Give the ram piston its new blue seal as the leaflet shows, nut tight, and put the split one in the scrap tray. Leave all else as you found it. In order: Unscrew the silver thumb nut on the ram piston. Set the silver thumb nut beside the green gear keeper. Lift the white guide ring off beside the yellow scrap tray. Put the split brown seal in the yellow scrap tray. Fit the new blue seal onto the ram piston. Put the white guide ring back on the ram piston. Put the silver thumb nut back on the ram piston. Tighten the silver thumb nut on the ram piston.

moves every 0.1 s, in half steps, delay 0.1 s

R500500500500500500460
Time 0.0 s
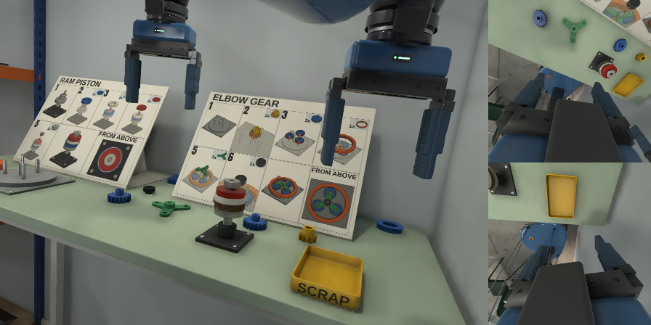C510 R543514342500600500599500487094e498478280 L469504394500600500599500487094e421462332

R494500507500496500460
R487500515500492500460
R472502531500484500460
R454504549500474500472
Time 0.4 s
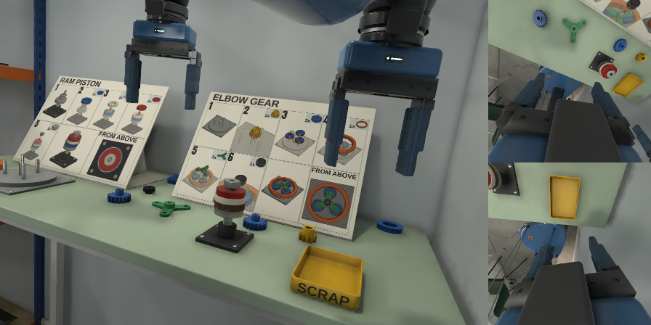C510 R540514345500600500600500493058e499478281 L469504394500600500599500487094e421462332

R443504560500470500500
R437504565500470500500
R446504557500472500500
R461502543501472502500
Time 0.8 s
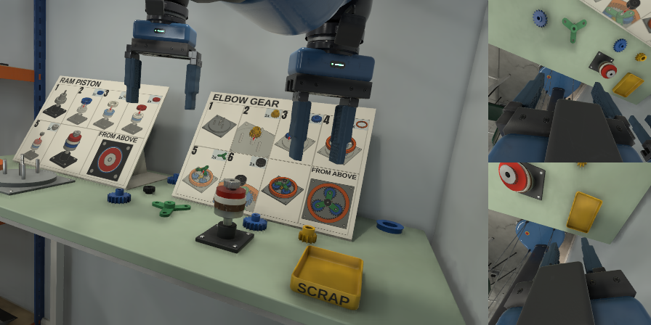C510 R528515359501600499599499516045e500478287 L469504394500600500599500487094e421462332

R477502529501478502500
R489502516502486501500
R496500507
R498500501500498500500
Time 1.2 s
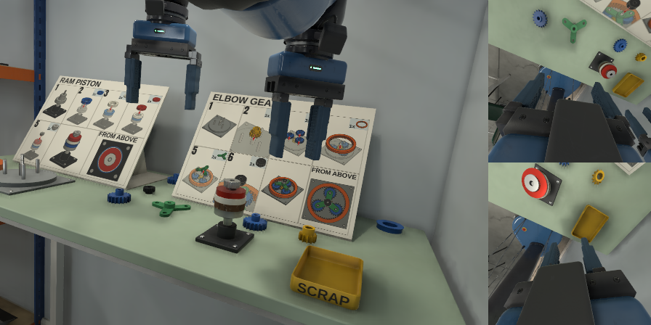C510 R524516363500600500596500528045e500477290 L469504394500600500599500487094e421462332

hold
hold
R499500502500502500500 L498500499
R490500512500510500500 L488500497
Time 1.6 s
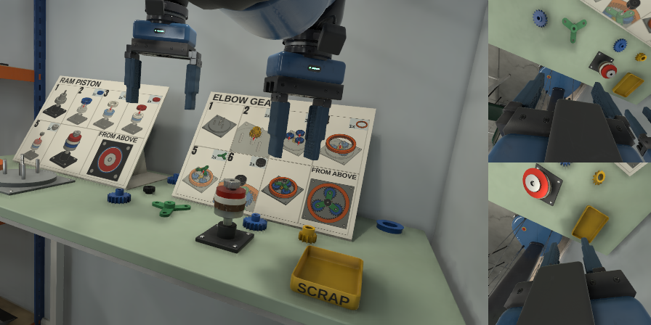C510 R524516363500600500596500528045e500477290 L469504394500600500599500487094e421462332

R478502525500522500500 L473504492
R461508543500536500500 L450510485
R443512559500550500500 L428514481
R434514570500556500500 L411516478
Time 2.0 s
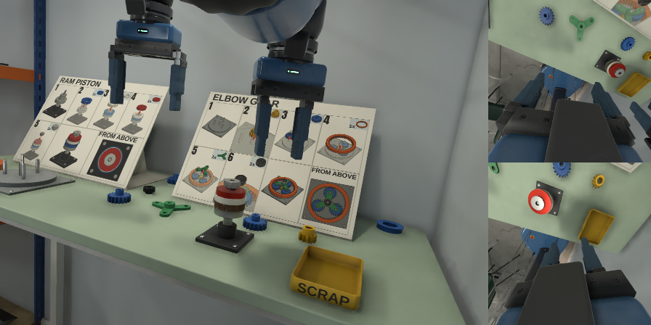C510 R516518373500600500600500501045e500476296 L459506391500600500599500487094e414467327

R433518572502556501500 L398518479
R447522560502554501500 L397520476
R465524542502552501500 L397520474
R483520522502538501500 L398520472
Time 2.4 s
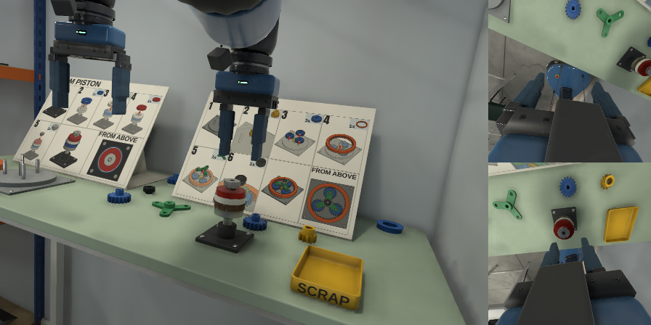C510 R505522385501600500594499465045e499474305 L438510387501600500599499487094e405472320

R493514508501522502500 L398520470
L400522471
R500500500500502500500 L399524475
R500500500 L405524476
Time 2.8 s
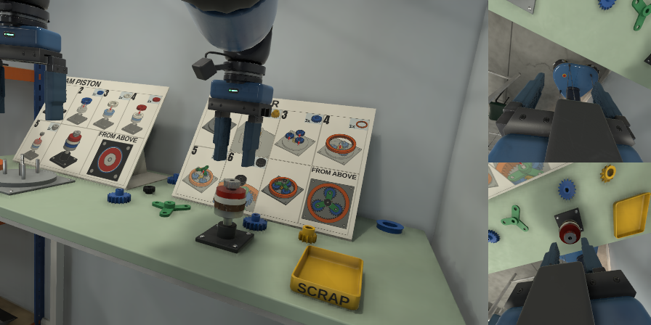C510 R503524387500600500587500451045e498473308 L413515380501600500599499487094e393477305

L412524479
L432520484
L457514492
L476510495
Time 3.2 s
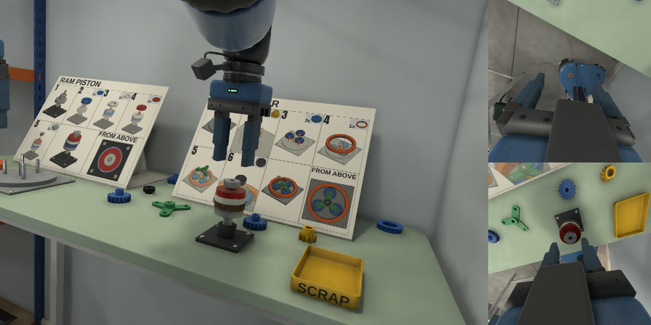C510 R503524387500600500587500451045e498473308 L397520377501600500599499487094e390478299

L488506497
hold
L500502500
hold
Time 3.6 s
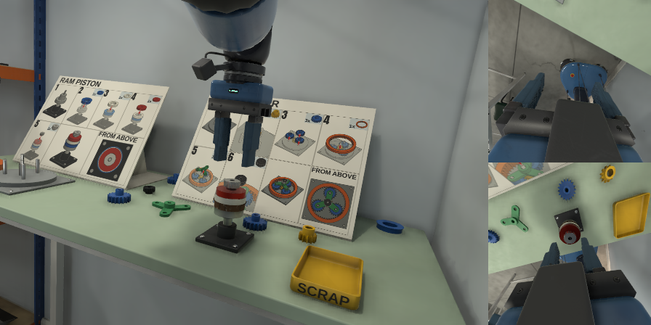C510 R503524387500600500587500451045e498473308 L396521376500600500599500487094e390478298

hold
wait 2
R499500498 B501500500
R497500495 B502499499
R495500494 B503499498
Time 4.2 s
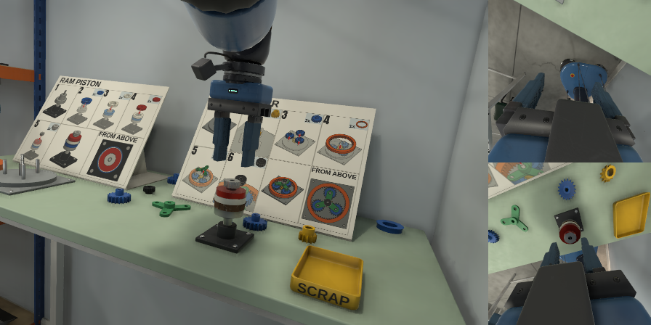C510 R503525387500600500587500451045e498473308 L396521377500600500599500487094e390478299

R495500494 B504499498
R493500494 B505499498
R490500491 B506498498
R489500488500498500500 B507498498
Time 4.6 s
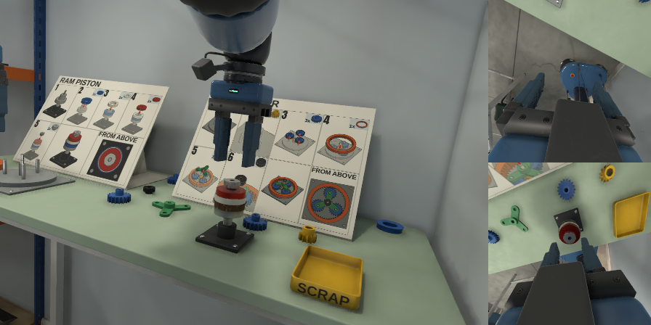C510 R503525387500600500587500451045e499474308 L398521379500600500599500486094e391478301

R489500486 B508498497
R487498486 B508498496
R486500485500498500500 B509497496
R484500483 B510497496
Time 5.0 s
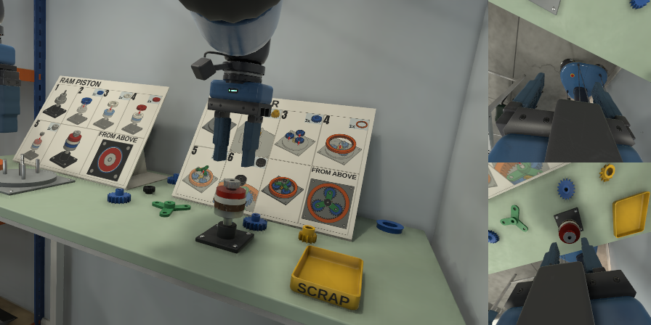C510 R503524387500600500587500451045e500475307 L401521383500600500599500485094e393478305

R484500483500498500500 B511497496
R482500482 B512497495
R481500480500498500500 B513496495
R481500480 B513496495
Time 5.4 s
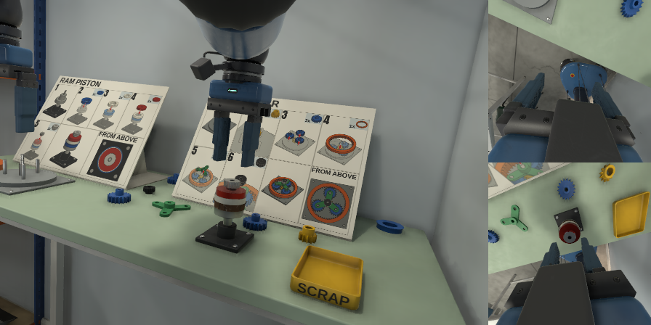C510 R503524387500600500587500451045e502476307 L405521389500600500599500483094e396478311

R481500478499498502500 B513496494
R480500475 B514496494
R478500477500498500500 B515496494
R478500477500496500500 B515496494
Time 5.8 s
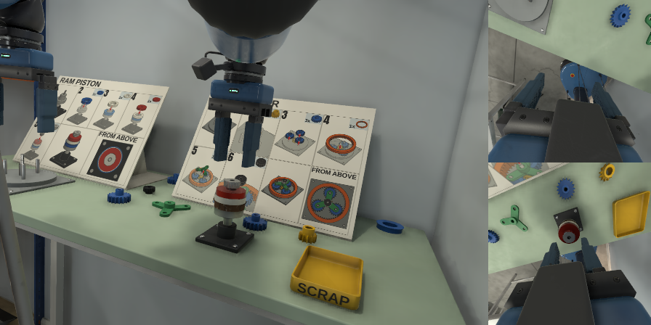C510 R503524386500600500587500451045e504477307 L410521395500600500598500482094e400478318

R478500477 B515496494
R476500474500498500500 B516496494
R477500472 B516496493
R478500475500498500500 B516495493
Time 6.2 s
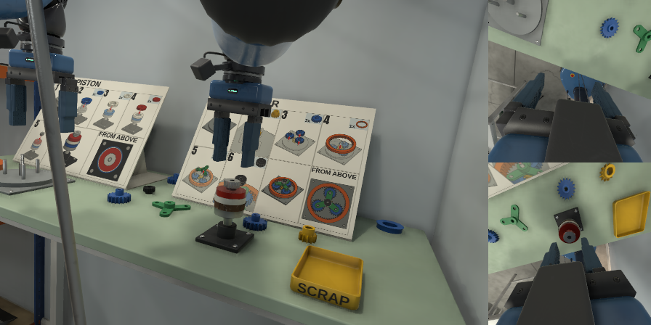C510 R503524387500600501587500451045e507478307 L414521402500600500598500480094e402478323

R476500474500496500500 B516495494
R477498472 B516496494
R477500472498498501500 B516496493
R476500474498496501500 B516495493
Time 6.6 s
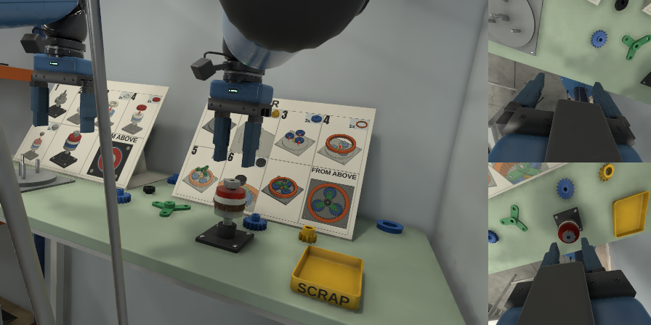C510 R503524386500600501587500450045e510478307 L420521409500600500598500478094e406478331

R476500474500496500500 B516495494
R478500475 B515496494
R478500475500498500500 B515496494
R478498477 B515496494
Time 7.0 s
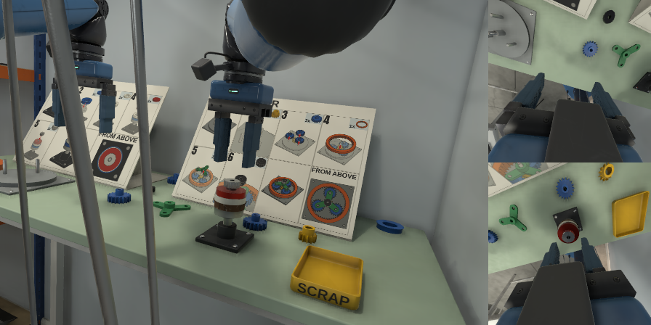C510 R503525386500600500587500451045e515478308 L427521417500600500597500476094e412478340

R478500475500498500500 B515496494
R478500477 B514496494
R479500479499498502500 B514496494
R481500478 B513496494
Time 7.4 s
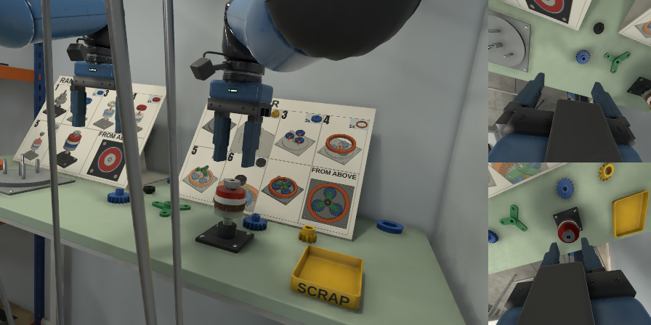C510 R503525386500600500587500450045e519478309 L432521423500600500597500474094e416478346

R483500480500498500500 B512496495
R483498480500496500500 B512497496
R483498480 B511497496
R484500483 B510497495
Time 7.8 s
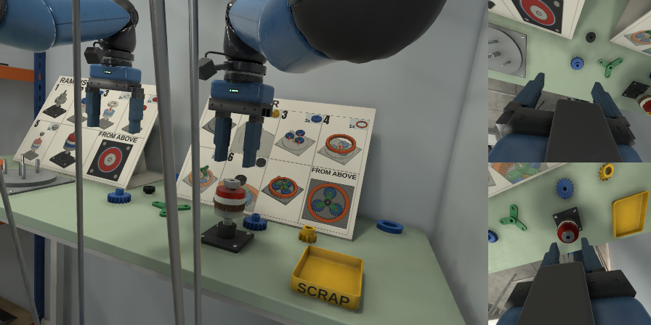C510 R504524386500600500587500451045e523478309 L437521428500600500596500473094e419478352

R486500485 B510497496
R487500486500498500500 B509498497
R489500486 B508498497
R489500488 B507498497
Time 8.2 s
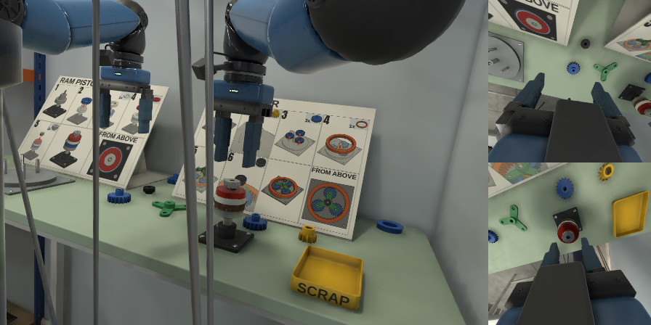C510 R504525386500600500587500451045e526478310 L440521432500600500596500471094e422478356

R490498491 B506498497
R492498491500498500500 B505499498
R494500492 B504499498
R495500494 B503499499
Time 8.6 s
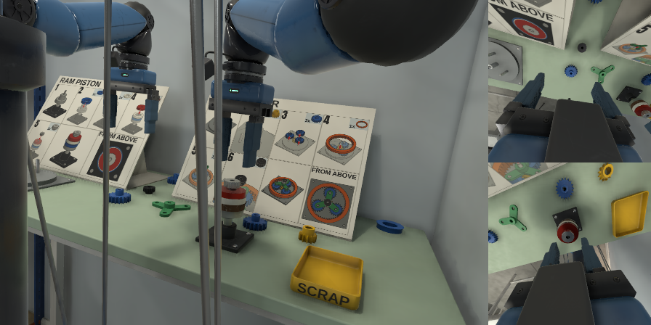C510 R504524386500600500587500451045e528478311 L442521434500600500596500471094e423478358

hold
R499500498 B501500499
hold
hold
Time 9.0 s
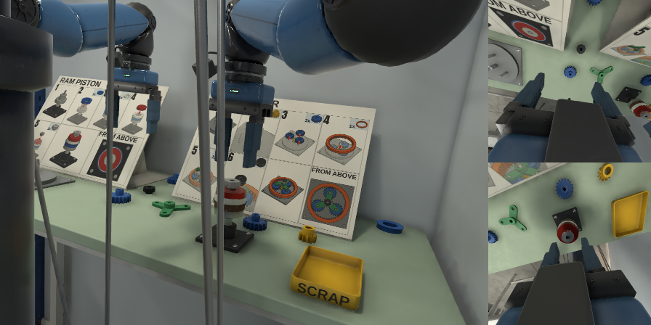C510 R504525386500600500587500450045e529478311 L443521435500600500596500470094e424478359

hold
R499510504
R498524508
R500538506
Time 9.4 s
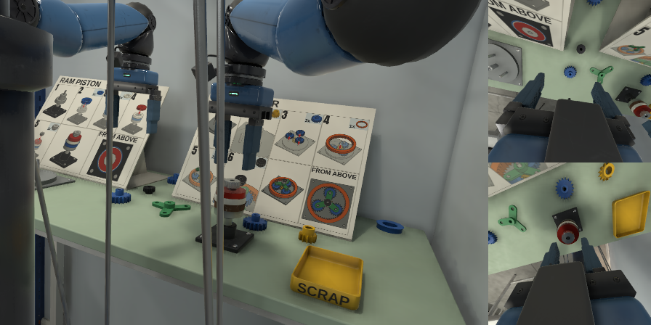C510 R504527387500600500587500450045e528478311 L443521435500600500596500471094e424478359

R501544504
R501534502
R502518501
R501508498
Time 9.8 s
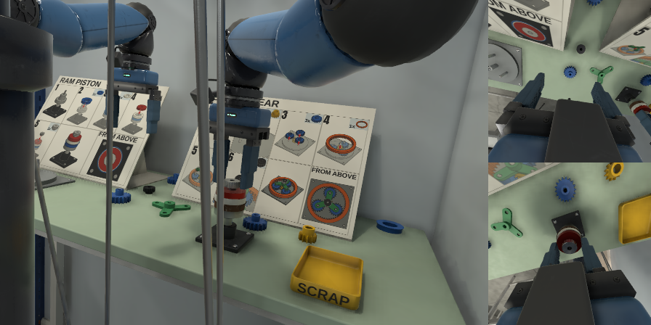C510 R504535387500600500587500450045e528478311 L443521435500600500596500471094e424478359

hold
R500500500
hold
R500498500500500500473
hold
R500500500
hold
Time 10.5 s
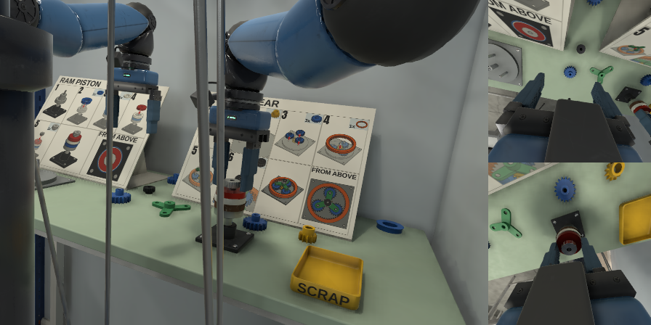C510 R504535387500600500587500450041e528478311 L443521435500600500596500471094e424478359

hold
hold
hold
hold
R502500499500454500500
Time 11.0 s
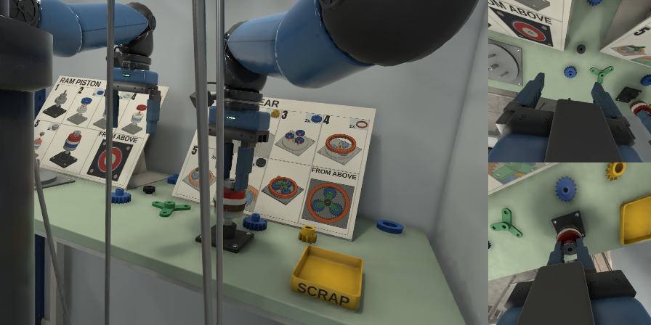C510 R504535387500600500587500450027e528478311 L443521435500600500596500471094e424478359

R502500499500408500500
R501500498500392500500
R501500498500390500500
R501500498500390500500
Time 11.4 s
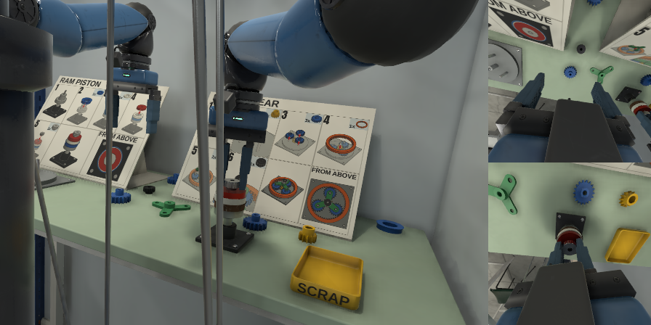C510 R504535387500600500599500514027e528478311 L443521435500600500596500471094e424478359

R501500498500392500500
R501500498500392500500
R501500498500392500500
R501500498500392500500
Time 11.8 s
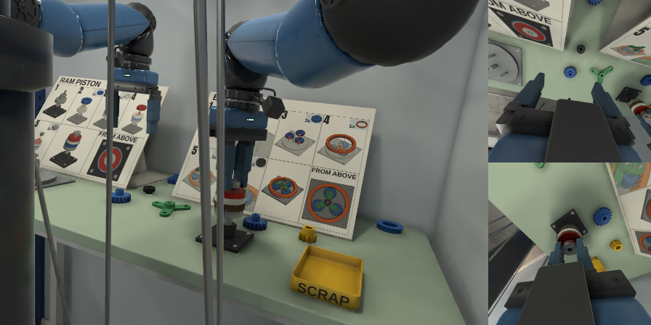C510 R504535387500600500556500583027e528478311 L443521435500600500596500471094e424478359

R501500498500390500500
R499500498500390500500
R499500496500392500500
R499498496500392500500
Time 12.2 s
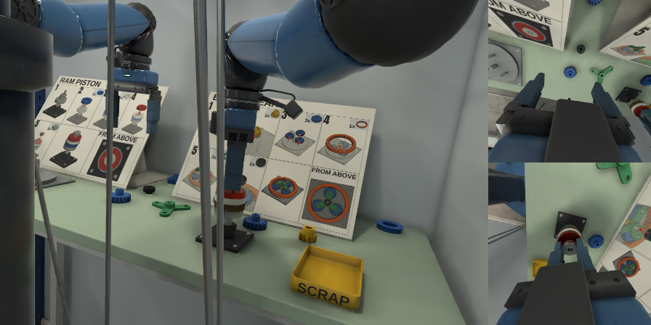C510 R504535387500600500476500597027e528478311 L443521435500600500596500470094e424478359

R499498498500392500500
R499498498500392500500
R499500496500390500500
R499500496500390500500
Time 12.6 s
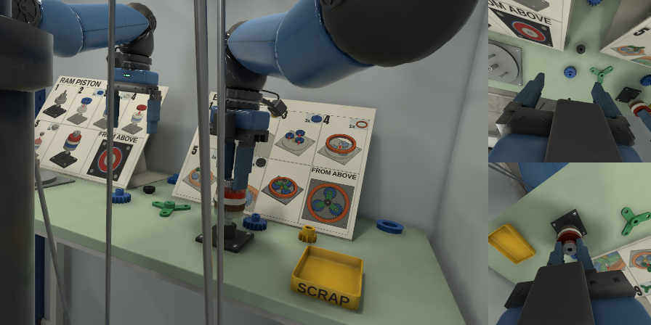C510 R504535387500600500412500547027e528478311 L443521435500600500596500471094e424478359

R501500496500400500514
R501500496500438500510
hold
hold
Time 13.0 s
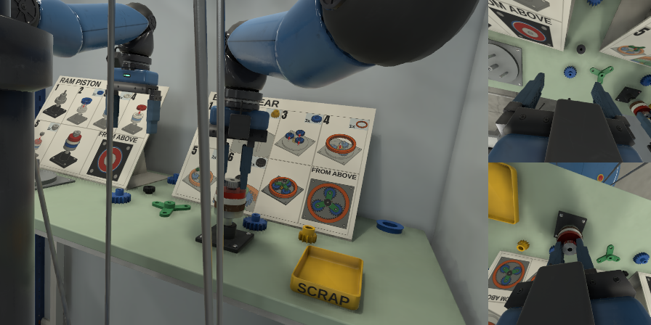C510 R504535387500600500401500489037e529478311 L443521435500600500596500471094e424478359

R500498500500500500500
hold
hold
hold
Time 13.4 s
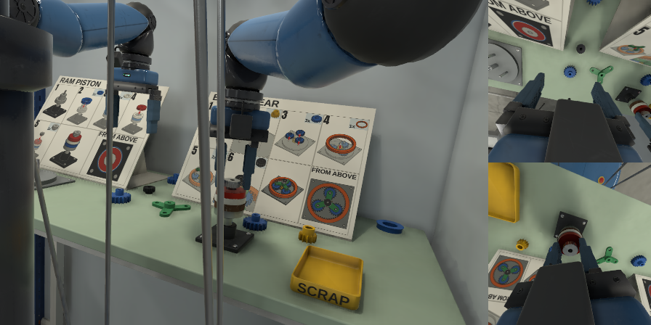C510 R504535387500600500401500489037e529478311 L443521435500600500596500470094e424478359

hold
hold
R500500500500546500500
R500500500500594500500
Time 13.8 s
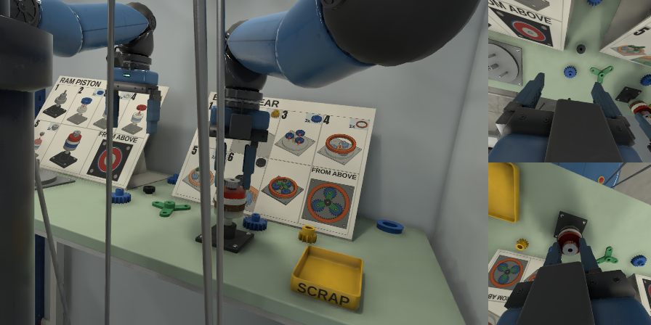C510 R504535387500600500400500504037e528478311 L443521435500600500596500471094e424478359

R500500500500608500500
R500500500500608500500
R500500500500608500500
R500498500500608500500
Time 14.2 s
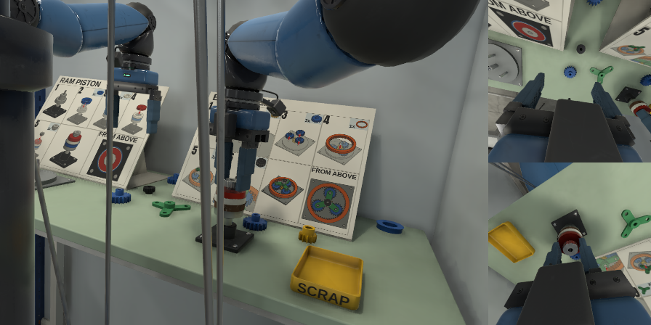C510 R504535387500600500436500577037e528478311 L443521435500600500596500471094e424478359

R500498500500608500500
R500500500500608500500
R500500500500608500500
R500500500500608500500
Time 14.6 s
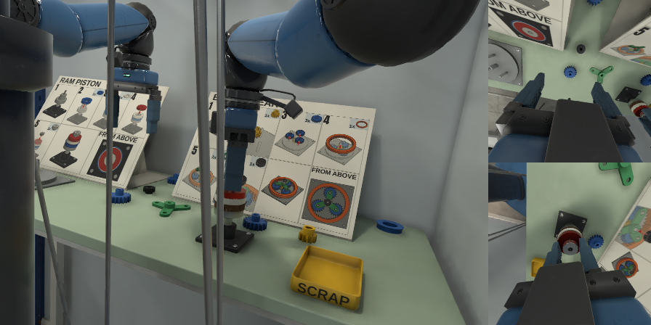C510 R504535387500600500514500599037e528478311 L443521435500600500596500471094e424478359

R500500500500608500500
R500500500500610500500
R498500499500610500500
R498500499500608500500
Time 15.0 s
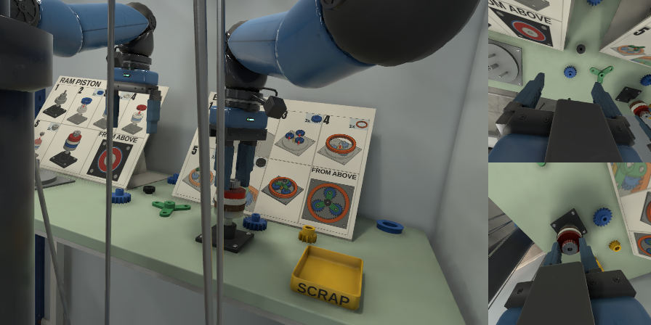C510 R504535387500600500577500564037e528478311 L443521435500600500596500471094e424478359

R500498500500608500500
R500498500500608500500
R500500500500608500500
R500500500500608500500
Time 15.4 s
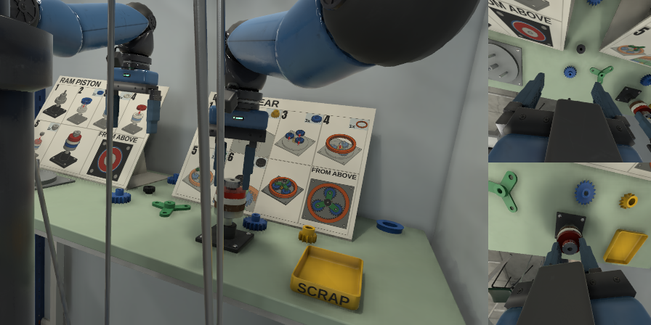C510 R504535387500600500599500486037e528478311 L443521435500600500596500471094e424478359

R500500500500608500500
R500500500500608500500
R501498498500608500500
R501498498500608500500
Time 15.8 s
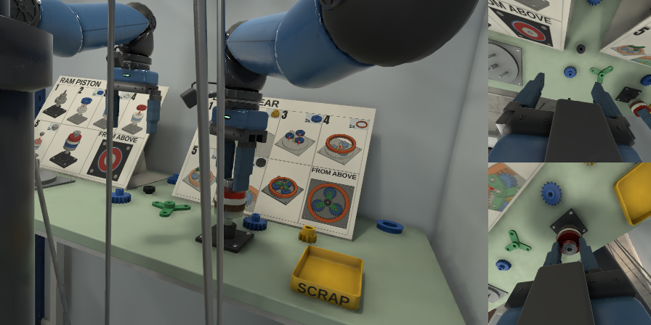C510 R504535387500600500547500412037e528478311 L443521435500600500596500471094e424478359

R500500500502608501500
R500500500502608501500
R500500500500608500500
R500500500500610500500
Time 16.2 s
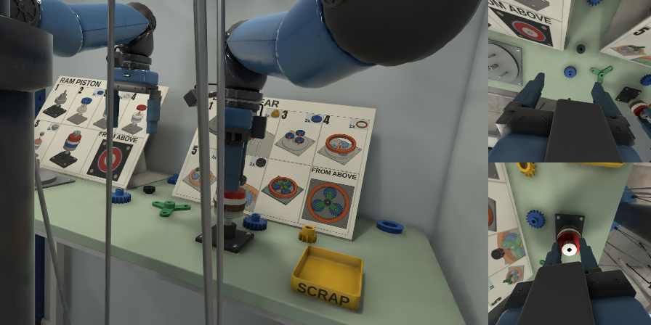C510 R504535387500600500466500406037e529478311 L443521435500600500596500471094e424478359

R500500500500610500500
R500500500500600500481
R500500500500560500500
R500500500500520500500
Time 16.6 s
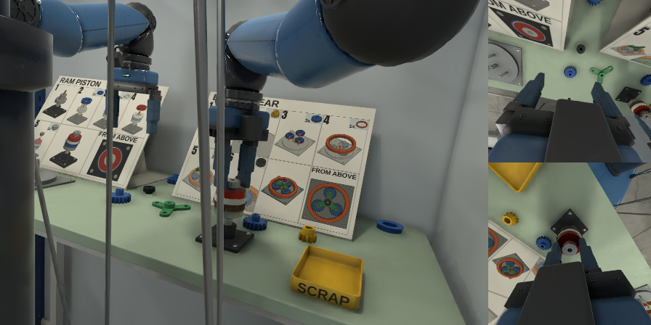C510 R504535387500600500414500448037e528478311 L443521435500600500596500471094e424478359

hold
hold
hold
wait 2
R498500499500454500500
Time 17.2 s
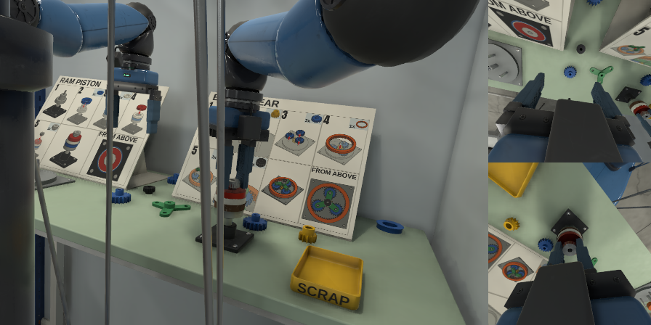C510 R504535387500600500414500450027e528478311 L443521435500600500596500471094e424478359

R499498498500408500500
R499498498500392500500
R499500498500390500500
R499498498500390500500
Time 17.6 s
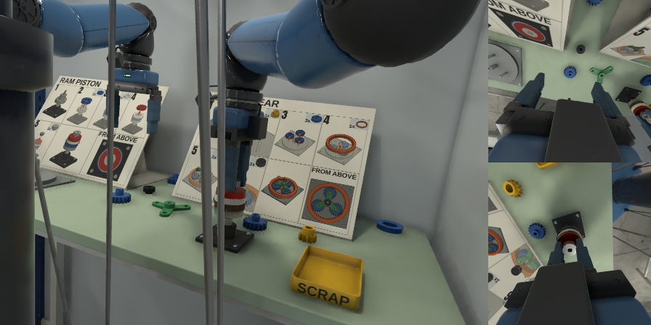C510 R504535387500600500472500404027e529478311 L443521435500600500596500471094e424478359

R499498498500390500500
R499498498500392500500
R499498498500392500500
R499498498500390500500
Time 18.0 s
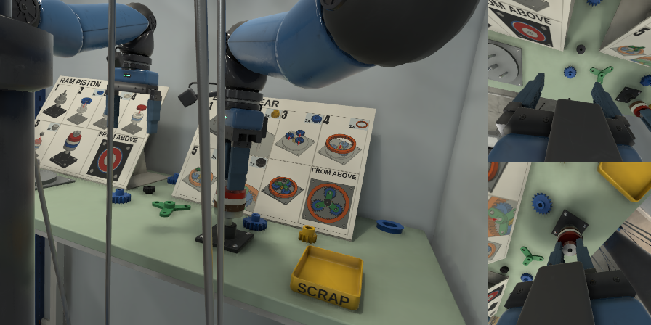C510 R504535387500600500552500415027e528478311 L443521435500600500596500471094e424478359

R499498496500390500500
R499498496500390500500
R499498496498390499500
R499498496498390499500
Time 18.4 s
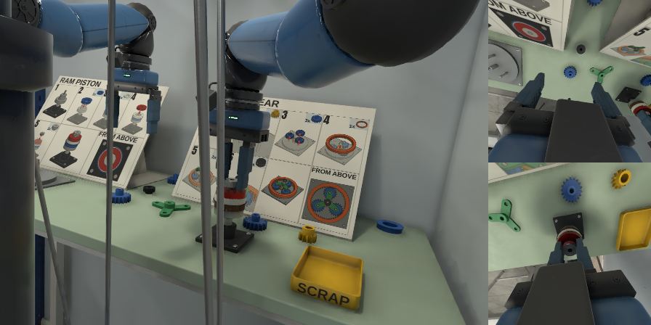C510 R504535388500600501596500472027e529478311 L443521435500600500596500471094e424478359

R499498496500390500500
R499498496500392500500
R501498496498390499500
R501498496498390499500
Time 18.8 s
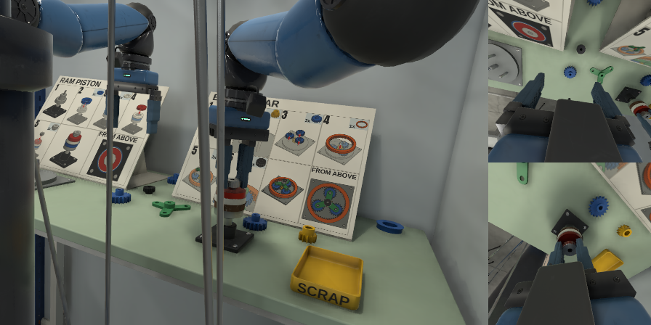C510 R503535388499600500579500562027e528478311 L443521435500600500596500471094e424478359

R501498496500392500500
R501498496500392500500
R501498496501390498500
R501498496501390498500
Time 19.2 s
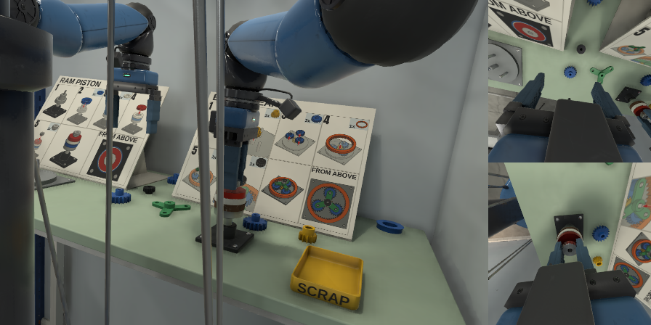C510 R503535387499600500518500598027e528478311 L443521435500600500596500471094e424478359

R501498496500390500500
R501496496500390500500
R502496499500392500500
R502496499500392500500
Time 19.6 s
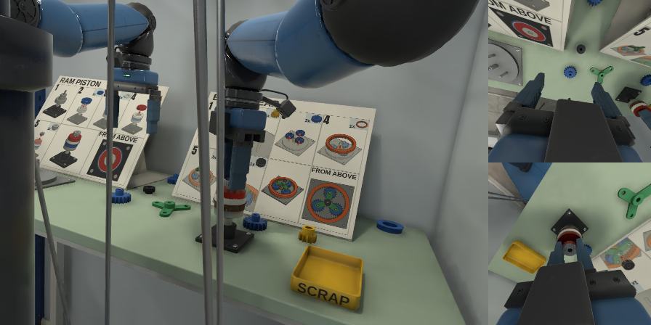C510 R503535387500600500431500572027e528478311 L443521435500600500596500471094e424478359

R502496499500390500500
R501498498500390500500
R501498498500398500515
R501498498500438500510
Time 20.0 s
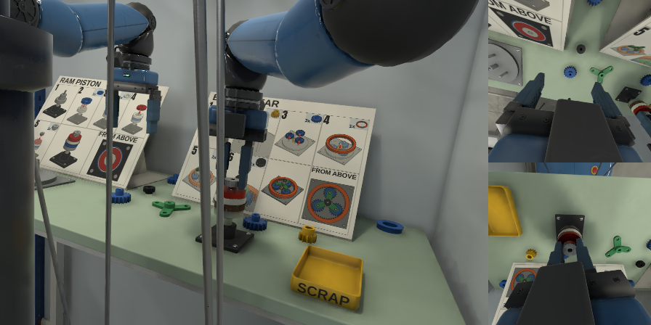C510 R504535387500600500400500498027e528478311 L443521435500600500596500470094e424478359

hold
hold
R500498500500500500500
hold
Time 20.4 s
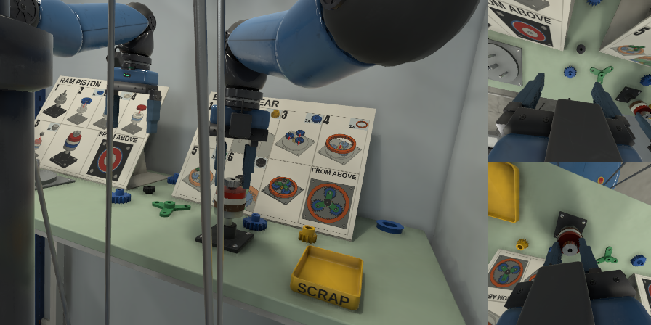C510 R504534387500600499401500489037e528478311 L443521435500600500596500470094e424478359

hold
hold
hold
hold
R498500499500546500500
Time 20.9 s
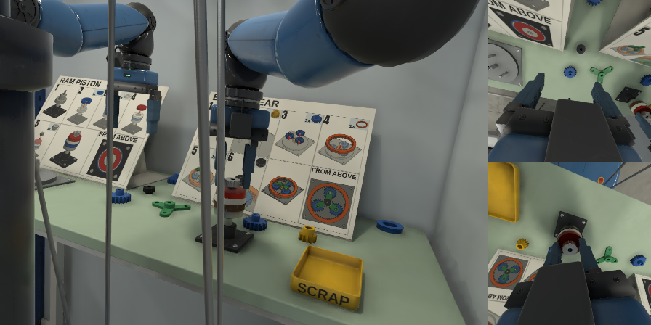C510 R504534387500600499401500489037e528478311 L443521435500600500596500471094e424478359

R500500500500594500500
R500500500500608500500
R501500498500608500500
R501500498500608500500
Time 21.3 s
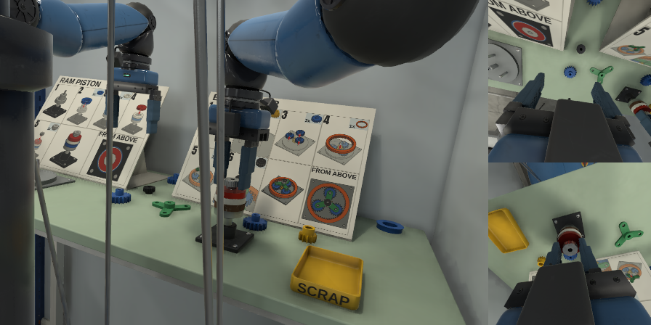C510 R504535387500600500421500562037e528478311 L443521435500600500596500471094e424478359

R500500500500608500500
R500500500501608498500
R500498500500608500500
R500498500500608500500
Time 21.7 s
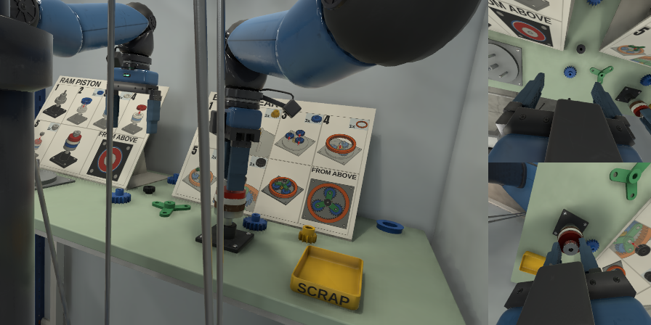C510 R504534387500600500493500600037e529478311 L443521435500600500596500471094e424478359

R500500500500608500500
R500500500500608500500
R500500500500608500500
R500500500500608500500
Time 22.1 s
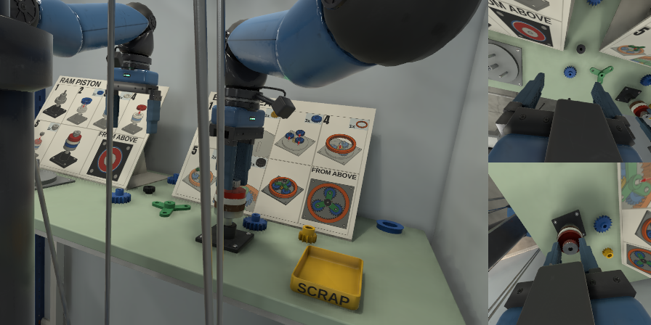C510 R504534387500600500569500572037e529478311 L443521435500600500596500471094e424478359

R500500500500610500500
R500500500500610500500
R500498500500608500500
R500498500499608502500
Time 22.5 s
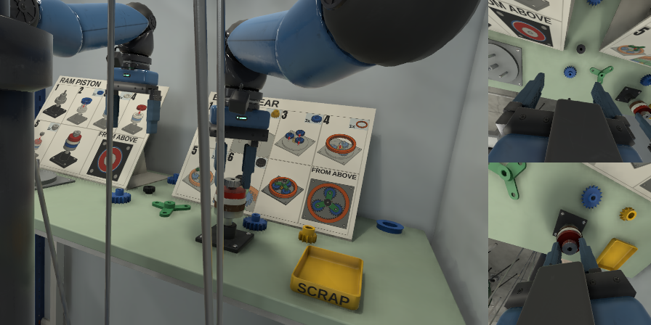C510 R504535387500600500600500507037e529478311 L443521435500600500596500471094e424478359

R500500500499608502500
R501500498500608500500
R500500500500608500500
R500500500500608500500
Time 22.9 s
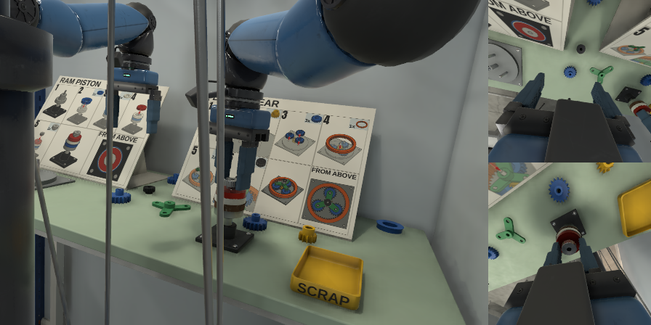C510 R504535387500600500564500424037e528478311 L443521435500600500596500471094e424478359

R500498500500608500500
R500498500500608500500
R500500500500608500500
R500500500500608500500
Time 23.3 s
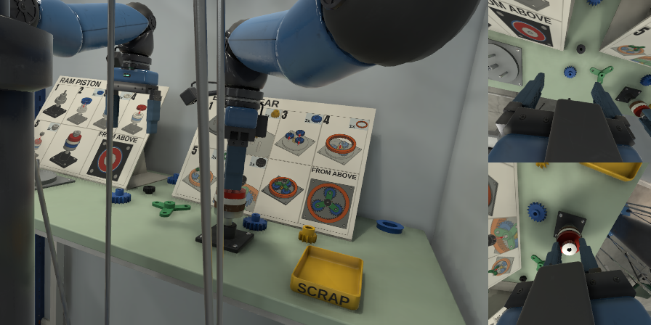C510 R504534387500600500497500400037e528478311 L443521435500600500596500471094e424478359

R500500500500610500500
R500500500500608500500
R500500500500600500481
R500500500500562500500
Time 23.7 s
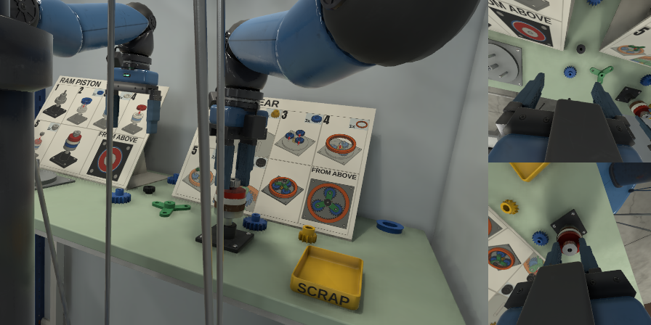C510 R504535387500600500419500442037e528478311 L443521435500600500596500471094e424478359

R501500498500522500500
hold
hold
hold
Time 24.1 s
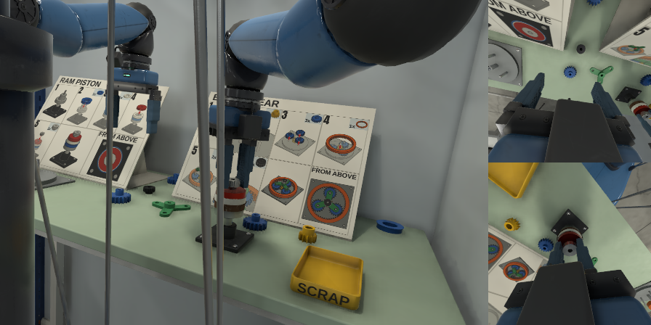C510 R504535387500600500413500450027e529478311 L443521435500600500596500471094e424478359

hold
hold
R498498499500452500500
R498498499500406500500
R498500499500392500500
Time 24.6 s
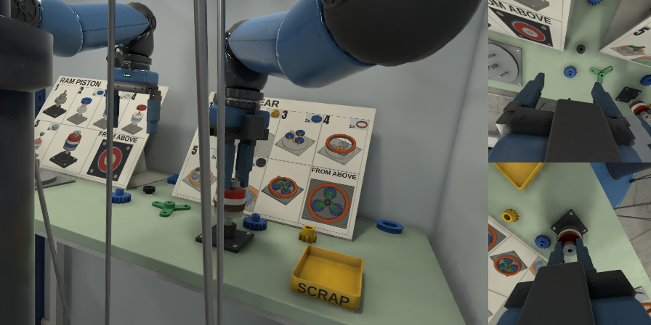C510 R504535387500600500436500423027e529478311 L443521435500600500596500470094e424478359

R498500499500390500500
R498500499500390500500
R497500497500392500500
R497500497500392500500
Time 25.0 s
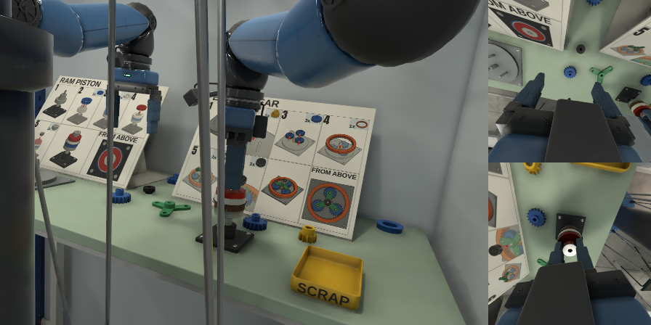C510 R504535387500600500513500401027e528478311 L443521435500600500596500471094e424478359

R497500497500390500500
R497500495500390500500
R497500495500390500500
R498500493498390499500
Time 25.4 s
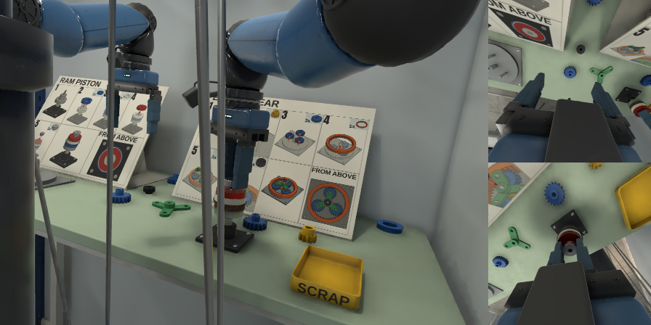C510 R504535388500600501583500444027e529478311 L443521435500600500596500471094e424478359

R500500494498390499500
R500500494498390499500
R500500494498390499500
R500498494498390499500
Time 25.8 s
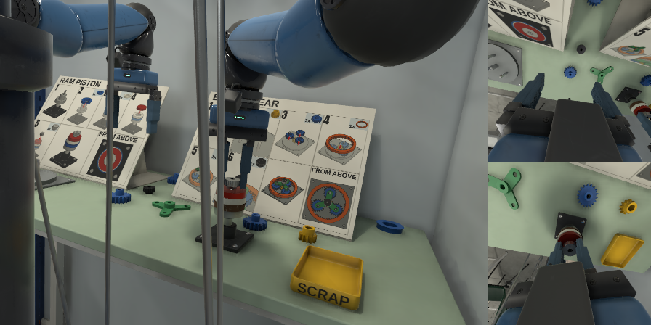C510 R504534388500600501597500524027e528478311 L443521435500600500596500471094e424478359

R502498494498390499500
R502498494498390499500
R504498495499390498500
R504498495499390498500
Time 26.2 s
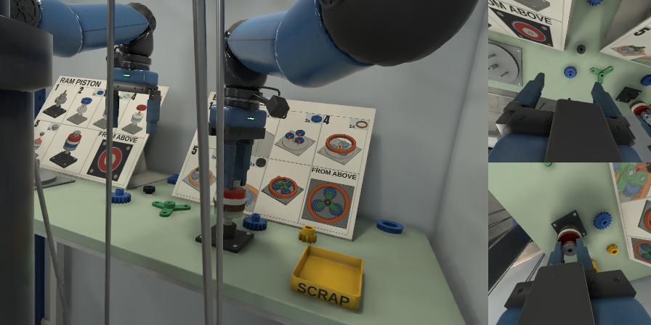C510 R503534388499600500547500588027e528478311 L443521435500600500596500471094e424478359

R504498495499392498500
R505498497501392498500
R505498497500390500500
R505498497501390498500
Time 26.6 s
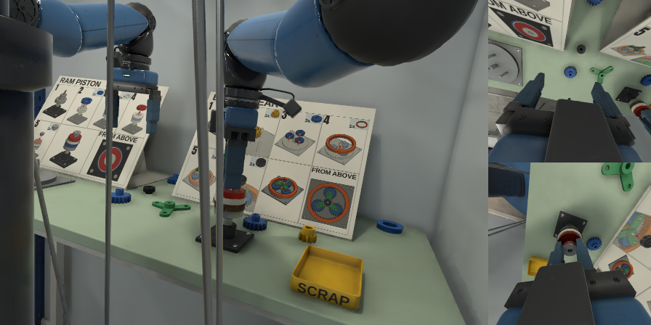C510 R503534387499600500476500597027e528478311 L443521435500600500596500471094e424478359

R504498499501390498500
R504498499500390500500
R504498499500390500500
R502498501501390498500
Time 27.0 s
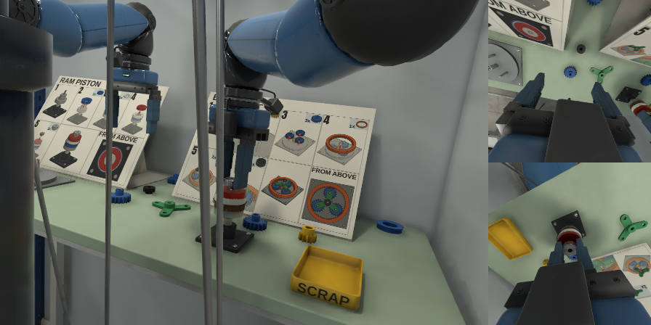C510 R503534387500600500412500547027e528478311 L443521435500600500596500470094e424478359

R502498501500398500515
R502498501500438500510
R502498501501480498500
hold
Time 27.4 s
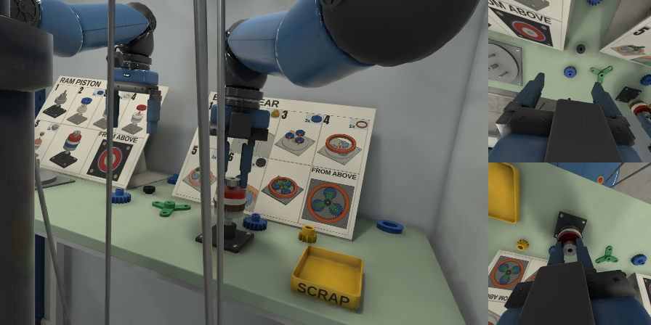C510 R504534387500600500401500489032e528478311 L443521435500600500596500470094e424478359

hold
hold
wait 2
R500500500500546500500
R500500500500592500500
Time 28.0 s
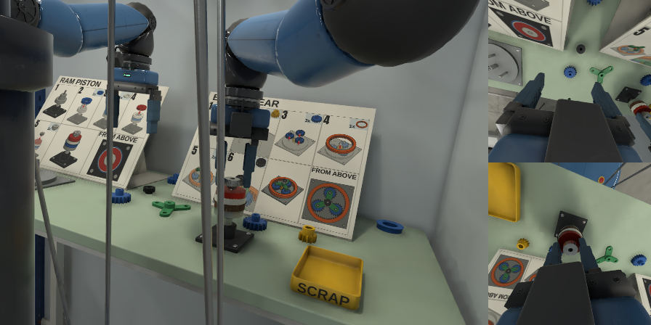C510 R504534387501600500400501495037e528478311 L443521435500600500596500471094e424478359

R500500500500608500500
R500500500500608500500
R500500500502608501500
R498498499502608501500
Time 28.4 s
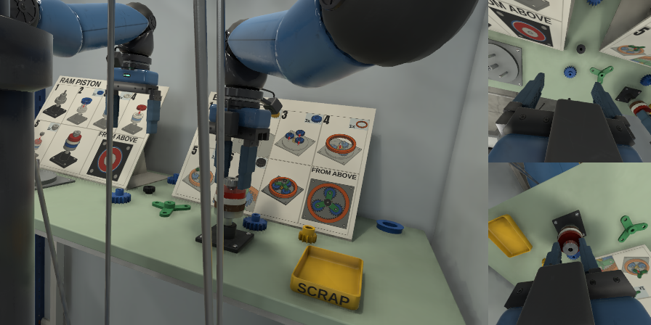C510 R504534387500600500428500569037e528478311 L443521435500600500596500471094e424478359

R499498498500608500500
R501500498498610499500
R500500500500608500500
R499500502500608500500
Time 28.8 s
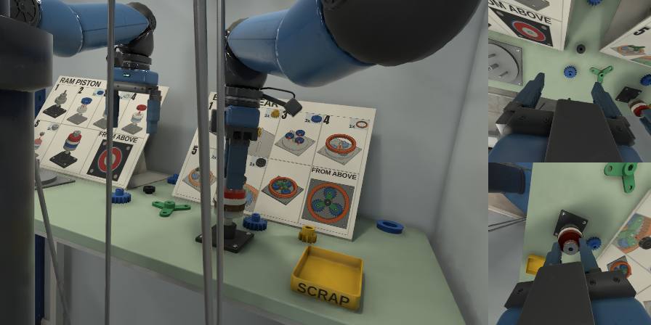C510 R504534387500600500504500600037e529478311 L443521435500600500596500471094e424478359

R500500500500608500500
R500500500500608500500
R500500500500608500500
R500500500500608500500
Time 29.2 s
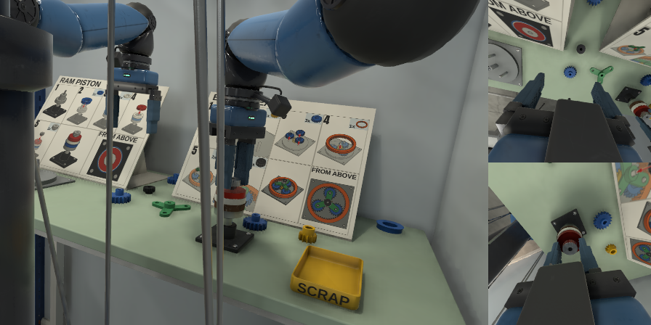C510 R504534387500600500569500572037e528478311 L443521435500600500596500471094e424478359

R500500500500608500500
R500498500500608500500
R500498500500608500500
R500500500500608500500
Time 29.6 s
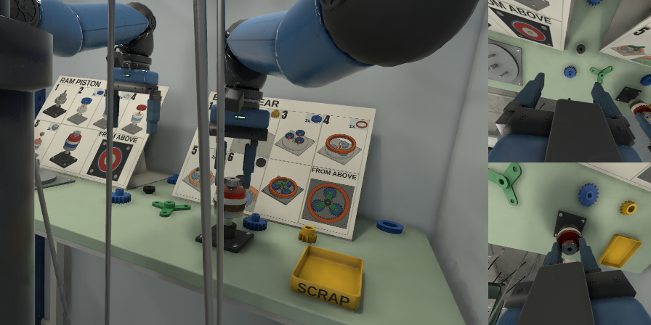C510 R504534387500600500599500486037e528478311 L443521435500600500596500471094e424478359

R501500498500610500500
R501498498502610501500
R500500500502608501500
R500500500500608500500
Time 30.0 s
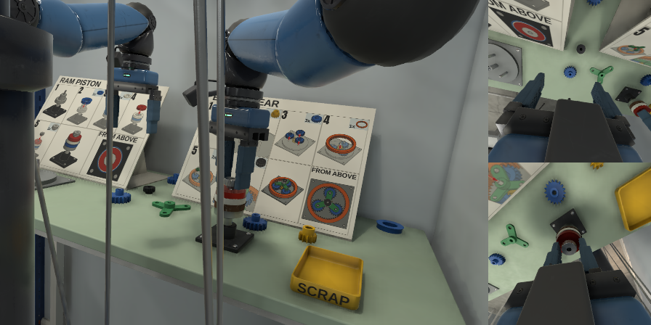C510 R504534387500600500556500417037e529478311 L443521435500600500596500471094e424478359

R500500500500608500500
R498500499500608500500
R498500499500608500500
R500500500500608500500
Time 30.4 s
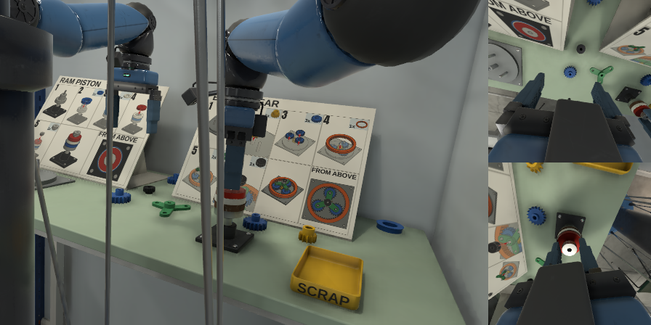C510 R504534387500600500476500403037e529478311 L443521435500600500596500471094e424478359

R500500500500608500500
R500500500500602500481
R500500500500562500500
R500498500500520500500
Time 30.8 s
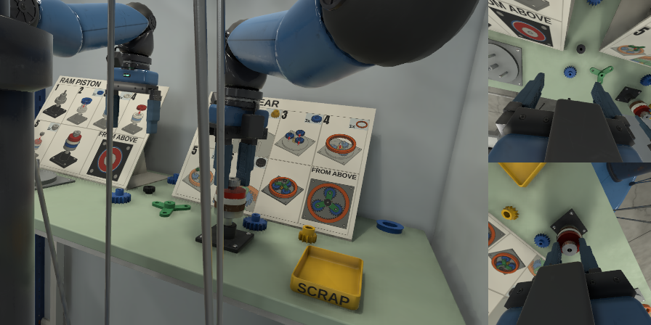C510 R504534387500600500415500447037e528478311 L443521435500600500596500471094e424478359

hold
hold
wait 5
R499496498
hold
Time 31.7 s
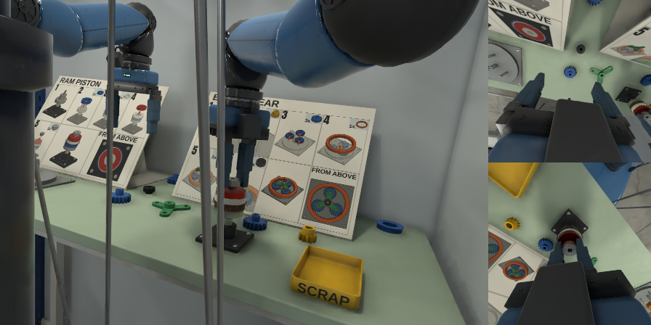C510 R504534387500600500414500450027e528478311 L443521435500600500596500471094e424478359

hold
R499496498500454500500
R500496500500408500500
R498496499500392500500
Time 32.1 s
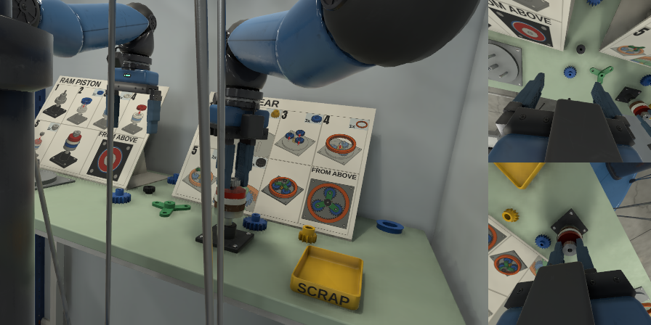C510 R504534387500600500436500423027e528478311 L443521435500600500596500471094e424478359

R498496499500392500500
R498496499500392500500
R497496497500390500500
R497496497499390502500
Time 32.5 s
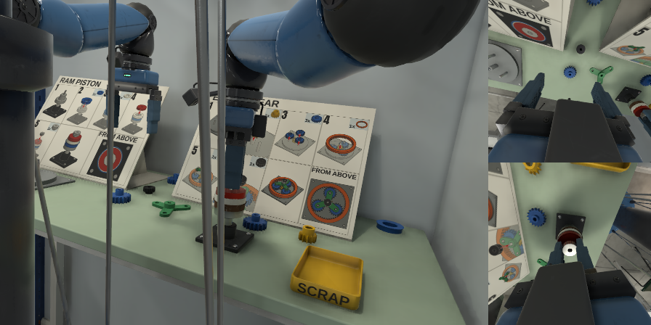C510 R504534387501600500514500401027e529478311 L443521435500600500596500470094e424478359

R499496498499392502500
R499496498500392500500
R499496496500392500500
R497496495500392500500
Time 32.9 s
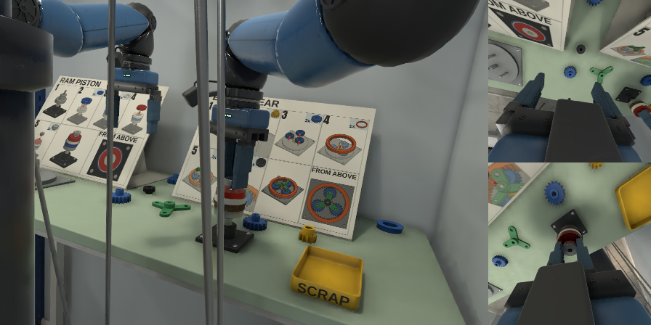C510 R504534388500600501577500436027e528478311 L443521435500600500596500471094e424478359

R497496495498392499500
R499496496498390499500
R499496496500390500500
R499496496500392500500
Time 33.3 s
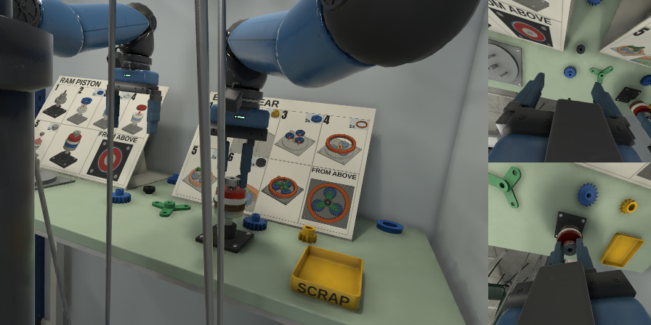C510 R504534387500600500599500515027e528478311 L443521435500600500596500471094e424478359

R499496496498392499500
R499496496498392499500
R499496496500392500500
R499494496500390500500
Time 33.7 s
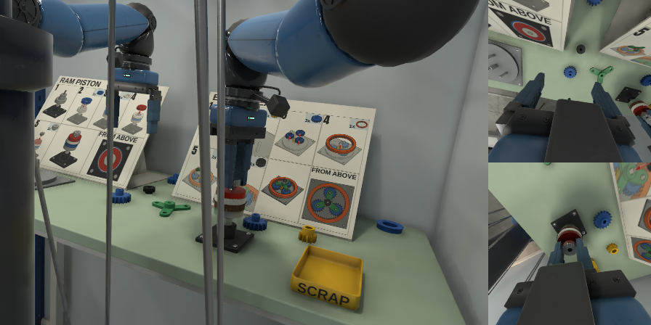C510 R504534387500600500556500583027e528478311 L443521435500600500596500471094e424478359

R499494496500392500500
R499494496500392500500
R499496496500392500500
R501494498500392500500
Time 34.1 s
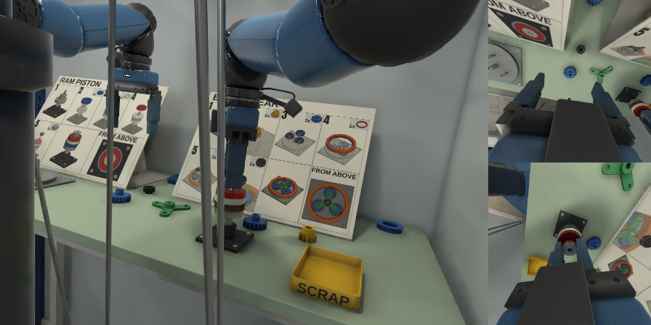C510 R504534387500600500466500594027e528478311 L443521435500600500596500471094e424478359

R501494498500392500500
R501494498501392498500
R501496498500390500500
R501494496500390500500
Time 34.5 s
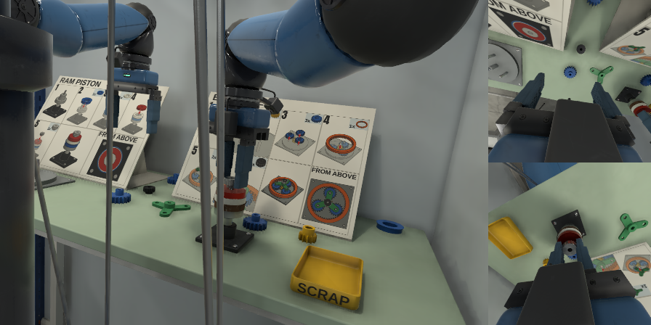C510 R504534387500600500407500537027e528478311 L443521435500600500596500471094e424478359

R501494496500400500514
R501494496500438500510
hold
hold
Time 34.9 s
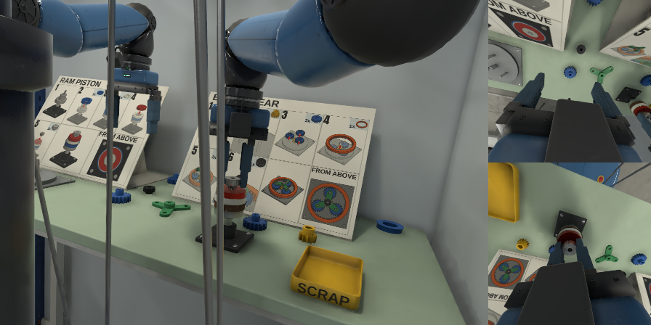C510 R504534387500600500401500489029e529478311 L443521435500600500596500471094e424478359

R501496498500500500500
hold
R500500500
hold
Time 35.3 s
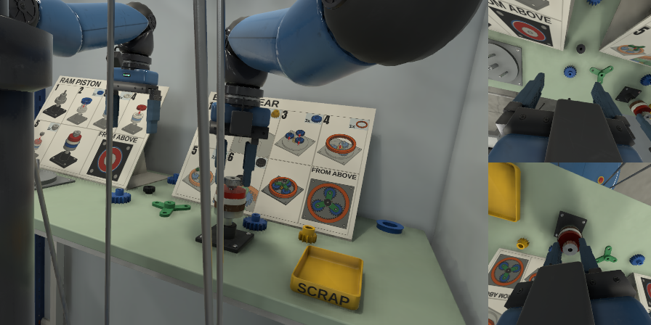C510 R504533387500600500401500489037e529478311 L443521435500600500596500470094e424478359

hold
hold
hold
hold
hold
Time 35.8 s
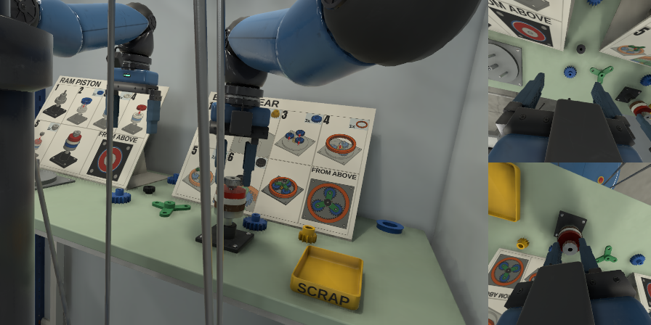C510 R504533387500600500401500489037e529478311 L443521435500600500596500471094e424478359

R500502500
hold
hold
hold
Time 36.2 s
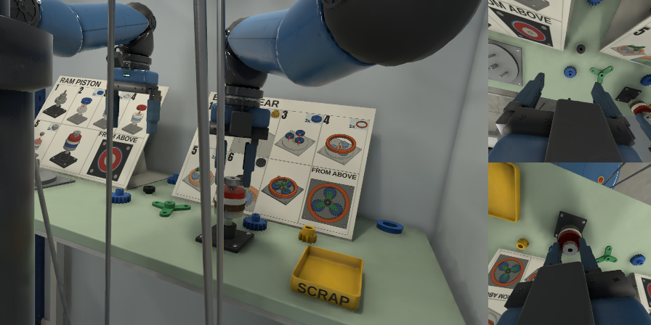C510 R504534387500600500401500489037e529478311 L443521435500600500596500471094e424478359

R500500500500546500500
R500500500500594500500
R500498500500608500500
R500498500500608500500
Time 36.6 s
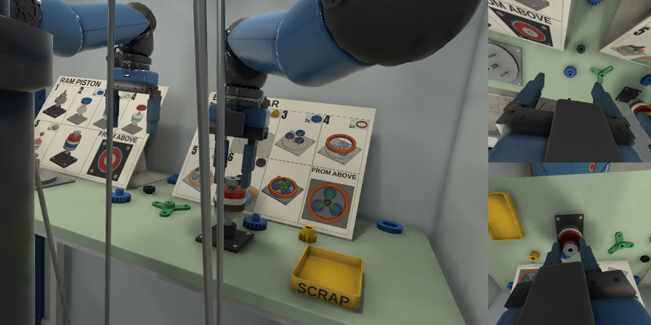C510 R504534387500600500406500535037e529478311 L443521435500600500596500471094e424478359

R500500500500608500500
R500500500500608500500
R500498500500608500500
R500498500500608500500
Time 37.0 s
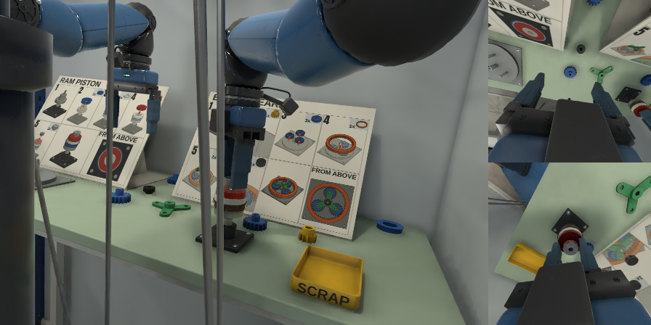C510 R504534387500600500472500596037e529478311 L443521435500600500596500471094e424478359

R500500500500608500500
R500500500500608500500
R500500500500608500500
R498500499500608500500
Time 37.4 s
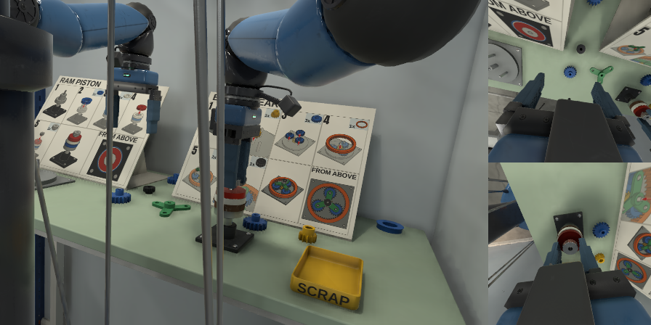C510 R504534387500600500553500585037e529478311 L443521435500600500596500471094e424478359

R498500499500608500500
R501500498500610500500
R501498498500610500500
R500498500500608500500
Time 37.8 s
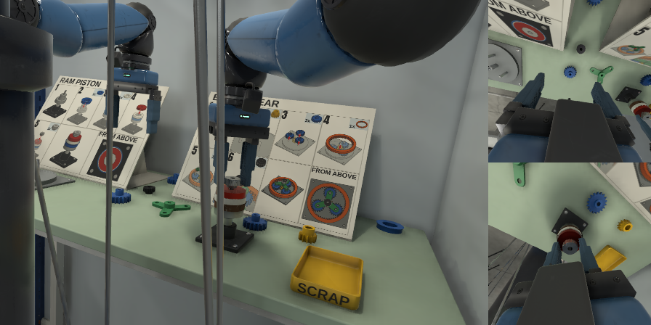C510 R504534387500600500599500517037e529478311 L443521435500600500596500471094e424478359

R499500502500608500500
R502500501500608500500
R502498501502608501500
R500500500502608501500
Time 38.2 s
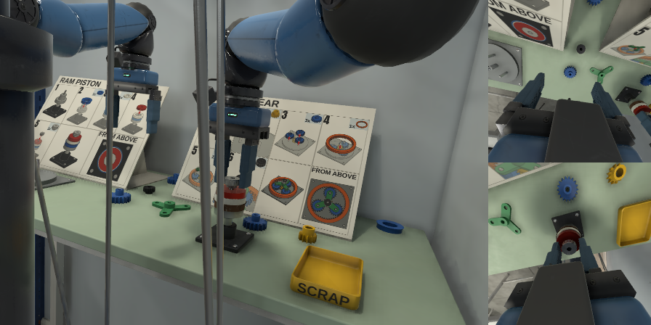C510 R504534387500600500579500439037e529478311 L443521435500600500596500471094e424478359

R501500498499608502500
R501500498499608502500
R500500500500610500500
R500500500500610500500
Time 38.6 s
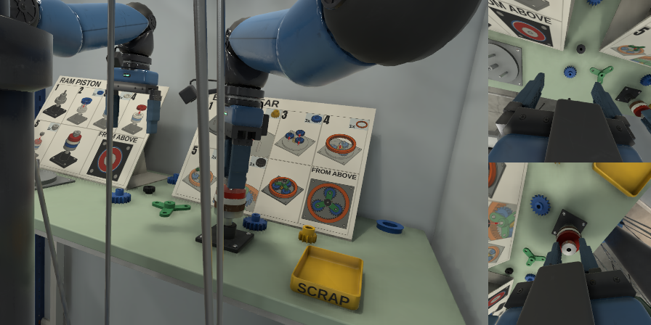C510 R504534387500600500518500402037e529478311 L443521435500600500596500471094e424478359

R500498500500608500500
R501498498500608500500
R498500499500608500500
R498500499500600500481
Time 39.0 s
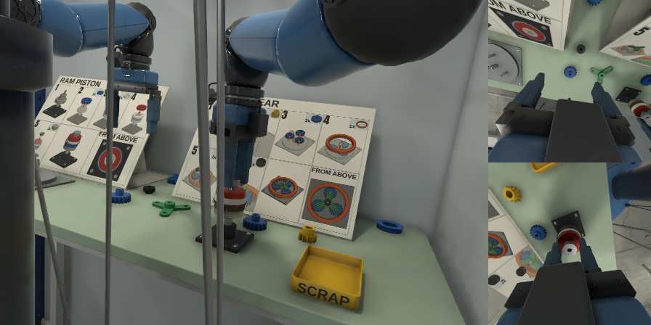C510 R504534387500600500430500428037e529478311 L443521435500600500596500471094e424478359

R500498500500562500500
hold
R500500500
hold
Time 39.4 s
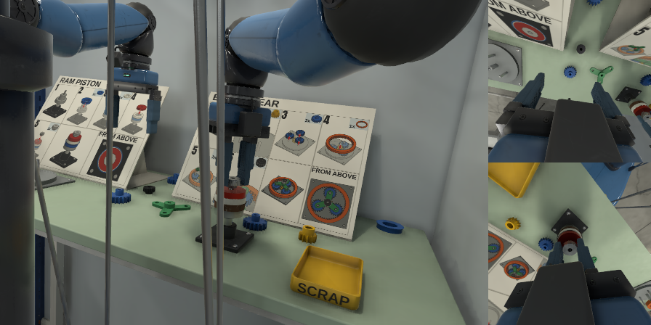C510 R504534387500600500413500450028e529478311 L443521435500600500596500471094e424478359

R498500499500500500500
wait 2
R498500499500454500500
R498498499500406500500
R498498499500392500500
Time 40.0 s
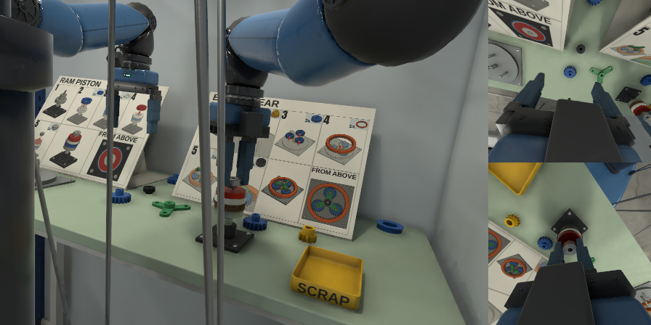C510 R504534387500600500428500431027e529478311 L443521435500600500596500470094e424478359

R498496499500390500500
R498494499500390500500
R496494499500390500500
R497494497500390500500
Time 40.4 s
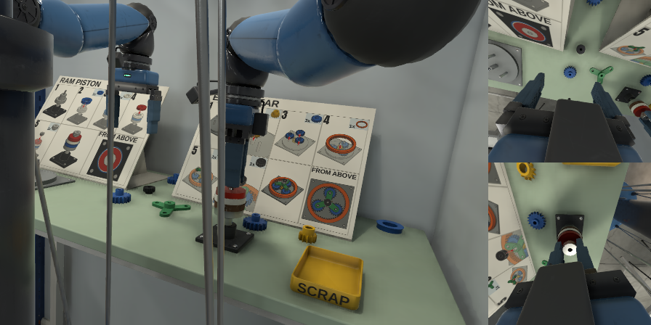C510 R504533387500600500503500400027e528478311 L443521435500600500596500471094e424478359

R497492497500390500500
R497492497500390500500
R497492495500390500500
R497492495500390500500
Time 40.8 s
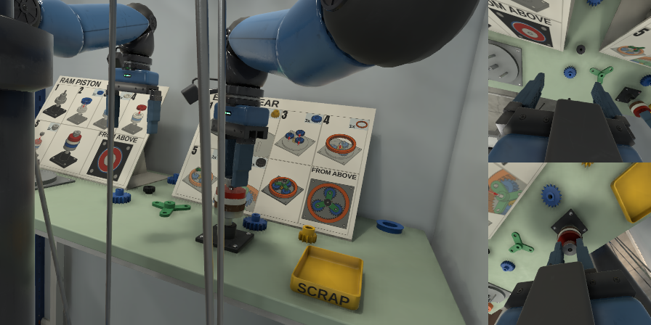C510 R504533388500600500569500428027e528478311 L443521435500600500596500471094e424478359

R498492493498390499500
R498492493498388499500
R498492493498388499500
R500492494498390499500
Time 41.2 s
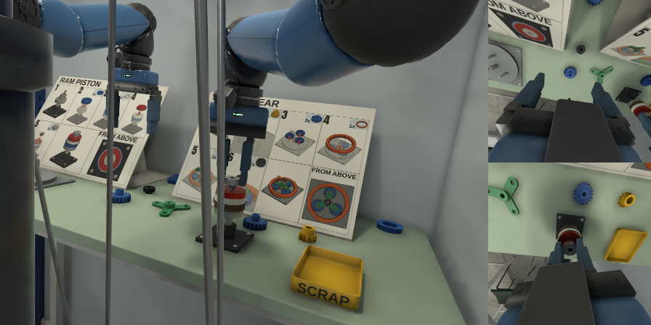C510 R504533388500600501600500503027e529478311 L443521435500600500596500471094e424478359

R500492494498390499500
R502492494498390499500
R502494494498390499500
R501494496501390498500
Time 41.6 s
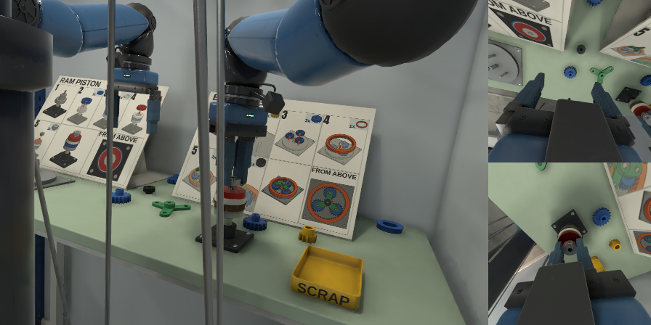C510 R503533388499600500564500577027e528478311 L443521435500600500596500471094e424478359

R503494497501390498500
R503494497501390498500
R501494498500390500500
R501498498500392500500
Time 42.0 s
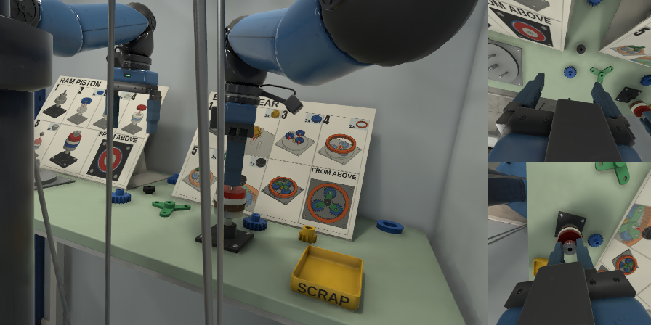C510 R503533387500600500486500599027e528478311 L443521435500600500596500470094e424478359

R502498501500392500500
R502498501500392500500
R500498500500392500500
R498500499500392500500
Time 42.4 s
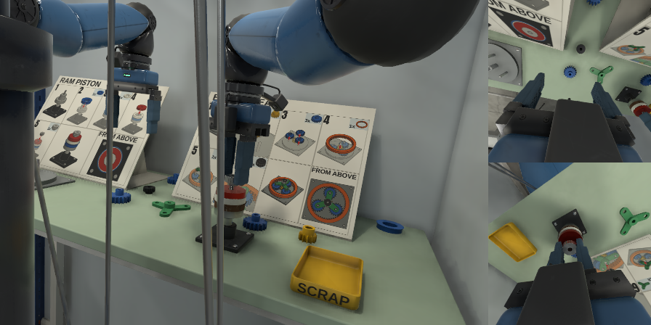C510 R504532387500600500417500556027e528478311 L443521435500600500596500470094e424478359

R498500499500400500500
R500498500500438500500
R500498500500478500500
hold
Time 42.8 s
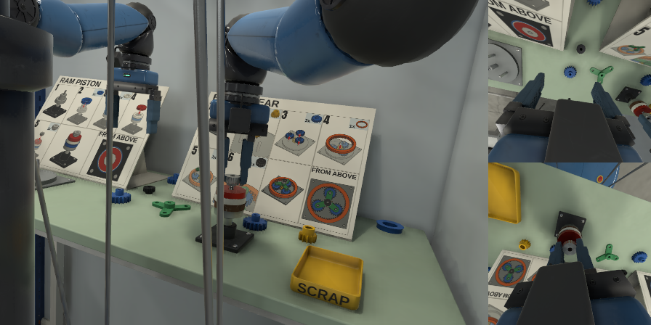C510 R504532387500600499400500491027e528478311 L443521435500600500596500471094e424478359

hold
R498490499500516500500
R493482502502536501500
R476484512502560501500
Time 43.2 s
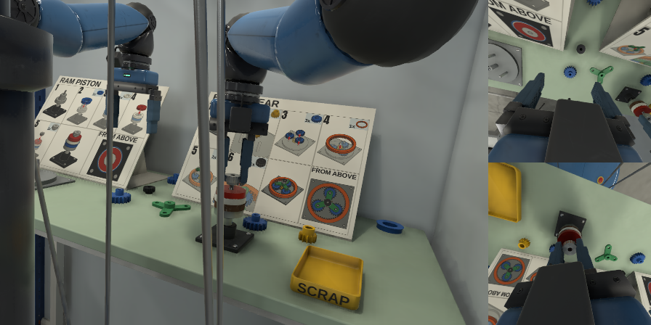C510 R503531387500600500400500498027e528478312 L443521435500600500596500471094e424478359

R456494521500580500500
R436508525498590499500
R425524528499592502500
R434548527499592502500
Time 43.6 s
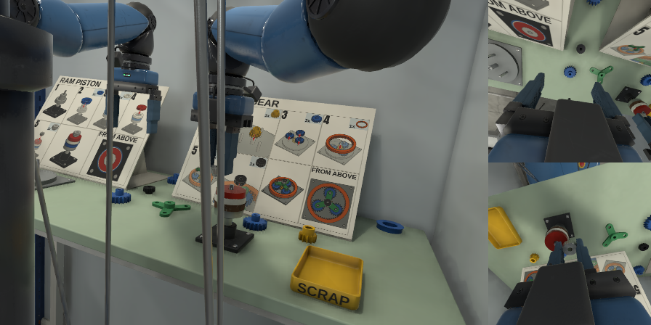C510 R494531391501600500413501549027e526478318 L443521435500600500596500471094e424478359

R450570521500588500500
R467584513502570501500
R481586507501548502500
R491572502501524502500
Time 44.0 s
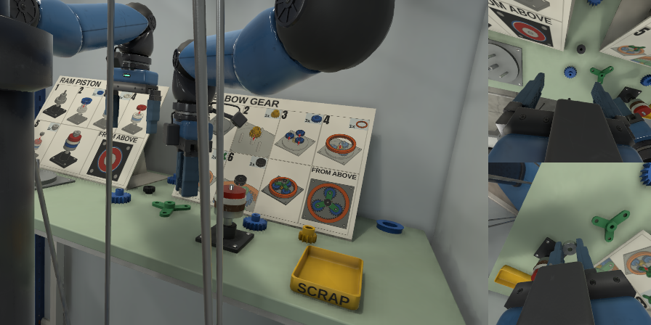C510 R482545396501600499458501591027e522478327 L443521435500600500596500471094e424478359

R498550499502508501500
R502530499
R502516499
R501508498
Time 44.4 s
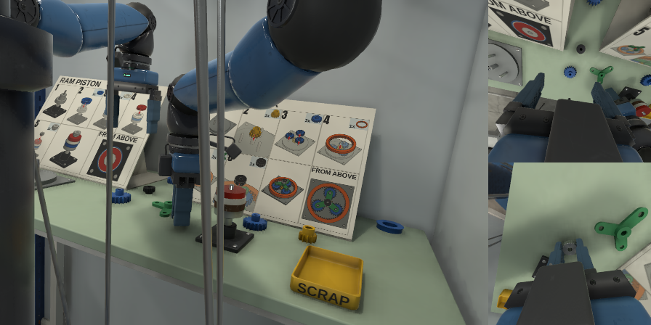C510 R481557396500600500469500595027e520478329 L443521435500600500596500471094e424478359

hold
hold
R501502498500500500515
R501502498500500500512
hold
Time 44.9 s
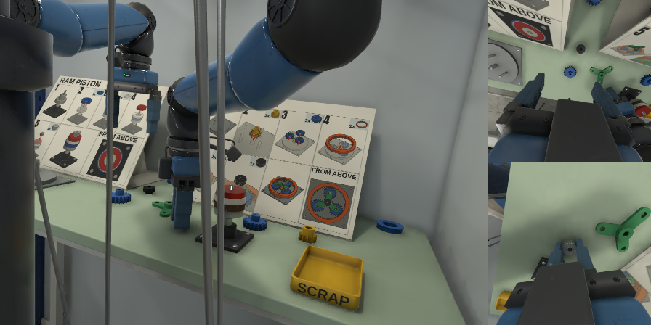C510 R481558396500600500469500595027e520478329 L443521435500600500596500471094e424478359

hold
hold
hold
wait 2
R499484502
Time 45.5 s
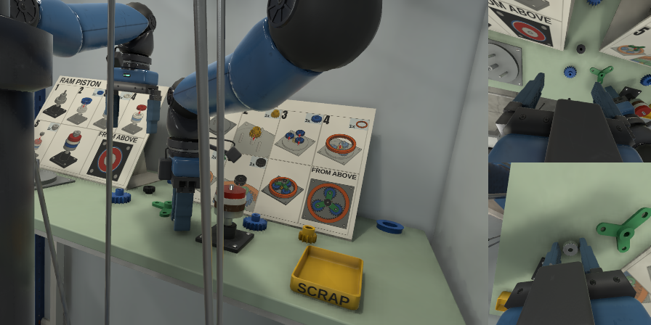C510 R481558396500600500469500595039e520478329 L443521435500600500596500471094e424478359

R502464501500500500532
R504436499500504500500
R507414496498508499500
R522406490498512499500
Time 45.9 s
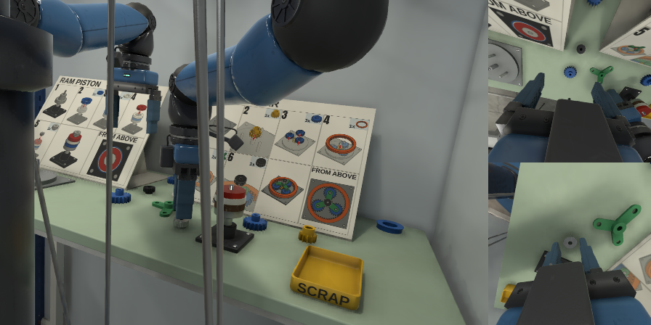C510 R482548396500600500471500596039e522478326 L443521435500600500596500471094e424478359

R538412484500518500500
R557440475500522500500
R573472469498522499500
R575498470498522499500
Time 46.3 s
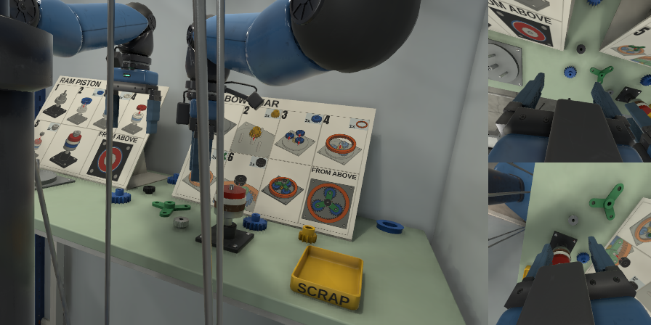C510 R492532391500600500485500599071e527478318 L443521435500600500596500471094e424478359

R563514477500520500500
R537526486501516498500
R514534494501512498500
R502532499
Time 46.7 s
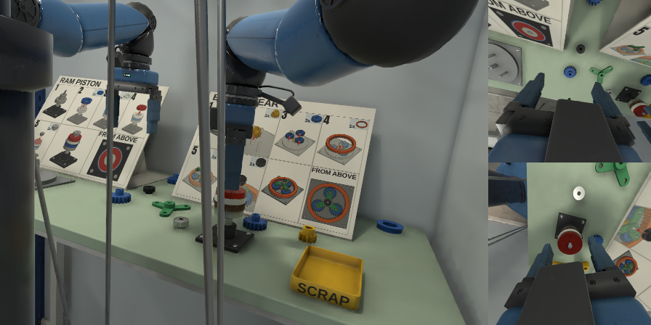C510 R503535387500600500498500600071e529478311 L443521435500600500596500471094e424478359

R500524500
R500512500
R501504498
hold
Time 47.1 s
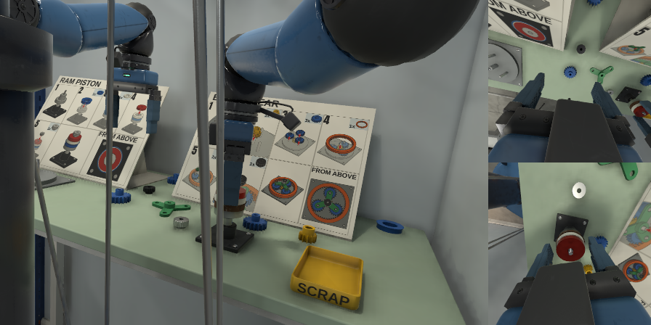C510 R504540387500600500500500600071e529478311 L443521435500600500596500471094e424478359

hold
R498500499500500500473
hold
hold
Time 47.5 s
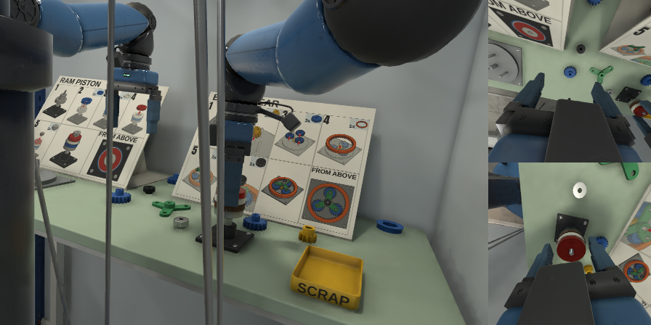C510 R503540387500600500500500600071e529478311 L443521435500600500596500471094e424478359

hold
hold
hold
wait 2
R502488499
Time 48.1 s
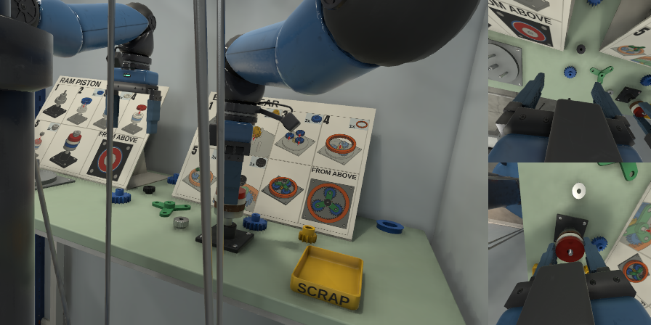C510 R503540387500600500500500600053e529478311 L443521435500600500596500471094e424478359

R502476499
R501464498
R501456498
R500460500
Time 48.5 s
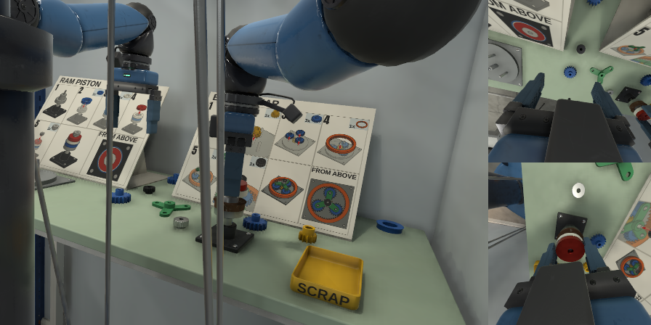C510 R504534387500600500500500600053e529478311 L443521435500600500596500471094e424478359

R500472500
R500484500
hold
hold
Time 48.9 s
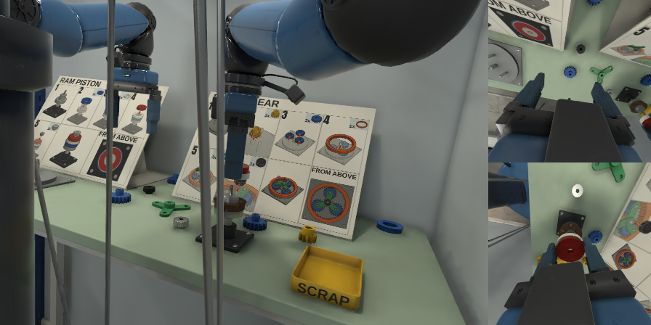C510 R504529387500600500500500600053e529478311 L443521435500600500596500471094e424478359

hold
R515500498
R535502495
R564506489
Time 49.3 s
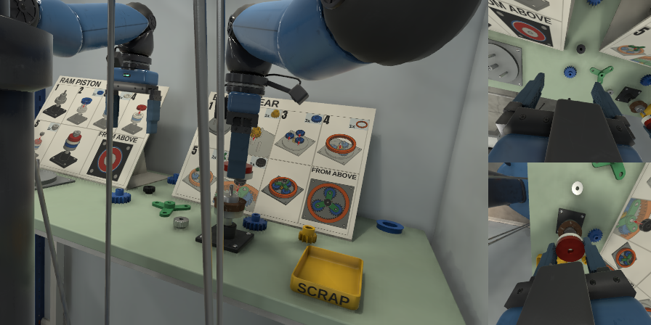C510 R507529386500600500500500600053e528478310 L443521435500600500596500471094e424478359

R585514487
R582538489
R567564490
R543586494
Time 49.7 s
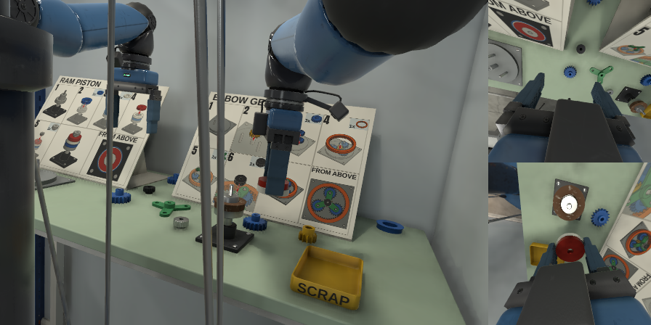C510 R523535384499600500500500600053e526477305 L443521435500600500596500471094e424478359

R524596497
R510582501
R502560501
R500538500
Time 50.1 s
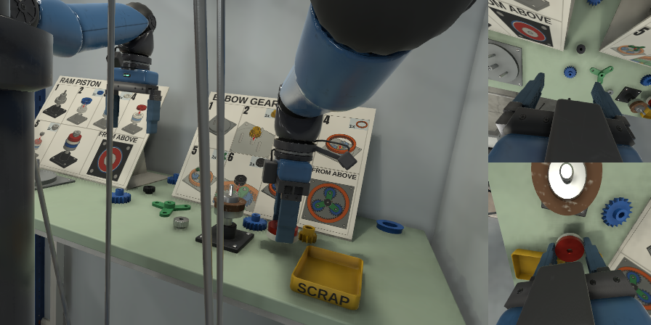C510 R528555384500600500500500600053e525477306 L443521435500600500596500471094e424478359

R500520500
R499508498
hold
hold
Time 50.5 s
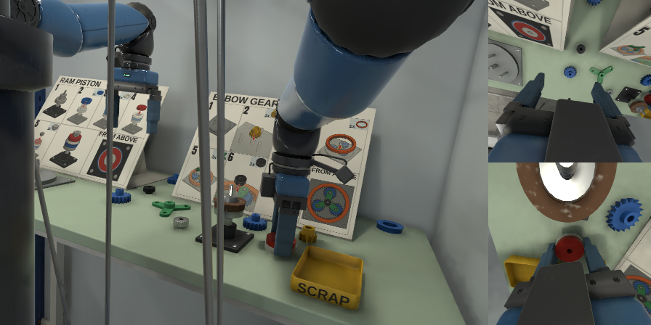C510 R527558383500600500500500600053e525477307 L443521435500600500596500471094e424478359

hold
R500500500500500500515
R500500500500500500512
hold
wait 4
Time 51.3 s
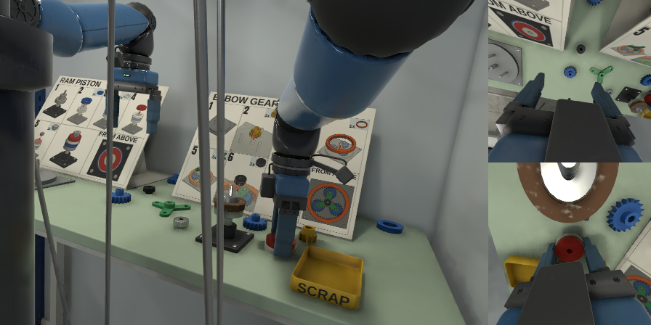C510 R527558383500600500500500600062e525477307 L443521435500600500596500471094e424478359

hold
hold
hold
R500486500
R500470500500500500509
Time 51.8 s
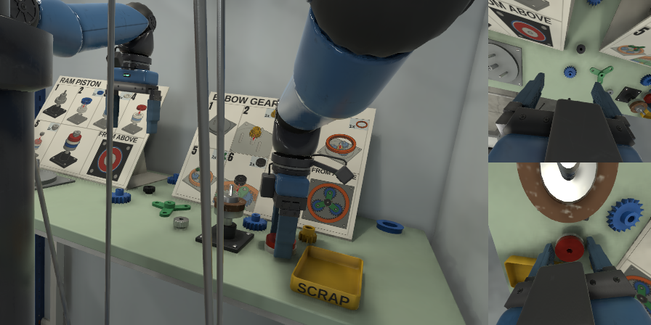C510 R527557383500600500500500600065e525477306 L443521435500600500596500471094e424478359

R499446502
R494424505
R482410503500502500500
R468410501498504499500
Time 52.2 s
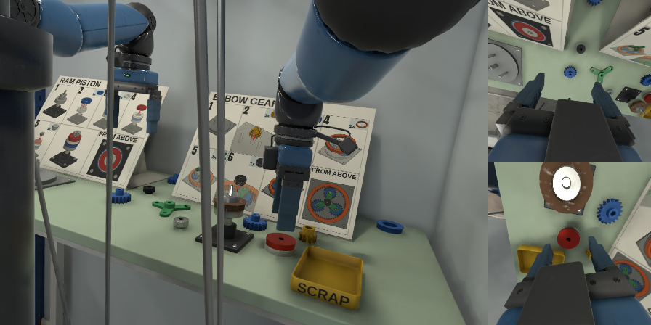C510 R526541384500600501501499600074e525477304 L443521435500600500596500471094e424478359

R449428504498504499500
R431448509500504500500
R422474511499504502500
R423500513499504502500
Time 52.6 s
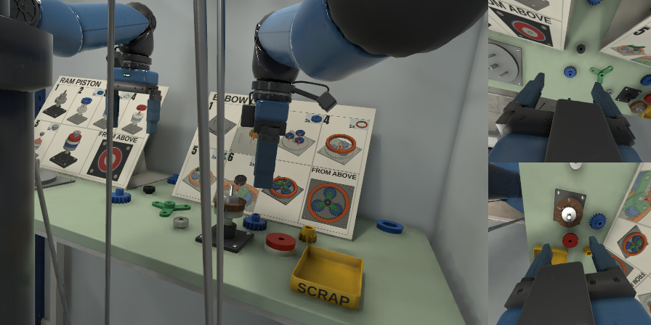C510 R512530386500600500504500600074e528477307 L443521435500600500596500471094e424478359

R443528510499504502500
R469544506499504502500
R489546501
R498540499500502500500
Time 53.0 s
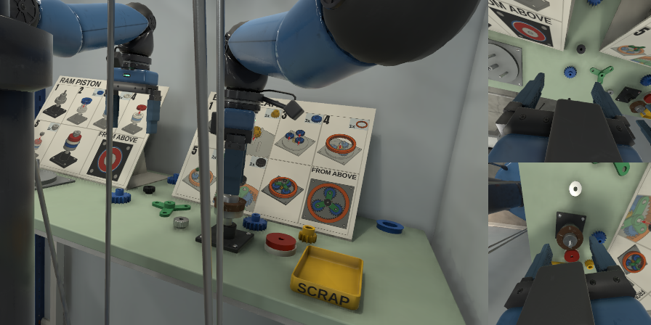C510 R504536387500600500506500600074e529478311 L443521435500600500596500471094e424478359

R500530500
R498520499
R498512499
hold
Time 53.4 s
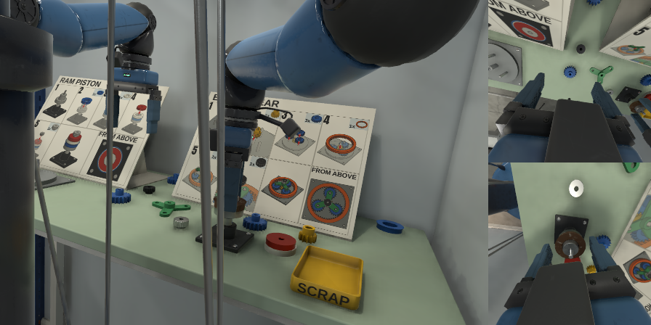C510 R504543387500600500507500600074e528478311 L443521435500600500596500471094e424478359

hold
R500500500500500500473
hold
hold
hold
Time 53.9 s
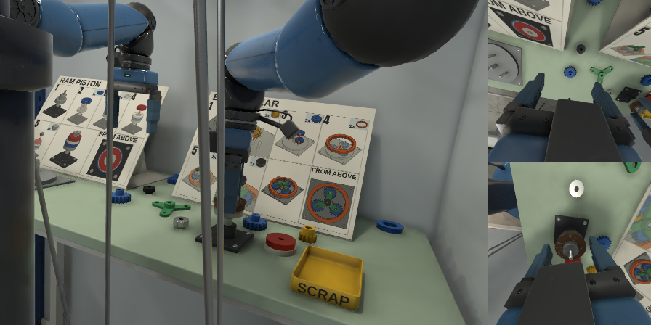C510 R504543387500600500507500600061e528478311 L443521435500600500596500471094e424478359

hold
hold
hold
hold
R500486500
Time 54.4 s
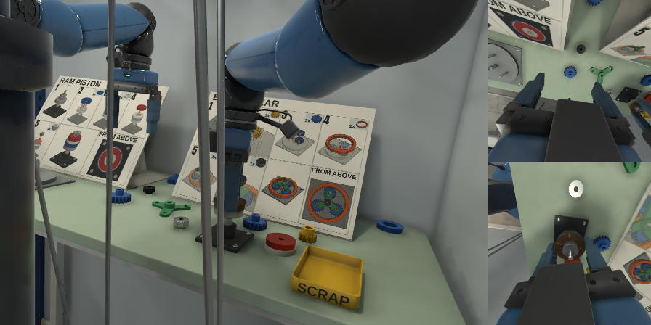C510 R504543387500600500507500600056e528478311 L443521435500600500596500471094e424478359

R502470501
R502452501
R501444498
R501450498
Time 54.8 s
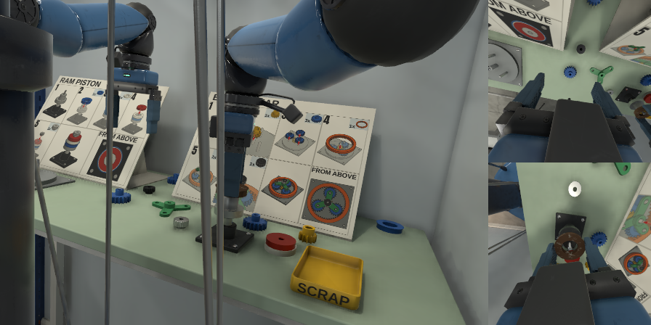C510 R504533387500600500507500600056e528478311 L443521435500600500596500471094e424478359

R500464500
R499482502
hold
hold
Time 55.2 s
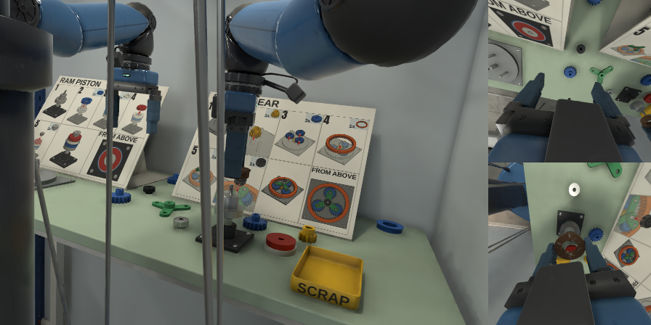C510 R504529387500600500507500600056e528478312 L443521435500600500596500471094e424478359

hold
R510498493
R526498483
R545500465
R563504454
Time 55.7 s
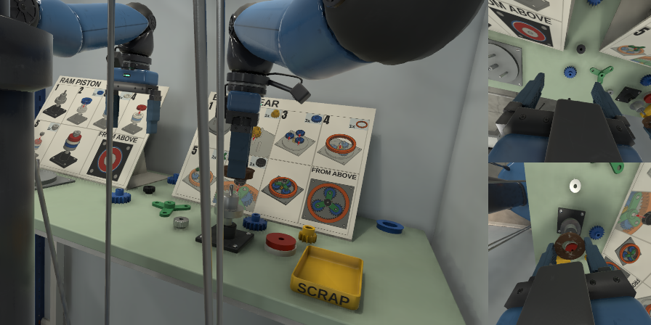C510 R508528385500600500507500600056e529477306 L443521435500600500596500471094e424478359

R576508445
R583508443
R585512445
R583518449
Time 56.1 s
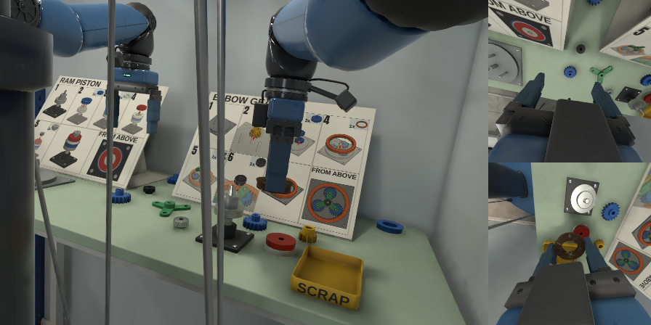C510 R525530373499600500507500600056e524474291 L443521435500600500596500471094e424478359

R577528450
R568536453
R547542466
R526542481
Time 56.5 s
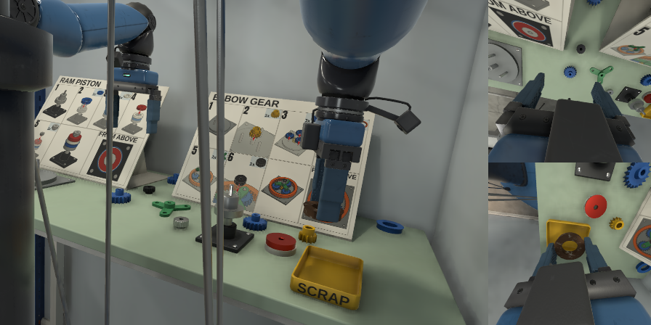C510 R541537362499600500507500600056e512471288 L443521435500600500596500471094e424478359

R511532491
R502518499
hold
R500502500
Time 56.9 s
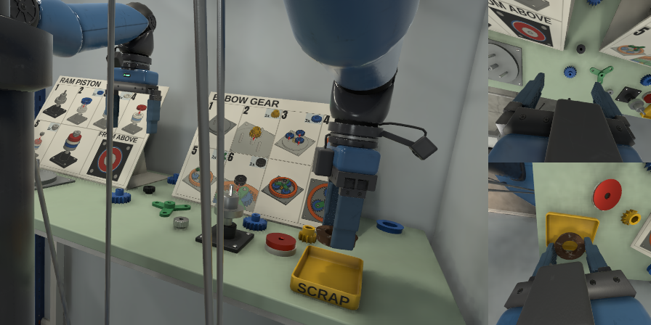C510 R543543361500600500507500600056e511471288 L443521435500600500596500471094e424478359

R500502500
hold
hold
hold
R501510502
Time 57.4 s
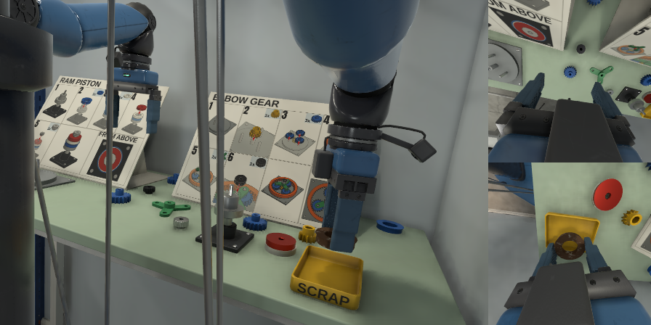C510 R543543360500600500507500600056e511471288 L443521435500600500596500471094e424478359

R501522502
R501540502
R501552502
R500546500
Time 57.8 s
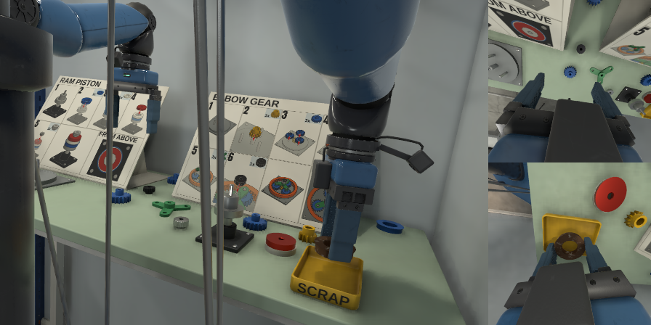C510 R543550361500600500507500600056e512472291 L443521435500600500596500471094e424478359

R499534498
R499522498
R500512500
R500506500
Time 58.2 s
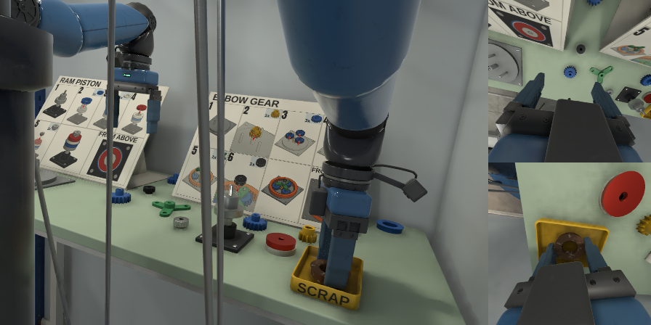C510 R543557361500600500507500600056e513473291 L443521435500600500596500471094e424478359

R500502500
hold
hold
R500502500500500500514
R500502500500500500512
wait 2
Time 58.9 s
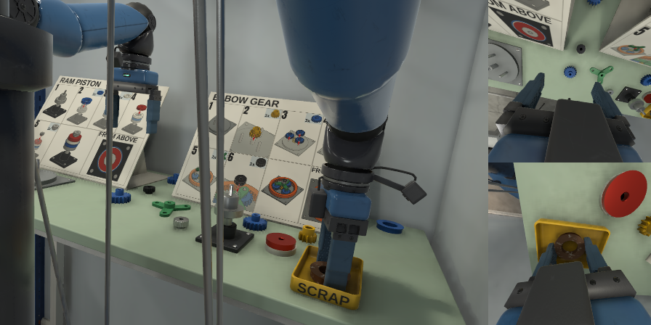C510 R543557361500600500507500600056e513473292 L443521435500600500596500471094e424478359

hold
hold
hold
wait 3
R500488500
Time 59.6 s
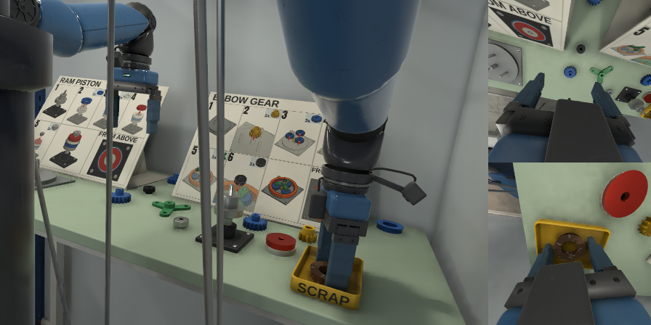C510 R543558361500600500507500600068e513473292 L443521435500600500596500471094e424478359

R500476500500500500506
R502462501500504500500
R507450506500512500500
R522454517499534502500
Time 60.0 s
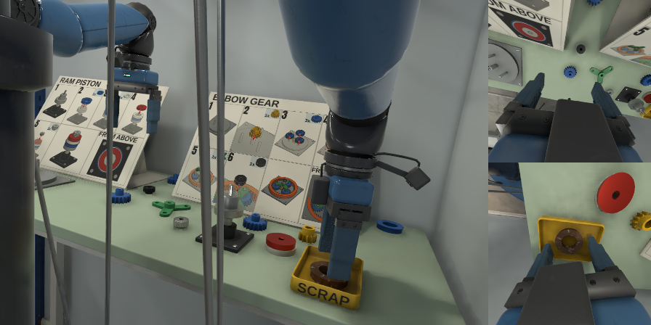C510 R544551361500600500509500600074e512472291 L443521435500600500596500471094e424478359

R540464528499558502500
R557478541500582500500
R568490551500596500500
R574496555498602499500
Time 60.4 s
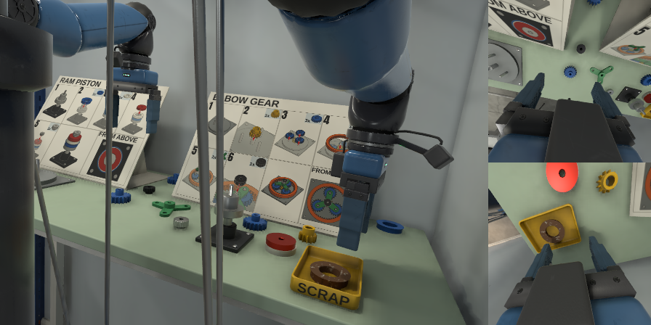C510 R556544370499600501565500576074e514476302 L443521435500600500596500471094e424478359

R574498553498602499500
R570498554500602500500
R567500557500602500500
R563500562501594498500
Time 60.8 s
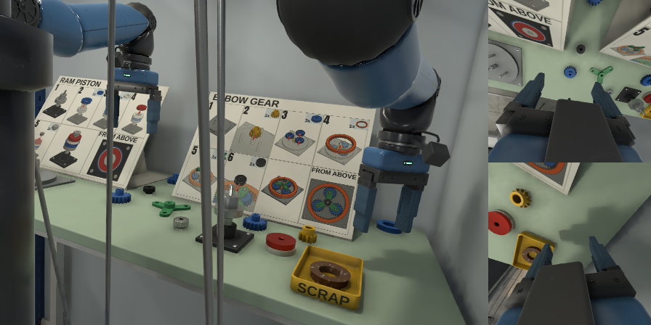C510 R570544381499600500599501517074e521478315 L443521435500600500596500471094e424478359

R560500565501580498500
R557500571500554500500
R551500575500530500500
R544502579
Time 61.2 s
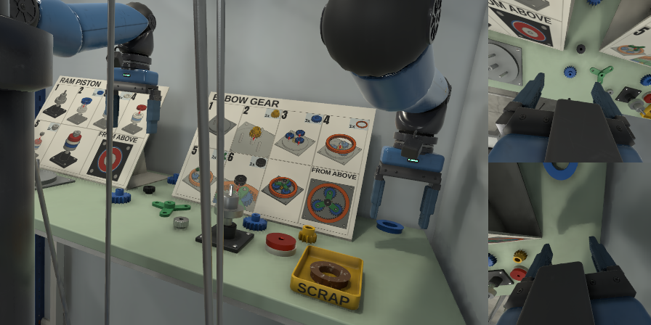C510 R583544396500600500594500466074e533477331 L443521435500600500596500471094e424478359

R539504582501502498500
R533502578
R527502570
R521502556
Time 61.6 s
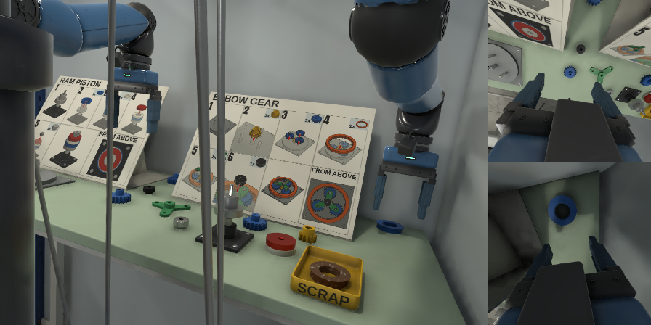C510 R592546416500600500593500463074e547470352 L443521435500600500596500471094e424478359

R514500537
R508498521
R505498510
R503498505
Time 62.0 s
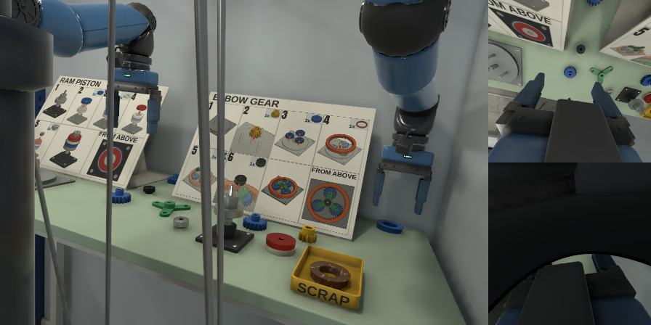C510 R594546422500600500593500463074e551467358 L443521435500600500596500471094e424478359

hold
hold
hold
R499512510
R501526517
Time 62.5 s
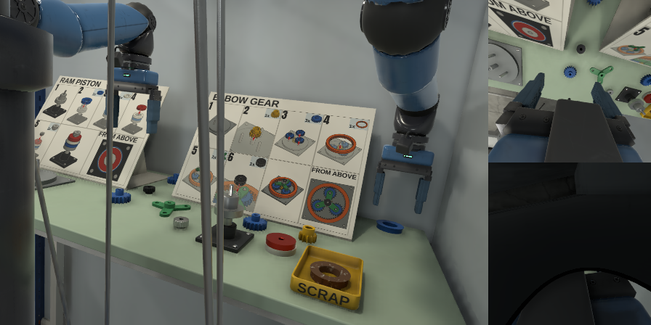C510 R594546422500600500593500463074e551466358 L443521435500600500596500471094e424478359

R502544515
R499556510
R499544504
R500522500
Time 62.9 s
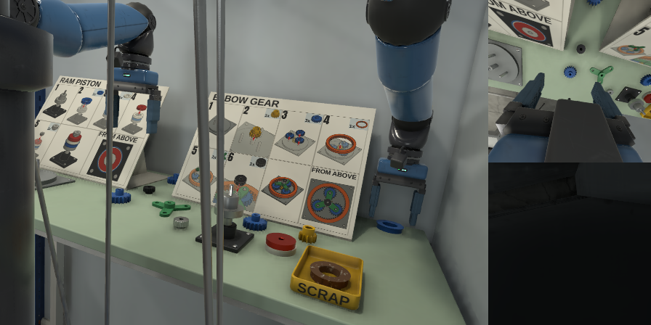C510 R595556425500600500593500463074e556460367 L443521435500600500596500471094e424478359

R501510498
hold
R500500500
R500500500500500500473
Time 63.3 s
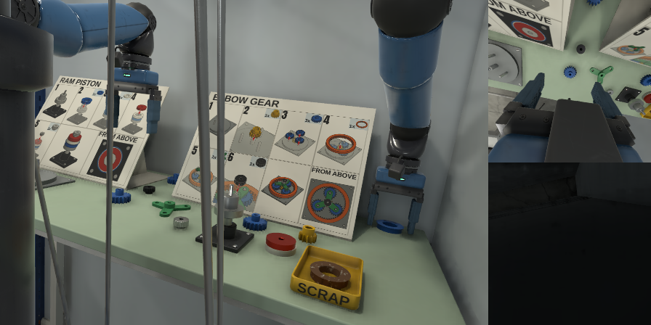C510 R595558425500600500593500463074e557459368 L443521435500600500596500471094e424478359

hold
hold
hold
hold
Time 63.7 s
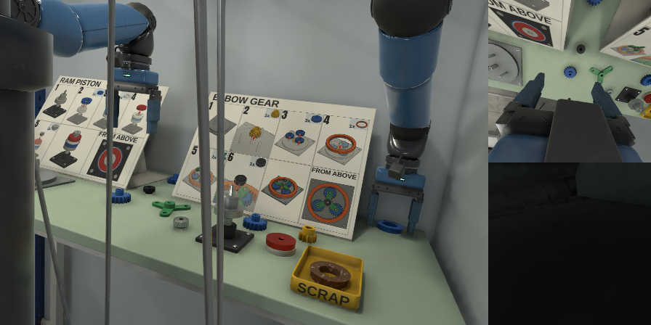C510 R595559425500600500593500463069e557459368 L443521435500600500596500471094e424478359

hold
hold
hold
R501484498
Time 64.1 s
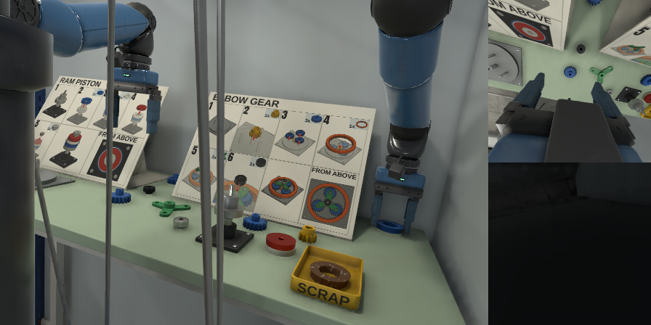C510 R595559425500600500593500463057e557459368 L443521435500600500596500471094e424478359

R500466494
R497450482
R494438471
R483440449
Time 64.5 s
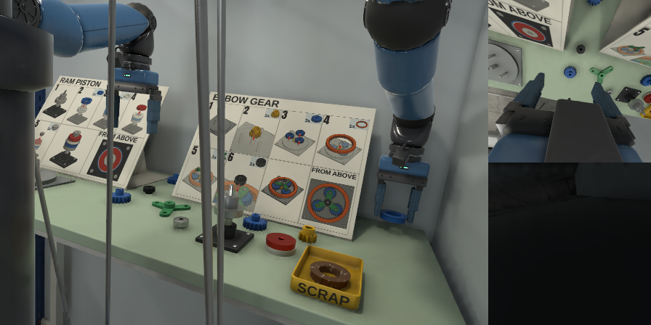C510 R594548422501600501593500463057e551466358 L443521435500600500596500471094e424478359

R472446425
R464452410
R456458408
R440466418
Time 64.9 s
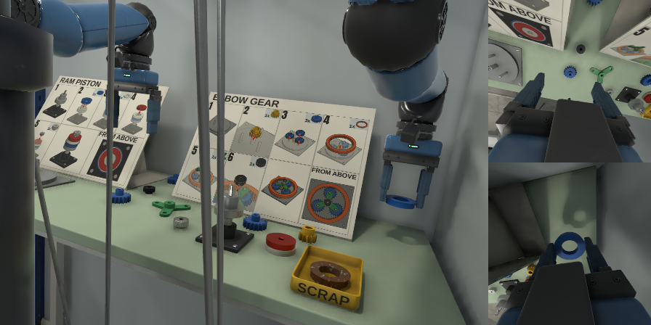C510 R588538406501600501593500463057e542474344 L443521435500600500596500471094e424478359

R421474433498498501500
R404480451498488501500
R392482469499474502500
R390486478499456502500
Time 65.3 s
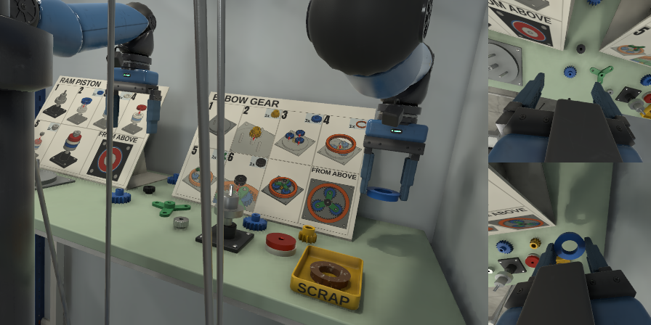C510 R569532393501600500595499469057e529478326 L443521435500600500596500471094e424478359

R391490481499438502500
R394494486499426502500
R394494492499422502500
R393496494499422502500
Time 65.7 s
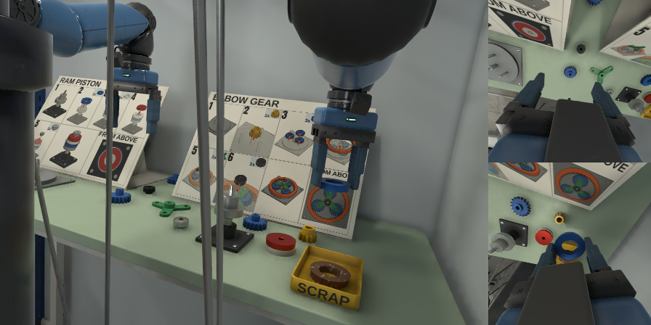C510 R543530389501600500597499525057e523478312 L443521435500600500596500471094e424478359

R390496493499422502500
R388494492501422502500
R388494490499420502500
R400496494499426502500
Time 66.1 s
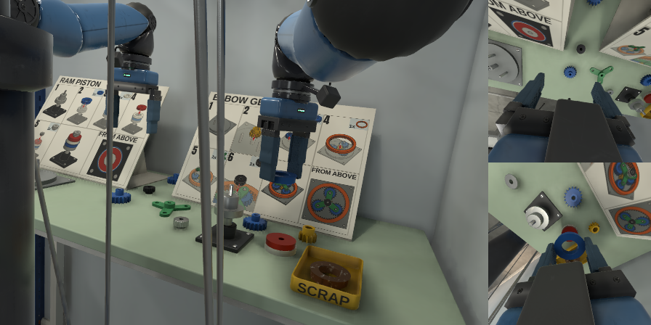C510 R521529388501600500572499570057e526478309 L443521435500600500596500470094e424478359

R416498496499434502500
R440500497499450502500
R465504498499468502500
R484506499499484502500
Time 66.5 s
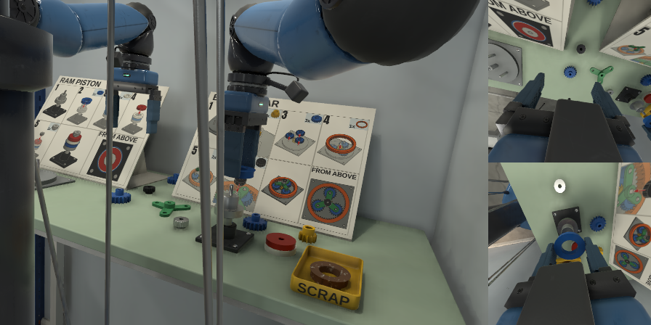C510 R505529387500600500533500594057e528478311 L443521435500600500596500471094e424478359

R496506499
R500502500
hold
hold
R498502499
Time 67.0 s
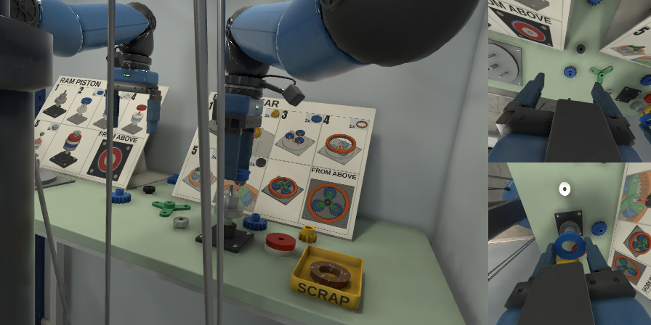C510 R504530387500600500531500595057e528478311 L443521435500600500596500471094e424478359

R498516499
R500530500
R500534500
R499532502
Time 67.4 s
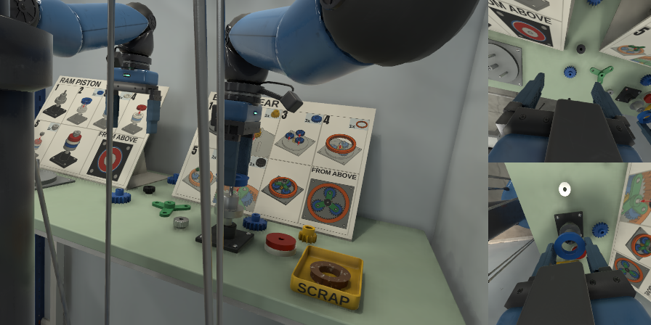C510 R504533387500600500531500595057e528478311 L443521435500600500596500471094e424478359

R498526501
R498522499
R501520498
R501520498
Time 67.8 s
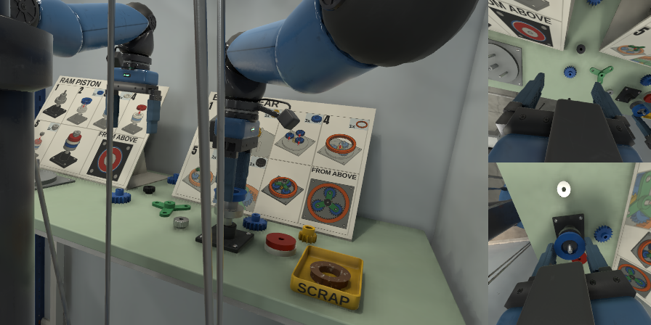C510 R504540387500600500531500595057e528478311 L443521435500600500596500471094e424478359

R501518498
R499516498
R499510498
hold
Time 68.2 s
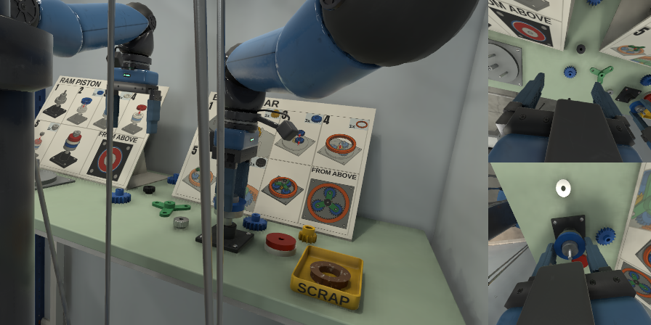C510 R504543387500600500531500595057e528478311 L443521435500600500596500470094e424478359

hold
R499508498500500500515
R499508498500500500513
hold
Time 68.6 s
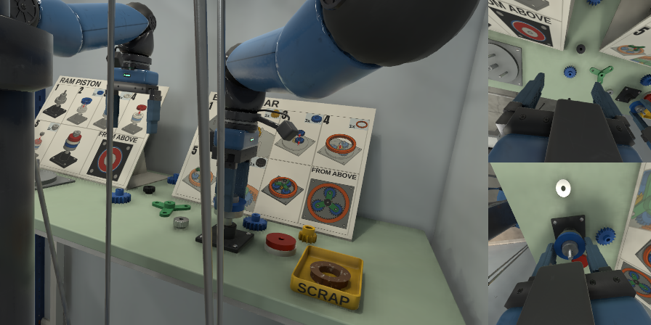C510 R504544387500600500531500595067e528478311 L443521435500600500596500471094e424478359

hold
hold
hold
hold
hold
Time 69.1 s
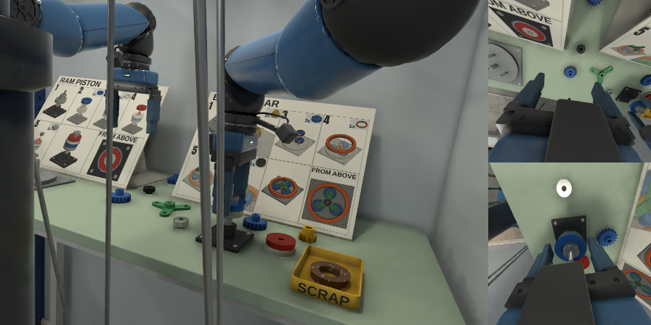C510 R504544387500600500531500595070e528478311 L443521435500600500596500471094e424478359

R500484500
R502468501500498500504
R502450501
R507438498500496500500
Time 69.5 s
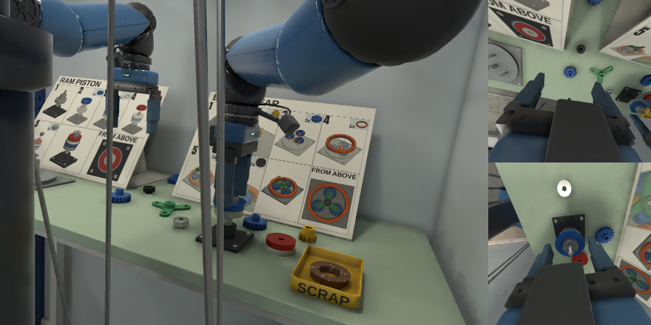C510 R504537387500600500530500595070e529478311 L443521435500600500596500471094e424478359

R526444495500490500500
R550462494498484499500
R572484490498482499497
R585506487500482500500
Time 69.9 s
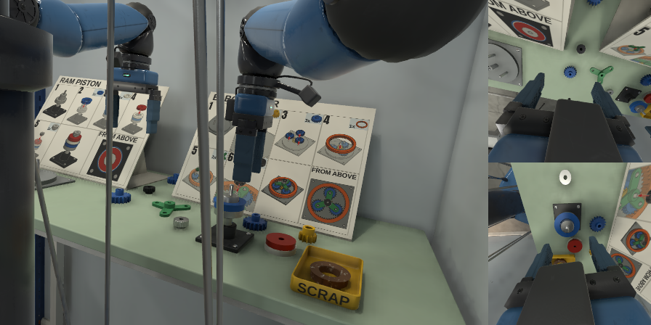C510 R512529386500600500522500598074e528477309 L443521435500600500596500471094e424478359

R575534486500482500507
R557556491501482498500
R533564495501482496500
R513558498501484498500
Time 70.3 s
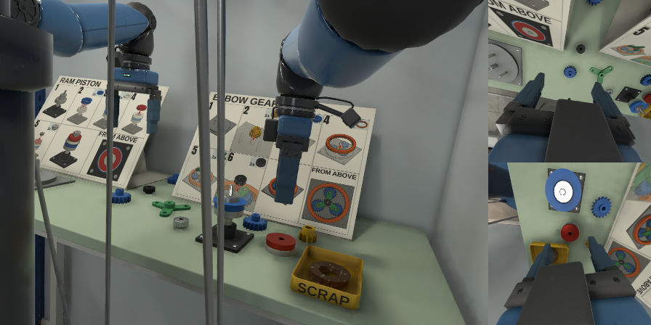C510 R527539383499600500506500600071e525477304 L443521435500600500596500471094e424478359

R504540499501488498500
R502522499501492498500
R501510498
hold
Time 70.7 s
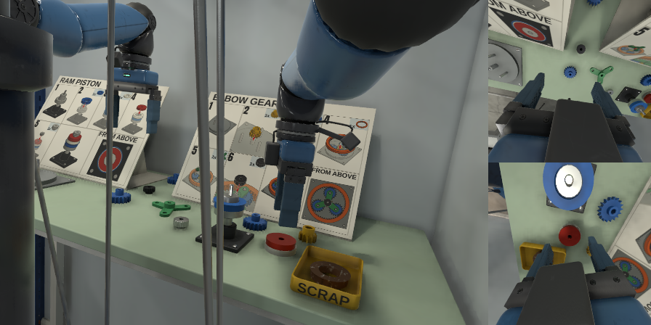C510 R528545383500600500500500600071e525477304 L443521435500600500596500471094e424478359

R500500500
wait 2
R500516500
R500532500
R500546500
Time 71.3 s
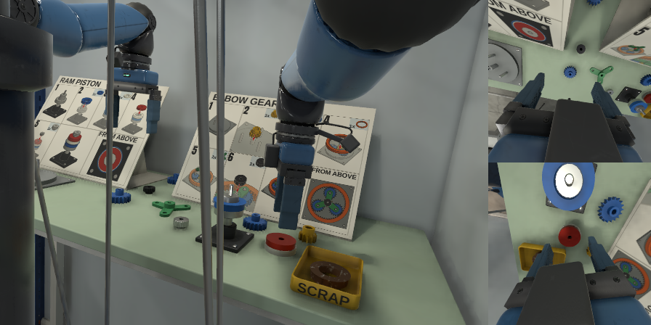C510 R528548383500600500500500600071e525477305 L443521435500600500596500471094e424478359

R500554500
R500542500
R500524500
R500510500
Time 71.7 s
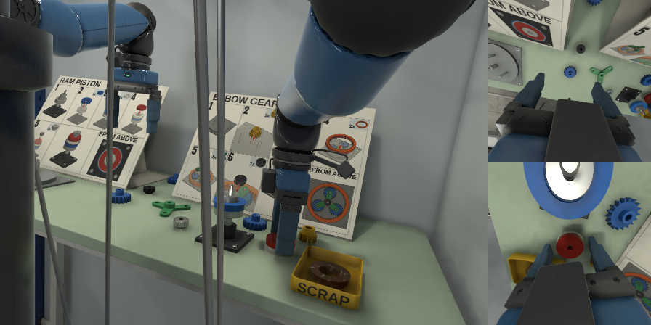C510 R528557383500600500500500600071e525477306 L443521435500600500596500471094e424478359

R500502500
hold
R501500498500500500473
hold
hold
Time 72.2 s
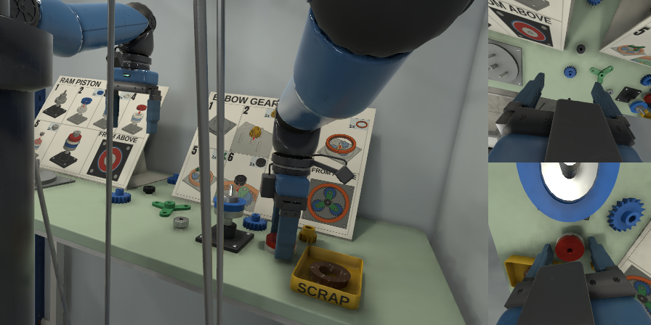C510 R528558383500600500500500600071e525477307 L443521435500600500596500471094e424478359

R500500500
hold
hold
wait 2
R500484500
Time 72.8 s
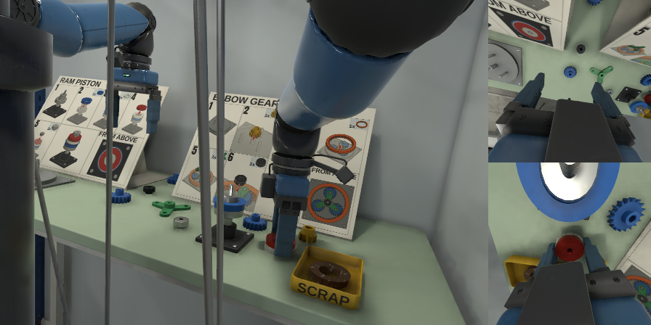C510 R528558383500600500500500600053e525477307 L443521435500600500596500471094e424478359

R500464500
R498436501
R491412502
R479402502
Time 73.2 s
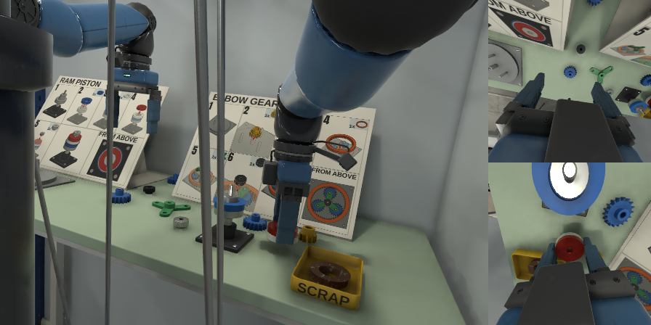C510 R527550383500600500500500600053e525477305 L443521435500600500596500471094e424478359

R461406505
R436428511
R417452513
R419476514499500502500
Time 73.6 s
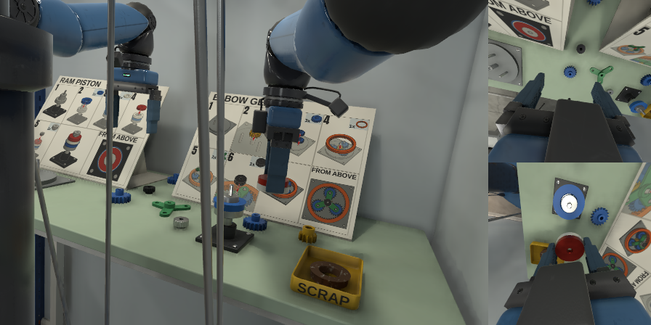C510 R516530385501600500500500600053e528477307 L443521435500600500596500471094e424478359

R430496511
R457508506
R482510503
R496508501
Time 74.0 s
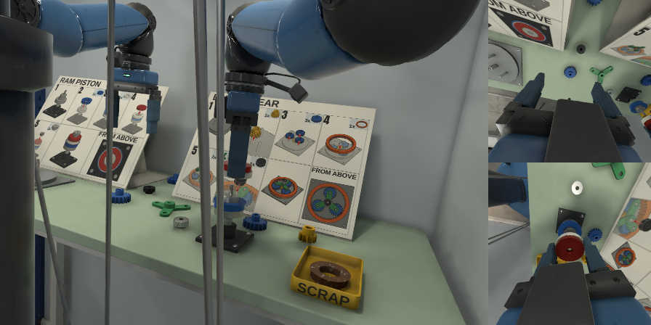C510 R504529387500600500500500600053e528478311 L443521435500600500596500471094e424478359

R500504500
hold
hold
hold
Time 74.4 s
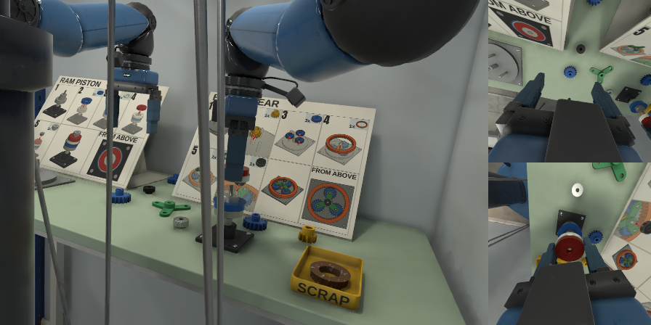C510 R504530387500600500500500600053e528478311 L443521435500600500596500471094e424478359

R498514499
R498528499
R500528500
R500522500
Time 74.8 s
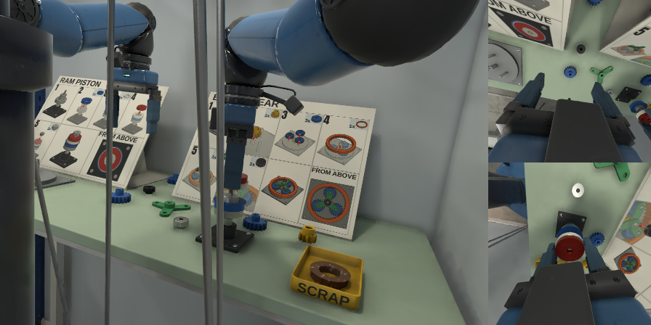C510 R504535387500600500500500600053e528478311 L443521435500600500596500471094e424478359

R498520499
R498520499
R500518500
R501516498
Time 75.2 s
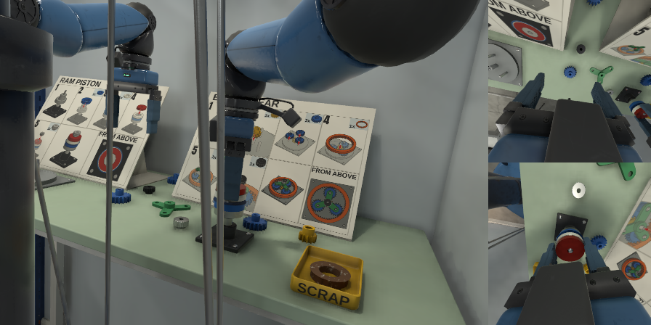C510 R504539387500600500500500600053e528478311 L443521435500600500596500471094e424478359

R501508498
hold
hold
R501504498500500500514
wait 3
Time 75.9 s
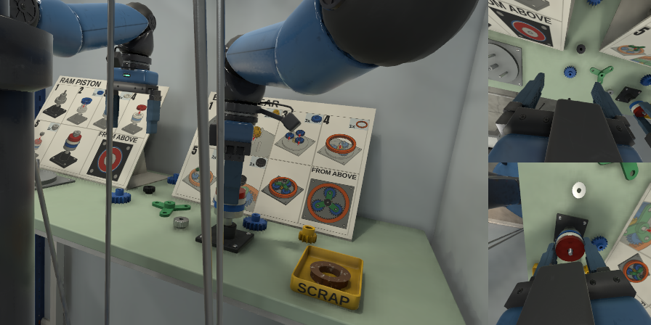C510 R504540387500600500500500600054e528478311 L443521435500600500596500471094e424478359

hold
hold
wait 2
R500486500
R498472501500500500478
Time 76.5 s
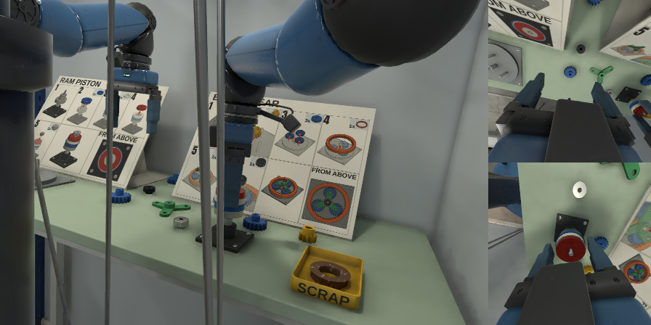C510 R504541387500600500500500600067e529478311 L443521435500600500596500471094e424478359

R496462501500498500500
R489456503500496500500
R466466511500490500500
R441480523500484500500
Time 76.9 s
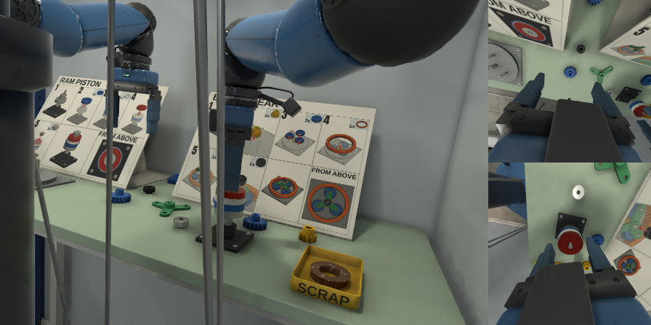C510 R501532388500600500497500600049e528478313 L443521435500600500596500471094e424478359

R429496529498482499500
R427510531498482499500
R440532526500482500500
R457550519501482502500
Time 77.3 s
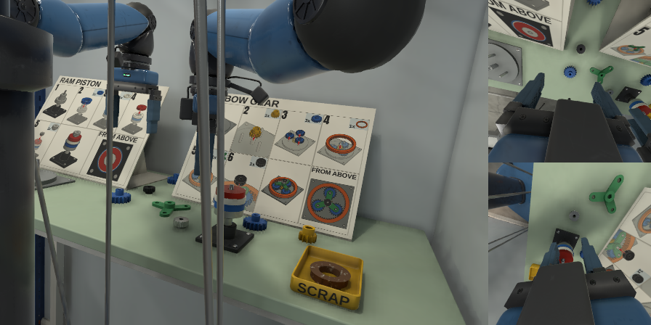C510 R488531393501600500485501599045e524478323 L443521435500600500596500471094e424478359

R477554508499482502500
R491548502499482502500
R498532499502488501500
R500516500502494501500
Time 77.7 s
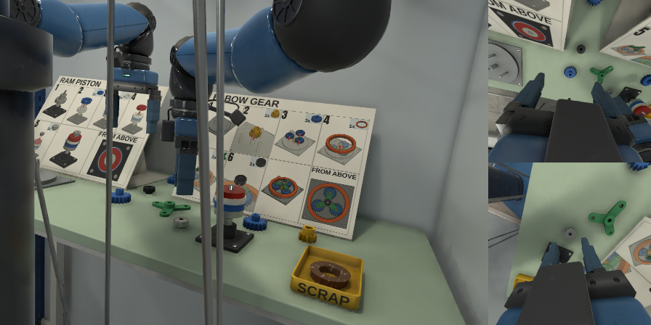C510 R481543396500600499470501596045e521478327 L443521435500600500596500470094e424478359

hold
R500502500
R500502500
hold
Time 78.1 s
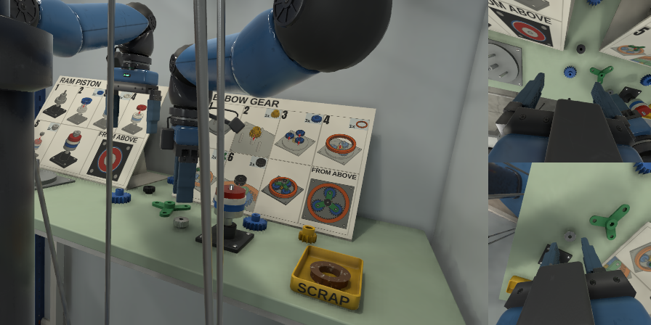C510 R481545396500600500469500595045e522478327 L443521435500600500596500471094e424478359

hold
R502514501
R502530501
R501546502
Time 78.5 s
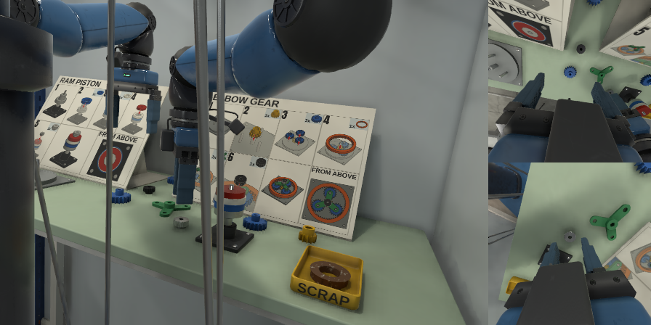C510 R482547396500600500469500595045e521478328 L443521435500600500596500471094e424478359

R501554502
R502542501
R501524498
R501512498
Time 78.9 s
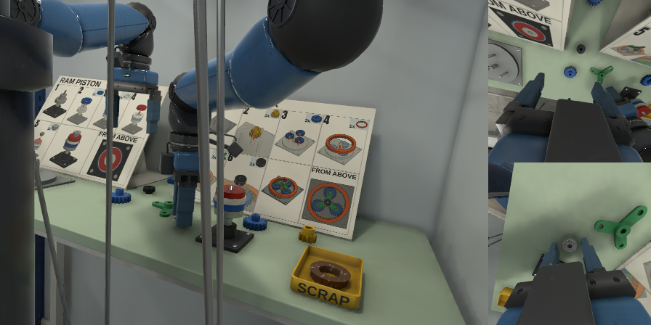C510 R482557396500600500469500595045e520478329 L443521435500600500596500471094e424478359

R500504500
hold
hold
R500500500500500500473
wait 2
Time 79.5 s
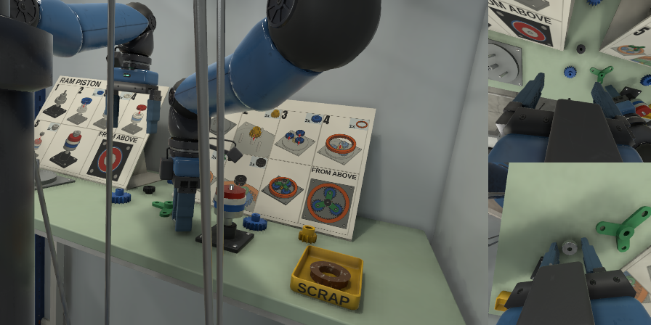C510 R482558396500600500469500595045e520478329 L443521435500600500596500471094e424478359

hold
hold
hold
hold
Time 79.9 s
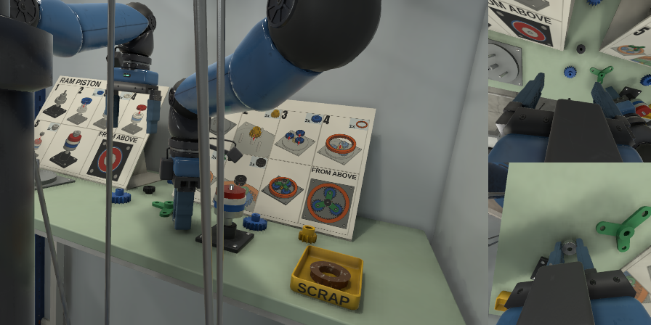C510 R482558396500600500469500595027e520478329 L443521435500600500596500471094e424478359

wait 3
R500482500
R500460500
R501436496500504500500
R506416493500510500500
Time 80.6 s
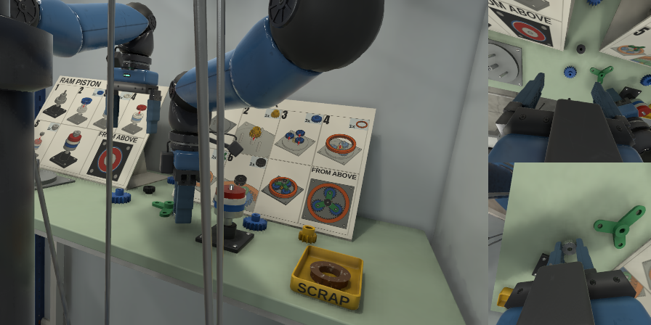C510 R482554396500600500469500595027e521478328 L443521435500600500596500471094e424478359

R519404491498516499500
R536404485498520499500
R557426475500520500500
R573454469498522499500
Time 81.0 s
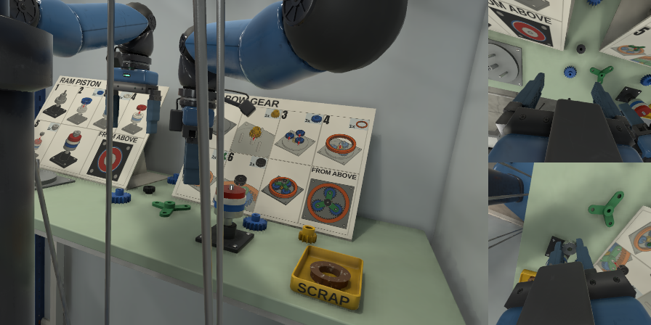C510 R486534394499600500480500598027e524478323 L443521435500600500596500471094e424478359

R573480471498522499500
R561498476501520498500
R537508486501514498500
R516512494501510498500
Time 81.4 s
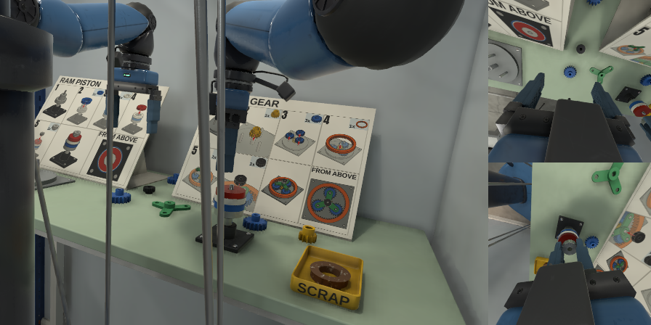C510 R501528388499600500496500600027e528478313 L443521435500600500596500471094e424478359

hold
R502502501
hold
hold
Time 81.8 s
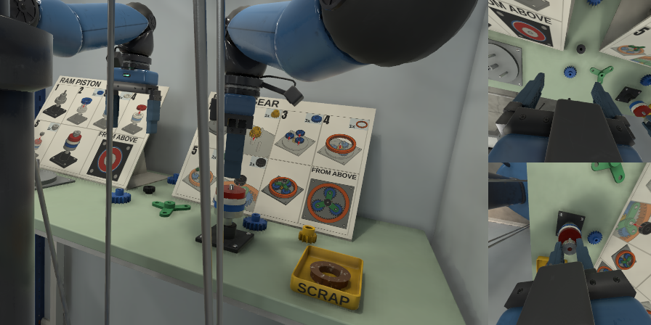C510 R503530387500600500500500600027e528478311 L443521435500600500596500471094e424478359

hold
R500508500
R500514500
R500514500
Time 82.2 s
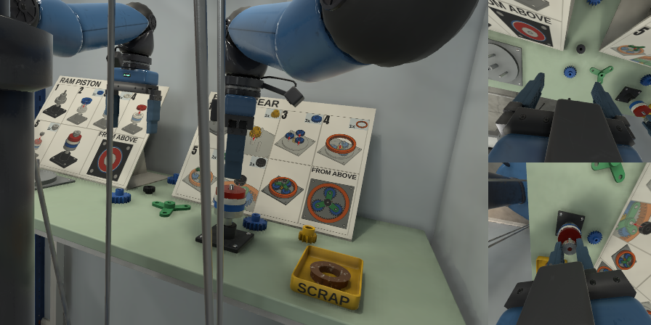C510 R503531387500600500500500600027e528478311 L443521435500600500596500471094e424478359

R501512498
R500510500
R500510500
hold
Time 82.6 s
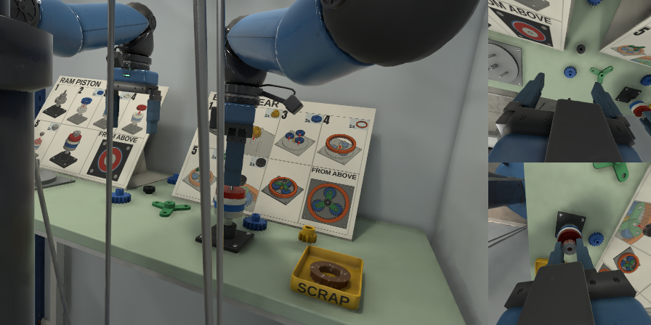C510 R504533387500600500500500600027e528478311 L443521435500600500596500470094e424478359

hold
hold
R498504499499546502500
R498502499499592502500
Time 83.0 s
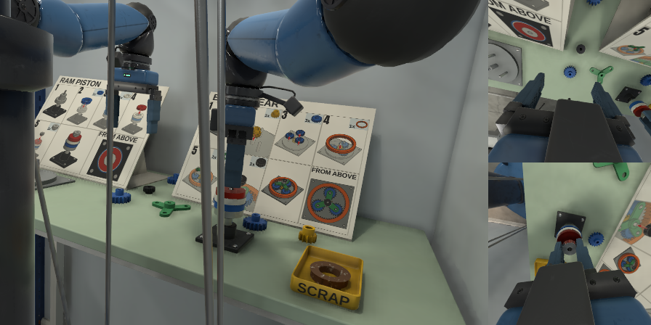C510 R504534387500600500514500599027e528478311 L443521435500600500596500470094e424478359

R498502499499608502500
R498502499499610502500
R498502499500610500500
R498502499500610500500
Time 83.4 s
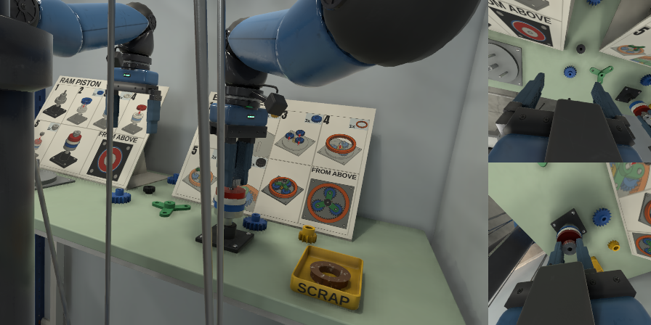C510 R504534387500600500583499556027e529478311 L443521435500600500596500471094e424478359

R498504499499610502500
R498504499499610502500
R498502499499610502500
R498502499500610500500
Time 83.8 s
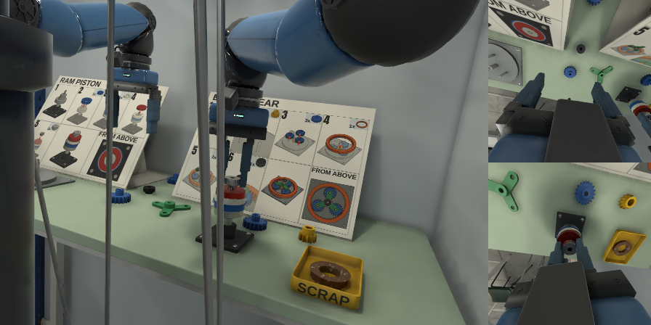C510 R504534387500600500597500476027e528478311 L443521435500600500596500471094e424478359

R498502499500610500500
R498502499499610502500
R498502499500610500500
R500502500500610500500
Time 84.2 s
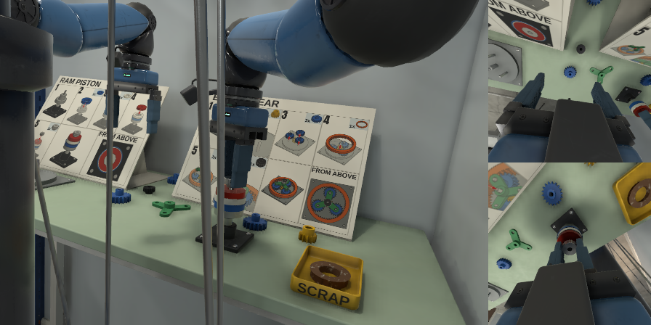C510 R503534387501600500548500412027e528478312 L443521435500600500596500471094e424478359

R500502500502610501500
R500502500500610500500
R500502500500610500500
R501502498502610501500
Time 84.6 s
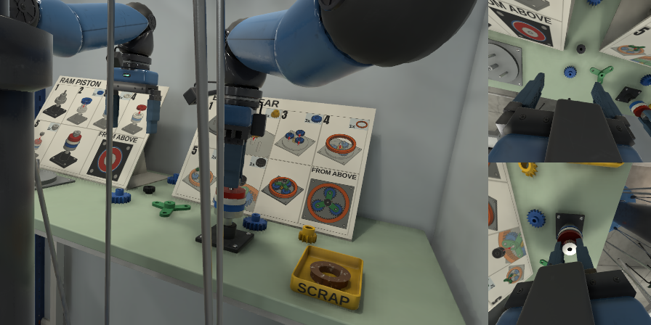C510 R503534387500600500466500406027e528478312 L443521435500600500596500471094e424478359

R501502498500610500500
R501502498500602500515
R501502498500564500511
hold
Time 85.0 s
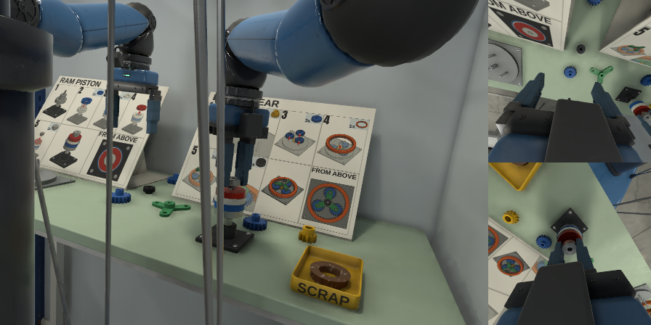C510 R503534388500600500414500448027e528478311 L443521435500600500596500471094e424478359

hold
hold
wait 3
R500500500500454500500
R500500500500408500500
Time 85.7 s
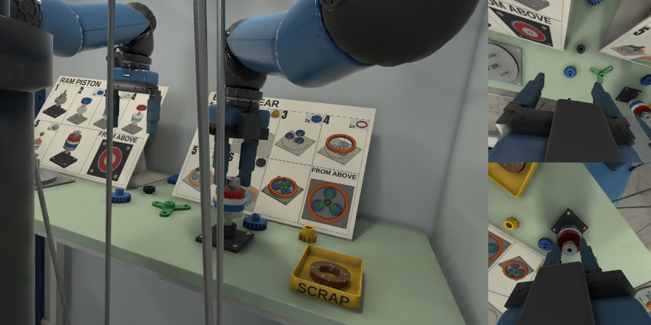C510 R504534387500600500414500450038e528478311 L443521435500600500596500471094e424478359

R500500500500394500500
R500500500500392500500
R500500500500392500500
R500500500500392500500
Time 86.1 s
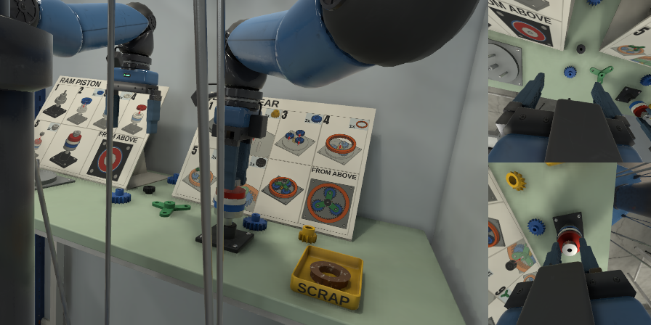C510 R504534387500600500473500404038e528478311 L443521435500600500596500471094e424478359

R500498500500390500500
R500498500500392500500
R500500500500392500500
R500500500500392500500
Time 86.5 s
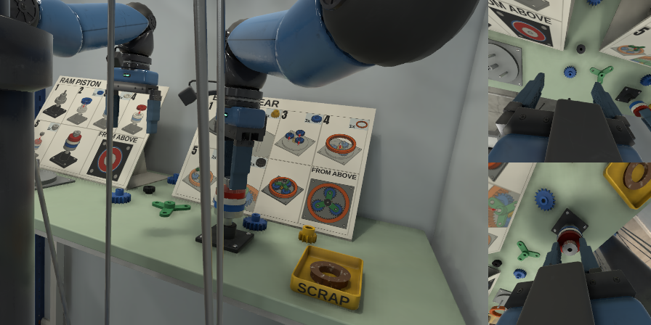C510 R504534387500600500562500421038e528478311 L443521435500600500596500471094e424478359

R500500500500392500500
R500498500500392500500
R501498498500392500500
R501500498500392500500
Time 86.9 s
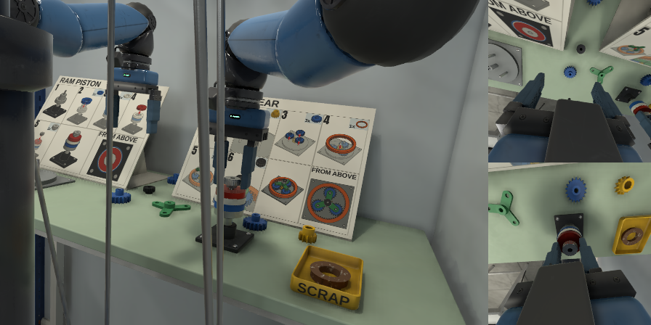C510 R504534387500600500600500493038e528478311 L443521435500600500596500471094e424478359

R500500500500390500500
R500500500500390500500
R500498500501392498500
R500498500501392498500
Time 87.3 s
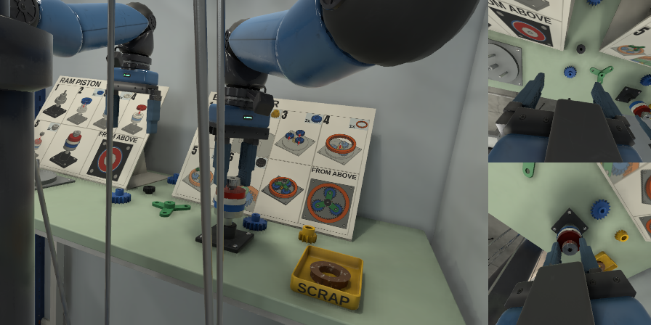C510 R504534387499600500572500570038e528478311 L443521435500600500596500471094e424478359

R498500499500392500500
R499500498500392500500
R501498498500392500500
R500498500500392500500
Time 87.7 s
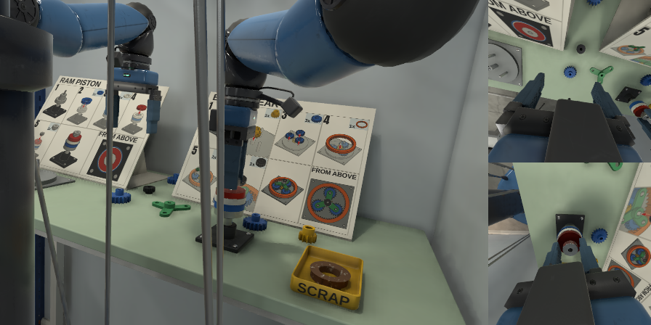C510 R503534387500600500496500600038e529478311 L443521435500600500596500471094e424478359

R500500500500392500500
R500500500500392500500
R500500500500392500500
R500498500500392500500
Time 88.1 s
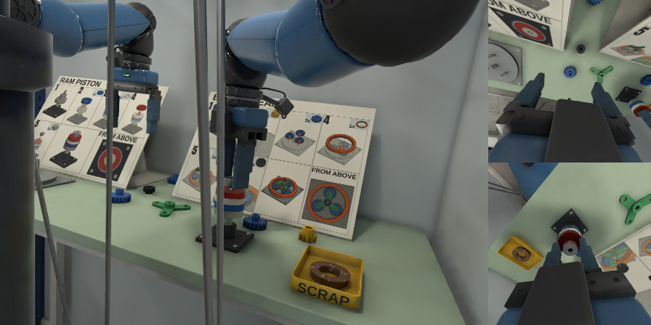C510 R503534387500600500431500572038e528478311 L443521435500600500596500471094e424478359

R500498500500390500500
R500498500500398500480
R500498500500438500500
hold
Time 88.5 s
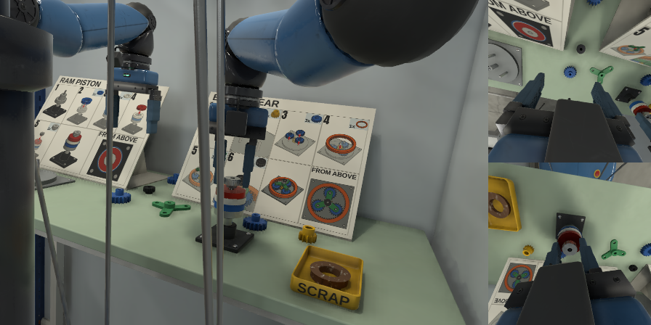C510 R504534387500600499400500498038e528478311 L443521435500600500596500471094e424478359

R500500500
hold
R500500500500500500500
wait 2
R500500500500546500500
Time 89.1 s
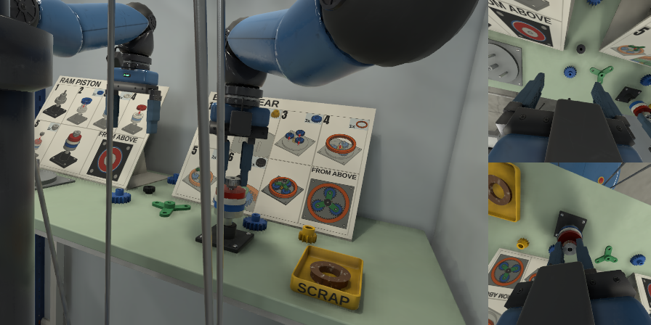C510 R504534387500600500401500489027e528478311 L443521435500600500596500471094e424478359

R500500500502592501500
R500500500502608501500
R500500500500608500500
R500500500500608500500
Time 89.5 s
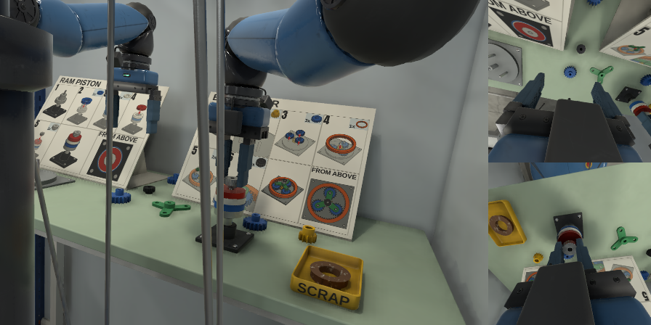C510 R503534387500600500410500544027e529478311 L443521435500600500596500471094e424478359

R500502500500608500500
R500502500500610500500
R500502500500610500500
R500502500500608500500
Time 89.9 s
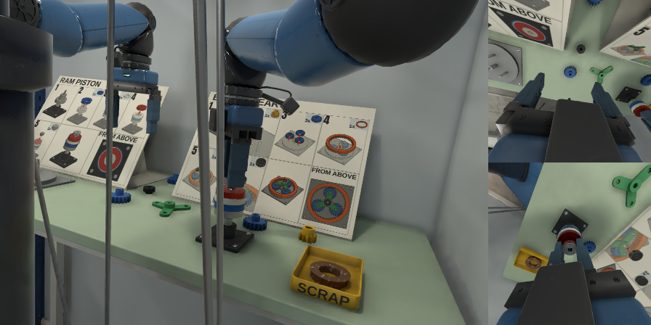C510 R503534387500600500473500596027e528478311 L443521435500600500596500471094e424478359

R500502500500608500500
R500502500500608500500
R500502500500610500500
R500502500500610500500
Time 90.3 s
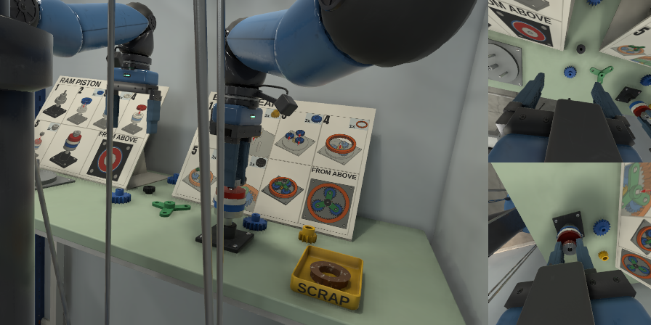C510 R503534387500600500553500585027e528478312 L443521435500600500596500471094e424478359

R501502498500608500500
R501502498500608500500
R501502498500608500500
R499502498500608500500
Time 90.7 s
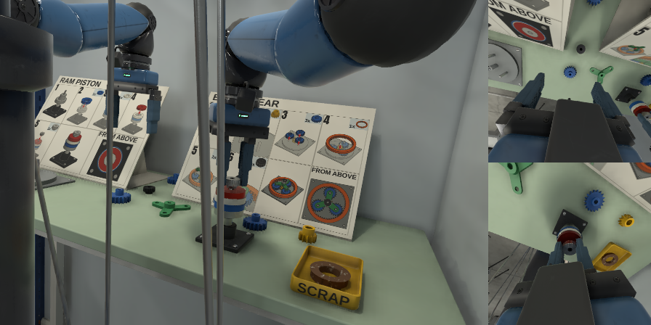C510 R504534388500600500600500507027e528478312 L443521435500600500596500471094e424478359

R499502498500608500500
R499502498500608500500
R499502498500608500500
R499502498500608500500
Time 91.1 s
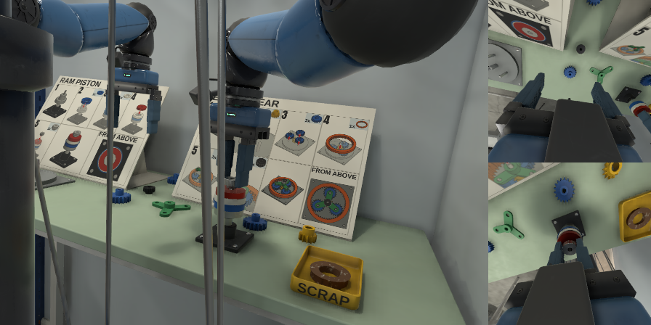C510 R504534387500600500572500431027e528478311 L443521435500600500596500470094e424478359

R498502499500608500500
R498502499500610500500
R498502499500610500500
R498502499500608500500
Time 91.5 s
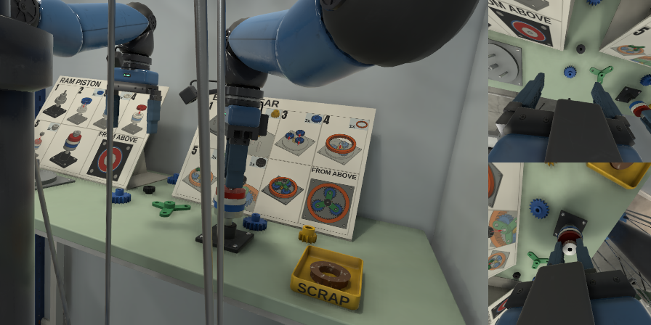C510 R504534387500600500507500400027e528478311 L443521435500600500596500470094e424478359

R496502499500608500500
R498502499500608500500
R498502499500600500515
R498502499500562500510
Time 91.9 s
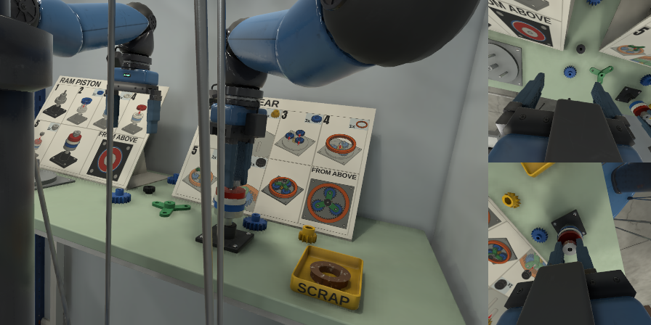C510 R504534387500600500424500435027e528478311 L443521435500600500596500471094e424478359

R498502501500522500500
hold
hold
hold
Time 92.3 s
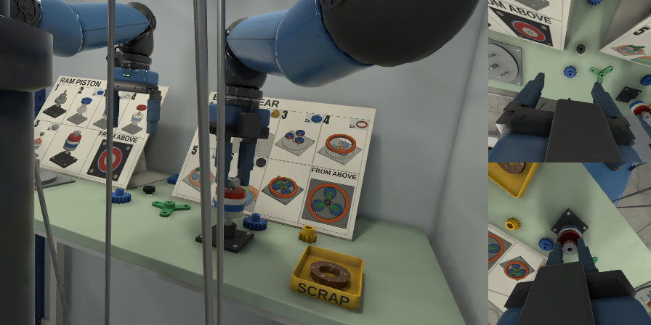C510 R504534387500600500413500450037e528478312 L443521435500600500596500471094e424478359

hold
hold
R501500498500452500500
R501500498500406500500
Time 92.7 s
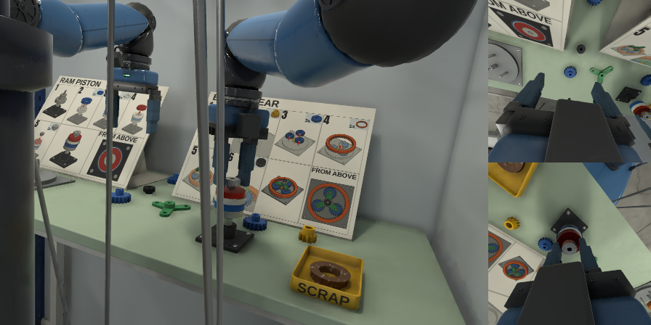C510 R503534387500600500416500446037e528478311 L443521435500600500596500471094e424478359

R501500498500394500500
R500500500500392500500
R500500500500392500500
R500500500500392500500
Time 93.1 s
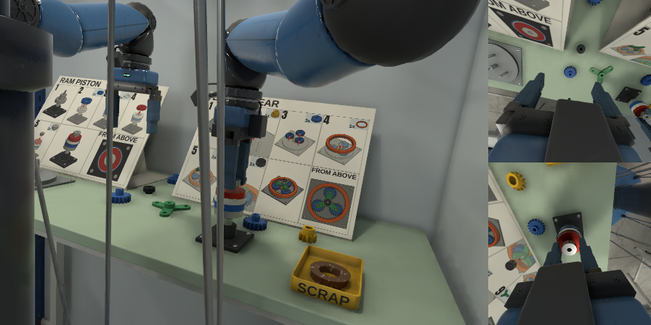C510 R503534387500600500473500404037e529478311 L443521435500600500596500471094e424478359

R500500500500392500500
R500500500500392500500
R500500500500392500500
R500500500498390499500
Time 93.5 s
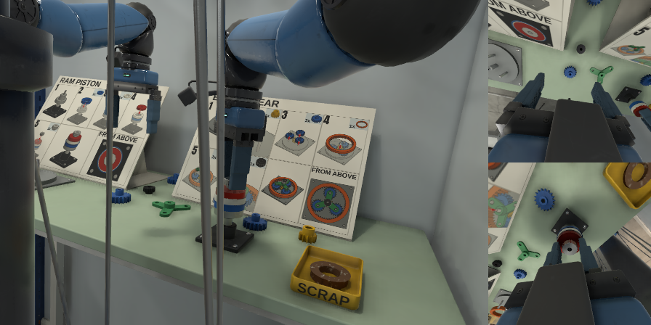C510 R503534387500600501562500421037e529478311 L443521435500600500596500471094e424478359

R500500500498392499500
R500498500500392500500
R500498500500392500500
R500500500500392500500
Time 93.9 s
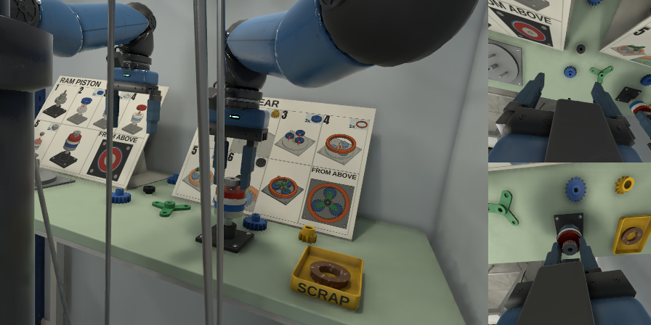C510 R503534387500600500600500493037e528478311 L443521435500600500596500471094e424478359

R500500500500392500500
R500500500500392500500
R500498500500392500500
R500498500500390500500
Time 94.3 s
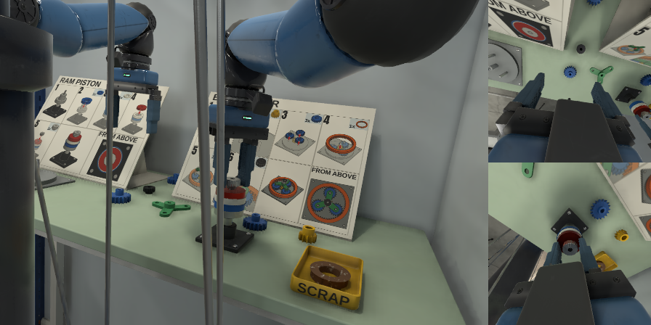C510 R504534387500600500572500569037e528478311 L443521435500600500596500471094e424478359

R500498500500390500500
R500500500500392500500
R500500500500392500500
R501500498500392500500
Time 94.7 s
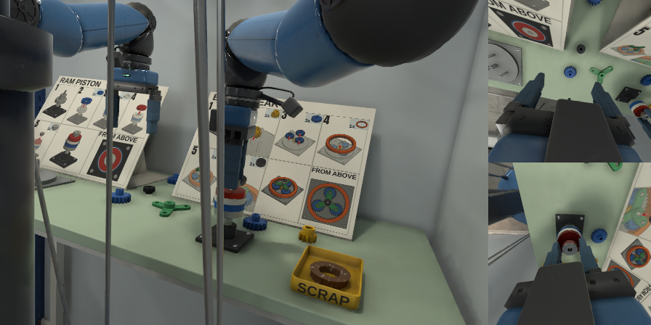C510 R504534387500600500506500600037e528478311 L443521435500600500596500471094e424478359

R501500498500392500500
R500500500500392500500
R502500501500392500500
R502498501500392500500
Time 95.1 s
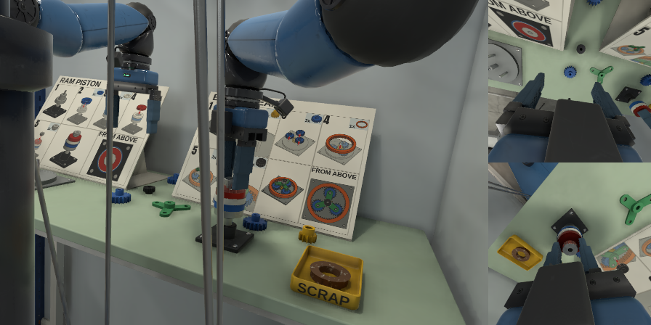C510 R504534387500600499423500564037e528478311 L443521435500600500596500471094e424478359

R500498500500392500500
R498500499502400501481
R500500500502438501500
R500500500500478500500
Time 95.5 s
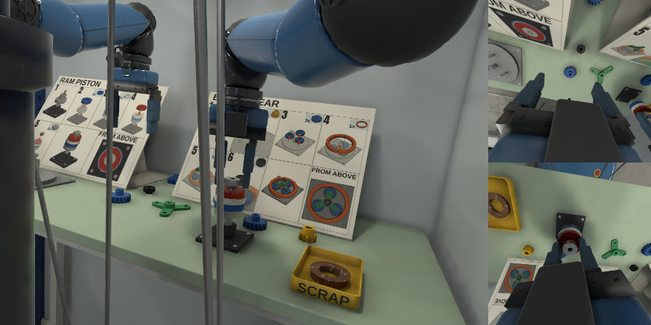C510 R504534387500600500400500499037e528478311 L443521435500600500596500471094e424478359

hold
hold
hold
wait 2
R500500500500548500500
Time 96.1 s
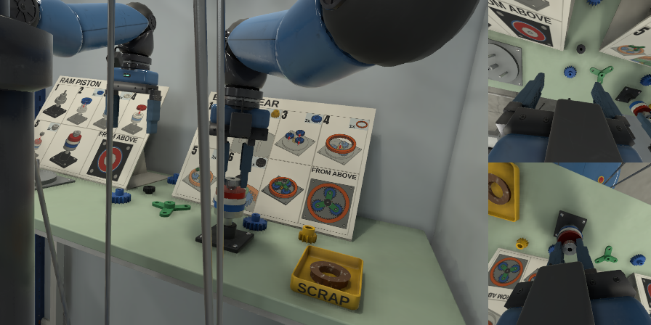C510 R504534387500600500401500489027e528478311 L443521435500600500596500471094e424478359

R500500500500594500500
R500500500500606500500
R500500500500608500500
R500500500500608500500
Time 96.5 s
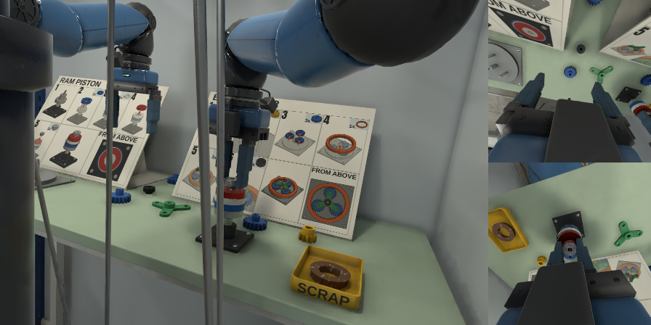C510 R504534387500600500421500562027e528478311 L443521435500600500596500471094e424478359

R500500500500608500500
R500500500500608500500
R500500500500608500500
R500500500500608500500
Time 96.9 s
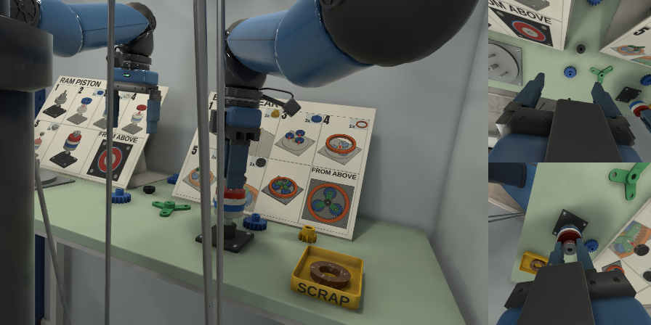C510 R504534387500600500493500600027e528478311 L443521435500600500596500471094e424478359

R500500500500610500500
R500500500500610500500
R500500500500608500500
R501500498500608500500
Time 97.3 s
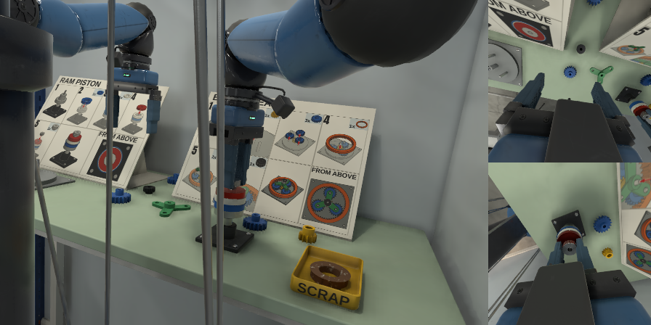C510 R504534387500600500562500579027e528478312 L443521435500600500596500471094e424478359

R501500498500608500500
R501500498500608500500
R501500498500608500500
R501500498500610500500
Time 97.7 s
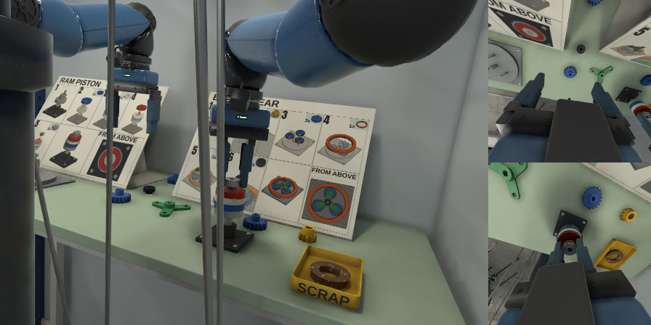C510 R504534387500600500600500507027e528478311 L443521435500600500596500471094e424478359

R499500498500610500500
R499500498500608500500
R499500498500608500500
R499500498500608500500
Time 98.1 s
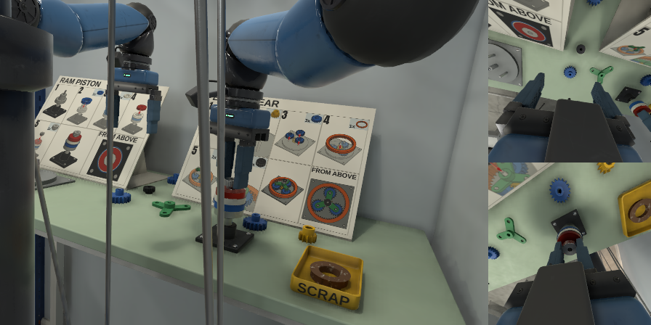C510 R504534387500600500564500423027e528478311 L443521435500600500596500471094e424478359

R499500498500608500500
R499500498500608500500
R499500498500608500500
R498500499500608500500
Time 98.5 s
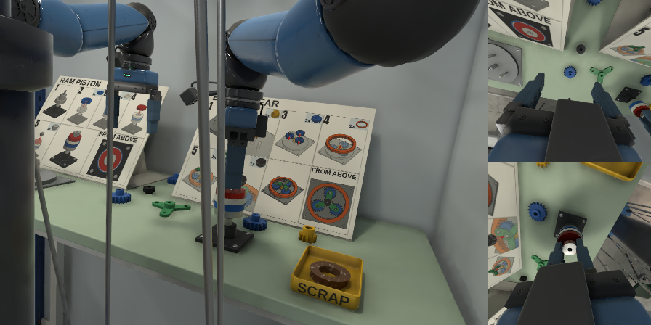C510 R504534387500600500486500401027e528478311 L443521435500600500596500471094e424478359

R499500498500608500500
R501500498500610500500
R501500498500602500515
R501500498500562500510
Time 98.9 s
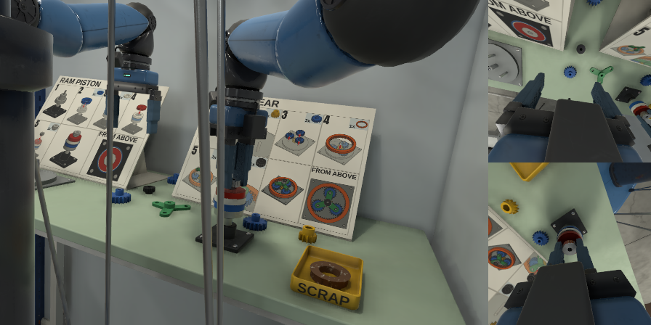C510 R504534387500600500418500442027e528478311 L443521435500600500596500471094e424478359

hold
hold
R500500500500500500500
hold
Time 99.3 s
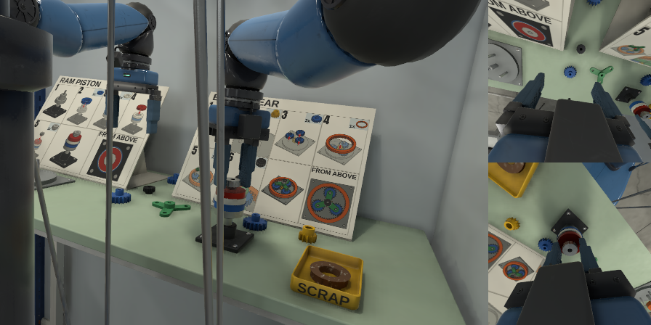C510 R504535387500600500413500450037e528478311 L443521435500600500596500471094e424478359

hold
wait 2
R500498500500454500500
R500498500500406500500
R500500500500392500500
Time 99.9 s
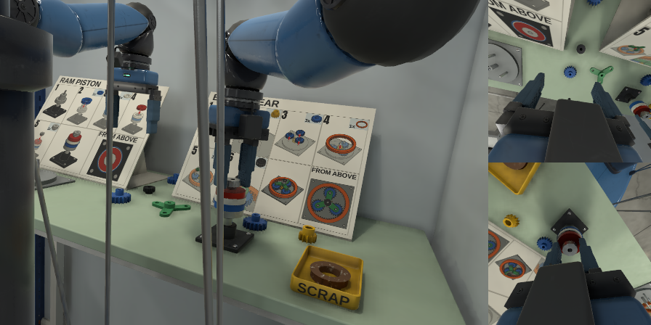C510 R504534387500600500428500430037e528478311 L443521435500600500596500471094e424478359

R500500500500392500500
R500500500500392500500
R500500500500392500500
R500500500500392500500
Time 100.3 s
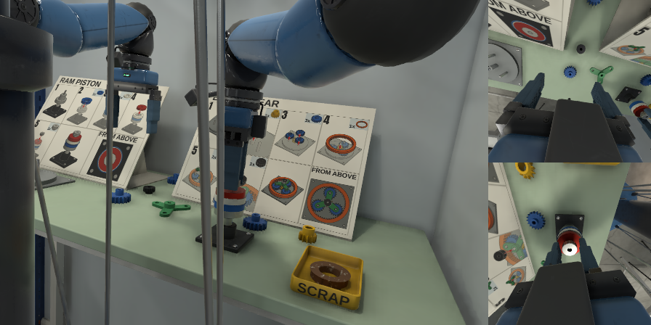C510 R504535387500600500493500400037e528478311 L443521435500600500596500471094e424478359

R498498499500392500500
R500498500500392500500
R500500500500390500500
R500500500500392500500
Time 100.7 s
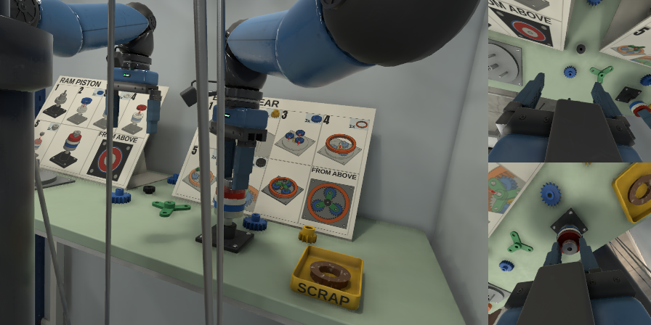C510 R504534387500600500577500436037e528478311 L443521435500600500596500471094e424478359

R500500500500392500500
R500500500500392500500
R500500500500392500500
R500500500500392500500
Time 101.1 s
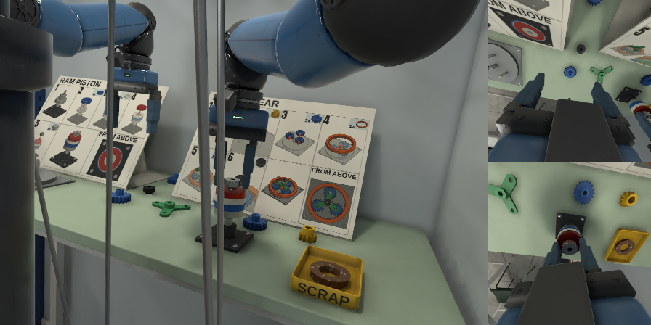C510 R504535387500600500600500504037e528478311 L443521435500600500596500471094e424478359

R501500498500392500500
R502500501500390500500
R502498501501390498500
R500498500501392498500
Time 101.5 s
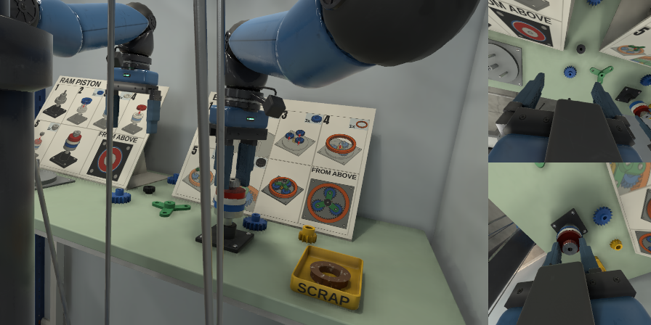C510 R504535387499600500555500583037e528478311 L443521435500600500596500471094e424478359

R498500499500392500500
R498500499500392500500
R501500498500392500500
R501500498500392500500
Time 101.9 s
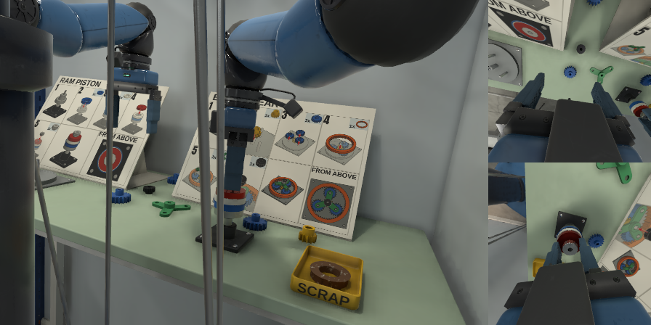C510 R504535387500600500476500597037e528478311 L443521435500600500596500471094e424478359

R500498500500392500500
R500498500500392500500
R500498500500392500500
R500500500500390500500
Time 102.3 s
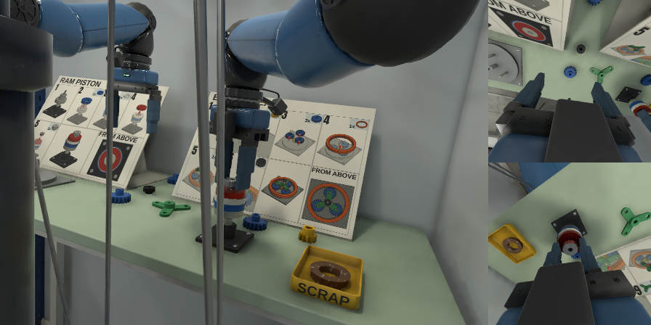C510 R504534387500600500412500547037e528478311 L443521435500600500596500471094e424478359

R500500500500398500481
R500500500500438500500
hold
hold
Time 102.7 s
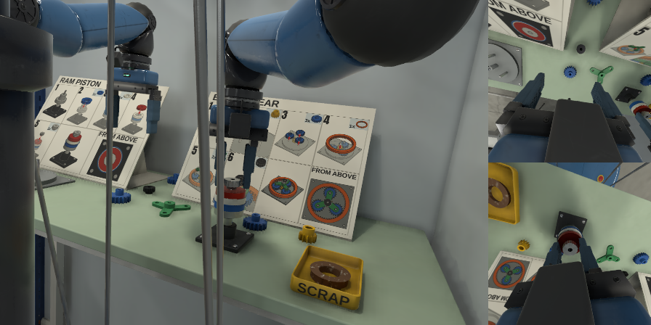C510 R504534387500600500400500490035e528478311 L443521435500600500596500471094e424478359

hold
R500498500500500500500
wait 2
R500500500500546500500
R500500500500594500500
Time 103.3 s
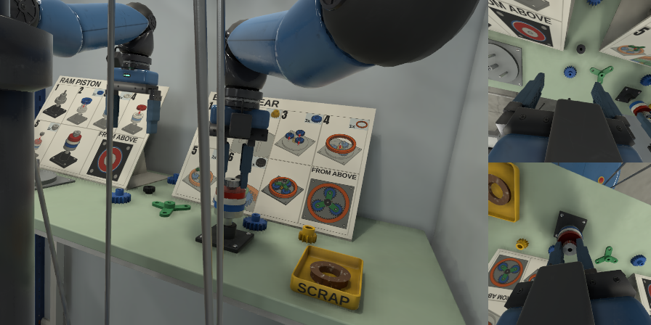C510 R504534387500600500400500494027e528478311 L443521435500600500596500471094e424478359

R500500500500608500500
R500500500500608500500
R500500500500608500500
R500500500500608500500
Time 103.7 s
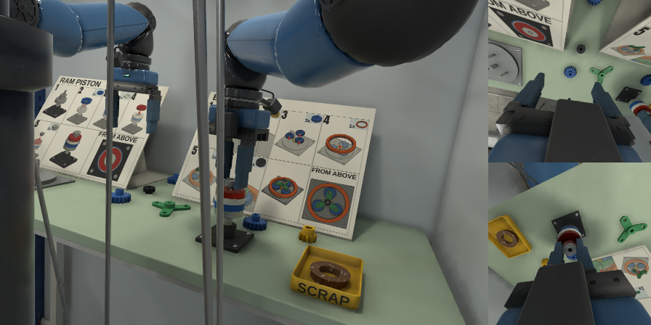C510 R503535387500600500428500569027e528478311 L443521435500600500596500471094e424478359

R500500500500608500500
R500500500500608500500
R502500499500610500500
R502500499500610500500
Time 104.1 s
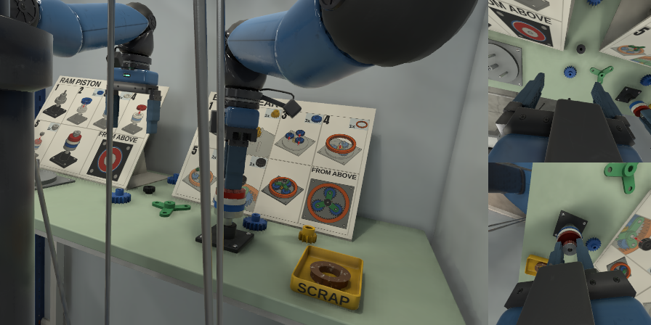C510 R503535387500600500503500600027e528478311 L443521435500600500596500471094e424478359

R502500499500608500500
R501502498500608500500
R501502498500608500500
R501502498500608500500
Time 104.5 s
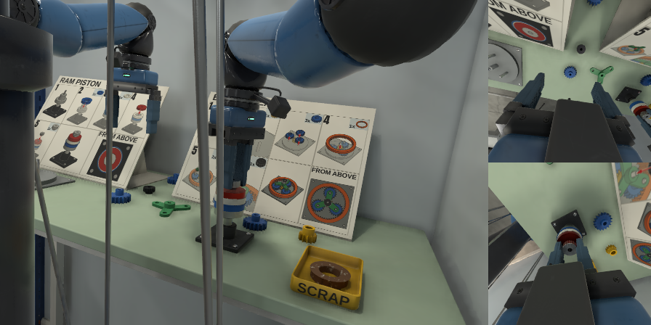C510 R503535387500600500577500564027e528478311 L443521435500600500596500471094e424478359

R501502498500610500500
R501502498500608500500
R501502498500608500500
R501500498500608500500
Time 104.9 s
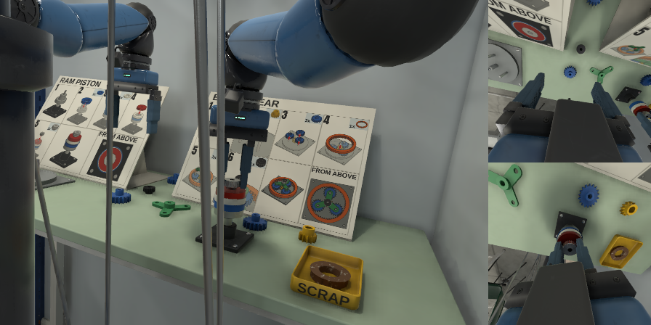C510 R504535388500600500599500486027e528478311 L443521435500600500596500470094e424478359

R501500498500608500500
R499500498500610500500
R499500498500608500500
R499500498500608500500
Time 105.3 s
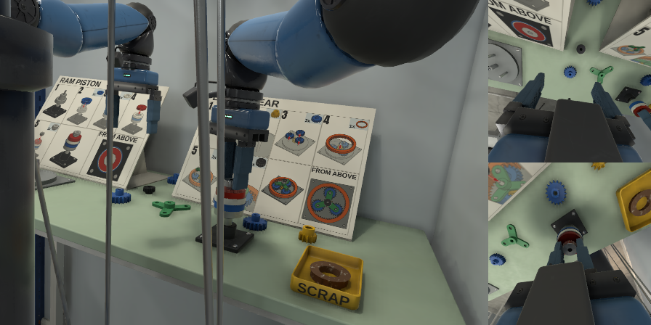C510 R504535387500600500556500417027e528478311 L443521435500600500596500470094e424478359

R499500498500608500500
R499500498500608500500
R499500498500610500500
R498500499500608500500
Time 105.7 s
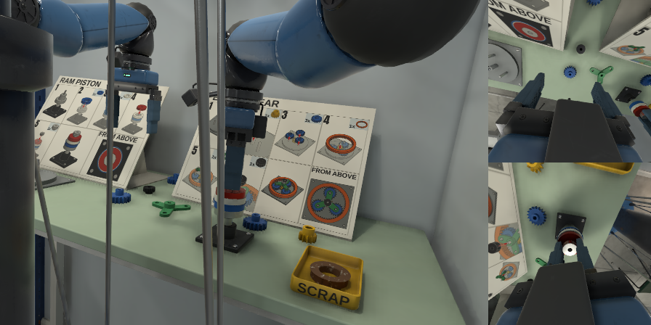C510 R504535387500600500476500403027e528478311 L443521435500600500596500471094e424478359

R500500500500608500500
R500500500500600500514
R500500500500562500510
R500500500500522500500
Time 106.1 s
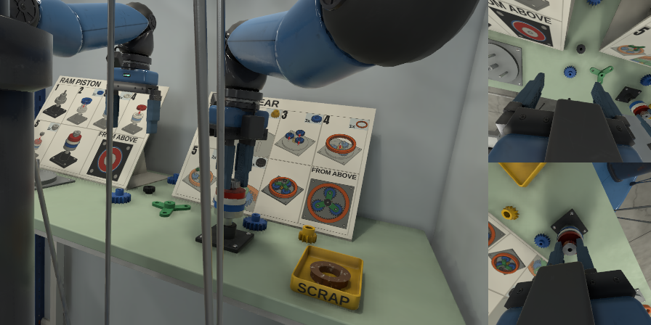C510 R504535387500600500416500446027e528478311 L443521435500600500596500471094e424478359

hold
hold
hold
hold
hold
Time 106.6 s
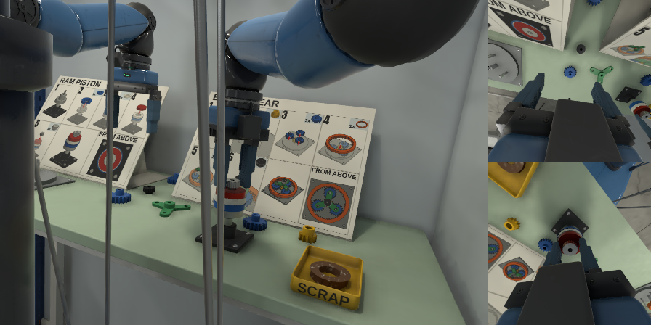C510 R504535387500600500413500450037e528478311 L443521435500600500596500471094e424478359

R500500500500454500500
R500500500500406500500
R500500500500392500500
R500500500500392500500
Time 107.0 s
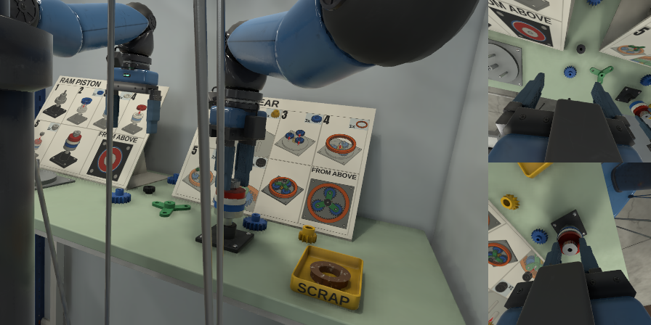C510 R504535387501600500445500417037e528478311 L443521435500600500596500471094e424478359

R500500500500392500500
R500500500499392502500
R500500500499392502500
R500500500500392500500
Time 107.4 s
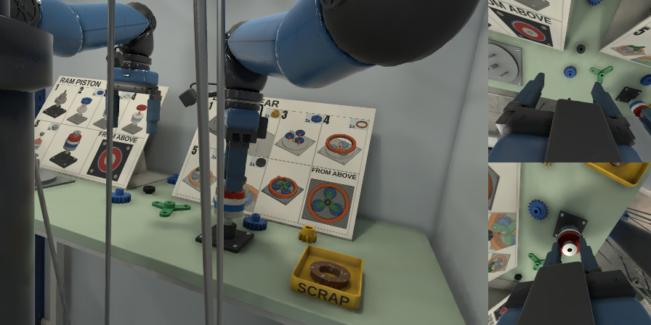C510 R504535387500600500525500403037e528478311 L443521435500600500596500471094e424478359

R500498500500392500500
R500498500500392500500
R500500500500392500500
R498500499500392500500
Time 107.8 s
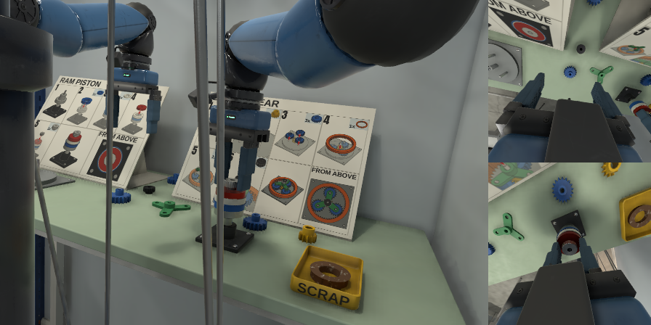C510 R504535387500600500593500463037e528478311 L443521435500600500596500471094e424478359

R500500500500392500500
R501498498500392500500
R501498498500392500500
R500500500500392500500
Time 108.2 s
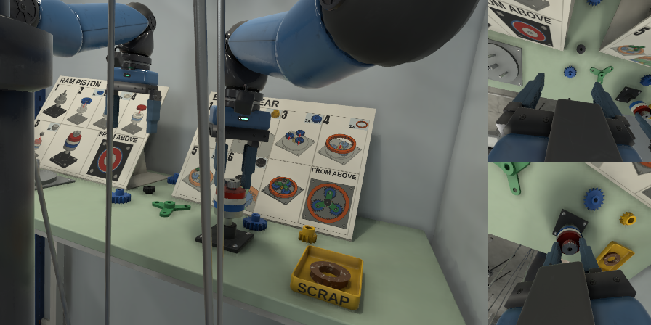C510 R504535387500600500590500544037e528478311 L443521435500600500596500471094e424478359

R500500500500392500500
R500500500500392500500
R500500500500392500500
R500500500502390501500
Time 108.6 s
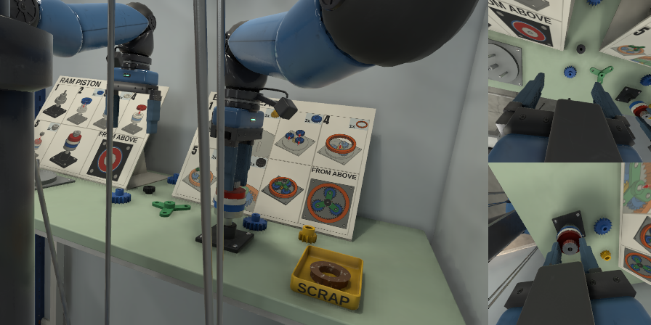C510 R504535387500600499528501596037e528478311 L443521435500600500596500471094e424478359

R500500500502390501500
R500500500500392500500
R498498499500392500500
R498498499500392500500
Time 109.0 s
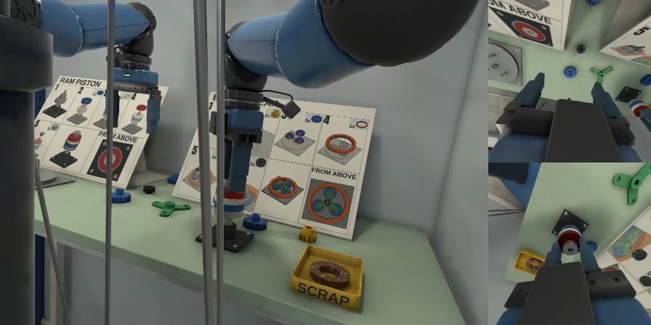C510 R504535387500600500456500590037e528478311 L443521435500600500596500471094e424478359

R500500500500392500500
R500500500500392500500
R500500500500392500500
R500500500502400501481
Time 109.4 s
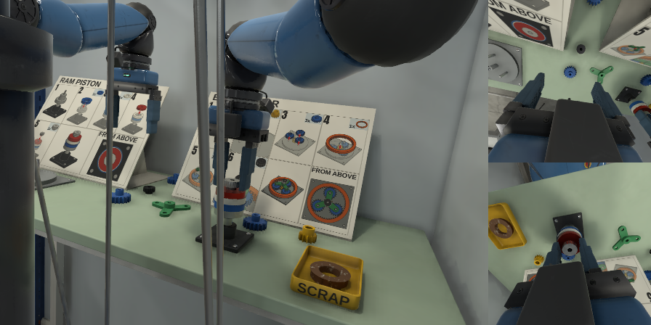C510 R503535387500600499402500517037e528478312 L443521435500600500596500471094e424478359

R500500500502438501500
R501498498500478500500
hold
R498500499
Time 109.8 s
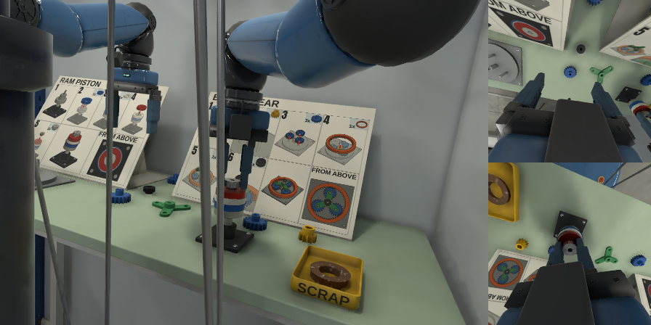C510 R504535387500600500401500489027e528478311 L443521435500600500596500471094e424478359

hold
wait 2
R500500500500548500500
R500500500500594500500
R500500500500606500500
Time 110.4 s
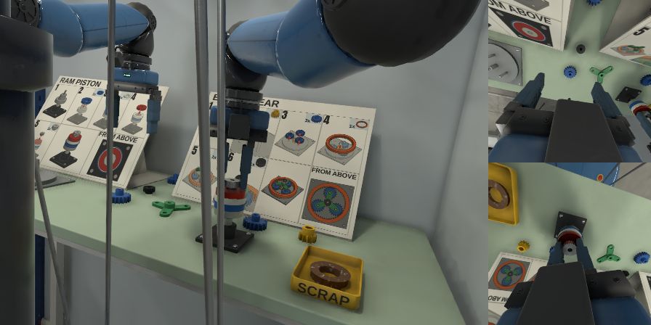C510 R504535387500600500401500515027e528478311 L443521435500600500596500471094e424478359

R500500500500608500500
R500500500500610500500
R500500500500608500500
R501500498500608500500
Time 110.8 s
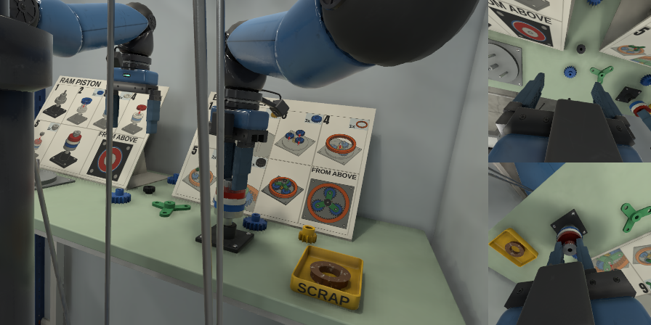C510 R503535387500600500436500577027e528478311 L443521435500600500596500471094e424478359

R501502498500608500500
R501502498500608500500
R501502498500610500500
R501502498500610500500
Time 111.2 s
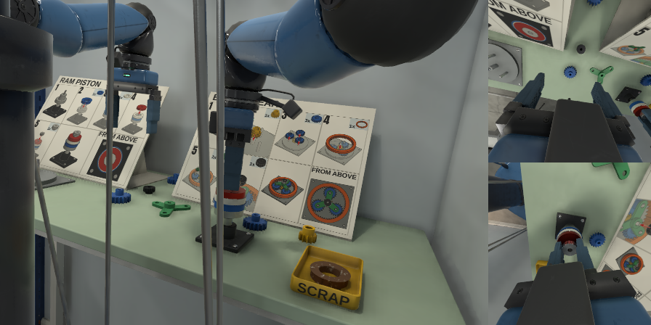C510 R503535387500600500514500599027e528478311 L443521435500600500596500471094e424478359

R501502498500608500500
R501502498500608500500
R501502498500608500500
R501500498500608500500
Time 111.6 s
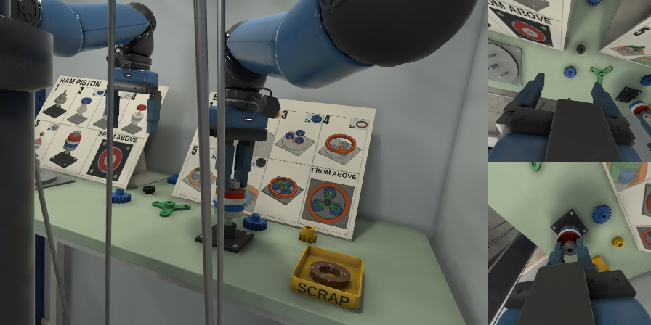C510 R504535388500600500588500547027e528478312 L443521435500600500596500471094e424478359

R501500498500610500500
R501500498500610500500
R501500498500608500500
R501500498500608500500
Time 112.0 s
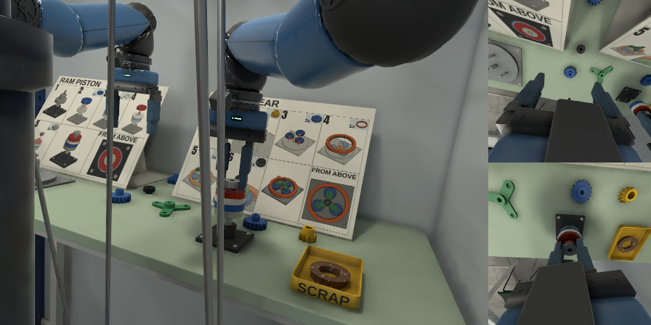C510 R504535388500600500594500466027e528478311 L443521435500600500596500471094e424478359

R499500498500602500500
R499500498500564500500
R499500498500524500500
hold
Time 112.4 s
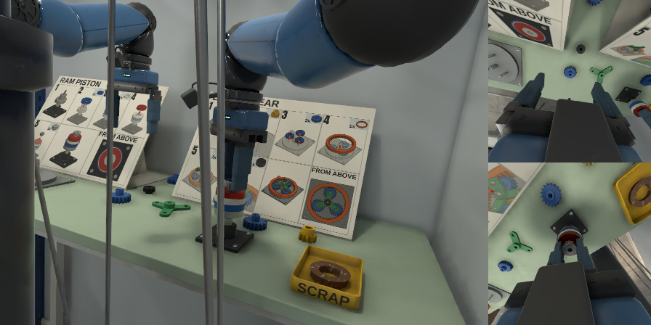C510 R504535387500600500561500420027e528478311 L443521435500600500596500471094e424478359

hold
R499500498500546500500
R499500498500592500500
R499500498500608500500
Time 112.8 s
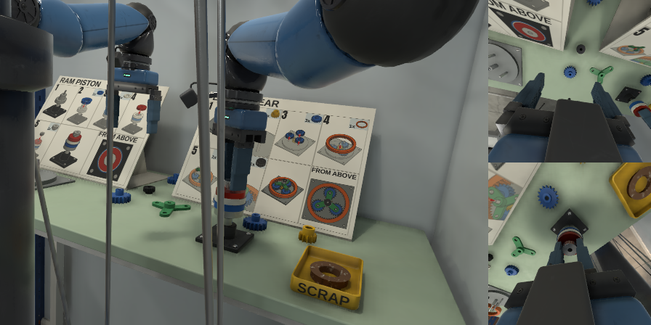C510 R504535387500600500547500412027e528478311 L443521435500600500596500471094e424478359

R498500499500610500500
R499500498500610500500
R501500498500604500500
R501500498500566500500
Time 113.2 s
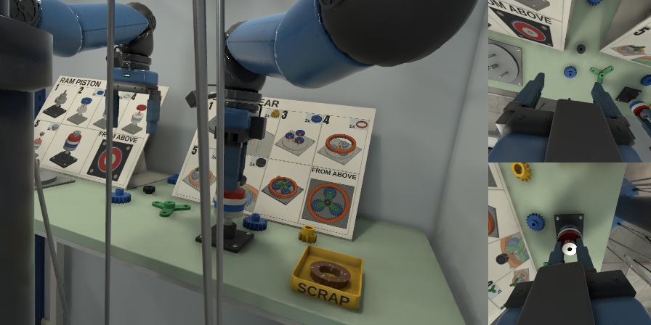C510 R503535387500600500467500406027e528478311 L443521435500600500596500471094e424478359

hold
hold
hold
R501500498500502500515
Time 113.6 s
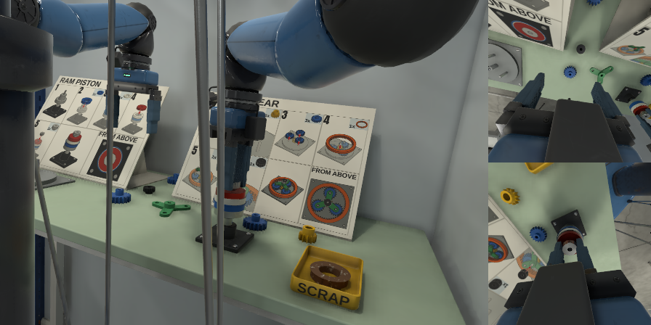C510 R503535387500600500442500419027e528478311 L443521435500600500596500471094e424478359

hold
hold
hold
hold
hold
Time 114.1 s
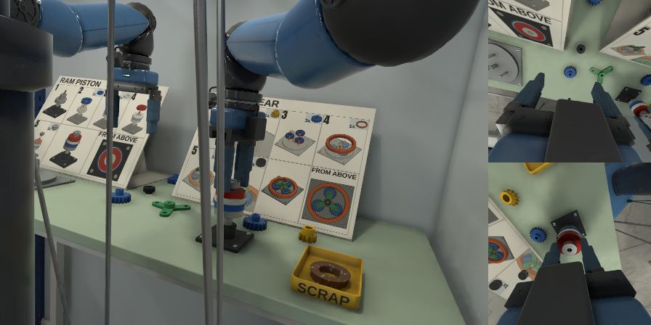C510 R504535387500600500441500419042e528478311 L443521435500600500596500470094e424478359

hold
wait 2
R500488500
R501472498500500500540
R499450496500500500540
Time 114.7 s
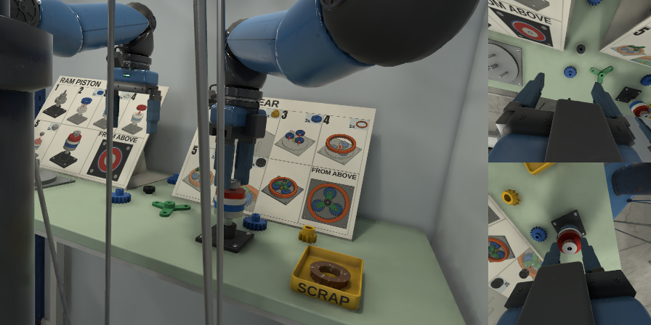C510 R504532387500600500441500419042e528478311 L443521435500600500596500471094e424478359

R500438494500500500540
R503446490500500500540
R504462485500500500529
R504478485
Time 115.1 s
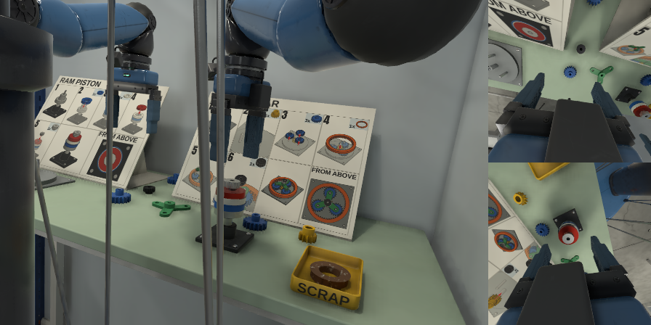C510 R504521385500600501441501419082e529478310 L443521435500600500596500471094e424478359

R505492489
R504498495
R501498496
hold
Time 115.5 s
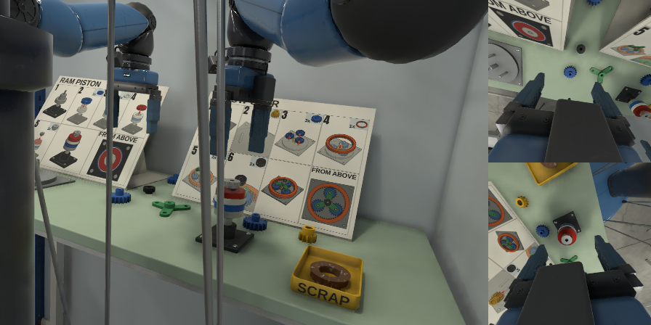C510 R505519383500600500441500419094e529477309 L443521435500600500596500471094e424478359

R500500500
hold
hold
hold
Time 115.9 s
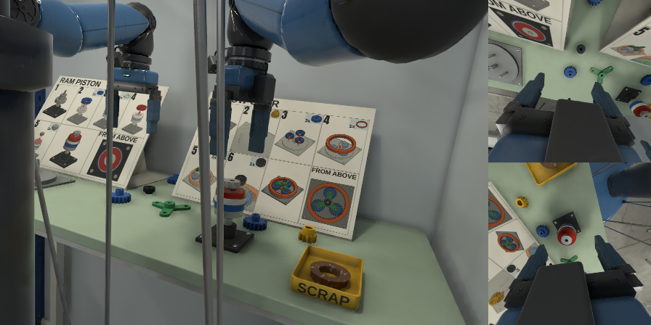C510 R505520383500600500441500419094e529477309 L443521435500600500596500471094e424478359

hold
hold
hold
hold
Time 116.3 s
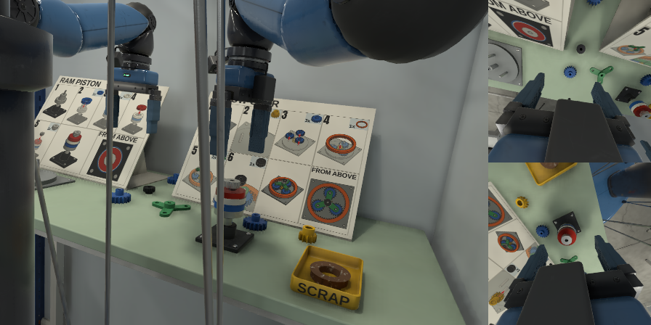C510 R505520383500600500441500419094e529477309 L443521435500600500596500471094e424478359

done
